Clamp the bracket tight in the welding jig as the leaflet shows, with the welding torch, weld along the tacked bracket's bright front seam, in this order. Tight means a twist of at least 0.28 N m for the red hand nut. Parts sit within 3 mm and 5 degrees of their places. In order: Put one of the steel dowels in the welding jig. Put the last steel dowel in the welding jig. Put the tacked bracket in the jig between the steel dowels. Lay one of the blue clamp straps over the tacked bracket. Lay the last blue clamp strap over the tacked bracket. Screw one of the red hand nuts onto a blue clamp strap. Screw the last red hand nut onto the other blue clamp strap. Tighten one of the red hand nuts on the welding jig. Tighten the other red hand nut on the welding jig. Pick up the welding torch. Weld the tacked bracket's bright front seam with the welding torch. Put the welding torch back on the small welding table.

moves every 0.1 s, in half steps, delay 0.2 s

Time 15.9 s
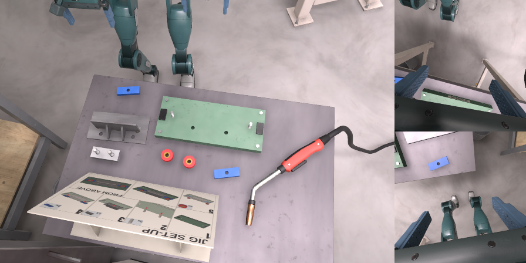C570 R420679397500600500400500508110e351644420 L502686414500600500600500492110e563618456

hold
B501501500
B502504500
B504507499
B507511498
B510515498
B512519498
B513522497
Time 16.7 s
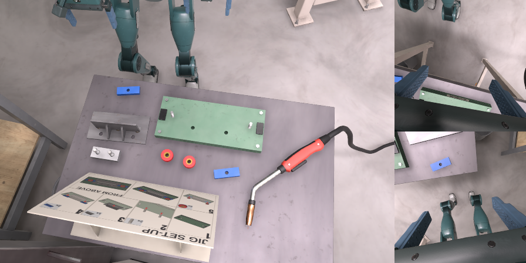C570 R423679394500600500400500508110e355644418 L505686412500600500600500492110e567618452

B515525496
B517528496
B519530496
B521532496
B522534495
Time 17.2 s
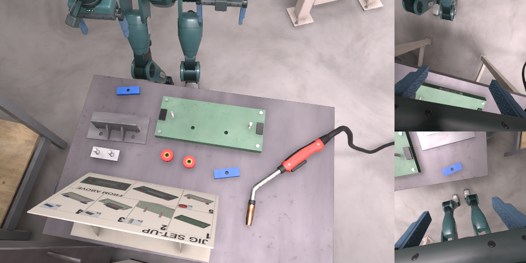C570 R433679387500600500400500509110e364644411 L515686403500600500600500491110e577618444

B523537495
B523538495
B524538495
B524539495
B524539495
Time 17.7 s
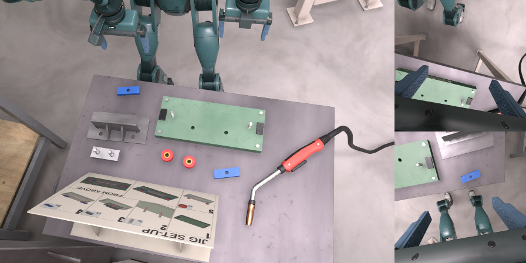C570 R448679373500600500401500511110e380644399 L531686388500600500599500489110e593618428

B524539495
B524538495
B524538495
B523537495
B522535495
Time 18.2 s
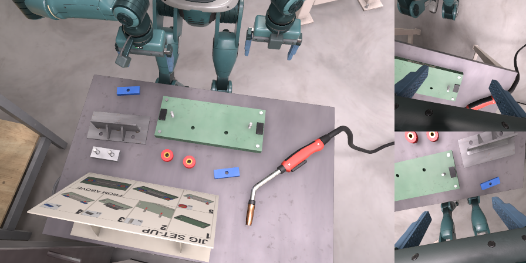C570 R466679359500600500401500513110e398644386 L549686372500600500599500487110e612618410

B520533495
B519530496
B518528496
B516525497
B514522497
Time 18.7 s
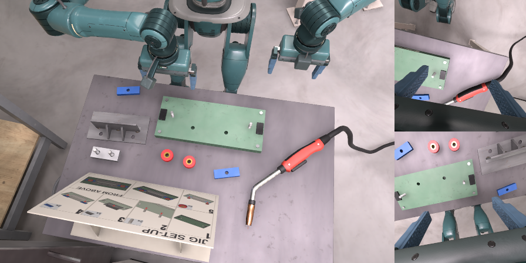C570 R480679345500600500401500515110e413644374 L564686357500600500599500485110e627618395

B511519498
B509516498
B507512498
B505508499
B503504499
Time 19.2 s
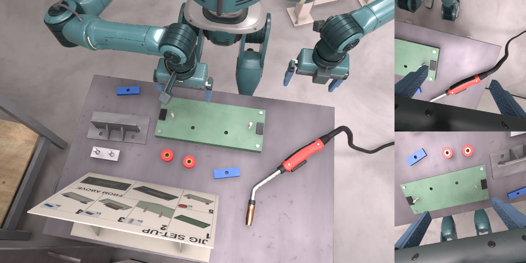C570 R490679337500600500401500516110e423644366 L573686348500600500599500484110e637618385

hold
hold
hold
hold
hold
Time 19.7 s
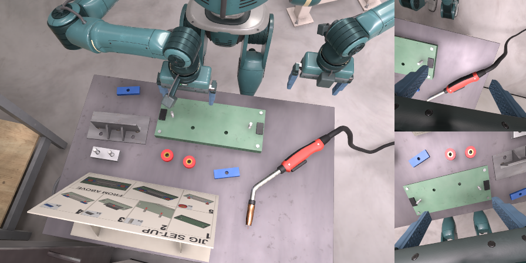C570 R491679335500600500401500516110e425644365 L575686346500600500599500484110e639618382

R488506496500506500460e491492506
R474512492500516500460e477482516
R450524488500530500460e461496524
R429536483500544500460e448516532
R408548478500556500460e440526541
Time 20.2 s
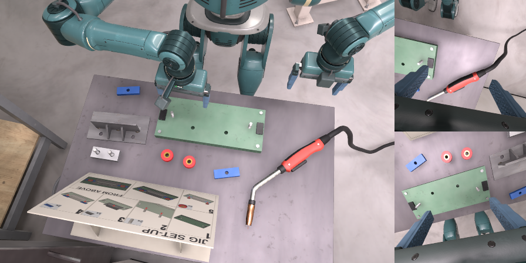C570 R487681334500600500403500524097e422642366 L575687346500600500599500484110e639618383

R394552473500564500460e437528549
R390556470500568500462e444526549
R388560469500568500500
R388560469500568500500
R387558470499568502500
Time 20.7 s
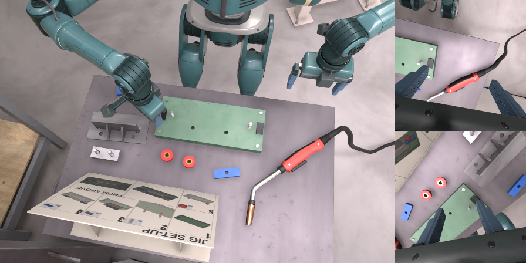C570 R458696327500600500435500576048e405649380 L575687346500600500599500484110e639618383

R387558470499566502500
R388556471500566500500
R387556470500568500500
R391558471499564502500
R420558479499546502500
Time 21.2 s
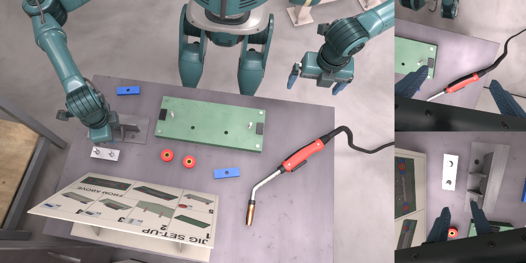C570 R431710320500600501486499599037e399654387 L575686346500600500599500484110e639618383

R456550486499526502500
R485530494
R497510498
R500500500500500500500
hold
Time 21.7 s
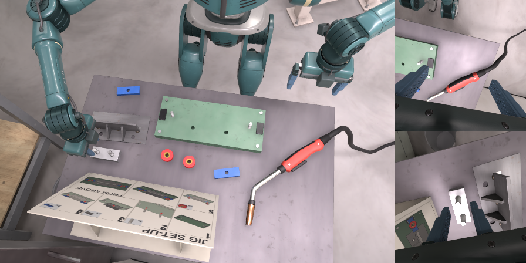C570 R416722316500600500515500599037e399659389 L575686346500600500599500484110e639618383

R503500499
R502506497
R502514497
R501528496
R501536496
R501534496498500499500
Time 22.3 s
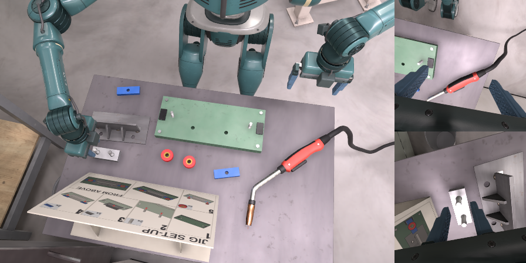C570 R416724315500600501516499599037e399660388 L575686346500600500599500484110e639618383

R501522498
R500512500
hold
hold
R498498499500500500464
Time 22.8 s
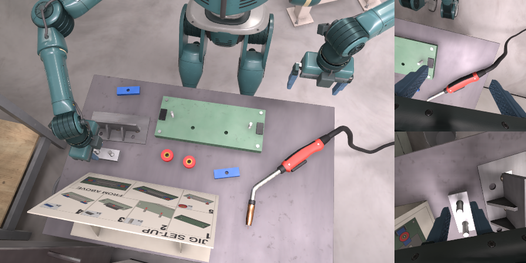C570 R416730315500600500516500599037e400663387 L575686346500600500599500484110e639618383

hold
hold
hold
hold
hold
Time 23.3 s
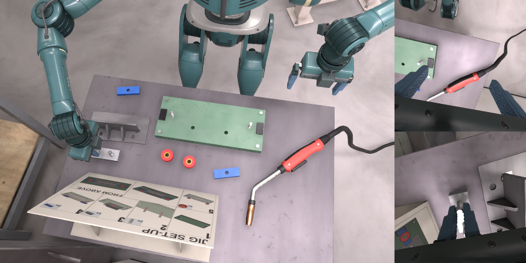C570 R416730315500600500516500599012e400663387 L575686346500600500599500484110e639618383

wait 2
R500488500
R500470500
R499446502
R507436505500498500500
R539450517500492500500
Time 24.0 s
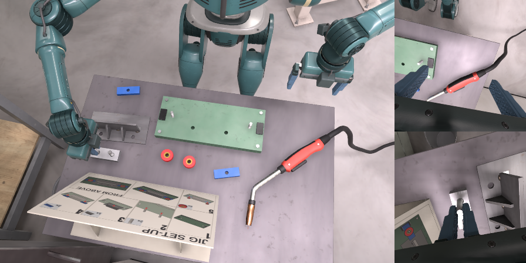C570 R416726315500600500516500599011e400662387 L575686346500600500599500484110e639618383

R575476532500484500500
R596494537502478501500
R602504532503476499500
R607506525501476498500
R607504521501476498500
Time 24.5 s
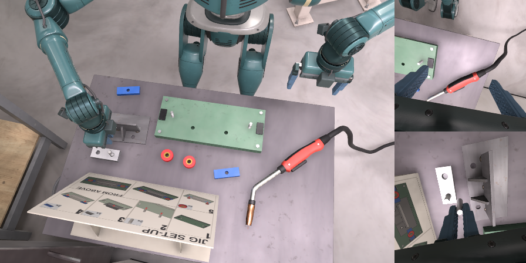C570 R432717321500600500503500600011e398658389 L575686346500600500599500484110e639618383

R608502519500476500500
R610502517500476500500
R610502517500476500500
R611502516500476500500
R611504516501478498500
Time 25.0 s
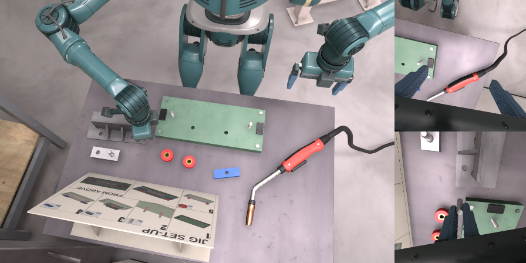C570 R464718327500600500479500598011e409661377 L575686346500600500599500484110e639618383

R609506515501478498500
R609506512500476500500
R610504510498476499500
R609500507498476499500
R608498506500476500500
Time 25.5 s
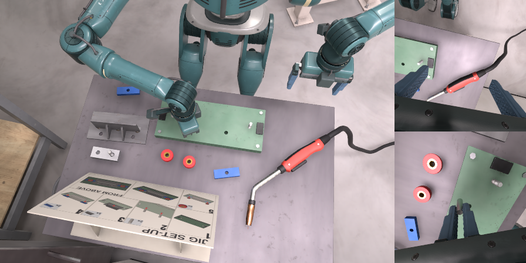C570 R491720330499600500460499592011e423663367 L575686346500600500599500484110e639618383

R606500508500478500500
R599504508500480500500
R564516506498486499500
R528522502
R504518501499498497500
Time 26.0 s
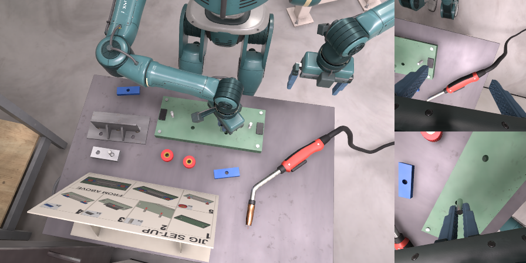C570 R518720332499600500442499582011e446664357 L575686346500600500599500484110e639618383

hold
hold
hold
R500502500
R501506498
R503510499
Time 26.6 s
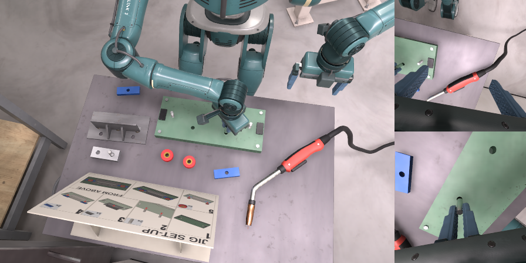C570 R520723332500600500441500581011e449666357 L575686346500600500599500484110e639618383

R503510499
R500510500
R500510500
R501512498
R501512498
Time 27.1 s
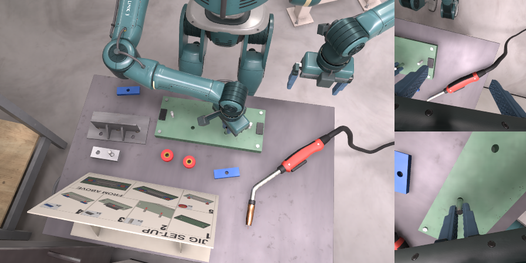C570 R520726332500600500441500581011e449667357 L575686346500600500599500484110e639618383

R503512499
R503512499
R503510499
R503506499
hold
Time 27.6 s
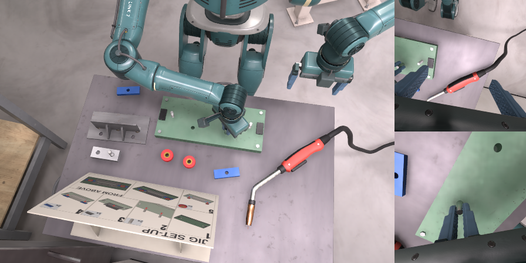C570 R520729332500600500441500581011e450668358 L575686346500600500599500484110e639618383

hold
R500500500500500500500
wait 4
R500500500500500500515
hold
hold
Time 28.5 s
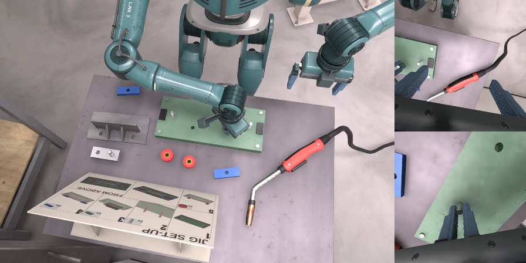C570 R520730332500600500441500581011e450668358 L575686346500600500599500484110e639618383

hold
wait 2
R500490500
R501474498
R496454499500502500510
R486438500500504500500
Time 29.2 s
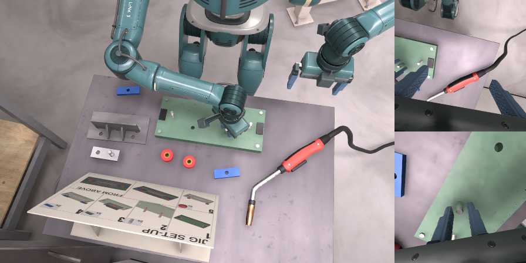C570 R520729332500600500441500581026e450668358 L575686346500600500599500484110e639618383

R459444493500510500500
R423472485501518498500
R392496477500526500500
R383504475500528500500
R382504474500528500500
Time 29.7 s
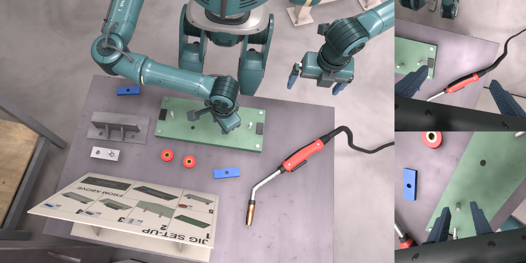C570 R508717330500600500450500586036e436662360 L575686346500600500599500484110e639618383

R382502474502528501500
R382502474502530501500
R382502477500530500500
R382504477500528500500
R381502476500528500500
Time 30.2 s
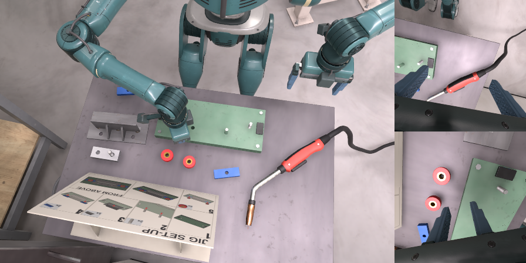C570 R479718323500600500472500596036e419661369 L575686346500600500599500484110e639618383

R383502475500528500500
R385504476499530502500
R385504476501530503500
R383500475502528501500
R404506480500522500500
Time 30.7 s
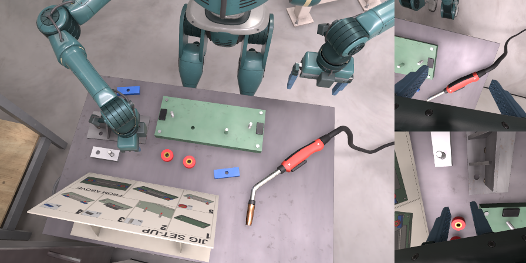C570 R445719317500600500501500600036e405660381 L575686346500600500599500484110e639618383

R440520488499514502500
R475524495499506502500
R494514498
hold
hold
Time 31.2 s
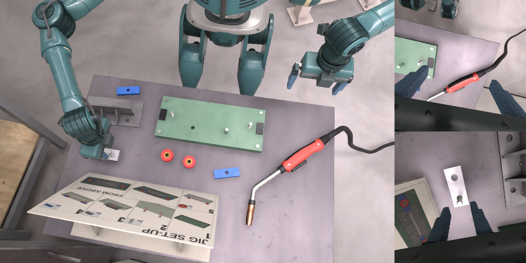C570 R427722313500600500516500599036e403661384 L575686346500600500599500484110e639618383

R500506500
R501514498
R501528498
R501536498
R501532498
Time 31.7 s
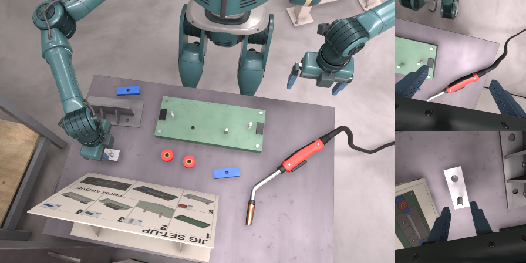C570 R427724313500600500516500599036e403663384 L575686346500600500599500484110e639618383

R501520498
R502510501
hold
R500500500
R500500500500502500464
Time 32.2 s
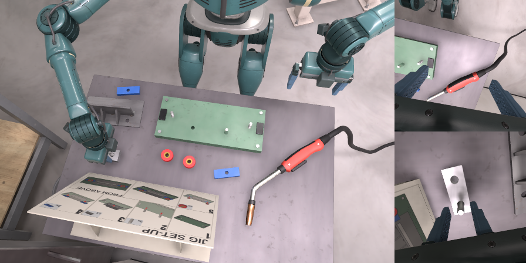C570 R428730313500600500515500599036e404665383 L575686346500600500599500484110e639618383

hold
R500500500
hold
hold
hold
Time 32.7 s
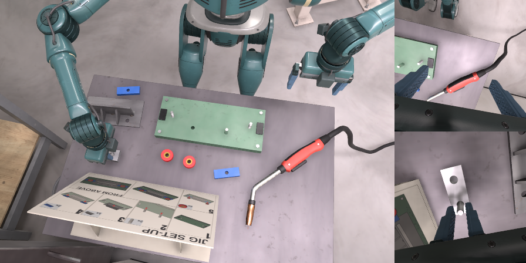C570 R428730313500600500516500599012e404665383 L575686346500600500599500484110e639618383

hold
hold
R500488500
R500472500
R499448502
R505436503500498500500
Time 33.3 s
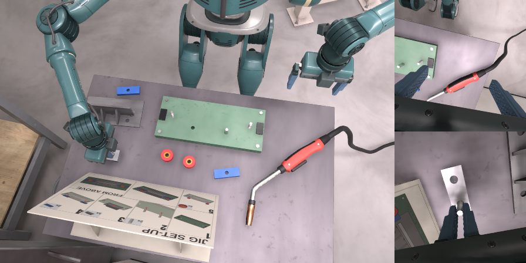C570 R428728313500600500516500599011e404664383 L575686346500600500599500484110e639618383

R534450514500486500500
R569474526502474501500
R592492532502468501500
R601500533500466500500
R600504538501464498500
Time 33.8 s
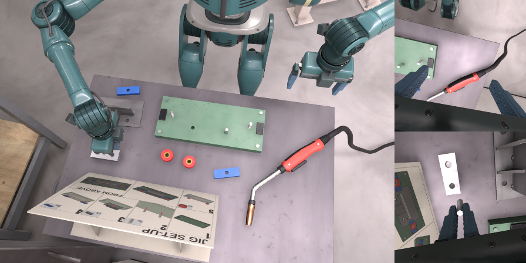C570 R437717317499600500504500600011e402660384 L575686346500600500599500484110e639618383

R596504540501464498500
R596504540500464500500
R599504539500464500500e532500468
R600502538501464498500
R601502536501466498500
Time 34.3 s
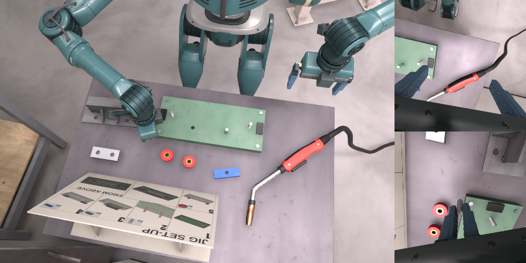C570 R467718328499600500468500595011e409662376 L575686346500600500599500484110e639618383

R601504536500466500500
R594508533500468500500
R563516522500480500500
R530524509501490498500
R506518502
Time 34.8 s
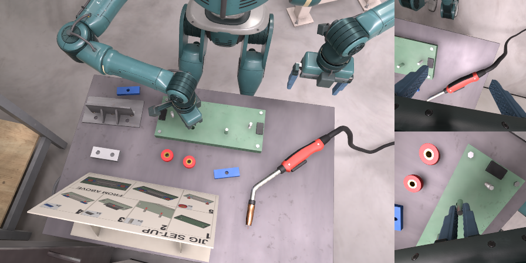C570 R491720336499600500443500582011e422664367 L575686346500600500599500484110e639618383

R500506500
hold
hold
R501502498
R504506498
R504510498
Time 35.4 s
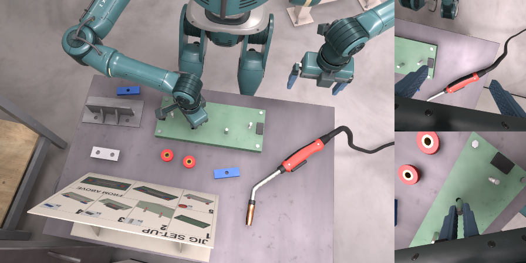C570 R492723336500600500441500581011e423665367 L575686346500600500599500484110e639618383

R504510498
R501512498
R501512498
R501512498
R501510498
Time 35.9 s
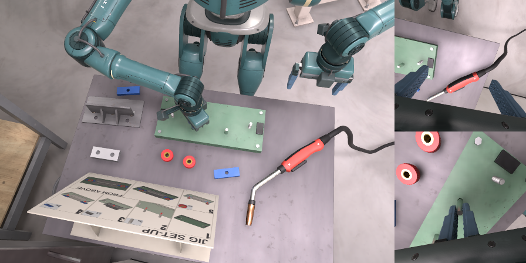C570 R492726336500600500441500581011e424666367 L575686346500600500599500484110e639618383

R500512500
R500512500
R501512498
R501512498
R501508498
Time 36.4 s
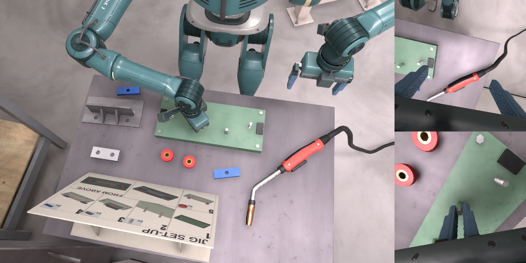C570 R492729336500600500441500581011e424668367 L575686346500600500599500484110e639618383

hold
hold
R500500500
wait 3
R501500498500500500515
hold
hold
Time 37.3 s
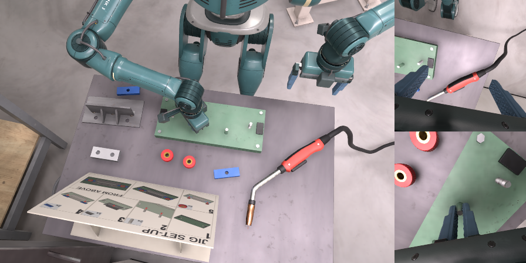C570 R492729336500600500441500581011e424668367 L575686346500600500599500484110e639618383

hold
R499498502
R500484500
R499464497500502500508
R488446499500506500500
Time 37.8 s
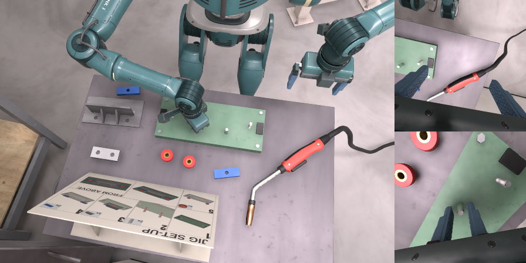C570 R492728336500600500441500581026e424668367 L575686346500600500599500484110e639618383

R467438502500512500500
R427456500500524500500
R389482499500536500500
R372496499500542500500
R371498501500544500500
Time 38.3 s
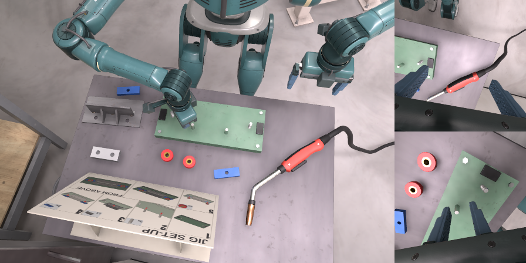C570 R481717335500600500453500588034e418662370 L575687346500600500599500484110e639618383

R374494503499544502500
R372492502501542503500
R371492501502542501500
R376494500500540500500
R410508501500530500500
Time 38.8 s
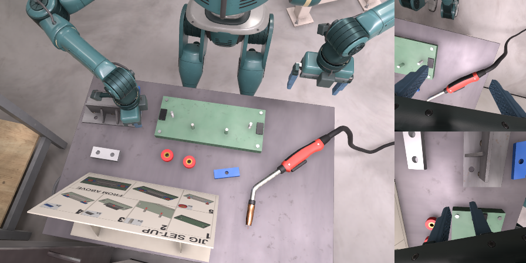C570 R443715336500600500495500600034e395659394 L575686346500600500599500484110e639618383

R448522501500516500500
R478520500501506503500
R496508499501502503500
hold
R500500500
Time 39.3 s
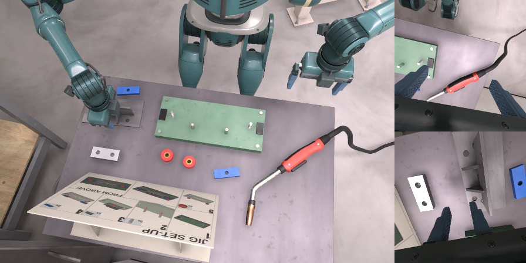C570 R430718336499600500510500599034e392659401 L575686346500600500599500484110e639618383

R499500502
R494498515
R484494533
R469488559499500497500
R460488575
R469504559501498498500
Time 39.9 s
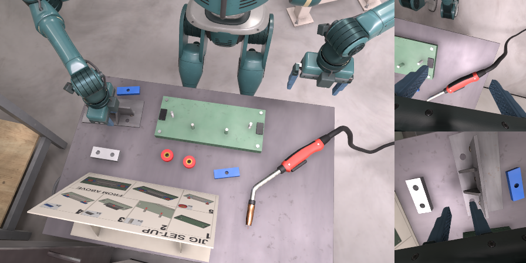C570 R428717341499600500510500599034e389658408 L575686346500600500599500484110e639618383

R487520530
R496520509
hold
hold
hold
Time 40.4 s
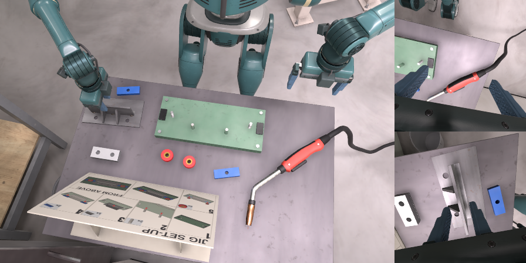C570 R422719351500600500509500600034e387657417 L575687346500600500599500484110e639618383

R501508498
R500518500
R500532500
R501540498
R501536498
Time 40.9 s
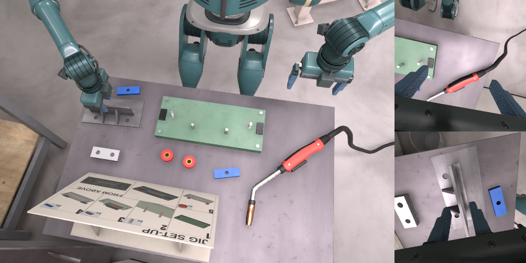C570 R422721351500600500510500600034e387658417 L575686346500600500599500484110e639618383

R500524500
R500510500499502502500e501494496
Re499492497
R500498500500500500500
R500500500500500500466
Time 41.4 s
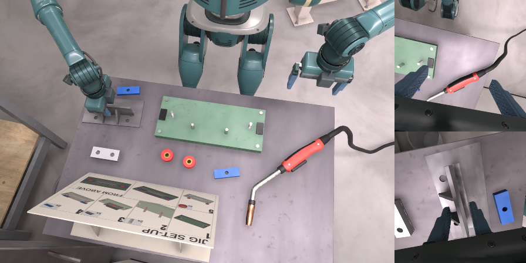C570 R422728351500600500510500599034e387659416 L575686346500600500599500484110e639618383

R498500499500500500500
hold
R500500500
hold
hold
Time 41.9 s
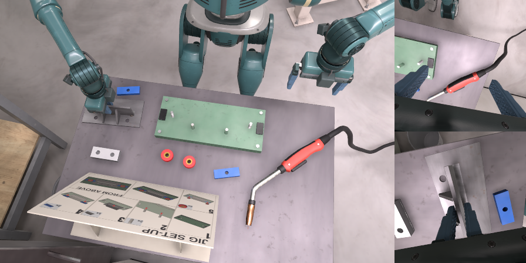C570 R422728351500600500510500599012e387659416 L575686346500600500599500484110e639618383

hold
hold
R500482500
R503460499
R518432495
R539416493
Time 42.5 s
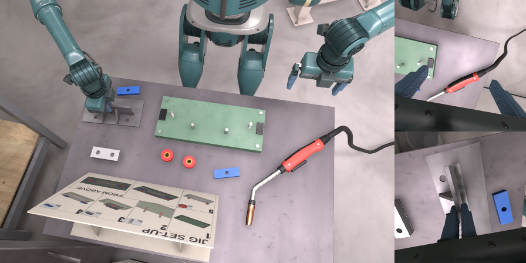C570 R422727352500600501510499599006e387659416 L575687346500600500599500484110e639618383

R568416489
R588432485500502500500
R599452483
R601464485498502499500
R603474484498502499500
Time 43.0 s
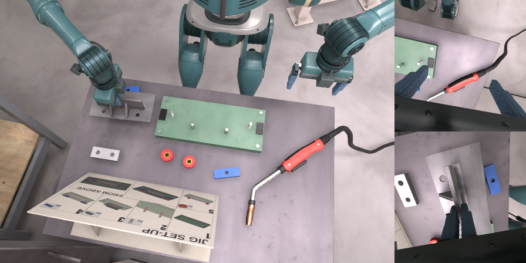C570 R438711349499600501511499599006e389656408 L575686346500600500599500484110e639618383

R606482483e550500413
R608488485500502500500e558498413
R608488487e560502420
R607490489e567506425
R610492486498502499500e578504425
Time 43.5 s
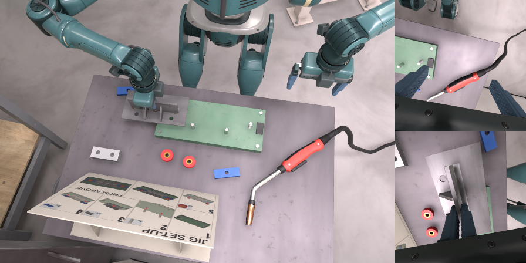C570 R465707344499600500514500599006e400657386 L575686346500600500599500484110e639618383

R608494487e581500432
R609492490501502498500e586498438
R604492490e588500447
R597494489e584498456
R563506493498500499500e557500474
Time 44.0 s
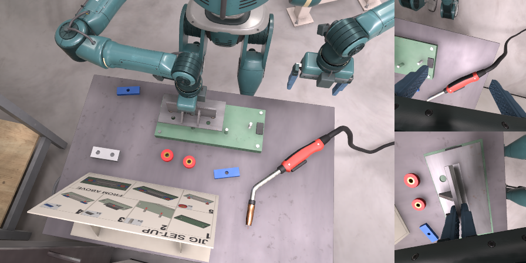C570 R494708341499600501516499599006e421659367 L575686346500600500599500484110e639618383

R528512498
R503508499
R500498500
hold
hold
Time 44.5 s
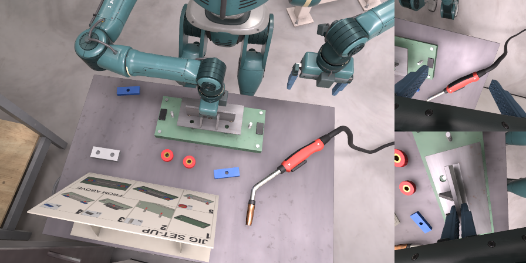C570 R506711339500600500516500599006e434660361 L575686346500600500599500484110e639618383

hold
hold
R499490502
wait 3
R500492500
R502498501
R502502501502502501500
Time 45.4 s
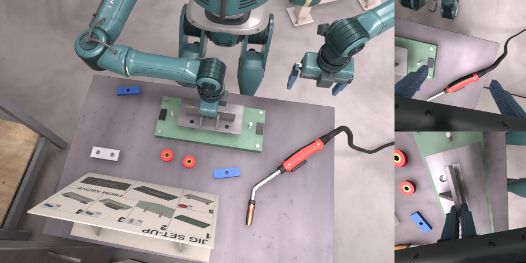C570 R506711339500600500515500599006e434660361 L575687346500600500599500484110e639618383

R502504501
R502502501500500500500
R502502501
R500502500
R500502500
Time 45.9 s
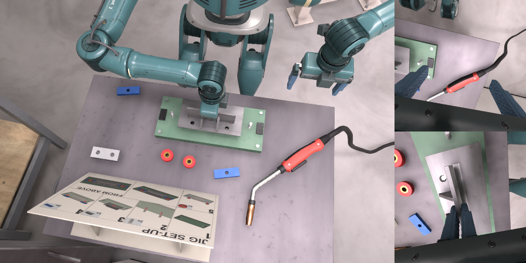C570 R506714339500600500516500599006e434662361 L575687346500600500599500484110e639618383

R502502501
R502502501
R502502501
R500502500
R500502500
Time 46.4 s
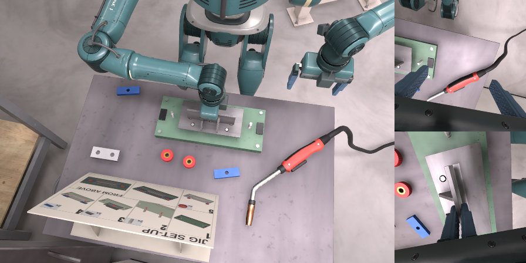C570 R506717339500600500516500599006e435663361 L575687346500600500599500484110e639618383

R502502501
R501502503
R501502503
R501502503
R502502501
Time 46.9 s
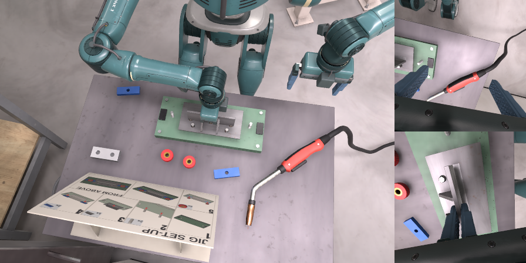C570 R506720339499600500516500599006e435665361 L575687346500600500599500484110e639618383

R502502501
R502500501
R501498503
hold
hold
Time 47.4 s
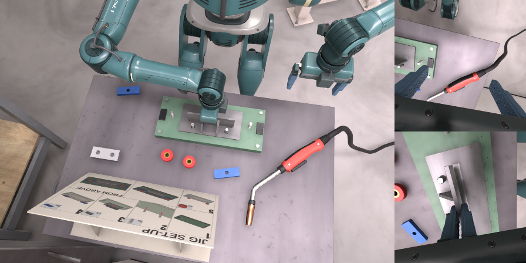C570 R506722339500600500516500599006e435666361 L575687346500600500599500484110e639618383

R500492500
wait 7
R500500500500500500515
hold
hold
hold
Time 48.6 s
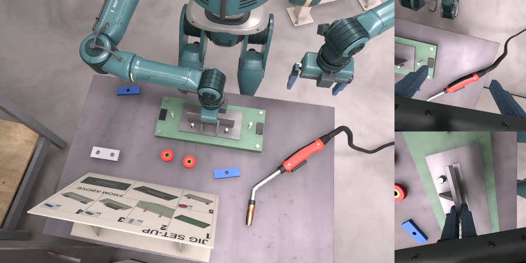C570 R506722339500600500516500599006e435666361 L575686346500600500599500484110e639618383

R499500502
R499488502
R498472499500500500529
R490452500
R478440507
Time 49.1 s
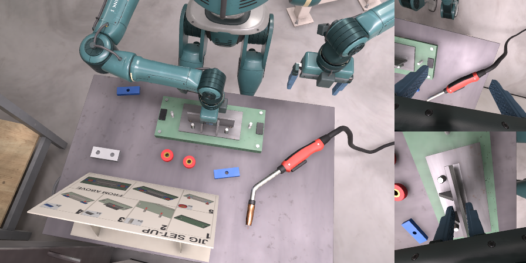C570 R506721339500600500516500599021e435665361 L575687346500600500599500484110e639618383

R443460516500496500500
R409490527500492500500
R390512536500492500500
R389520545502492501500
R391526549502492501500
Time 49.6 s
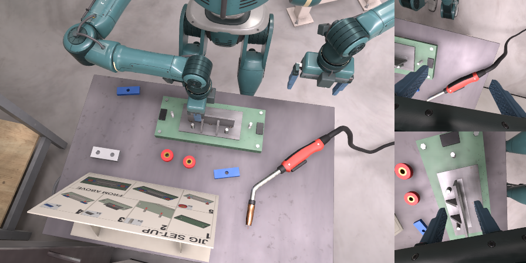C570 R492711343500600499512501599050e418661369 L575687346500600500599500484110e639618383

R394528548502490501500
R394528548502490501500
R395526549500492500500
R395526549500492500500
R397528550502492501500
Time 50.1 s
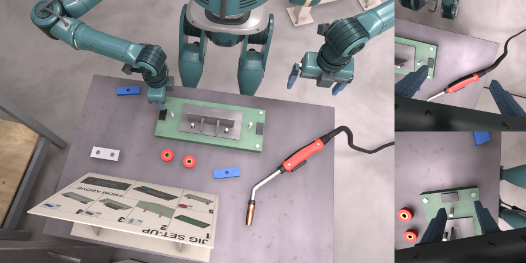C570 R466718354500600500505500600050e399662389 L575686346500600500599500484110e639618383

R404534555502492501500
R416542558500492500500
R443544548500494500500
R471542528500496500500
R490528510
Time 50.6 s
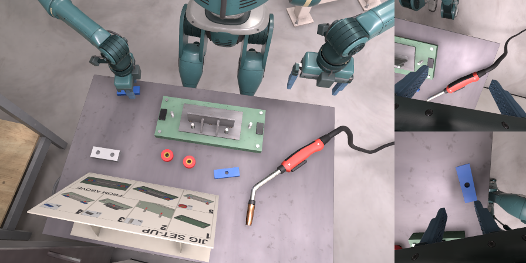C570 R438728370500600500497500600050e386658424 L575686346500600500599500484110e639618383

R498512503
hold
hold
hold
hold
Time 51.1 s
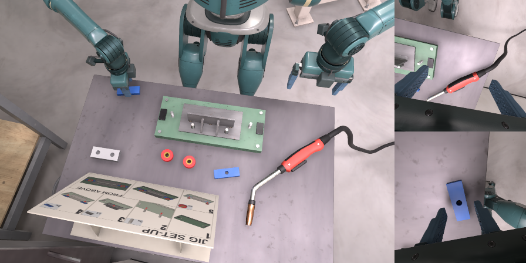C570 R436732373500600500496500600050e385658425 L575686346500600500599500484110e639618383

R501500498
hold
R501500498
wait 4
L504500498500496500500
L509498494499492502500
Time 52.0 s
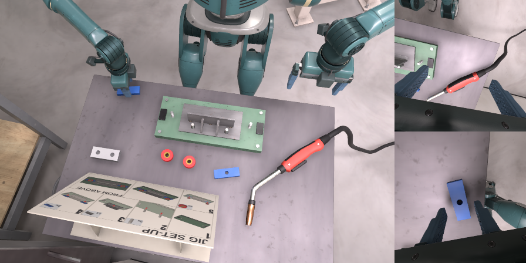C570 R436732372500600500496500600050e386658425 L575686346500600500599500484110e639618383

L515498493498486503500e511508515
L518498491499482504500e514508519
L521498490498478506500e514512522
L524500490498474506500e517518524
L526502487499472509500e519524525
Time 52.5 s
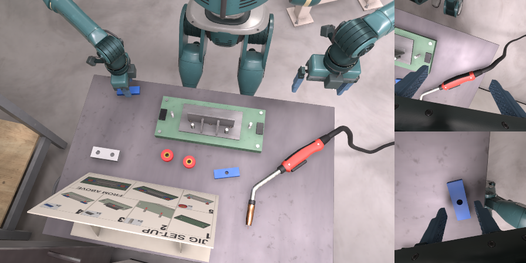C570 R436732372500600500496500600050e386658425 L578686344497600499600503495110e641620385

L529504486500470510500e519530525
L529504486501466513500e521534529
L526508487501464513500e521538529
L524512487501464516500e519546525
L519516486505464518500e516552519
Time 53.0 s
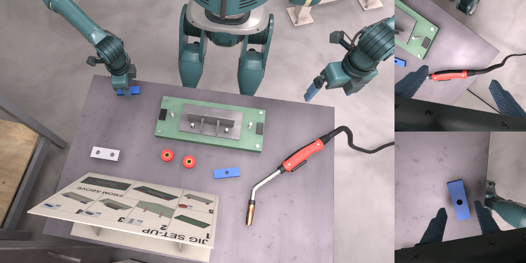C570 R436732372500600500496500600050e386658425 L585687341488599497596513524110e646627393

L512520486506464519500e516556516
L505524486509464518500e512558508
L496526485511468520500e509564501
L486530485512470521500e504566491
L474530482512474521500e500570483
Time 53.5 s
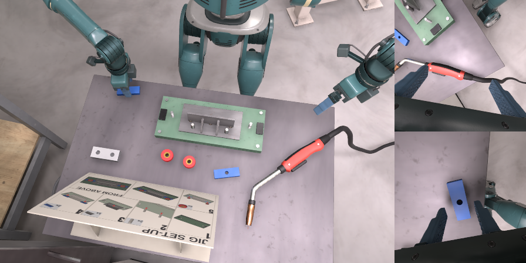C570 R436732373500600500496500600050e386659425 L589692337473596496580525555110e651641397

L462530481514476519500e492566473
L452528479515482517500e484560460
L443528480517486514500e480552452
L435524482516488511500e473546445
L429518483516492509500e467538438
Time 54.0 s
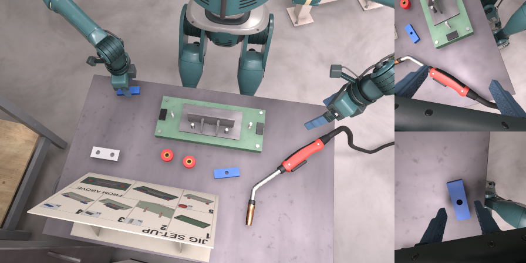C570 R436732372500600500496500600050e386659425 L579700332456590501561529574110e649659392

L426516483515494503500e466530437
L425512485513496499500e458514430
L427510486511498495500e457504432
L430506488508500491500e455494432
L436506490506502487500e453484434
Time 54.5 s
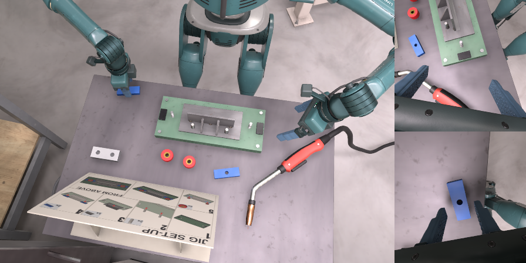C570 R436732372500600500496500600050e386659425 L560704328453588511556520581110e640668375

L444504490504502483500e453476438
L452500489501500481500e452468443
L457498488498498479500e453460448
L467500487496498478500e456456455
L476498486496498478500e460454463
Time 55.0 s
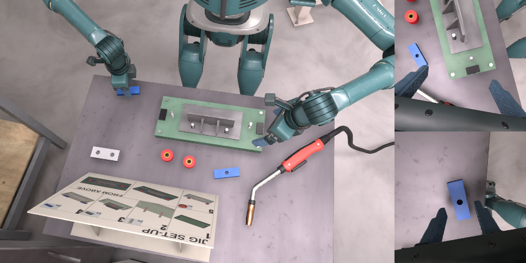C570 R436732372500600500496500600050e386658425 L544705325466593515558508581110e628663357

L481496485493496478500e460454467
L487494484490496479500e462454471
L493496483491496482500e468458480
L497494483491494482500e468458483
L500494483491494484500e475466487
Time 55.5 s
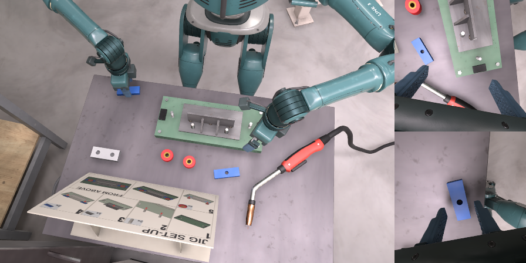C570 R436732372500600500496500600050e386659425 L539705321486599509556501583110e616651348

L500492486492496487500e475470490
L504494488494498488500e485476494
L501496491494498491500e486480495
L502496494496498495500
hold
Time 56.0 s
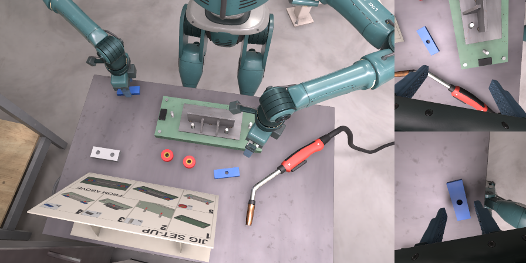C570 R436732372500600500496500600050e386658425 L539703317499600501553500585110e609641344

hold
hold
L493506495500496500460
L488514489500488500460
L478528482500478500460
L469538474500470500460
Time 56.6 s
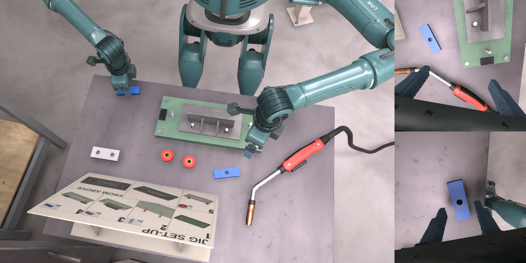C570 R436732373500600500496500600050e386658425 L538704315500600500549500587097e607641343

L461550468500464500462
L457556463500460500500
L457556463500458500500
L456552465500458500500
L456554465498458499500
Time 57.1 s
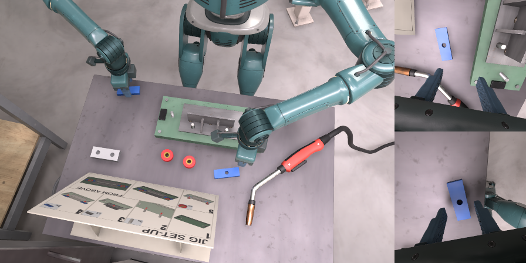C570 R436732372500600500496500600050e386658425 L528717307500600501518499598052e594648338

L461554465497460501500
L473550476497472501500
L487542486499486502500
L496524495
hold
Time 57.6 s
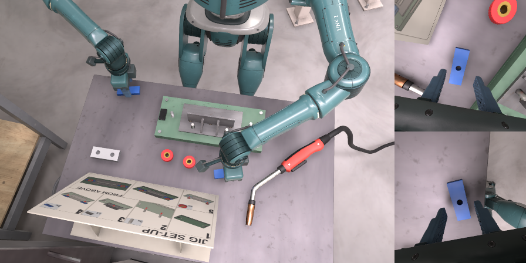C570 R436732372500600500496500600050e386658425 L520729300500600500489500599050e583655336

hold
hold
L498504499
L498512499
L497522498
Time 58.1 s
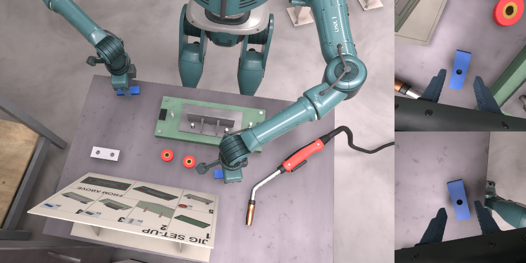C570 R436732372500600500496500600050e386658425 L519732300500600500488500599050e582657337

L498528496
L498526496
L498518499
L498508499498500499500
L500502500
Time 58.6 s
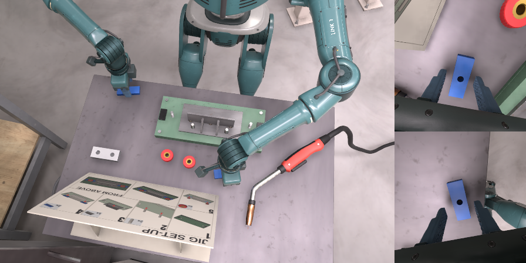C570 R436732372500600500496500600050e386658425 L519737299500600500489500599050e580660337

hold
L500500500500500500468
hold
L500500500
hold
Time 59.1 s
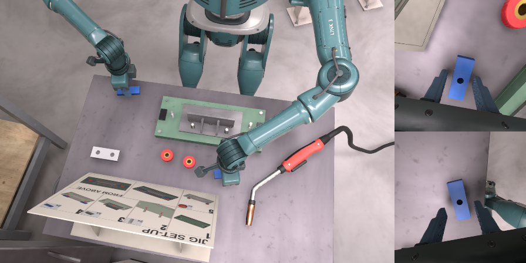C570 R436732372500600500496500600050e386658425 L519738299500600499488501599041e579660337

hold
hold
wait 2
L500480500
L502460504500502500500
L513440516500504500500
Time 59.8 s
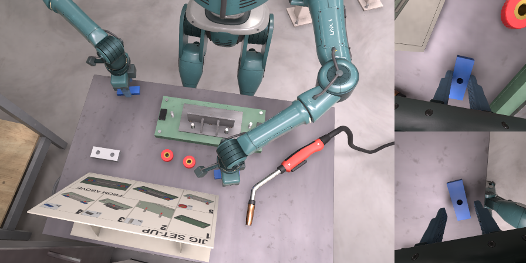C570 R436732372500600500496500600050e386658425 L519738299500600500488500599028e580660337

L529434532500508500500e548450501
L546438549500512500500e570452507
R500500500 L558448564500514500500
L561460576503516499500
L559468580503516499500
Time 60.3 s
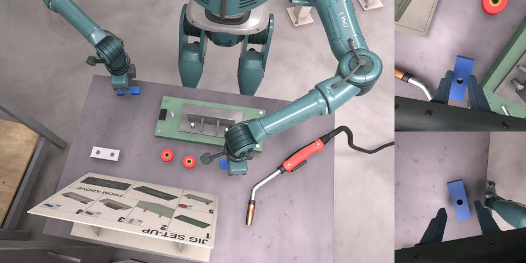C570 R436732372500600500496500600050e386658425 L524724305500600499494501600028e590651337

L555484586501516498500
L546494588501516498500
L522500581503516499500
L499502565502516501500
L489514541500510500500
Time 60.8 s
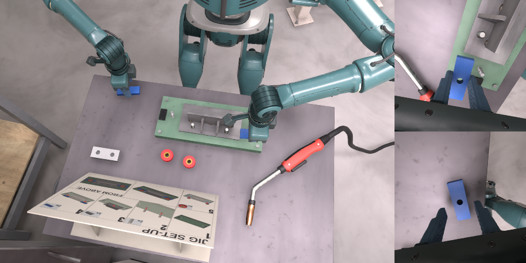C570 R436732372500600500496500600050e386658425 L539718327500600499509501600028e610646344

L491524516e487502494
L495518504e489500495
L498506499500502500500e498504499
Le500500500
L500498500500500500500
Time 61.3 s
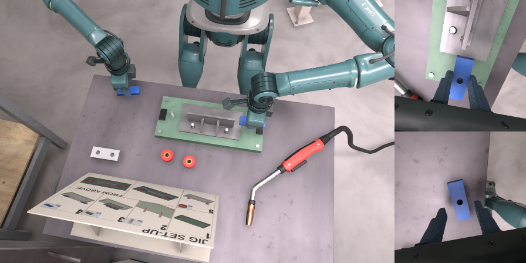C570 R436732372500600500496500600050e386658425 L538721336500600500516500599028e610647344

hold
hold
L500504500
L499508502
L499512502
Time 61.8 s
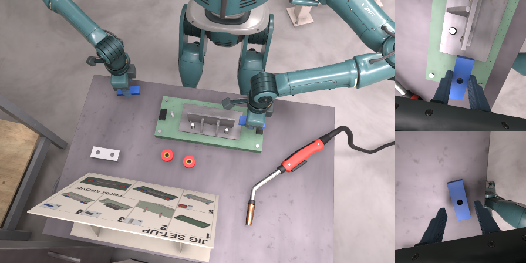C570 R436732372500600500496500600050e386658425 L538721336500600500516500599028e610647344

L499512502500498500500
L500510500
L500510500
L500510500
L500510500
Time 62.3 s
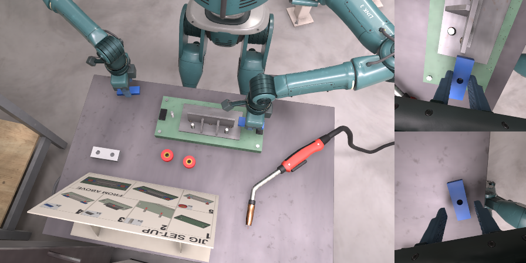C570 R436732372500600500496500600050e386658425 L538724336500600500516500599028e610649344

L500510500
L500510500
L500510500
L500510500
L500510500
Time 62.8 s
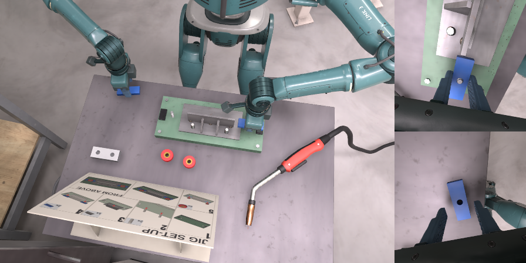C570 R436732372500600500496500600050e386658425 L538727336500600500516500599028e609650344

L500510500
L500510500
L500506500
L500504500
hold
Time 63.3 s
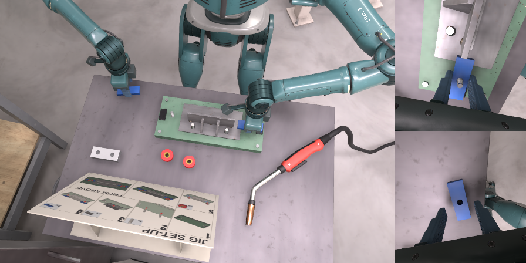C570 R436732372500600500496500600050e386658425 L538730336500600500516500599028e609652344

hold
L500500500
hold
hold
hold
L500498500
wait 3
R492510502502500501500 L500500500500500500516
R486522503 L500498500
R489528502 L499486502
R494526501500500500468 L499468502500498500519
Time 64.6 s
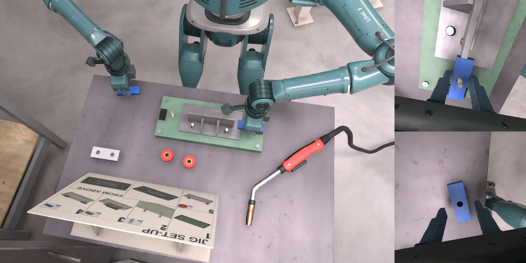C570 R435735373500600501496499600050e386659425 L538730336500600500516500599043e609652344

R500516500 L496440502500490500500
L491420499500478500500
L475424490500448500500
L458444480500418500500e460472484
L436470466500404500500e437482476
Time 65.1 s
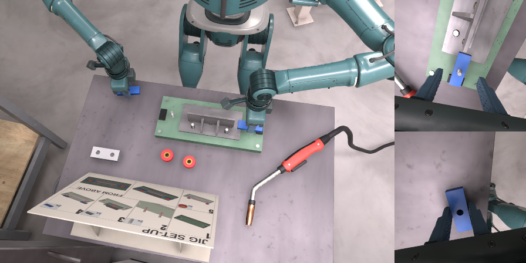C570 R434738373500600501496499600028e386660425 L535714336500600499496501600062e609645344

L421492455500402500500e422492473
L415506451502402501500
L418510450500402500500
L422518451500400500500
L424526452499402502500
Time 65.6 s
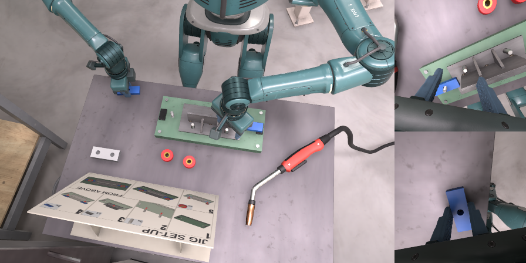C570 R434738373500600501496499600028e386660425 L517711326500600500425500566062e593643338

L428538453497402501500
L431546455497402501500
L433550453499400502500
L439550455499406502500
L454550468497434501500
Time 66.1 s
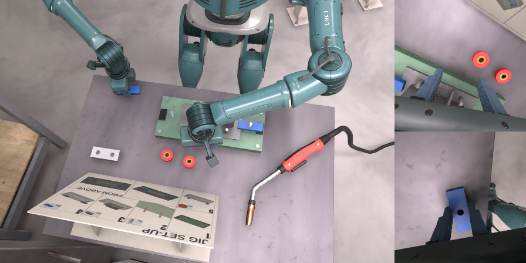C570 R434738373500600501496499600028e386660425 L498720313500600501402500481062e570649336

L474546482498464499500
L491528492498486499500
L498510496499496502500
L500502500
hold
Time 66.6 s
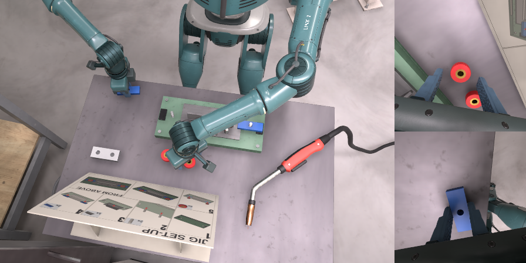C570 R434738373500600501496499600028e386660425 L489730307500600500419500442062e555657339

R500496500
R500478500
R502456497
R517436490500502500500
R534426479500504500500
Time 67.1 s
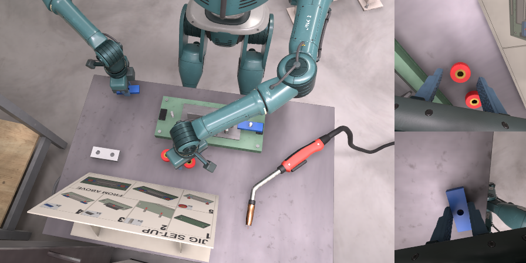C570 R434735373500600501496499600028e386659425 L489730307500600500419500442062e556657339

R553432466500508500500
R568448455500510500500
R581468446500512500500e532512391
R586484443500512500500e541514388
R590492443500512500500e552516390
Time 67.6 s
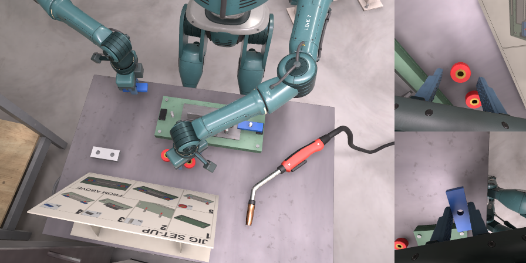C570 R447719365500600501502499600028e387659414 L489730307500600500419500442062e556657339

R589498445500510500500e558516399 L500500500
R589500445500510500500
R582504448498510499500
R553514466
R519524486498504499500
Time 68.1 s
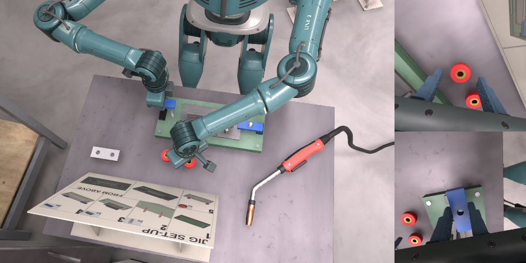C570 R470718349499600502512499599028e402663385 L489730307500600500419500442062e555657339

R501520498
hold
hold
hold
R500498500
hold
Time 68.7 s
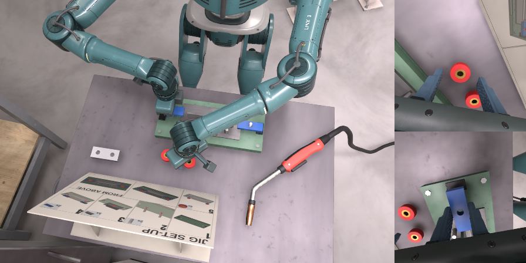C570 R475722346500600501515499599028e408666379 L489730307500600500419500442062e555657339

R500500500
R498506499
R497510501
R497510501
R498510499
R498512499
R500512500
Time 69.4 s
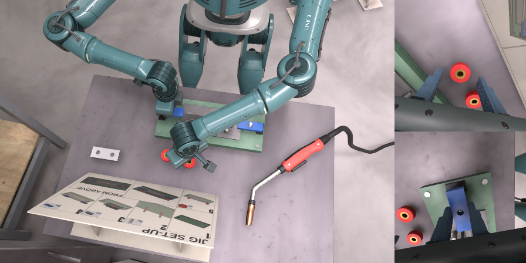C570 R475724346500600501515499599028e408667380 L489730307500600500419500442062e555657339

R500510500
R500510500
R498510499
R498510499
R500510500
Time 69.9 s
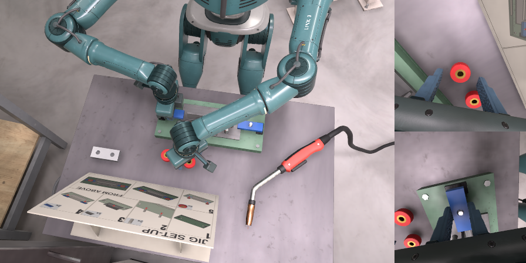C570 R475727346500600501515499599028e408668380 L489730307500600500419500442062e556657339

R500510500
R500510500
R500508500
hold
hold
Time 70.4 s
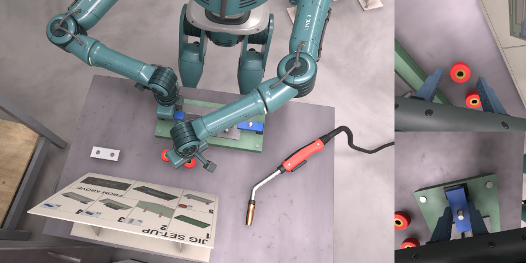C570 R475730346500600501515499599028e408670380 L489730307500600500419500442062e555657339

R500502500500498500516 L500506500
R500500500 L498514499
R500488500500500500500 L498524499
R500470500 L500530500
R500448500 L500526500498498499500
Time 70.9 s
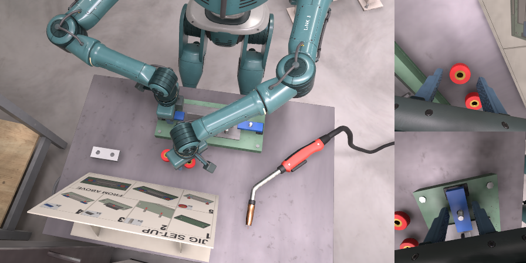C570 R475730346500600501514499599044e408670380 L489732307500600500419500442062e555658339

R495434504 L500518500498498499467
R469436520
R442444535
R430454542
R437464539
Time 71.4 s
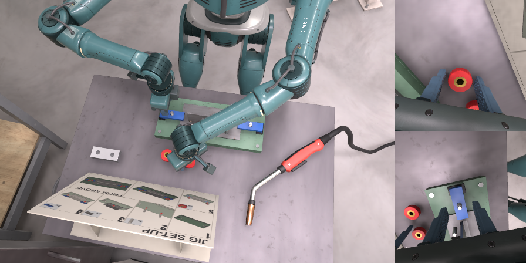C570 R470716349500600500514500599044e405664382 L489737307500600500419500441047e554661340

R455476530
R474486521
R489494509
hold
hold
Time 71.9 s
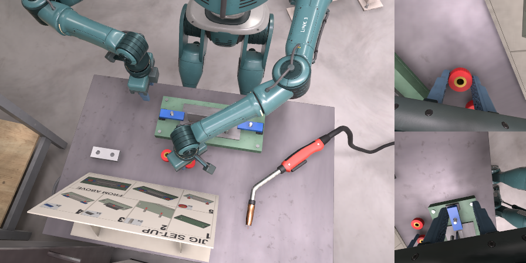C570 R458709357500600500515500599044e394659396 L489737307500600499419500441039e554661340

hold
R500500500 L498480499
L502456501
L521440505500494500500
L546438510500488500500
L575444515503480499500
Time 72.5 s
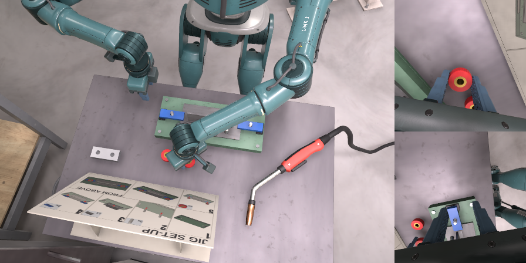C570 R458709357500600501514500599044e394659396 L489732307500600499419500441039e555658339

L590456521503476499500
L597468528500474500500e604464497
L600476535501474498500e603466506
L601484541503474499500
L599490544503474499500
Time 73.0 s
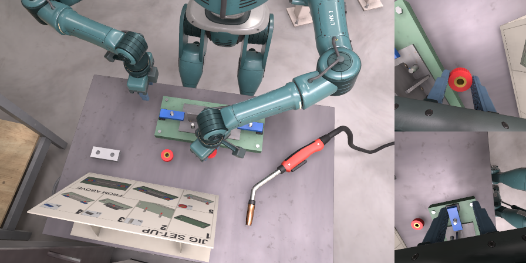C570 R458709357500600501514499599044e394659396 L508719312500600499431499428039e578648336

L597494550501474498500
L592498556501474498500
L567502568500474500500
L537506577503476499500
L513518558501484498500
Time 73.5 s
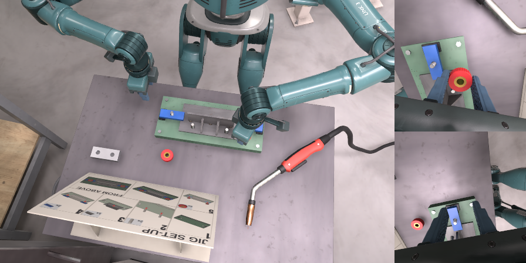C570 R458709357500600501514500599044e394659396 L534716324500600499450500414039e605643342

L502526528501492498500
L499520509
hold
hold
hold
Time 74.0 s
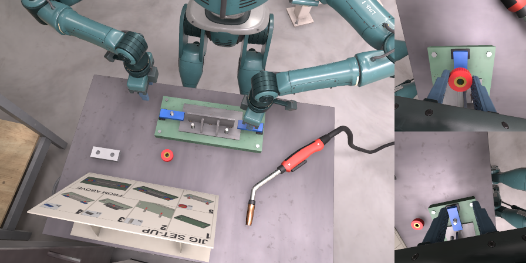C570 R458709357500600501514499599044e394659396 L539720336501600500461500408039e610645344

L500502500
L500506500
L498510499e497498498
L498512499
L500512500
L499512502
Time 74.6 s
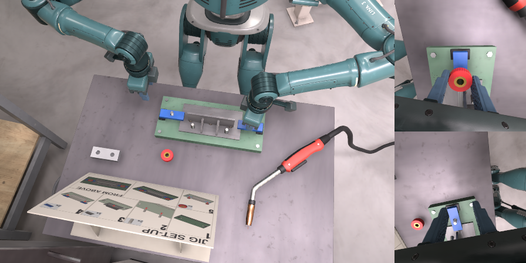C570 R458708357500600500514500599044e394658396 L539722336501600500461500408039e610645344

L500510500
L500508500
L500506500
hold
hold
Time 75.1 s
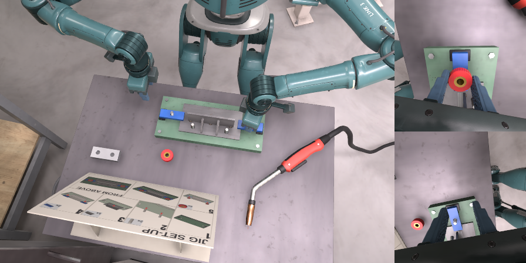C570 R458709357500600501514500599044e394658396 L538725336501600500461500408039e609646344

R502504489500496500518
R508510478500490500500
R514518459500480500500
R519524440500470500500
R524532419500460500500
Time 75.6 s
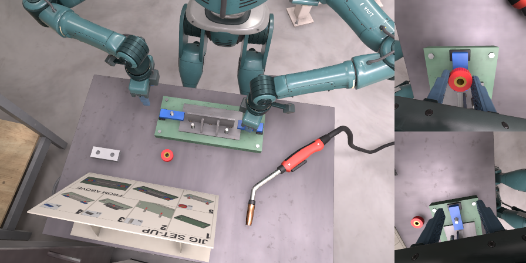C570 R459710354500600500509500600062e395659394 L538725336501600500461500408039e609646344

R530538404500452500500
R532540398500448500500e558508433
R533540399498448499500
R532538398498448499500
R531540402497450501500
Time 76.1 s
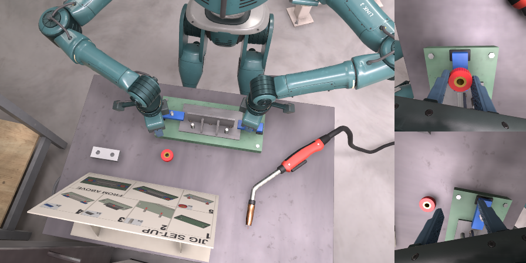C570 R466719330499600501469499595062e407663379 L538725336501600500461500408039e609646344

R521540432497466501500
R509536465497482501500
R502522487
hold
hold
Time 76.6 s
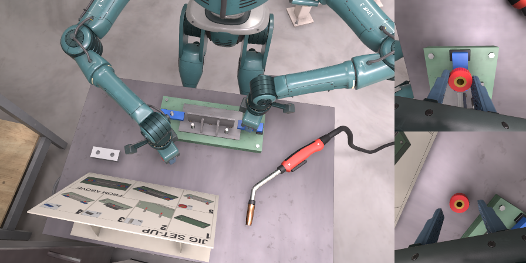C570 R471729313499600500441499581062e421666368 L538725336501600500461500408039e609646344

hold
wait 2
R500506500
R500516500
R500528500501500498500
R497536501
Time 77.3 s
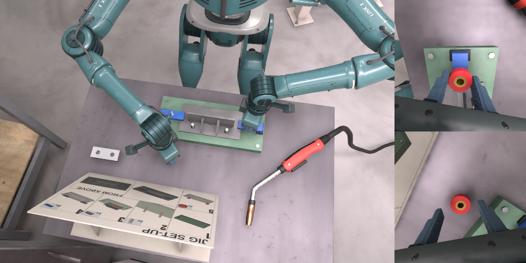C570 R472731312499600500441500581062e422667368 L538725336501600500461500408039e609646344

R497532501
R499522502
hold
hold
hold
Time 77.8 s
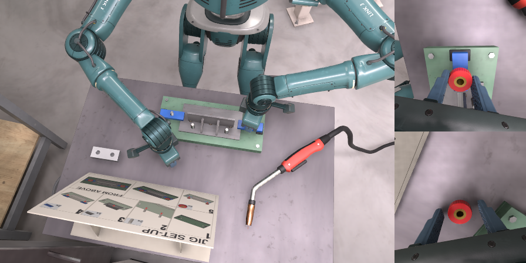C570 R471737313500600500441500581062e422670369 L538725336501600500461500408039e609646344

R500500500500500500467
hold
hold
hold
hold
hold
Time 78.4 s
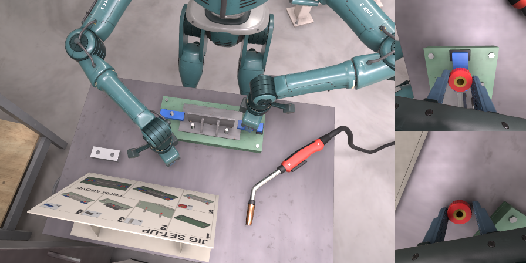C570 R471737313500600500441500581040e422670369 L538725336501600500461500408039e609646344

hold
hold
R500478500
R501452503500496500500
R502434511500476500500
R504430522502450501500
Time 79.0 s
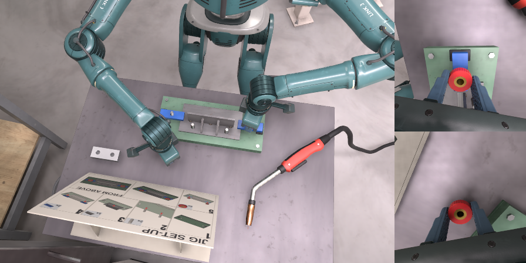C570 R471734313500600500441500581039e422669369 L538725336501600500461500408039e609646344

R505436535502426501500
R505448549500412500500
R507468561501404498500
R508482569502402501500
R510494573502402501500
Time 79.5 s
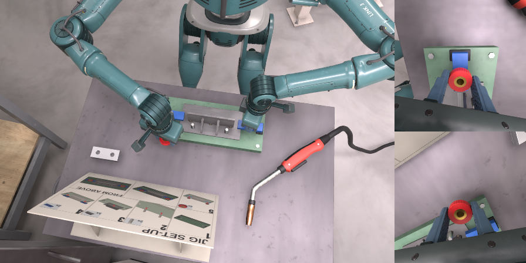C570 R473718322500600499406500534039e416661371 L538725336501600500461500408039e609646344

R509498574502404501500
R508502573502406501500
R505504567501412498500
R504514544501442498500
R504524519502472501500
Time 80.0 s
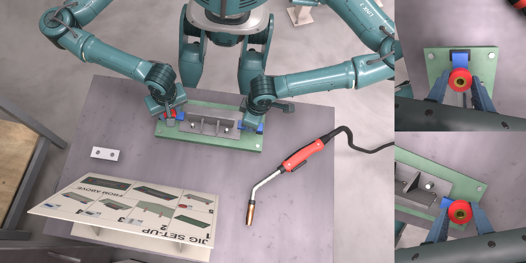C570 R475717343500600499419499442039e408659377 L538725336501600500461500408039e609646344

R502520504
hold
R500500500
hold
hold
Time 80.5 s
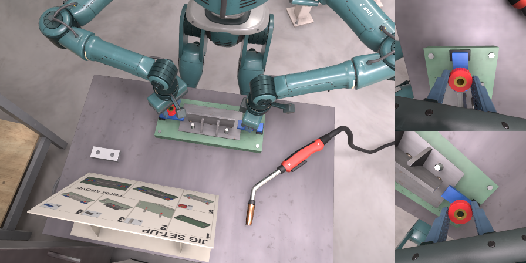C570 R476721346499600500427500432039e408661378 L538725336501600500461500408039e609646344

R500504500
R500510500
R501512498
R501512498
R500512500
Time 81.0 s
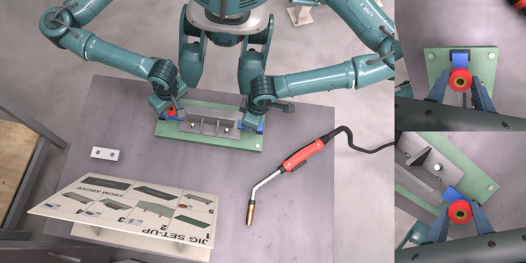C570 R476722346499600500427499432039e408661378 L538725336501600500461500408039e609646344

R499512502
R500514500
R500514500
R502510501
hold
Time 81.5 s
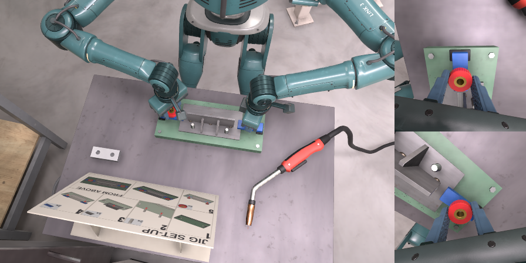C570 R475725346499600500426500432039e408663378 L538725336501600500461500408039e609646344

hold
R503508499500542500500 L500502500500544500500
R503508499498586499500 L500502500500586500500e500496500
R503508499498604499500 L500504500500604500500
R503508499500606500500 L500504500500606500500
R503508499500606500500e501510503 L500504500500606500500e497494501
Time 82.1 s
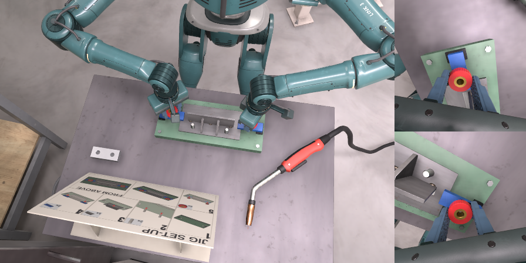C570 R475725346499600500406499466039e408665379 L538725336500600499428500431039e609646344

R503508499500606500500e501512503 L500504500500606500500
R503508499500606500500e501514503 L500504500500606500500
R503508499500608500500e499516504 L500504500500604500500
R503508499500608500500e502516504 L500504500500604500500
R503508499498606499500e502516504 L500504500500606500500
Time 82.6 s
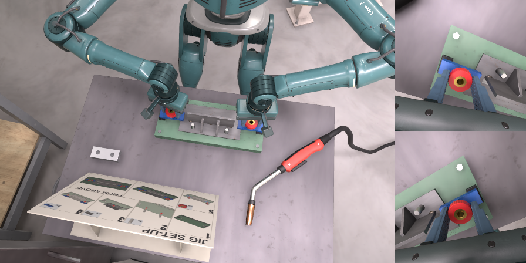C570 R475725346499600500418499558039e408668379 L538725336500600499402500520039e609644344

R503508499498606499500 L500504500500606500500
R503508499500606500500 L500504500500606500500
R503508499500606500500 L500504500500606500500e494494498
R503506499498608499500 L500504500500606500500
R503506499498608499500 L500504500500606500500
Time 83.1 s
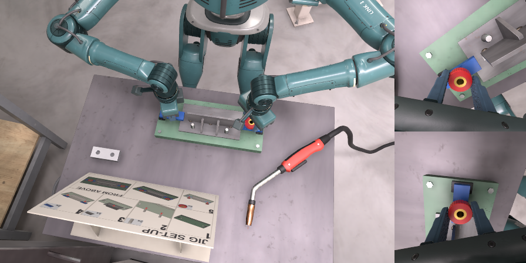C570 R475725346500600501492499600039e408670380 L538725336499600500452500588039e609644344

R503506499500606500500 L500504500500606500500
R503508499500606500500 L500504500500606500500
R503508499500608500500 L500504500500606500500e494494498
R503508499500608500500 L500504500500606500500
R503508499500606500500 L500504500500606500500
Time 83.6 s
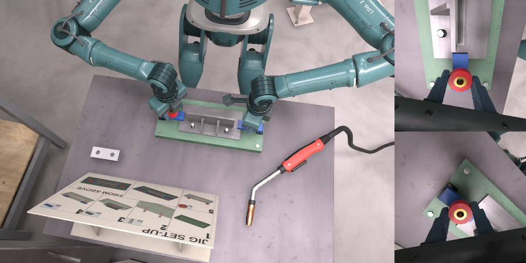C570 R475725346500600500583500555039e409675382 L538725336499600500554500584039e608643344

R503508499500606500500 L500504500500606500500
R503508499500606500500 L500504500500604500500
R503508499500606500500 L500504500500604500500e496494499
R503506499500606500500 L500502500500606500500
R501506498500608500500 L500502500500606500500
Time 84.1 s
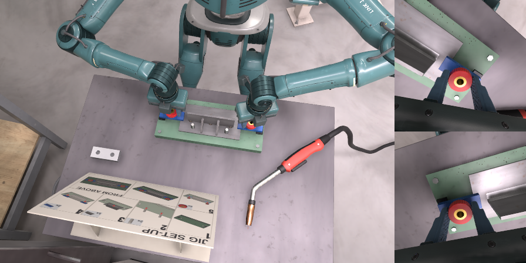C570 R475725346500600500596500471039e410679383 L539725336500600501599500512039e608642343

R501506498500608500500 L500502500500606500500
R501506498500606500500e508516506 L500502500500606500500e498496499
R501506498500600500514 L502502501500598500515
R501506498500564500509 L502502501500562500509
L500502500500524500500
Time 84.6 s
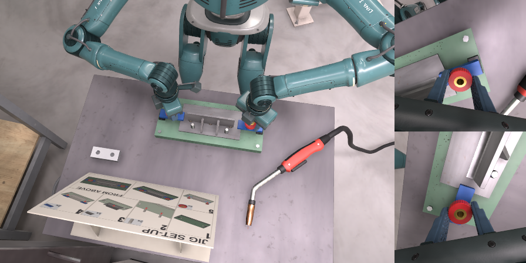C570 R475725346500600500522500402039e412685384 L539725336500600500559500419039e607641343

R500500500500504500500
R502500501500494500500 L500500500500492500500
R502500501500458500500 L500500500500456500500
R502500501500416500500 L500500500500418500500e500498500
R498500499500398500500 L500500500500398500500
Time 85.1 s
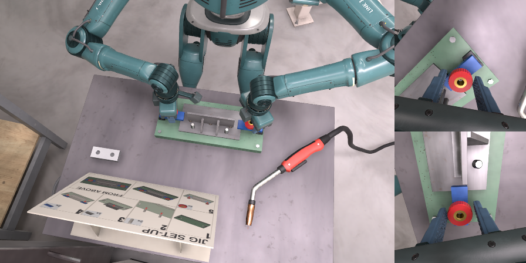C570 R476726346500600500504500400048e413686385 L539725336501600500544500410048e607641343

R498500499500394500500 L500500500500394500500
R500500500500394500500 L500502500500394500500
R500500500500394500500 L500502500500394500500e500500500
R500500500500394500500 L500500500500394500500
R499500502500394500500 L498500499500394500500
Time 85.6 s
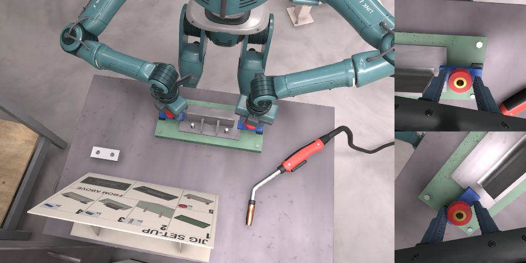C570 R476726346500600500580500439048e411681383 L539725336500600501597500476048e608642343

R500500500500394500500 L500500500500394500500
R500500500500394500500 L501500498500394500500e502498501
R500502500500394500500 L500500500500394500500
R500500500500396500500 L498500499500394500500
R500500500500396500500 L500500500500394500500
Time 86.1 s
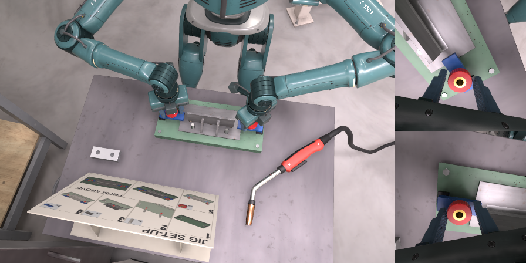C570 R475726346500600500595500532048e410677382 L539725336500600501574500567048e608643344

R501500498500394500500 L500500500498394499500
R500502500500394500500 L500500500498394499500e498500499
R500500500501394498500 L499502502500394500500
R499500502501394498500 L500502500500394500500
R499500502500394500500 L500500500500394500500
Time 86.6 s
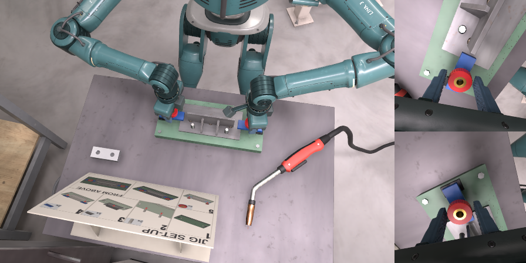C570 R475726346500600500518500598048e409672380 L538725336500600500476500597048e608644344

R500500500500394500500 L500498500500394500500e500498500
R500500500500394500500 L500500500500394500500
R500500500500394500500 L500500500500396500500
R500500500500394500500 L500502500500394500500
R500500500500394500500 L500500500500394500500
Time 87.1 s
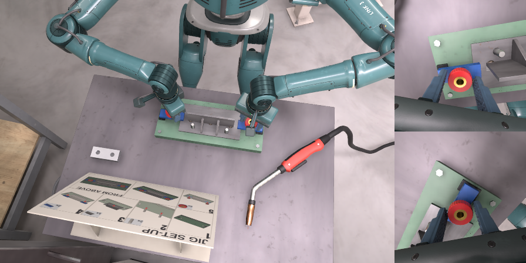C570 R475726346500600500435500576048e408669380 L538725336500600500410500544048e608644344

R500500500500394500500 L500500500500394500500e500500500
R500500500500394500500 L500500500500394500500
R501498498500394500500 L498500499500394500500
R501500498500394500500e503480492 L500500500500394500500
R500500500500402500500 L501500498500402500500
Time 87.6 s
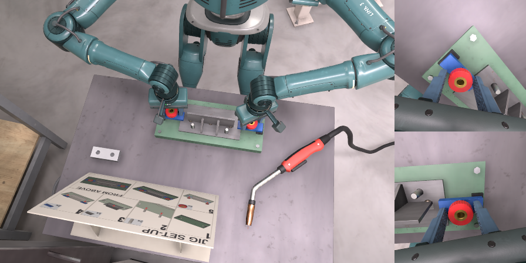C570 R475726346500600500401500489048e408666379 L538725336500600500413500450048e609646344

R500500500500438500500 L500500500500438500500
R500500500500476500500 L500500500501476498500
R500500500
R500500500500500500481 L500502500500500500481
hold
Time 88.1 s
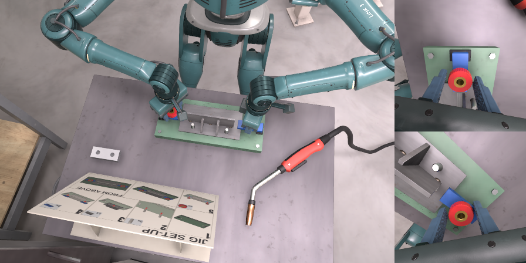C570 R476726346500600500429500429048e408663378 L538725336501600500463501407048e609647344

L500500500
hold
hold
hold
R502500501500544500500 L500500500500544500500e494490498
R502500501500588500500 L498500499500588500500
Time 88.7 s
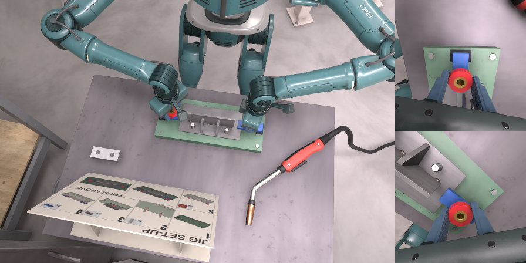C570 R476726346500600500429500430038e408663378 L538725336501600500463500407039e609647344

R502500501500606500500 L500500500500604500500
R502500501500608500500 L500500500500606500500
R502500504500608500500 L500500500500606500500e500494500
R502500504500606500500 L500500500500606500500
R505500503500606500500 L500500500500606500500
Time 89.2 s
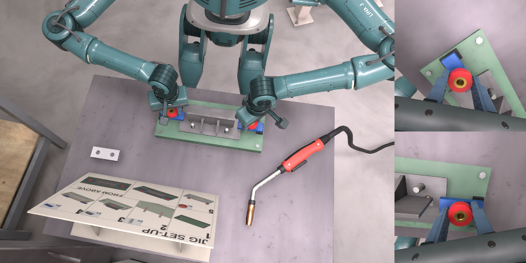C570 R475726345500600500400500492038e408665379 L538725336501600500412501452039e609646344

R505500503501608498500 L500500500500606500500e500492500
R505500503501608498500 L500500500500606500500
R505500503501608498500 L498500499500606500500
R506500502501606498500 L500500500500606500500
R506500502500606500500 L500500500500606500500e498490499
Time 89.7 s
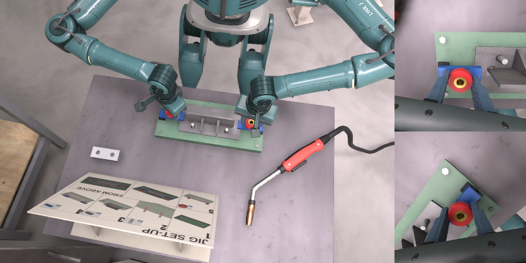C570 R475726346499600500445499584038e408670380 L538726336500600499416500554039e609645344

R506500502498608499500 L500500500500606500500
R507500500499608497500 L500500500500606500500
R507500500499608497500 L500500500500606500500
R508500498498606499500 L500500500500606500500
R507500497498606499500 L500500500500606500500e496492499
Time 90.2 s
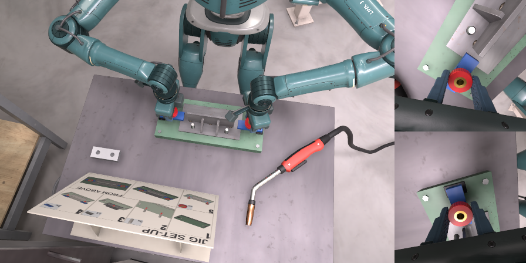C570 R475726346500600501529500596038e409672381 L538726336500600500488500599039e608644344

R507500497498608499500 L500500500500608500500
R507500497498608499500 L500500500500608500500
R505500496498608499500e506514502 L500498500500606500500
R505500496497608501500 L500498500500604500500
R503500495497608501500 L500500500500606500500
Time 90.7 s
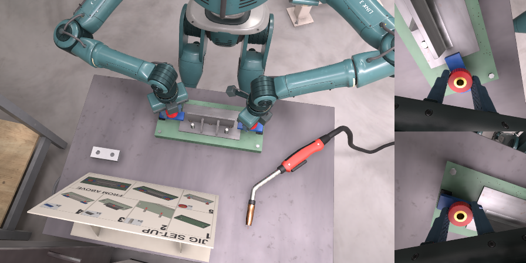C570 R475726347500600501596500529038e409677382 L538726336499600500576500565039e608643344

R503500495500608500500 L500500500500606500500e496492499
R503500495500608500500 L500500500500606500500
R502500497499608502500 L500500500500606500500
R502500497499608502500 L502500501500606500500
R502500497500608500500 L501500503500606500500e494494498
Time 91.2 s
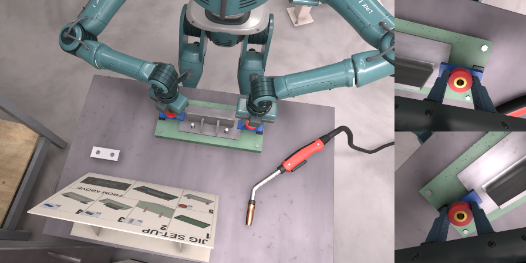C570 R476727347500600500578500437038e411682383 L539726336500600500597500474039e607642343

R501500498500600500514 L501500503500600500514
R501500498500564500510 L499500502500564500509
R501500498500526500500 L500500500
hold
R500500500500494500500 L500500500500492500500
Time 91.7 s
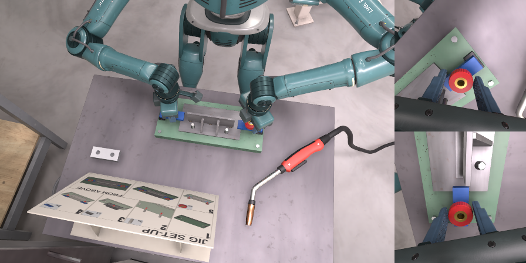C570 R476727346500600500504500400048e413687385 L538726336500600501544500410049e607641343

R500500500500456500500 L500500500500456500500
R500500500500416500500 L500500500500418500500
R500500500500398500500 L500500500500398500500
R499500502500396500500 L500500500500394500500e500498500
R500500500500394500500 L500500500500394500500
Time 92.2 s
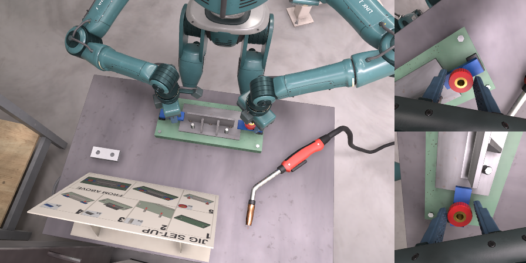C570 R476727346500600500541500409048e412684384 L538726336500600500575500434048e607642343

R498500499500394500500 L500500500500394500500
R498500499500394500500 L500500500500394500500
R500500500500394500500 L500498500500394500500e502500501
R502500501500394500500 L500498500500394500500
R500500500500394500500e495476494 L500500500500396500500
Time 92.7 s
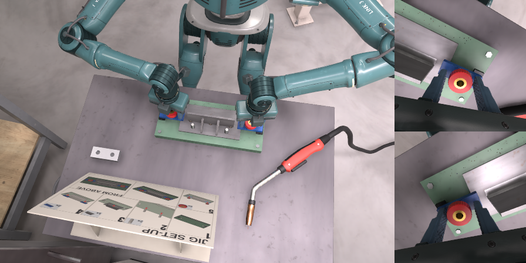C570 R476727346500600500599500483048e410679382 L538726336500600500597500525048e608643343

R500500500500394500500 L500500500500396500500
R500498500500396500500 L500500500500394500500
R500500500501396498500 L500500500500394500500e500500500
R500500500500394500500 L500502500500394500500
R500500500500394500500 L500502500500394500500
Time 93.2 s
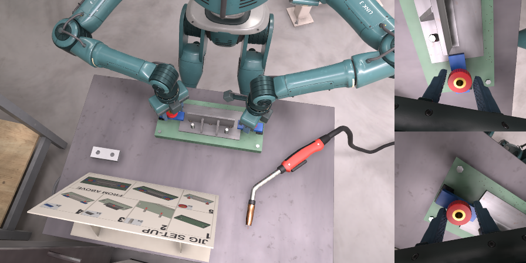C570 R476727346500600500576500565048e409674381 L538725336500600500543500590048e608643343

R500500500500394500500 L500500500500394500500
R498500499500394500500 L500500500500394500500e500504500
R500500500500394500500 L500500500500394500500
R500500500500394500500 L501500498500394500500
R500500500500394500500 L501500498500394500500e500498500
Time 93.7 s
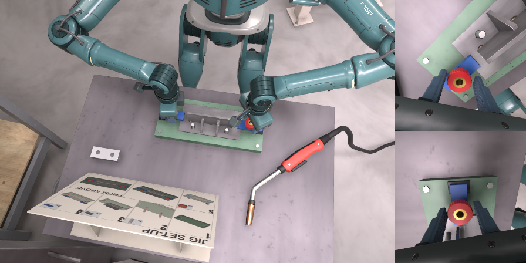C570 R475727346500600500479500598048e408670380 L538726336500600500441500581048e608645344

R500500500500396500500 L500500500498394499500
R500500500500394500500 L500500500498396499500
R500498500500394500500 L500500500500396500500
R502500501502394501500 L500500500500394500500
R502500501500394500500 L500500500500394500500e500502500
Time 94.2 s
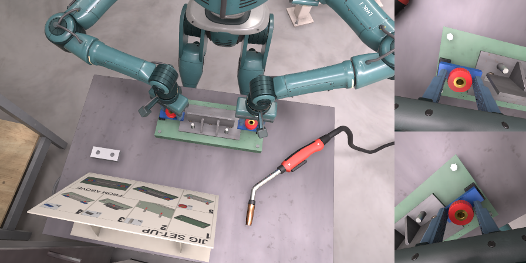C570 R476727346500600500411500546048e408667379 L538726336500600499400500506048e608645344

R500500500500394500500 L500500500500394500500
R497500501500394500500 L500498500500394500500
R500498500500402500500 L500500500500400500500
R500500500500438500500 L500500500500438500500
R500500500500476500500 L500500500500476500500
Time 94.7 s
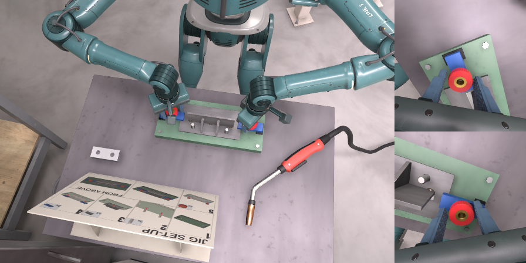C570 R476727346500600500412500452048e408664378 L538726336501600500439500421048e609647344

hold
R500500500500502500481 L500500500500500500481
hold
R500500500500500500500
hold
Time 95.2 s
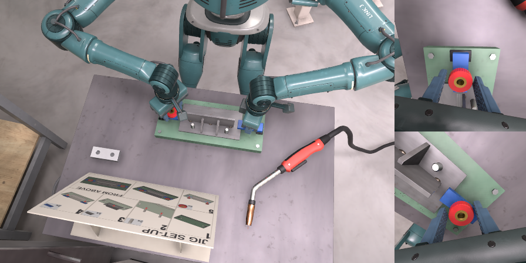C570 R476727346500600500428500430045e408663378 L538726336501600500464500407045e609648344

hold
hold
R502500501500544500500 L500500500500544500500e498490499
R502500501500586500500 L500500500500588500500
R502500501500604500500 L500500500500606500500
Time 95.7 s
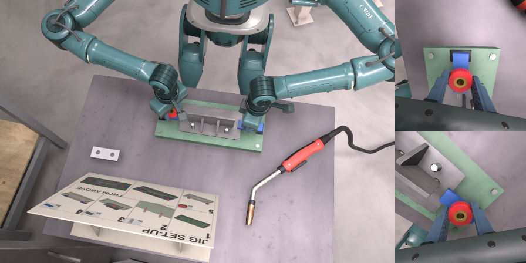C570 R475727346500600500426499432038e408663378 L538726336501600500461500408039e609648344

R502500501500608500500 L500500500500606500500
R503500502500608500500 L500500500500606500500e496492499
R503500502500608500500e500508500 L500502500500606500500
R503500502500606500500 L501500498500606500500
R503500502500606500500 L501500498500606500500
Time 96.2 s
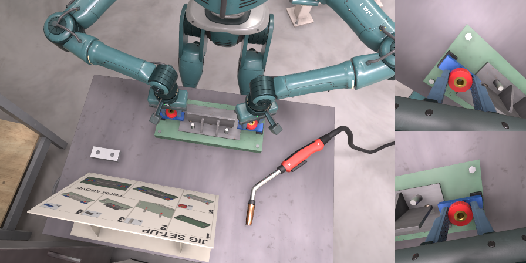C570 R475727346500600500402500521038e408666379 L538726336500600499402500480039e609646344

R503500502500608500500 L500500500500606500500
R503500502500608500500 L500500500500606500500e496494499
R504500501500608500500 L500500500500606500500
R504500501500606500500 L500500500500606500500
R504502501500606500500 L500502500500606500500e498494499
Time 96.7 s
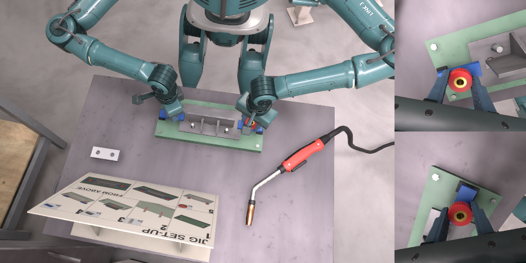C570 R475727346500600500462500593038e408669380 L538726336500600499428500570039e609645344

R504502501500608500500 L500502500500606500500
R506502499500608500500 L500502500500608500500
R506502499498608499500 L500502500500606500500
R506502499498606499500 L500502500500606500500e494494498
R505500496498606499500 L500502500500606500500
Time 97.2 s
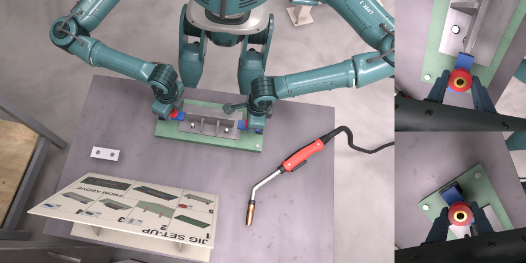C570 R475727346500600500556500583038e409673381 L538726336499600500518500598039e608644344

R505500496498608499500 L500502500500606500500
R505500496498608499500 L500502500500606500500
R505500496498608499500 L500502500500606500500
R505500496498608499500 L500502500500606500500e496494499
R504500498500608500500e506516502 L500502500500606500500
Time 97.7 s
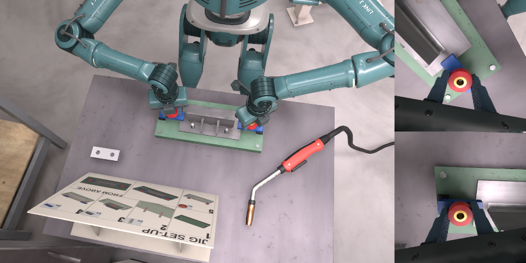C570 R475727346500600500600500491038e410679383 L539726336500600501595500531039e608643343

R504500498500608500500 L500502500500608500500
R502500497499606502500 L500502500500608500500
R502500497499606502500 L500502500500606500500
R501500498500608500500 L500502500500606500500e498496499
R501500498500602500514 L500502500500598500515
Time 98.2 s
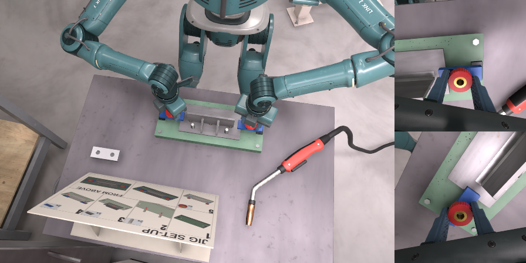C570 R476727346500600500549500413038e412684384 L539726336500600501579500439039e607642343

R501500498500564500510 L500502500500562500509
R502502501500524500500 L500502500500524500500
hold
R500500500500492500500 L500500500500492500500
R498500499500456500500 L500498500500456500500
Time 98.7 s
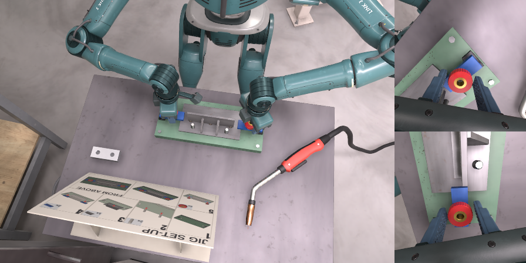C570 R476727346500600500502500400048e413686385 L539726336501600500542500409048e607642343

R498500499500418500500 L501498498500418500500e502498501
R500500500500398500500 L501500498500398500500
R500498500500394500500 L500500500500394500500
R500498500500394500500 L500500500500394500500
R500500500500394500500 L500500500500394500500e500498500
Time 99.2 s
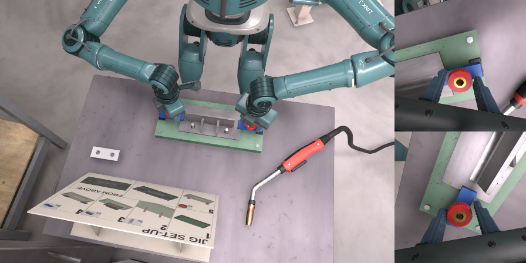C570 R476727346500600500558500419048e412684384 L539726336500600501586500449048e607642343

R500500500500394500500 L500500500500394500500
R500500500500394500500 L500500500500394500500
R500502500500394500500 L500500500500394500500
R500500500500394500500 L500500500500394500500
R500500500500394500500 L500500500500394500500e502500501
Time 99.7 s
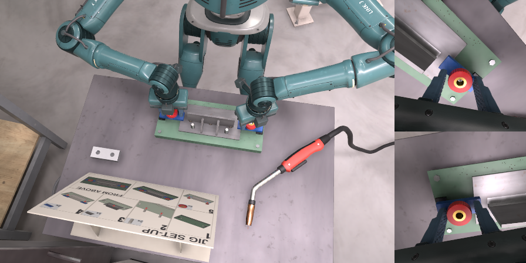C570 R475727346500600500600500503048e410678382 L539726336500600501590500543048e608643343

R500500500500396500500 L500500500500394500500
R500500500500394500500 L500500500500394500500
R500500500500394500500 L500500500500396500500
R500500500500394500500 L500500500500396500500e500502500
R500500500500396500500 L500500500500394500500
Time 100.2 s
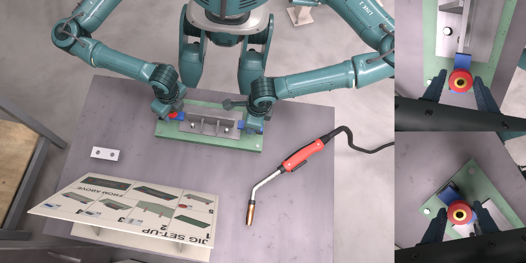C570 R475727346500600500545500589048e409674381 L538726336499600500506500600048e609644344

R500500500500396500500e496478495 L500500500500394500500
R500500500500394500500 L500502500500394500500
R500500500500394500500 L500500500498394499500e498502499
R500500500503394499500 L500500500500394500500
R500500500502394501500 L500500500500394500500
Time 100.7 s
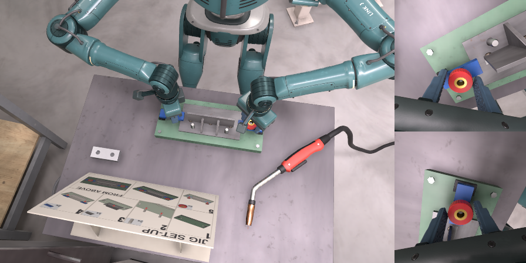C570 R475727346500600500460500592048e408670380 L538726336499600500427500568048e609645344

R500500500500394500500 L502500501500394500500e500500500
R500500500500394500500 L500500500500394500500
R500498500500394500500 L499498502500396500500
R500500500500394500500 L500500500501394498500
R499500502500394500500 L500500500500394500500e500504500
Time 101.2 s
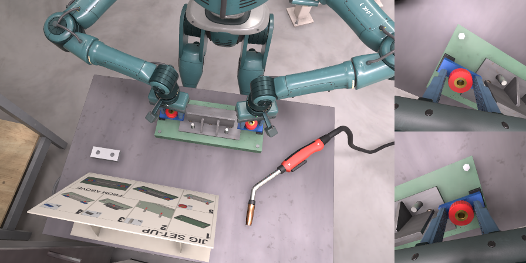C570 R476727346500600500402500518048e408666379 L538726336500600499403500478048e609646344

R497500501500394500500 L500500500500394500500
R498500499500402500500 L500498500500402500500
R500500500500438500500 L500500500500438500500
R500500500 L500500500500476500500
hold
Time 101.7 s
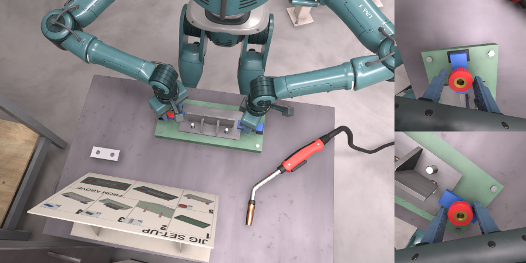C570 R475727346500600500426500433048e408663378 L538726336501600500458500409048e609648344

R500500500500500500481 L500500500500500500481
hold
hold
hold
hold
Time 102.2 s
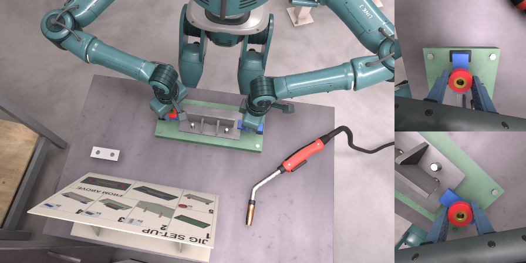C570 R475727346500600500429500430039e408663378 L538726336501600500463500407039e609648344

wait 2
R500500500500544500500 L500500500500544500500e498490499
R502500501500586500500 L500500500500588500500
R502500501500604500500 L499502502500606500500
R502500501500606500500 L499502502500604500500
R502500501500606500500 L499502502500606500500e500494500
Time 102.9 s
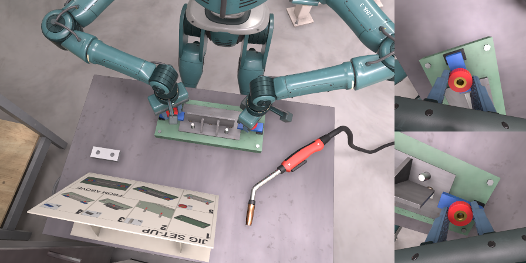C570 R475727346500600500407499463039e408664378 L538726336501600500429500430039e609647344

R503500502500606500500e503510499 L499502502500606500500
R503500502500606500500 L500502500500606500500
R503500502500606500500 L500502500500606500500
R503500502500606500500 L500502500500606500500
R504500501500604500500 L500502500500606500500e494492498
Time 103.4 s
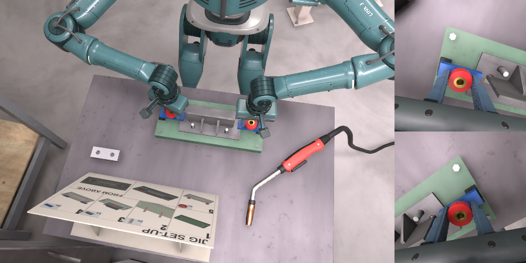C570 R475727346500600500418500557039e408667379 L538726336500600499402500519039e609645344

R504500501500604500500 L500502500500606500500
R504500501500606500500 L500502500500606500500
R504500501500606500500 L500502500500606500500
R504500501500606500500 L500502500500606500500
R503500499498606499500 L500502500500606500500e496492499
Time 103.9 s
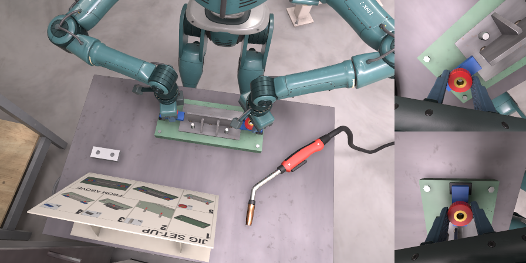C570 R475727346500600500501500600039e408670380 L538726336499600500461500592039e608644344

R503500499498606499500 L500502500500606500500
R503500499498606499500 L500502500500606500500
R504500498498606499500e502510504 L500502500500606500500
R504500498500606500500 L500502500500606500500
R504500498500606500500 L500502500500606500500
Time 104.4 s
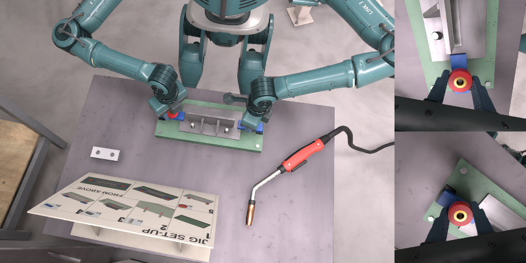C570 R475727346500600500583500555039e409675382 L538726336499600500554500584039e608643344

R503500499500606500500 L500502500500606500500e494494498
R503500499499606502500 L500502500500606500500
R503500499499606502500 L500502500500606500500
R503500499499606502500 L500502500500606500500
R503500499500606500500 L500502500500606500500e494496498
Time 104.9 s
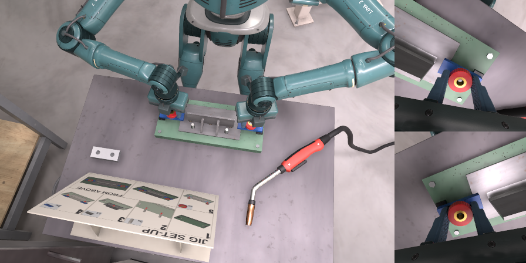C570 R475727346500600500593500462039e410679383 L539726336500600501600500502039e607642343

R503500499500606500500 L500502500500606500500
R503500499500606500500 L500502500500606500500
R503500499500598500515 L500502500500598500514
R503500499500562500509 L500502500500562500509
L500502500500524500500
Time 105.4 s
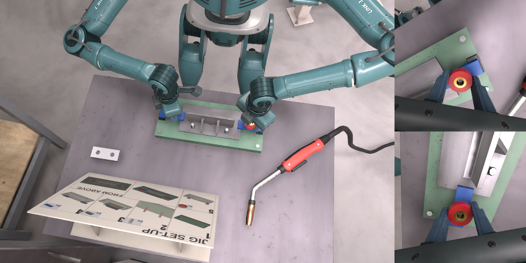C570 R475727346500600500521500402039e412685384 L539726336501600501558500419040e607642343

R500500500500504500500
R500500500500492500500 L500500500500492500500
R500500500500454500500 L500498500500454500500e496494499
R498500499500414500500 L500498500500414500500
R498500499500394500500 L498500499500392500500
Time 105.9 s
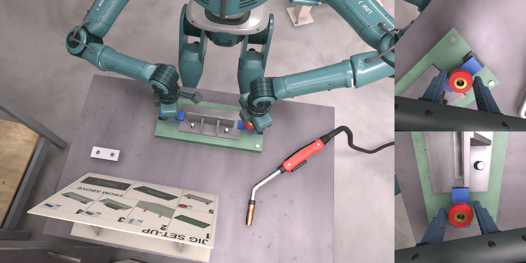C570 R476727346500600500509500400048e413687385 L539727336501600501547500412048e607642343

R500500500500388500500 L500500500500388500500
R500500500500388500500 L500500500500390500500e502500501
R500500500500388500500 L500500500500390500500
R498500499500390500500 L500498500500388500500
R500498500500390500500 L500500500500388500500
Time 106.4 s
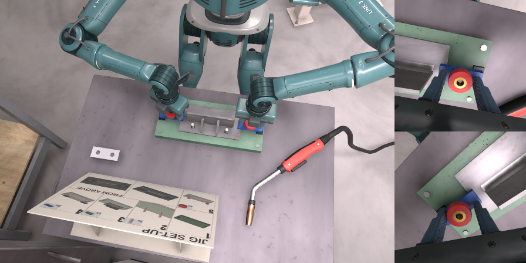C570 R476728346500600500588500452048e411681383 L539726336500600501600500490048e607642343

R500500500500388500500e493474495 L500500500500388500500e502500504
R500500500498388499500 L501500498500390500500
R500500500500390500500 L500500500500390500500
R500500500500390500500 L500500500500388500500
R500500500500388500500 L500500500500388500500e500500500
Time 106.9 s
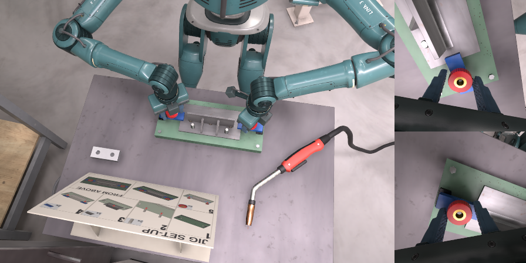C570 R475727346500600500587500550048e409676382 L538726336499600501560500580048e608643343

R499500502500388500500 L500502500500390500500
R500500500500390500500 L500500500498390499500
R500502500500390500500 L500500500500388500500
R500500500500388500500 L500500500500388500500e500502500
R500498500500388500500 L500500500500390500500
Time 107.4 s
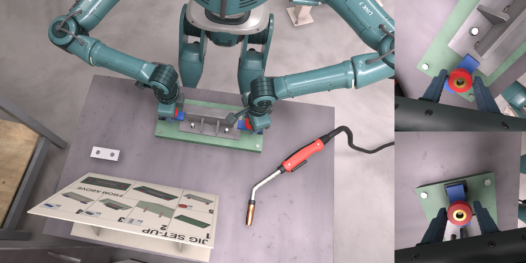C570 R475728346500600500493500600048e408671380 L538726336500600500454500589048e608645344

R500498500500390500500 L497500501500390500500
R500500500502390501500 L500500500500390500500
R502500501502388501500 L502500501500388500500e500500500
R502500501500388500500 L500500500500388500500
R500500500500388500500 L500500500500390500500
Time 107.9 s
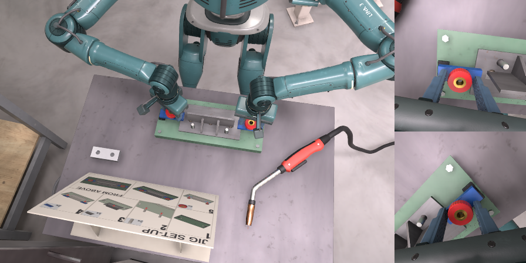C570 R475727346500600500416499554048e408668379 L538726336500600500401500517048e609646344

R498500499500390500500 L500500500500390500500
R500500500500390500500 L501500498500388500500e500500500
R500500500500396500500 L500500500500396500500
R500500500500434500500 L500500500500434500500
R500500500500476500500 L500500500
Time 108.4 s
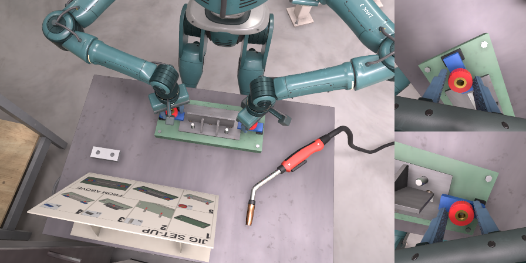C570 R476727346500600500410500457048e408664378 L538726336500600500434500425048e609647344

hold
R498500499500500500481 L500500500500500500481
hold
R500500500
hold
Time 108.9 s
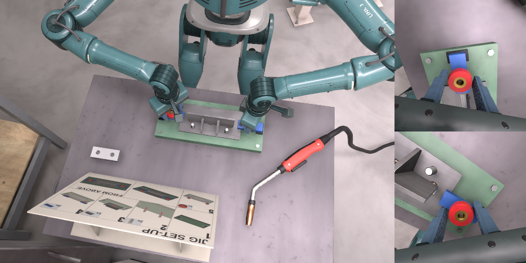C570 R476727346500600500420500440044e408663378 L538726336500600500450500413041e609647344

hold
hold
R502500501500544500500 L498500499500546500500
R502500501500590500500 L498500499500590500500
R503500502500610500500 L498500499500608500500
R503500502500612500500 L498502499500610500500e494494498
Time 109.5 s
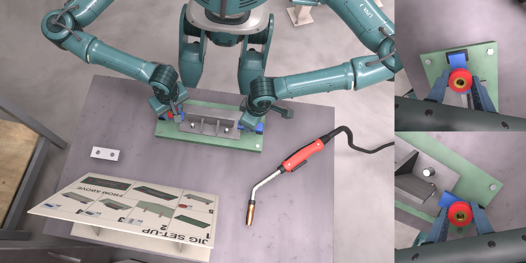C570 R475727346500600500414499450038e408664378 L538726336500600500440500420039e609647344

R503500502500610500500e499508502 L498502499500610500500
R503500502500610500500 L498502499500612500500
R503500502500612500500 L498502499500612500500
R503500502500612500500 L498502499500610500500e498494499
R504500501500612500500 L500502500500610500500
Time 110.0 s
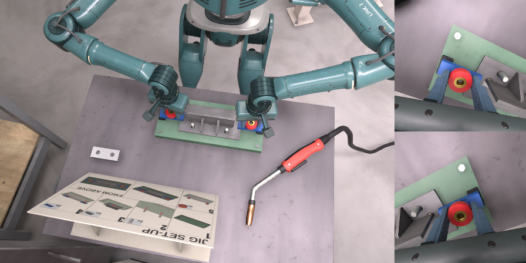C570 R475728346499600500411499546038e408667379 L538726336500600500400500507039e609646344

R504500501500612500500 L500502500500612500500
R504500501500612500500 L500502500500612500500e494490498
R504500501500610500500 L500502500500610500500
R504500501500610500500 L500502500500610500500
R506500499500612500500 L500502500500610500500
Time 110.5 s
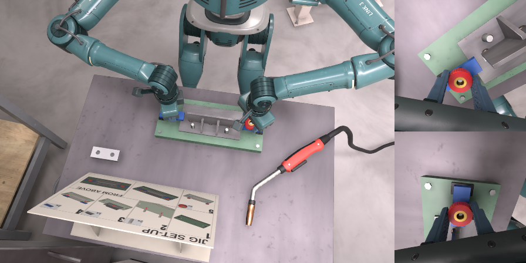C570 R475728346500600501503499600038e408672381 L538726336500600500463500593039e608644343

R506500499500612500500 L500502500500610500500
R506500499500612500500 L500502500500610500500e500494500
R504500498500612500500e503512502 L500502500500610500500
R503500499500610500500 L500502500500610500500
R503500499500610500500 L500502500500610500500
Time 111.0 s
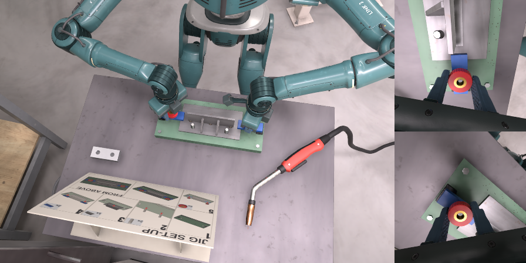C570 R475728346500600500581499559038e409676382 L538726336500600500551500586039e608643343

R504500498500612500500 L500502500500610500500
R504500498500612500500 L500502500500610500500
R501500498500604500500 L500502500500602500500e500494500
R501500498500568500500 L500502500500566500500
hold
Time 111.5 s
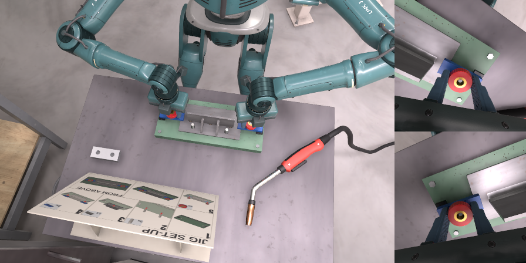C570 R475728346500600500593500464038e410680383 L539726336500600500600500503039e607643343

hold
hold
R501500498500506500516 L500502500500502500515
hold
L500500500500502500500
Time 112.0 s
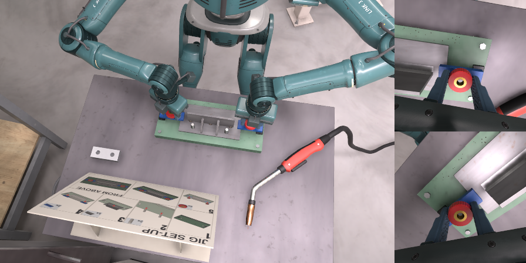C570 R475728346500600500580500439038e411682383 L539727336500600500597500476039e607642343

hold
R499490502 L500490500
R499470502 L501474498
R492448504 L501454496501496503500
R479430512e476452500 L501438491501486503500
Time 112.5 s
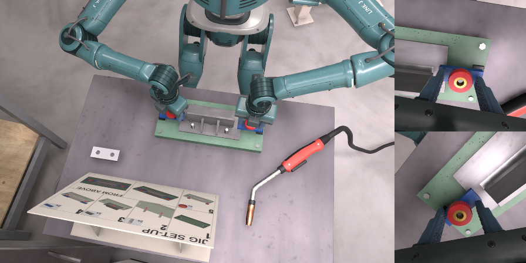C570 R475726346500600500578500437054e411681383 L539725336500600500597500474054e608641344

R455432527e454438521 L502446480500464507500
R428450545e433448558 L501472464500434514500
R424468547 L499494448501412520500
R443478533 L499500441502404521500e525508513
R468486519 L500500440504404522500e519506511
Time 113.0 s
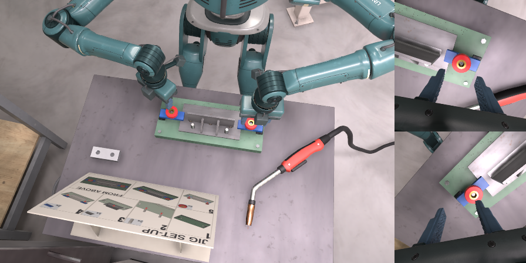C570 R466712352500600499578499437054e401670388 L539714332494600499600506501054e612637347

L502498441506406523500
L503498443508406523500
L504498445512406525500
L503498443515408527500
L503498443517408529500e511512505
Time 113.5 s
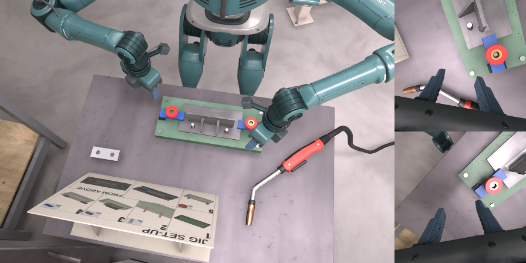C570 R458708357500600500578500437054e396667396 L539714315476597490552521583054e619641350

L501498442517410531500e507506505
L502498441519410532500
L504498449517424529500
L502494462512444521500
L502498480506468512500
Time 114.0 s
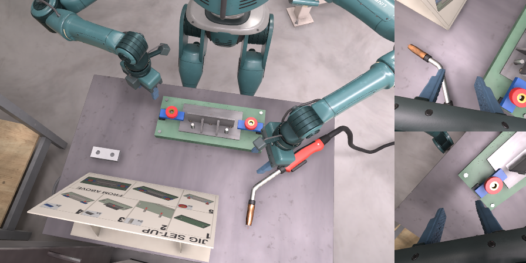C570 R458709357500600500578500437054e396668396 L539714301463591481476510596054e620643351

L498498492502486504500
hold
hold
hold
hold
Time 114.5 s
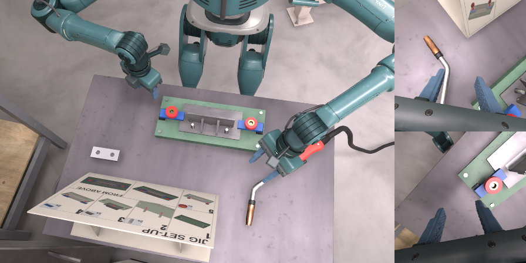C570 R458709357500600500578500437054e396667396 L539713295460588475449501586054e620644351

hold
R499500502
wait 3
B499501500
B496506500
R500500500 B491512500
B487519500
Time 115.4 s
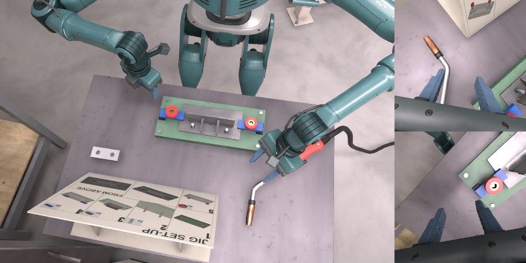C570 R458709357500600500578500437054e396667397 L540713295460588475449501586054e621644351

B483524500
B479529500
B476532500
B475534500
B475535500
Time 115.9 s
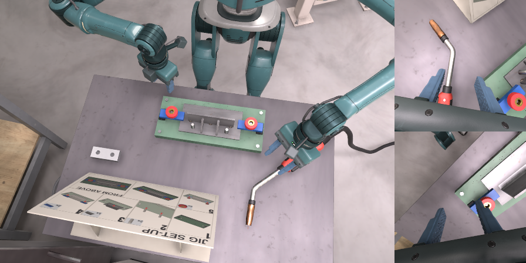C570 R471709364500600500578500437054e407667402 L553713302460588476449501586054e632644356

B475536500
B476534500
R500500500 B477532501
B480528501
B483523500
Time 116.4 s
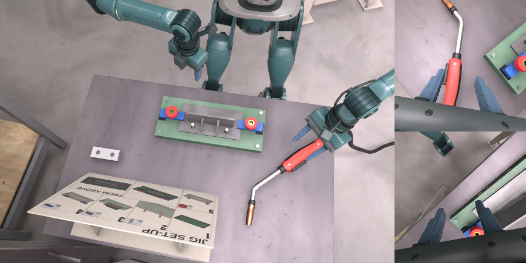C570 R494709375500600500578500437054e431667414 L576713313460588475449501586054e656644369

B487517500
B491511500
B496505500
hold
hold
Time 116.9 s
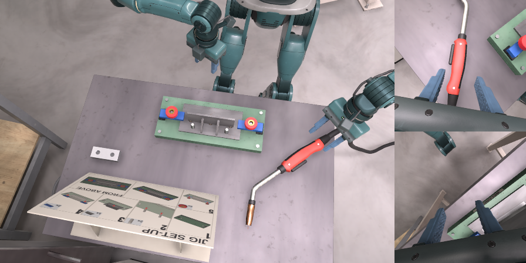C570 R503709380500600500578500438054e440667419 L585713318460588475449501586054e665644373

L498526496500498500512
L497552493502498501500
L497560493
L497548498
L499526502
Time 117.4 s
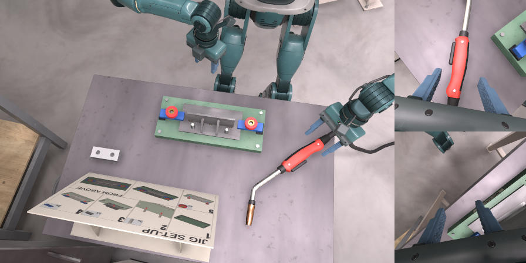C570 R503709379500600500578500438054e440667419 L584720317460588476448500586066e664647372

L500510500
L501500498
hold
hold
hold
hold
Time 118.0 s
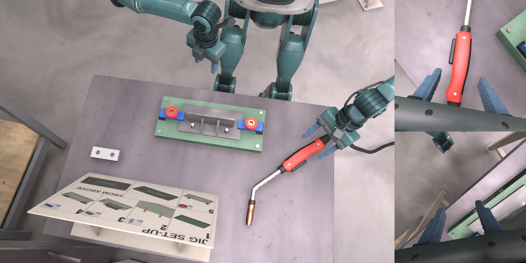C570 R503709379500600500578500438054e440667419 L584725317460588476448500586066e663650371

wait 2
L503508502
L507518505
L507530505500498500500
L505538503
L502540501
L500536500
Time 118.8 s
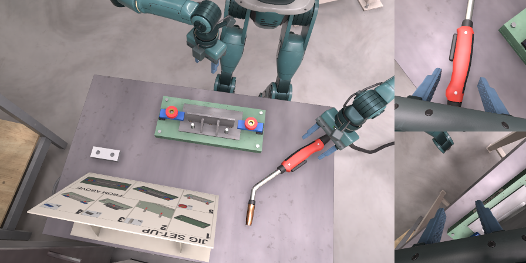C570 R503709379500600500578500438054e440667419 L585729318460588475448500585066e664651372

L498526499
L500518500
L500508500
hold
hold
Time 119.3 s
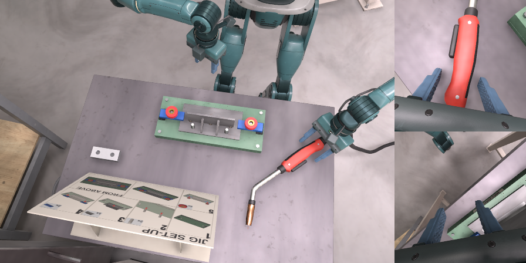C570 R503709379500600500578500438054e440667419 L585737317460588475448500585066e662656371

L500500500500500500460
L500500500500500500460
L500500500500500500460
L500500500500500500460
L500500500500500500460
L500500500500500500464
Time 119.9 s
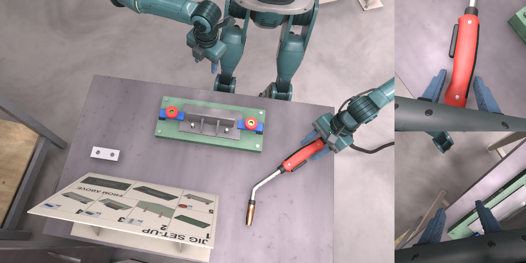C570 R503709379500600500578500438054e440667419 L585737318460588475448500585045e662656371

hold
hold
hold
hold
hold
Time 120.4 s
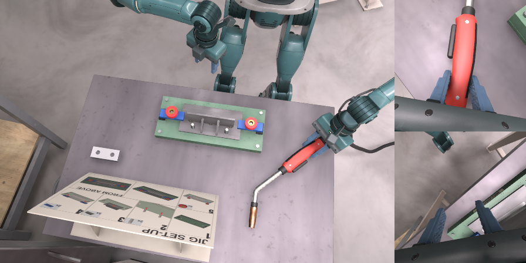C570 R503709379500600500578500438054e440667419 L585737318460588476448500585034e662656371

hold
hold
hold
hold
L498492499501500498500
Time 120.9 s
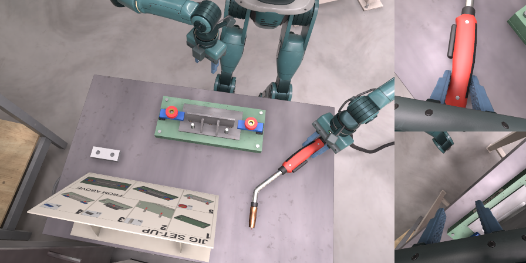C570 R503709379500600500578500438054e440667419 L585737318460588476448500585034e662656371

L498484499503500495500e493484495
Re500496500 L497464498507500490500e485470490
L495444497509498487500
L495432497509498487500
L495420497509500487500
L493414495505500489500
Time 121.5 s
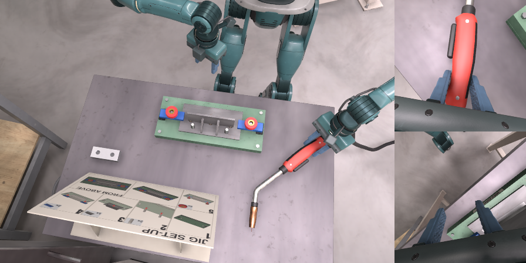C570 R503709379500600500578500438054e440667419 L585732318467592481448499585034e659651369

L493414495503500492500
L495422494503500495500
L493430495503500495500
L493446495
L495462497498500499500
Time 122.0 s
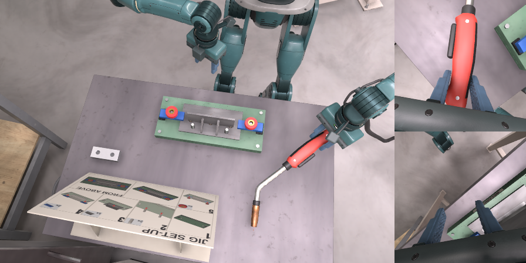C570 R503709379500600500578500438054e440667419 L584714317477597489448498585034e655642367

L498478499
hold
hold
L498490499
hold
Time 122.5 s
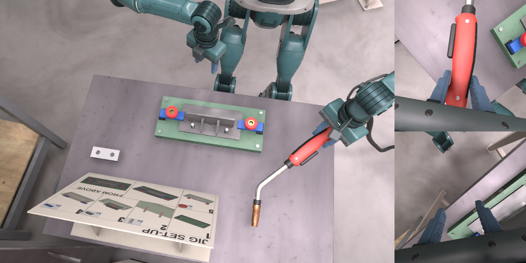C570 R503709379500600500578500438054e440667419 L584707317480597490448498585034e654639367

hold
hold
hold
hold
hold
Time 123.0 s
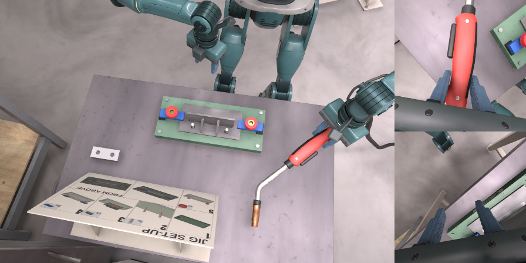C570 R503709379500600500578500438054e440667419 L584707317480597490448498585034e653639367

hold
hold
hold
R496492495501504498510 L497484508500500500500
R492484490503508495500 L493472514502500501500
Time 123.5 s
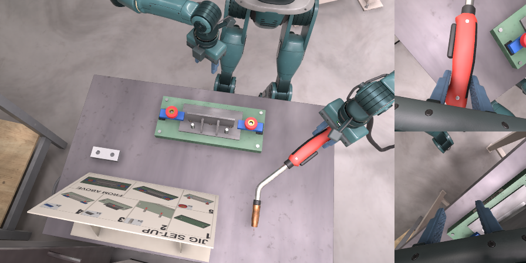C570 R503709379500600500578500438054e440667419 L584707317480597490448498585034e653639367

R485472480507516490500 L486452527506500502500
R477460470509524487500 L480436540511502502500e498470506
R469442457511530481500 L473420549512504504500e495464507
R463430448514536476500 L471408556515504503500e497466508
R459422443517540475500 L473402559517502504500e494462508
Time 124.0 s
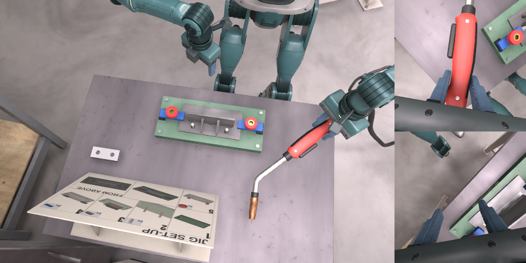C570 R499702374509600505568498427064e440664419 L580697323479598497449492586034e653633368

R459422443517542475500e502464487 L472404561517502504500e493460510
R459422443517542475500e504458483 L473412564517504504500e490464508
R461428444514538476500e507458483 L469418569517504504500e491470506
R474466460509526484500e505476489 L469430573517504504500e489474505
R486502481505512493500 L468442578518504503500e489478505
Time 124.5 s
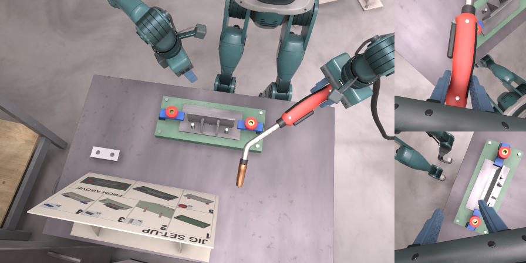C570 R489681358535593512536498407064e441655415 L573675339476596512453477585034e651625370

R496512495501504498500 L466456584518504503500e491484503
L463468589518502503500e492488502
L463480596518502503500e492490502
R499502502 L466490598518504503500e491494499
L471504594518504503500e492500497
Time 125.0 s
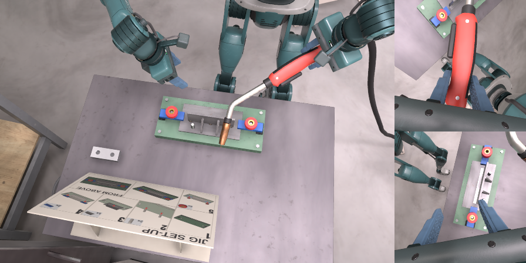C570 R486679354541590512528500404064e441654415 L565664358475593526456465583034e649621370

L477520586518502503500e495508494
L488546570518502503500e500524490
L499564550518502503500e504534488
L503560527512502501500
L502540508
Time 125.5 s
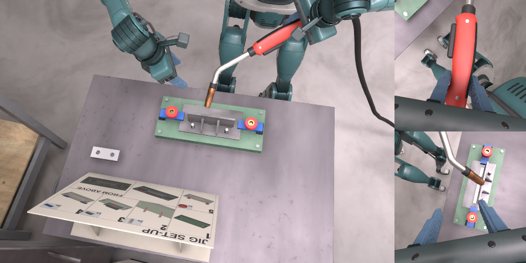C570 R486680354541591511528499404064e441655415 L559671383474587542461451578034e648625368

L499516502
hold
hold
hold
L500494500
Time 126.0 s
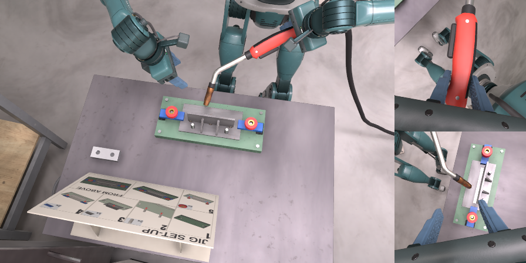C570 R486680354541591511528499404064e441655415 L559680385474586545462448576034e648628367

hold
R502498501
hold
hold
hold
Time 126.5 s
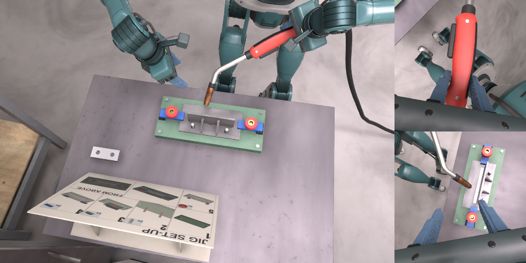C570 R486680354541591511528499404064e441655415 L559680385475586545462448576034e648628367

hold
hold
hold
hold
hold
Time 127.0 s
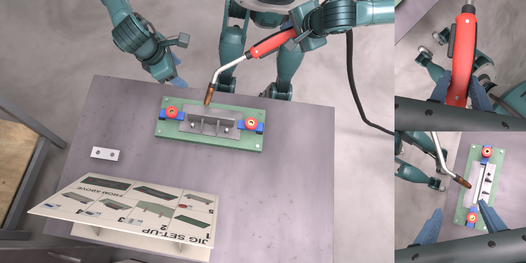C570 R486680354541591511528499404064e441655415 L559680385475586545462448576034e648628367

hold
hold
hold
R499500502
R500506507502506497500 L494498498503500499500
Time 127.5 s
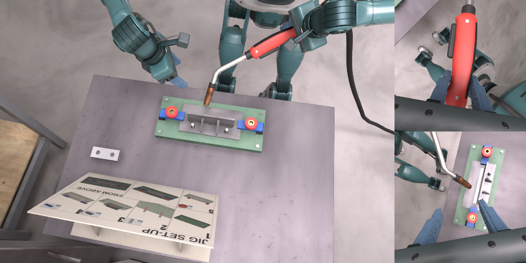C570 R486680354541591511528499404064e441655415 L559680385475586545462448576034e648628367

R499516516505514489500 L488504496
R496532527509524480500 L477510494503498499500
R495544538510534471500 L471514490503498499500
R495552545514540466500 L469514488
R496554548515544464500 L472512488
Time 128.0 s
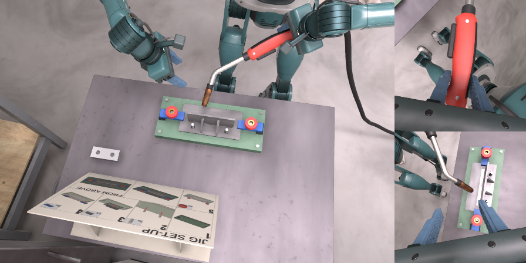C570 R486683357549587510518501402064e438657420 L557681385475585546461447576034e645629366

R495552545515542464500 L473510486502498501500
R492546540513538467500 L476510486
R491534528509528477500 L482506487
R494520515506518485500 L490502493
R497510508 L495498497
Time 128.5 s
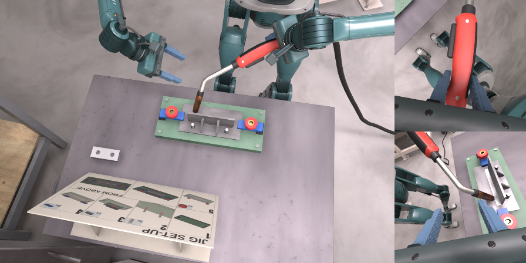C570 R485697368575567496483514402064e431660445 L549686381475584547461446575034e637632363

R499504504501502498500
hold
hold
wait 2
R508496498503496502500
R521490495508488503500 L501494498
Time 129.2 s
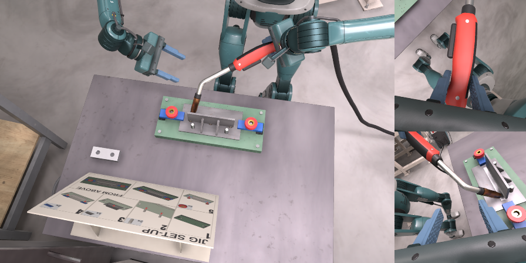C570 R484700371578561492476518405064e430659449 L548688380475584547461446575034e636632362

R541480490511476505500 L499496497
R561472486516466509500 L501496496
R576468482522458510500 L499496497
R584468480525454510500 L499496497
R586474484527452507500 L499496497
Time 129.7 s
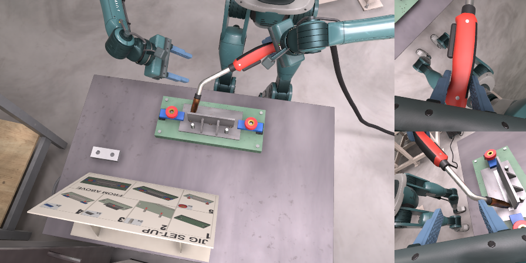C570 R492696369576564509491525404064e433663437 L548688380475585547461447575034e636633362

R586482489529452500500e580500373 L499496497
R586490491531452494500 L499496497
R585494493531454494500e599496398 L499494497
R575500503525462495500e583486426
R561506513518474495500e556480454
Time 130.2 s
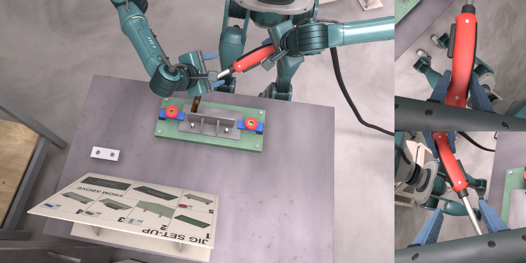C570 R517690364557556560534551421064e458666397 L547688379475584547461447575034e635633362

R541514526509488497500e520484482
R526518533e493494503
R519522535
R519522535
R517516529
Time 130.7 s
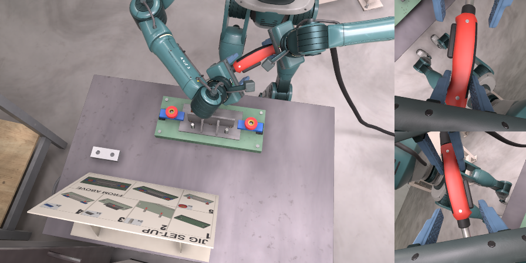C570 R529692369547547575548558434064e464663391 L547688379475584547461446575034e635633362

R511510520
R505504511
hold
hold
hold
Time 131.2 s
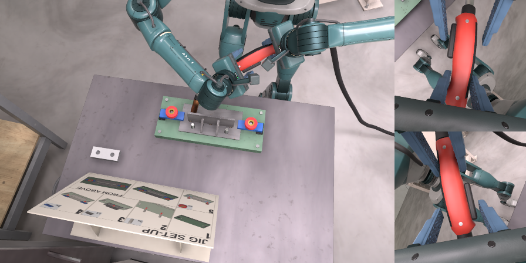C570 R533696375547547575547558434064e461665394 L547688379475584547461446575034e635633362

R501500503500500500487
hold
R500500500
hold
R500500500500500500489 L498496499
L499496497
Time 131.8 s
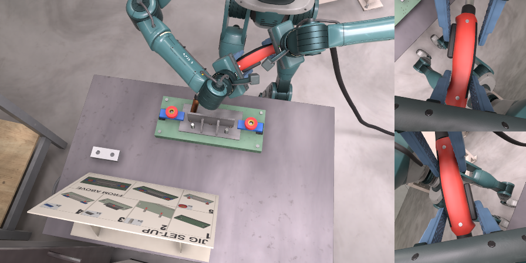C570 R533696375547547575547558434051e461665394 L547688379475584547461446575034e635633362

R500500500500500500508 L499498497
L499498497
R500502500 L499498497
L499496497
R498504499500500500488 L498496496
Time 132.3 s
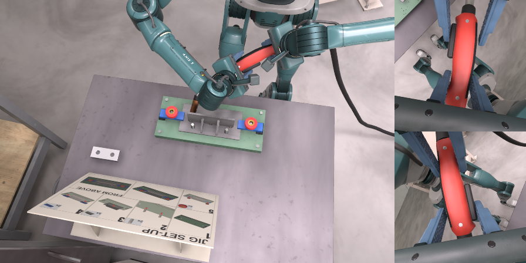C570 R533697375547547575547558434052e462665394 L547689379475584547461446575034e635633362

R498502496
L498496496
R498502499 L498496496
hold
hold
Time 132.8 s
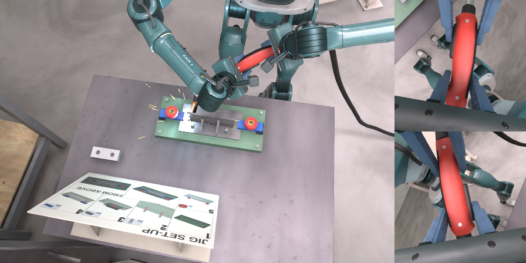C570 R532697374547547575547558434042e462665393 L547689378475584548461446575034e635634362

hold
R504500501 L504494498
R507500500 L507494497
R507500500 L508494498
R507500500 L507494497
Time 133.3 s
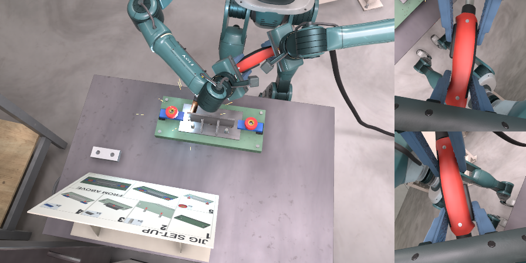C570 R533697374547547575547558434042e462665393 L547689378475584548462446575034e635634362

R504500501 L506494499
R504500501
R504500501 L503494499
R504500501 L504494498
R504500501 L504494498
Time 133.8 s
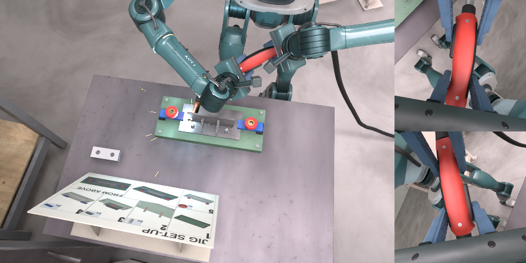C570 R534698374547547575547558434042e463665393 L549690378475584548461446575034e636634362

R504500501
R504500501 L503492499
R504502501 L504492498
R504502501 L504492498
R504502501500500500500 L504494498
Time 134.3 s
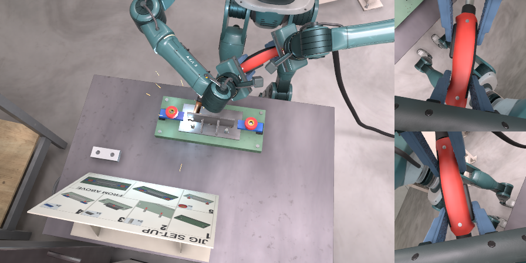C570 R535698374547547575547558434042e464666392 L550689378475584547461446575034e638634362

hold
L504492498
R502500501 L504492498
R503500499 L504492498
R503500499 L504494498
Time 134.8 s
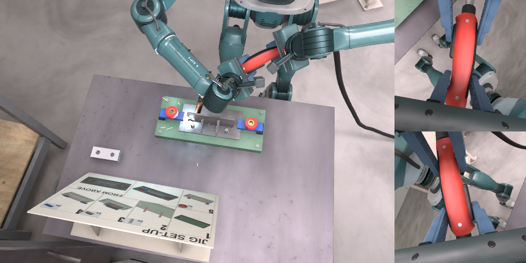C570 R536698373547547575548558434042e464666392 L551690378475584548461446575034e638634363

R503500499 L504494498
R503500499 L504494498
R504500501 L504494498
L504494498
R503500502 L504494498
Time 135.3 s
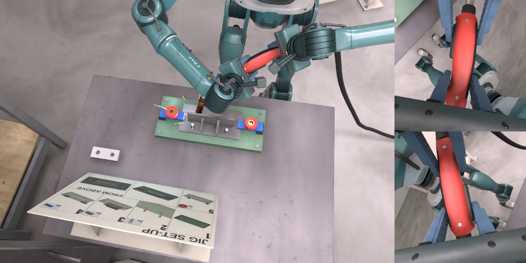C570 R537698373547546575547558434042e465666391 L552690378475584548462446575034e639634363

R504500501 L504494498
L506492499
R504500501
L503494499
R503500499 L504494498
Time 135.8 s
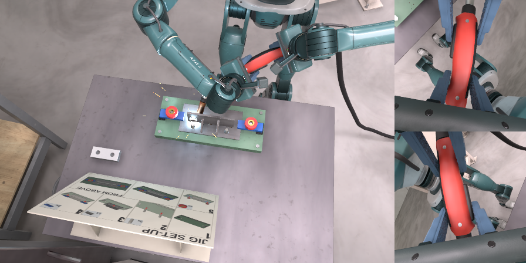C570 R538698373547546575548558434042e466666391 L553689377475584548461446575034e640634363

R504500501 L504494498
R504500501 L504494498
R504500501 L504494498
L504494498
R504500501 L504494498
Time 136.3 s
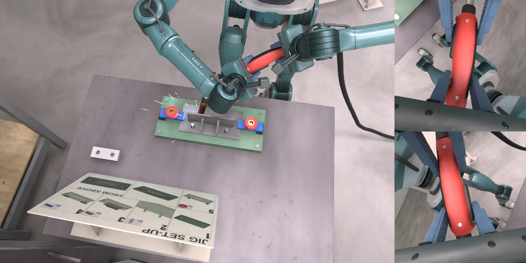C570 R539698373547547575547558434042e466666390 L554690377475584548462446575034e641634363

R504500501 L504492498
R504500501 L504492498
L504492498
R502500501 L504494498
R503500502 L504494498
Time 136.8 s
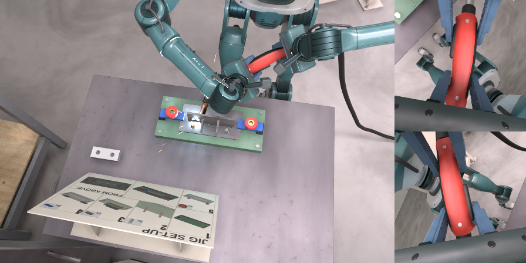C570 R540698373547547575548558434042e467666390 L555689377475584548461446575034e642634364

R503500502 L504494498
R503500502 L504492498
R503500502
R503500499 L504492498
R503500499
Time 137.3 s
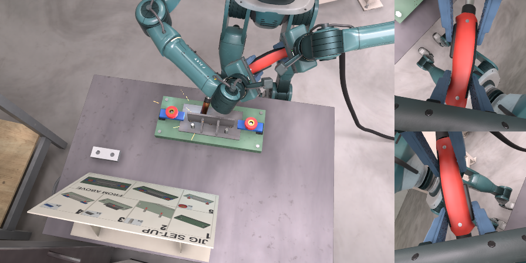C570 R541697373547546575548558434042e467666390 L556689377475584548461446575034e643635364

R504500501 L504494498
R504502501 L504494501
R504502501 L506492499
R504500501 L506492499
R504500501 L506492499
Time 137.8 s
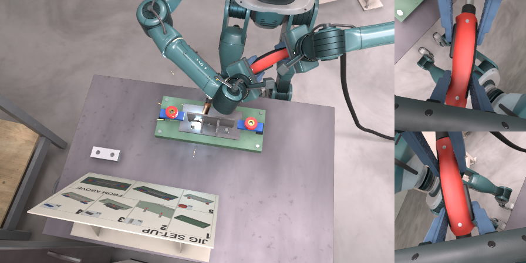C570 R542698373547546575548558434042e468666389 L557689377475584547461446575034e644635364

R504502501 L506494499
hold
hold
hold
hold
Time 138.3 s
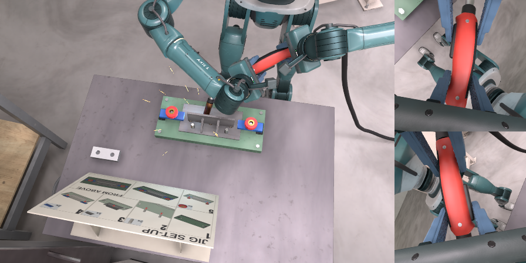C570 R543698372547547575548558434042e469666389 L558690377475584547461446575034e645635364

R500500500
L501492498
R503500499 L504492498
R506500499 L506494499
R507500500 L506494499
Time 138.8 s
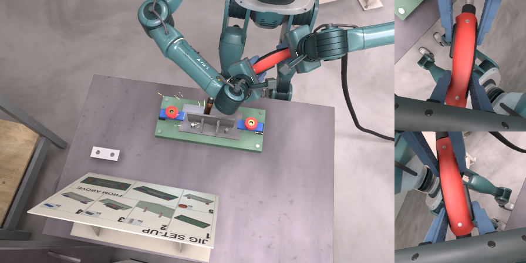C570 R543698372547546575548558434042e469666389 L558690377475584547461446575034e645635364

R506500499 L506494499
R506498499
L504492498
R503498502 Le501492503
R503498502 L504494498
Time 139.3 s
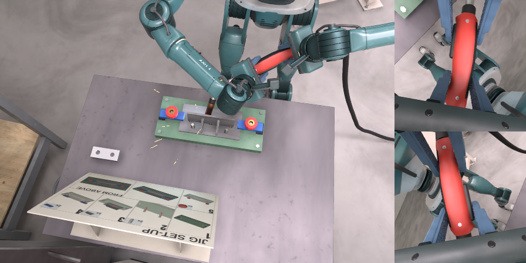C570 R545698372547547575548558434042e470666388 L559689377475584547461446575034e646635365

R503498502
R504498501 L504494498
R504498501 L504496498
R504498501 L504496498
R504500501 L504496498
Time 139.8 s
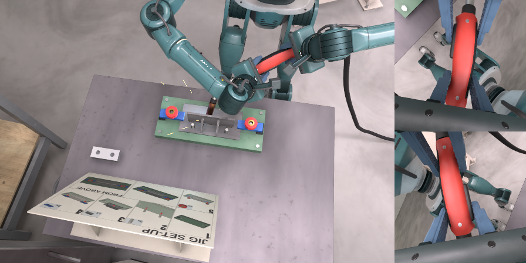C570 R546697372547547575547558434042e471666388 L560689376475584548461446575034e647634365

R504500501 L504496498
R504500501 L504494498
R504498501
L503494499
R504500501 L503496499
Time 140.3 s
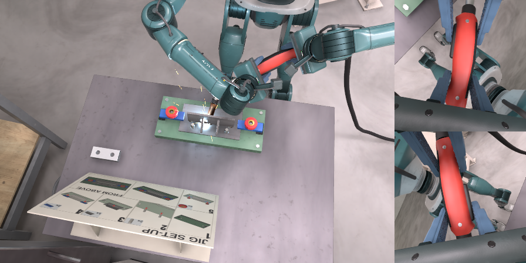C570 R547697372547547575548558434042e472666387 L561689376475584548461446575034e648634366

R504500501 L503496499
R504500501 L503496499
R504498501 L504496498
R504498501
R504500501 L503496499
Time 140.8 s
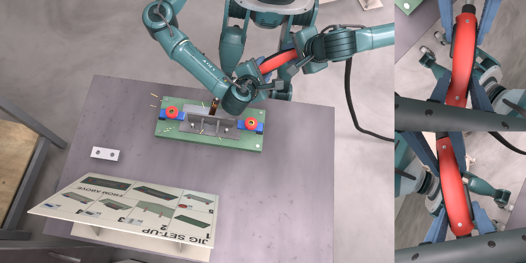C570 R548697372547547575548558434042e472666387 L562689376475584548461446575034e649634366

R504500501 L503496499
R504498501 L504496498
R504498501 L504494498
R504500501 L504494498
R504500501
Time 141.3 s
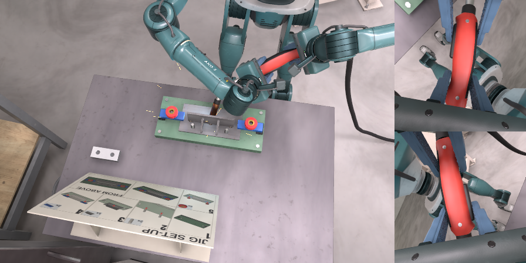C570 R549697371547547575547558434042e473666387 L563689376475584548461446575034e650635366

R504500501 L503496499
R504500501 L503494499
R504500501 L502494497
R504498501 L502494497
hold
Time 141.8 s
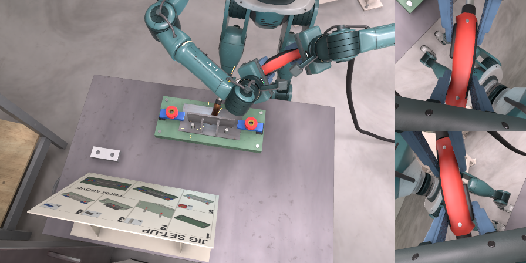C570 R550697371547547575548558434042e474666386 L564689376475584548461446575034e651635367

R504500501 L503494499
R506500502 L503496499
L503496499
R504500501 L503494499
R504500501 L503494499
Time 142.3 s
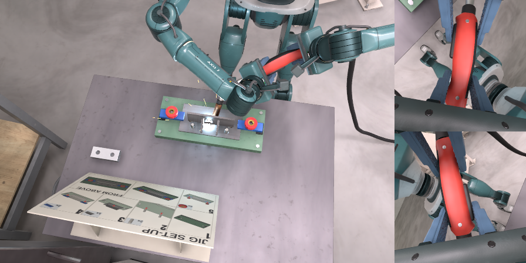C570 R551697371547547575548558434042e475666386 L565689376475584548461446575034e652635367

R504500501 L504494498
R504500501 L504494498
R504498501 L503494499
L503494499
R504500501 L503494499
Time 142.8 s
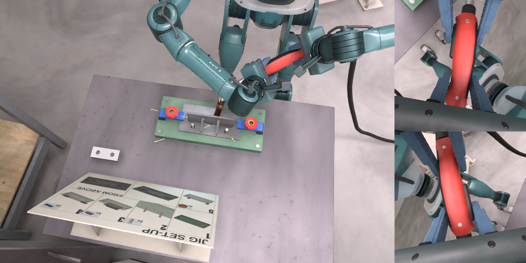C570 R552697371547547575548558434042e475666386 L566689375475584548461446575034e653635367

R504500501 L504496498
L504496498
R503500502
R503500502 L503494499
R504500501 L503494499
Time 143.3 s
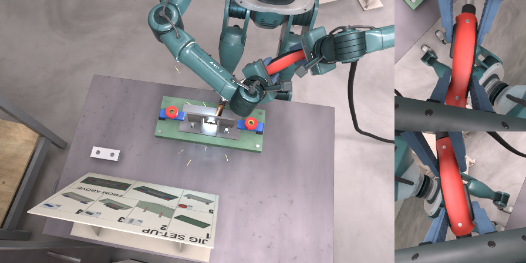C570 R553697371547547575547558434041e476666385 L567689375475584548461446575034e653635368

R504500501 L504494498
L504494498
R503500502 L503494499
R503500502 L503494499
R504500501 L506494499
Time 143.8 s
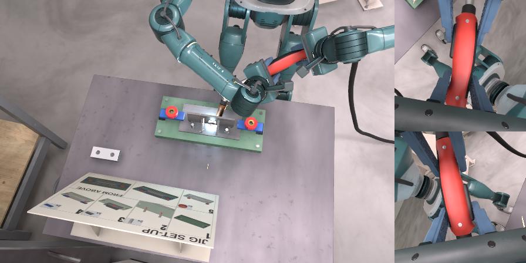C570 R554697371547547575548558434042e477667385 L568689375475584548461446575034e654635368

R504500501
R503500502 L504494498
R503500502 L504494498
R506500502 L506494499
R507500500 L507494497
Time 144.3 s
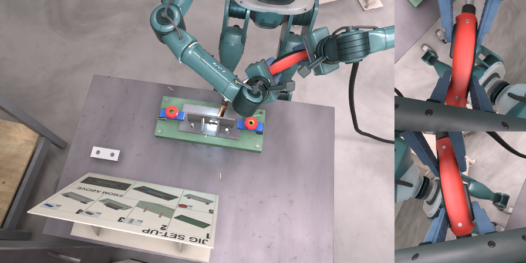C570 R555697371547547575547558434042e477667385 L569689375475584548461446575034e655635369

R506500499 L505494496
R504500501 L502494497
hold
L500494500
hold
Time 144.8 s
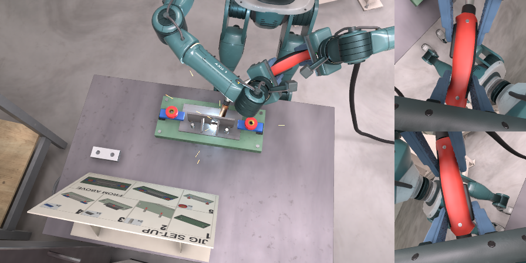C570 R556698370547547575548558434042e479667384 L571689375475584548461446575034e656636369

hold
R502498501 L501494498
R504498501 L504494498
R506498499 L506494499
R504498501 L506496499
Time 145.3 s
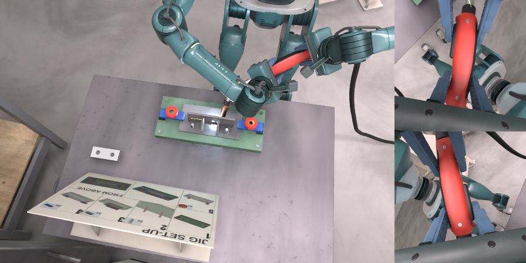C570 R556697370547547575548558434042e479667384 L571689375475584548461446575034e657636369

R504500501
R503500499 L503496499
R503498499 L503496499
R504498501 L503494499
R504498501 L503494499
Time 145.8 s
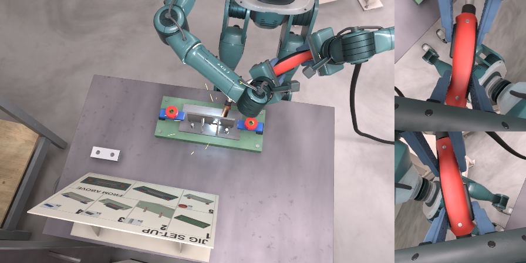C570 R557697370547547575548558434042e480667384 L572689375475584547461446575034e658636370

R504498501 L503496499
R503500499 L503496499
R503500499 L504496498
R503500499 L506496499
R504500501
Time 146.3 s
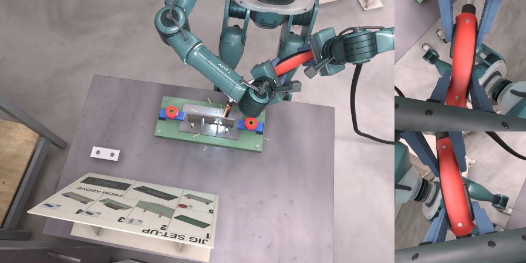C570 R558697370547547575548558434042e481667383 L573689374475584547461446575034e658636370

R504498501 L504494501
R503498499 L503494499
R503498499 L503494499
R503500499 L503494499
R506500499 L503494499
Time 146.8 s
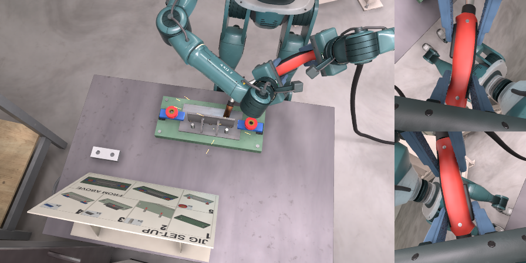C570 R559697370547547575548558434042e482667383 L574689374475584547461446575034e659636371

L503494499
R504500501 L503494499
R504500501 L503494499
R504500501 L503494499
R504498501 L503496499
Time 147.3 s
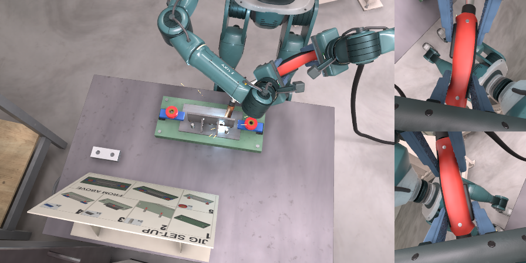C570 R560698370547547575548558434042e482667383 L575689374475584547461446575034e660636371

L504496501
R504498501 L504496501
L506494499
R503498499 Le499492502
R503498499 L504494498
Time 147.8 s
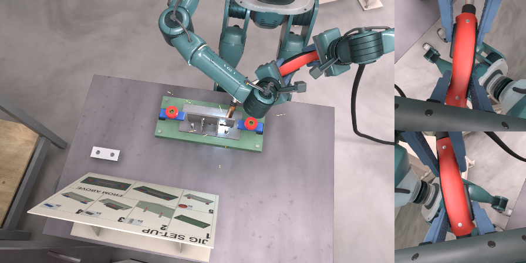C570 R561697370547547575548558434042e483667383 L576689374475584547461446575034e661636372

hold
R504500501 L506494499
hold
R503500499 L506496499
R503500499
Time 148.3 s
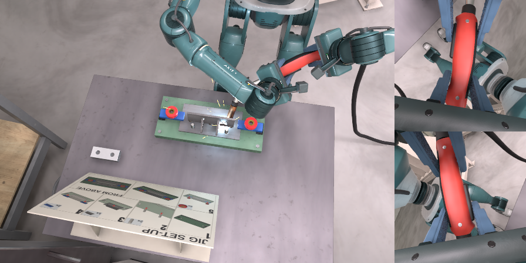C570 R562697370547547575548558434042e484667382 L577689374475584547461446575034e662636372

R503500499 L504494498
L503494499
R503500499 L503494499
R503500499 L504494501
R503500499 L506494499
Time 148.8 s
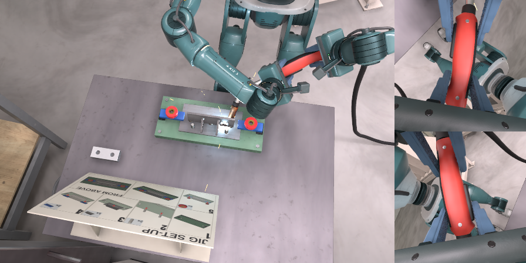C570 R563697369547547575548558434042e485667382 L578689374475584547461446575034e662636373

R503500499 L506494499
R503500499
R503500499 L504494501
R504498501 L504494501
L504494501
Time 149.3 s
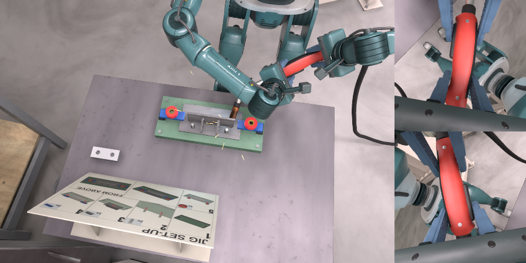C570 R564698369547547575548558434042e486667382 L579689374475584547461446575034e663636373

R503498499 L504494501
R503500499 L503496499
R503500499 L503496499
R504500501 L503494499
L503494499
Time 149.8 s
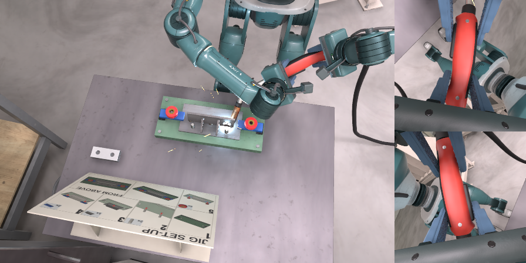C570 R565698369547547575548558434042e487667381 L580690374475584547461446575034e664636374

R503498499 L503494499
hold
hold
hold
R502500501500500500522
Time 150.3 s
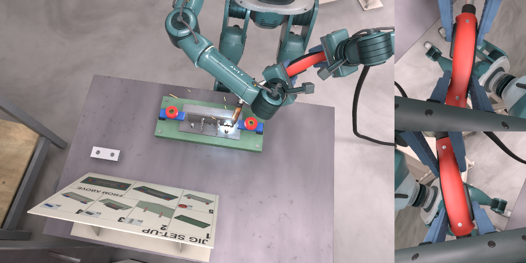C570 R566697369547547575548558434042e487667381 L581689373475584547461446575034e665636374

hold
hold
hold
hold
hold
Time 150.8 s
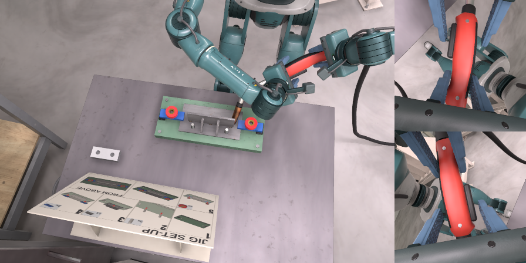C570 R566697369547547575548558434064e488667381 L581690373475584547461446575034e664636374

hold
hold
hold
hold
R493494493
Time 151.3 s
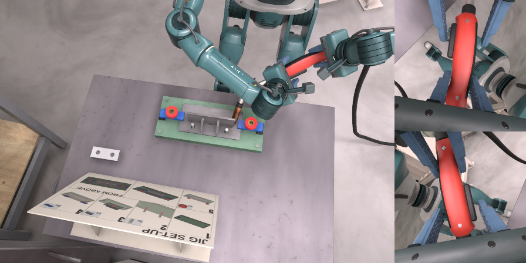C570 R566697369547547575548558434064e488667381 L581690373475584547461446575034e664636374

R489490485
R482482473
R476474464
R467470460497502501500
R455470464493502503500
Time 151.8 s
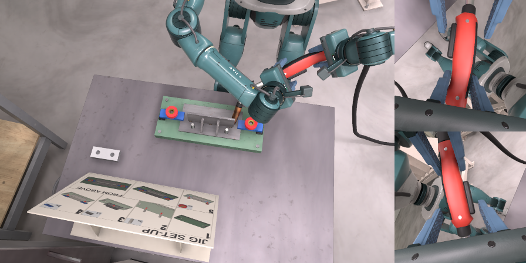C570 R563695365547547575548558434064e488665381 L581690373475584547461446575034e664636374

R430470478485502504500
R407472494477504506500 L499494502
R393472504474506506500 L500488507
R391472507473506508500 L504478515
R393474507473506508500 L510464524
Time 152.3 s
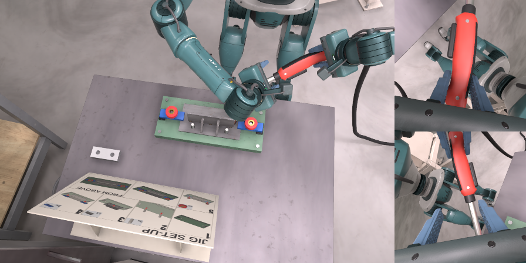C570 R542686359548559565543549424064e473656385 L581689374475584547461446575034e665636374

R395472505471506507500 L514452529
R392476505471504507500 L510436524
R389484506473504508500 L507426515
R387492505471506507500 L514420490496498502500e509468518
R387498505470506508500 L522424464491496503500e511472520
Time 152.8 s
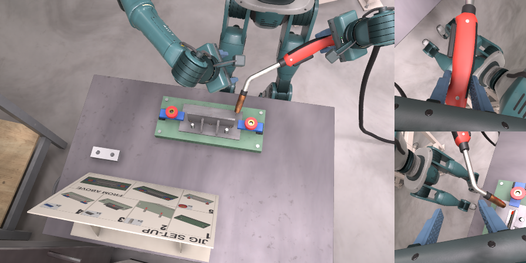C570 R513680360546577544536530411064e452649401 L583676380475585547461447575034e668632378

R387500505470506508500 L520450429483494503500e503484509
R391502503473506508500 L513482400481494504500e492492497
R400502501474506506500 L506504390478494504500
R414502504479504505500 L502516395478496504500
R439500507485502504500 L502532406478496504500
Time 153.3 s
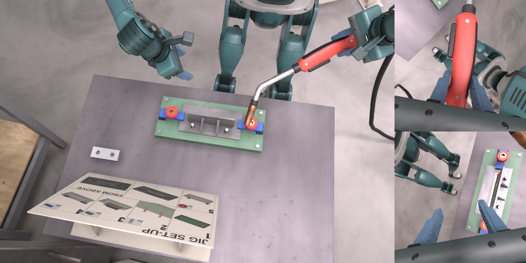C570 R487680361543588521529509405064e440648417 L587667364471589536459455580034e669628380

R462500505491502503500 L503550415475494505500
R482500502 L502568426475494505500
L500580437478494504500e502524494
L497590444478494504500
L498594447476494503500
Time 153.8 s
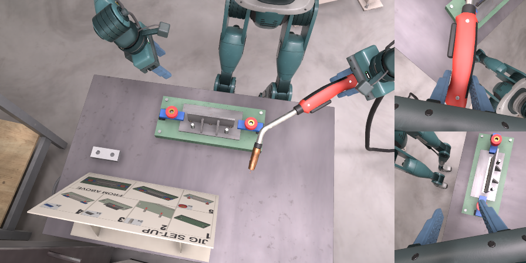C570 R475680362541591511527500404064e435648427 L588681341467593515457471586034e667633377

L496596449475496505500
L495594448477496506500
L496592446477496506500
L497590444475496505500e486538485
L498590450478496504500e486532488
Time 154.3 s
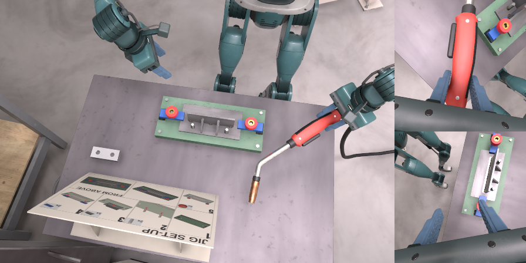C570 R475680362541591511527500404064e435648427 L586710326463593493453488587034e666645374

L497584459481498504500
L499564477
L497540491493500503500
L499518497
hold
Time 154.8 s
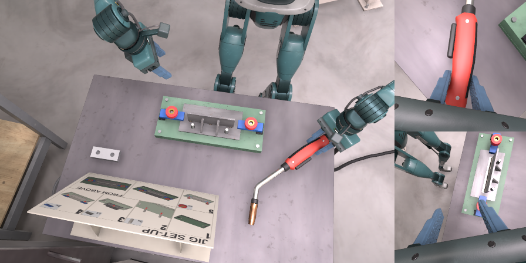C570 R475680362541591512527500404064e435648427 L586729317462591482451497587034e662652371

hold
hold
L500492500496500502500
hold
L499498502494502501500
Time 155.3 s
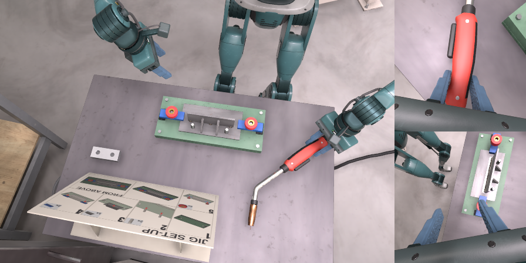C570 R475680362541591512527500404064e435648427 L586731317462590481451498587034e662654371

L498504503
L498506503496502499500
L499504502
L499504502
L499506502497500501500
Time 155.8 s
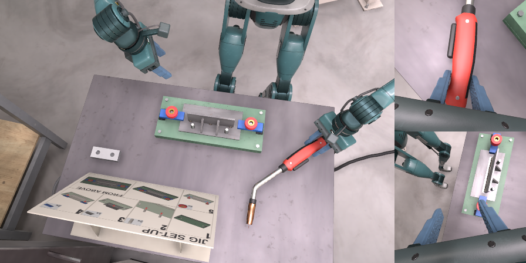C570 R475680362541591512527500404064e435648427 L585734318463590479452500588034e661654370

L499506502
L502504501
L502504501
L502502501
hold
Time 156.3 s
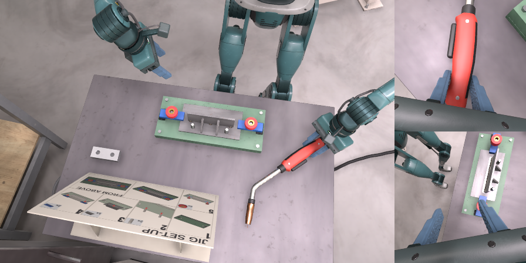C570 R475680362541591512527500404064e435648427 L585736318463590479452501588034e661655370

R500500500
hold
L502494501499500502500
hold
hold
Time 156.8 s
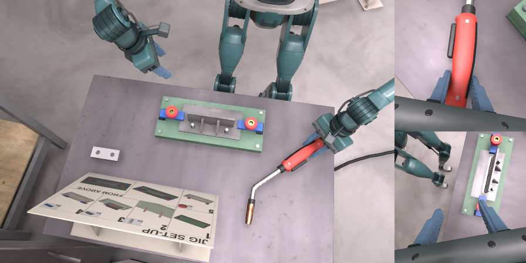C570 R475680362541591511527500404064e435648427 L585737318462590478452501588034e661656370

hold
L500494500497500501526
L498500499500500500500
L498500499500500500500
hold
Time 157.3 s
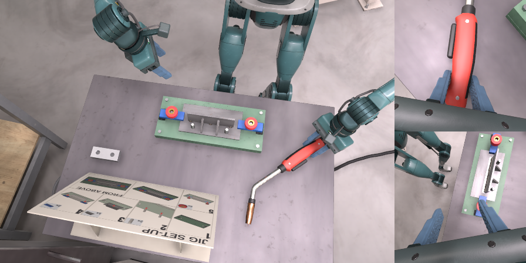C570 R475680362541591511527500404064e435648426 L585736318462590478452501588043e661656370

hold
hold
hold
L503496502
L508490506501500498500
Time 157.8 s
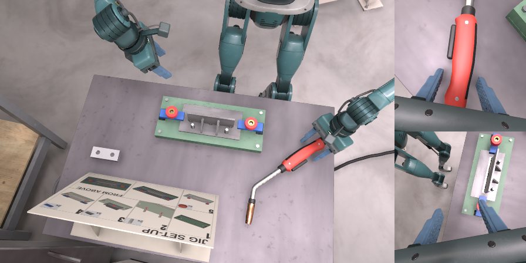C570 R475680362541591511527500404064e435648427 L585736318462590478452501588060e661656370

L515472510
L519452515
L521434519
L516422526
L510418528
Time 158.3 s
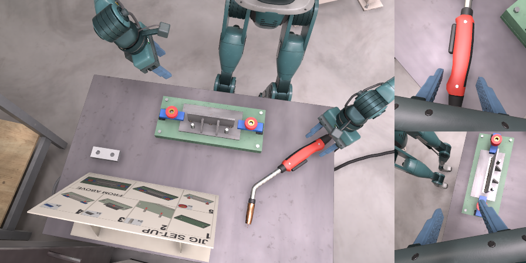C570 R475680362541591511527500404064e435648427 L589729320463590479452501588060e665653373

L505418528
L505434525e516466519
L503454517e511476512
L502476508
hold
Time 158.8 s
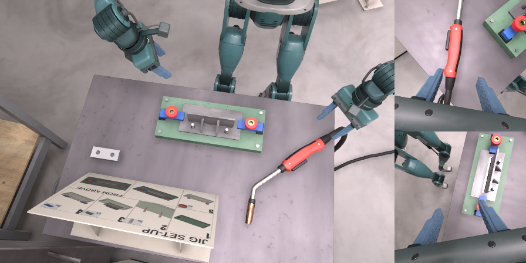C570 R475680362541591511527500404064e435648426 L591709327463590478452501588060e673644379

hold
L500500500
hold
hold
hold
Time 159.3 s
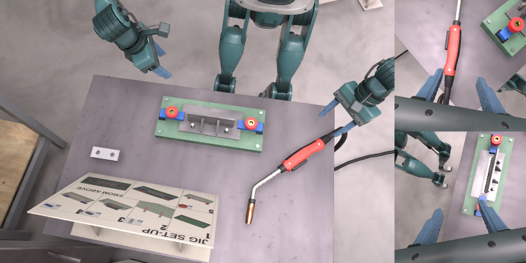C570 R475680362541591511527500404064e435648427 L591707328463590479452501588060e673643380

L498500499
hold
hold
hold
hold
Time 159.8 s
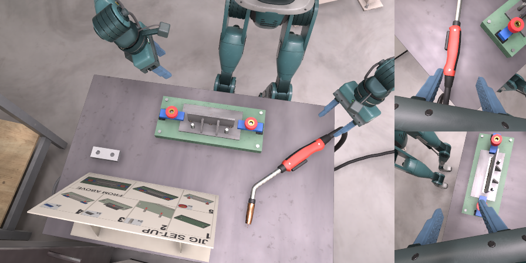C570 R475680362541591511527500404064e435648427 L591707328463590479452501588060e673643380

hold
hold
hold
hold
hold
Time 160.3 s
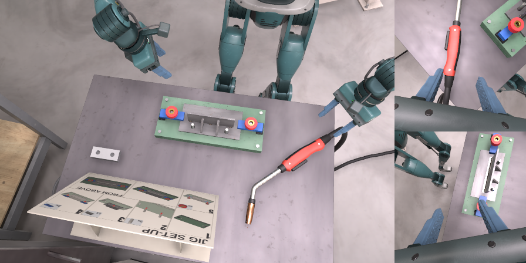C570 R475680362541591511527500404064e435648427 L591707328463590479452501588060e673643380

hold
hold
hold
hold
hold
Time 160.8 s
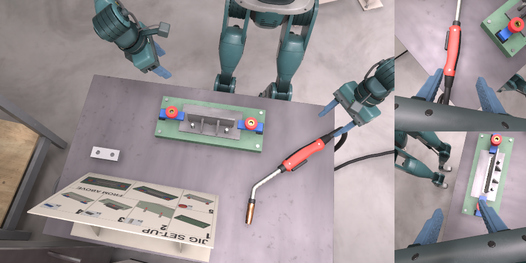C570 R475680362541591511527500404064e435648427 L591707328463590479452501588060e673643380

done
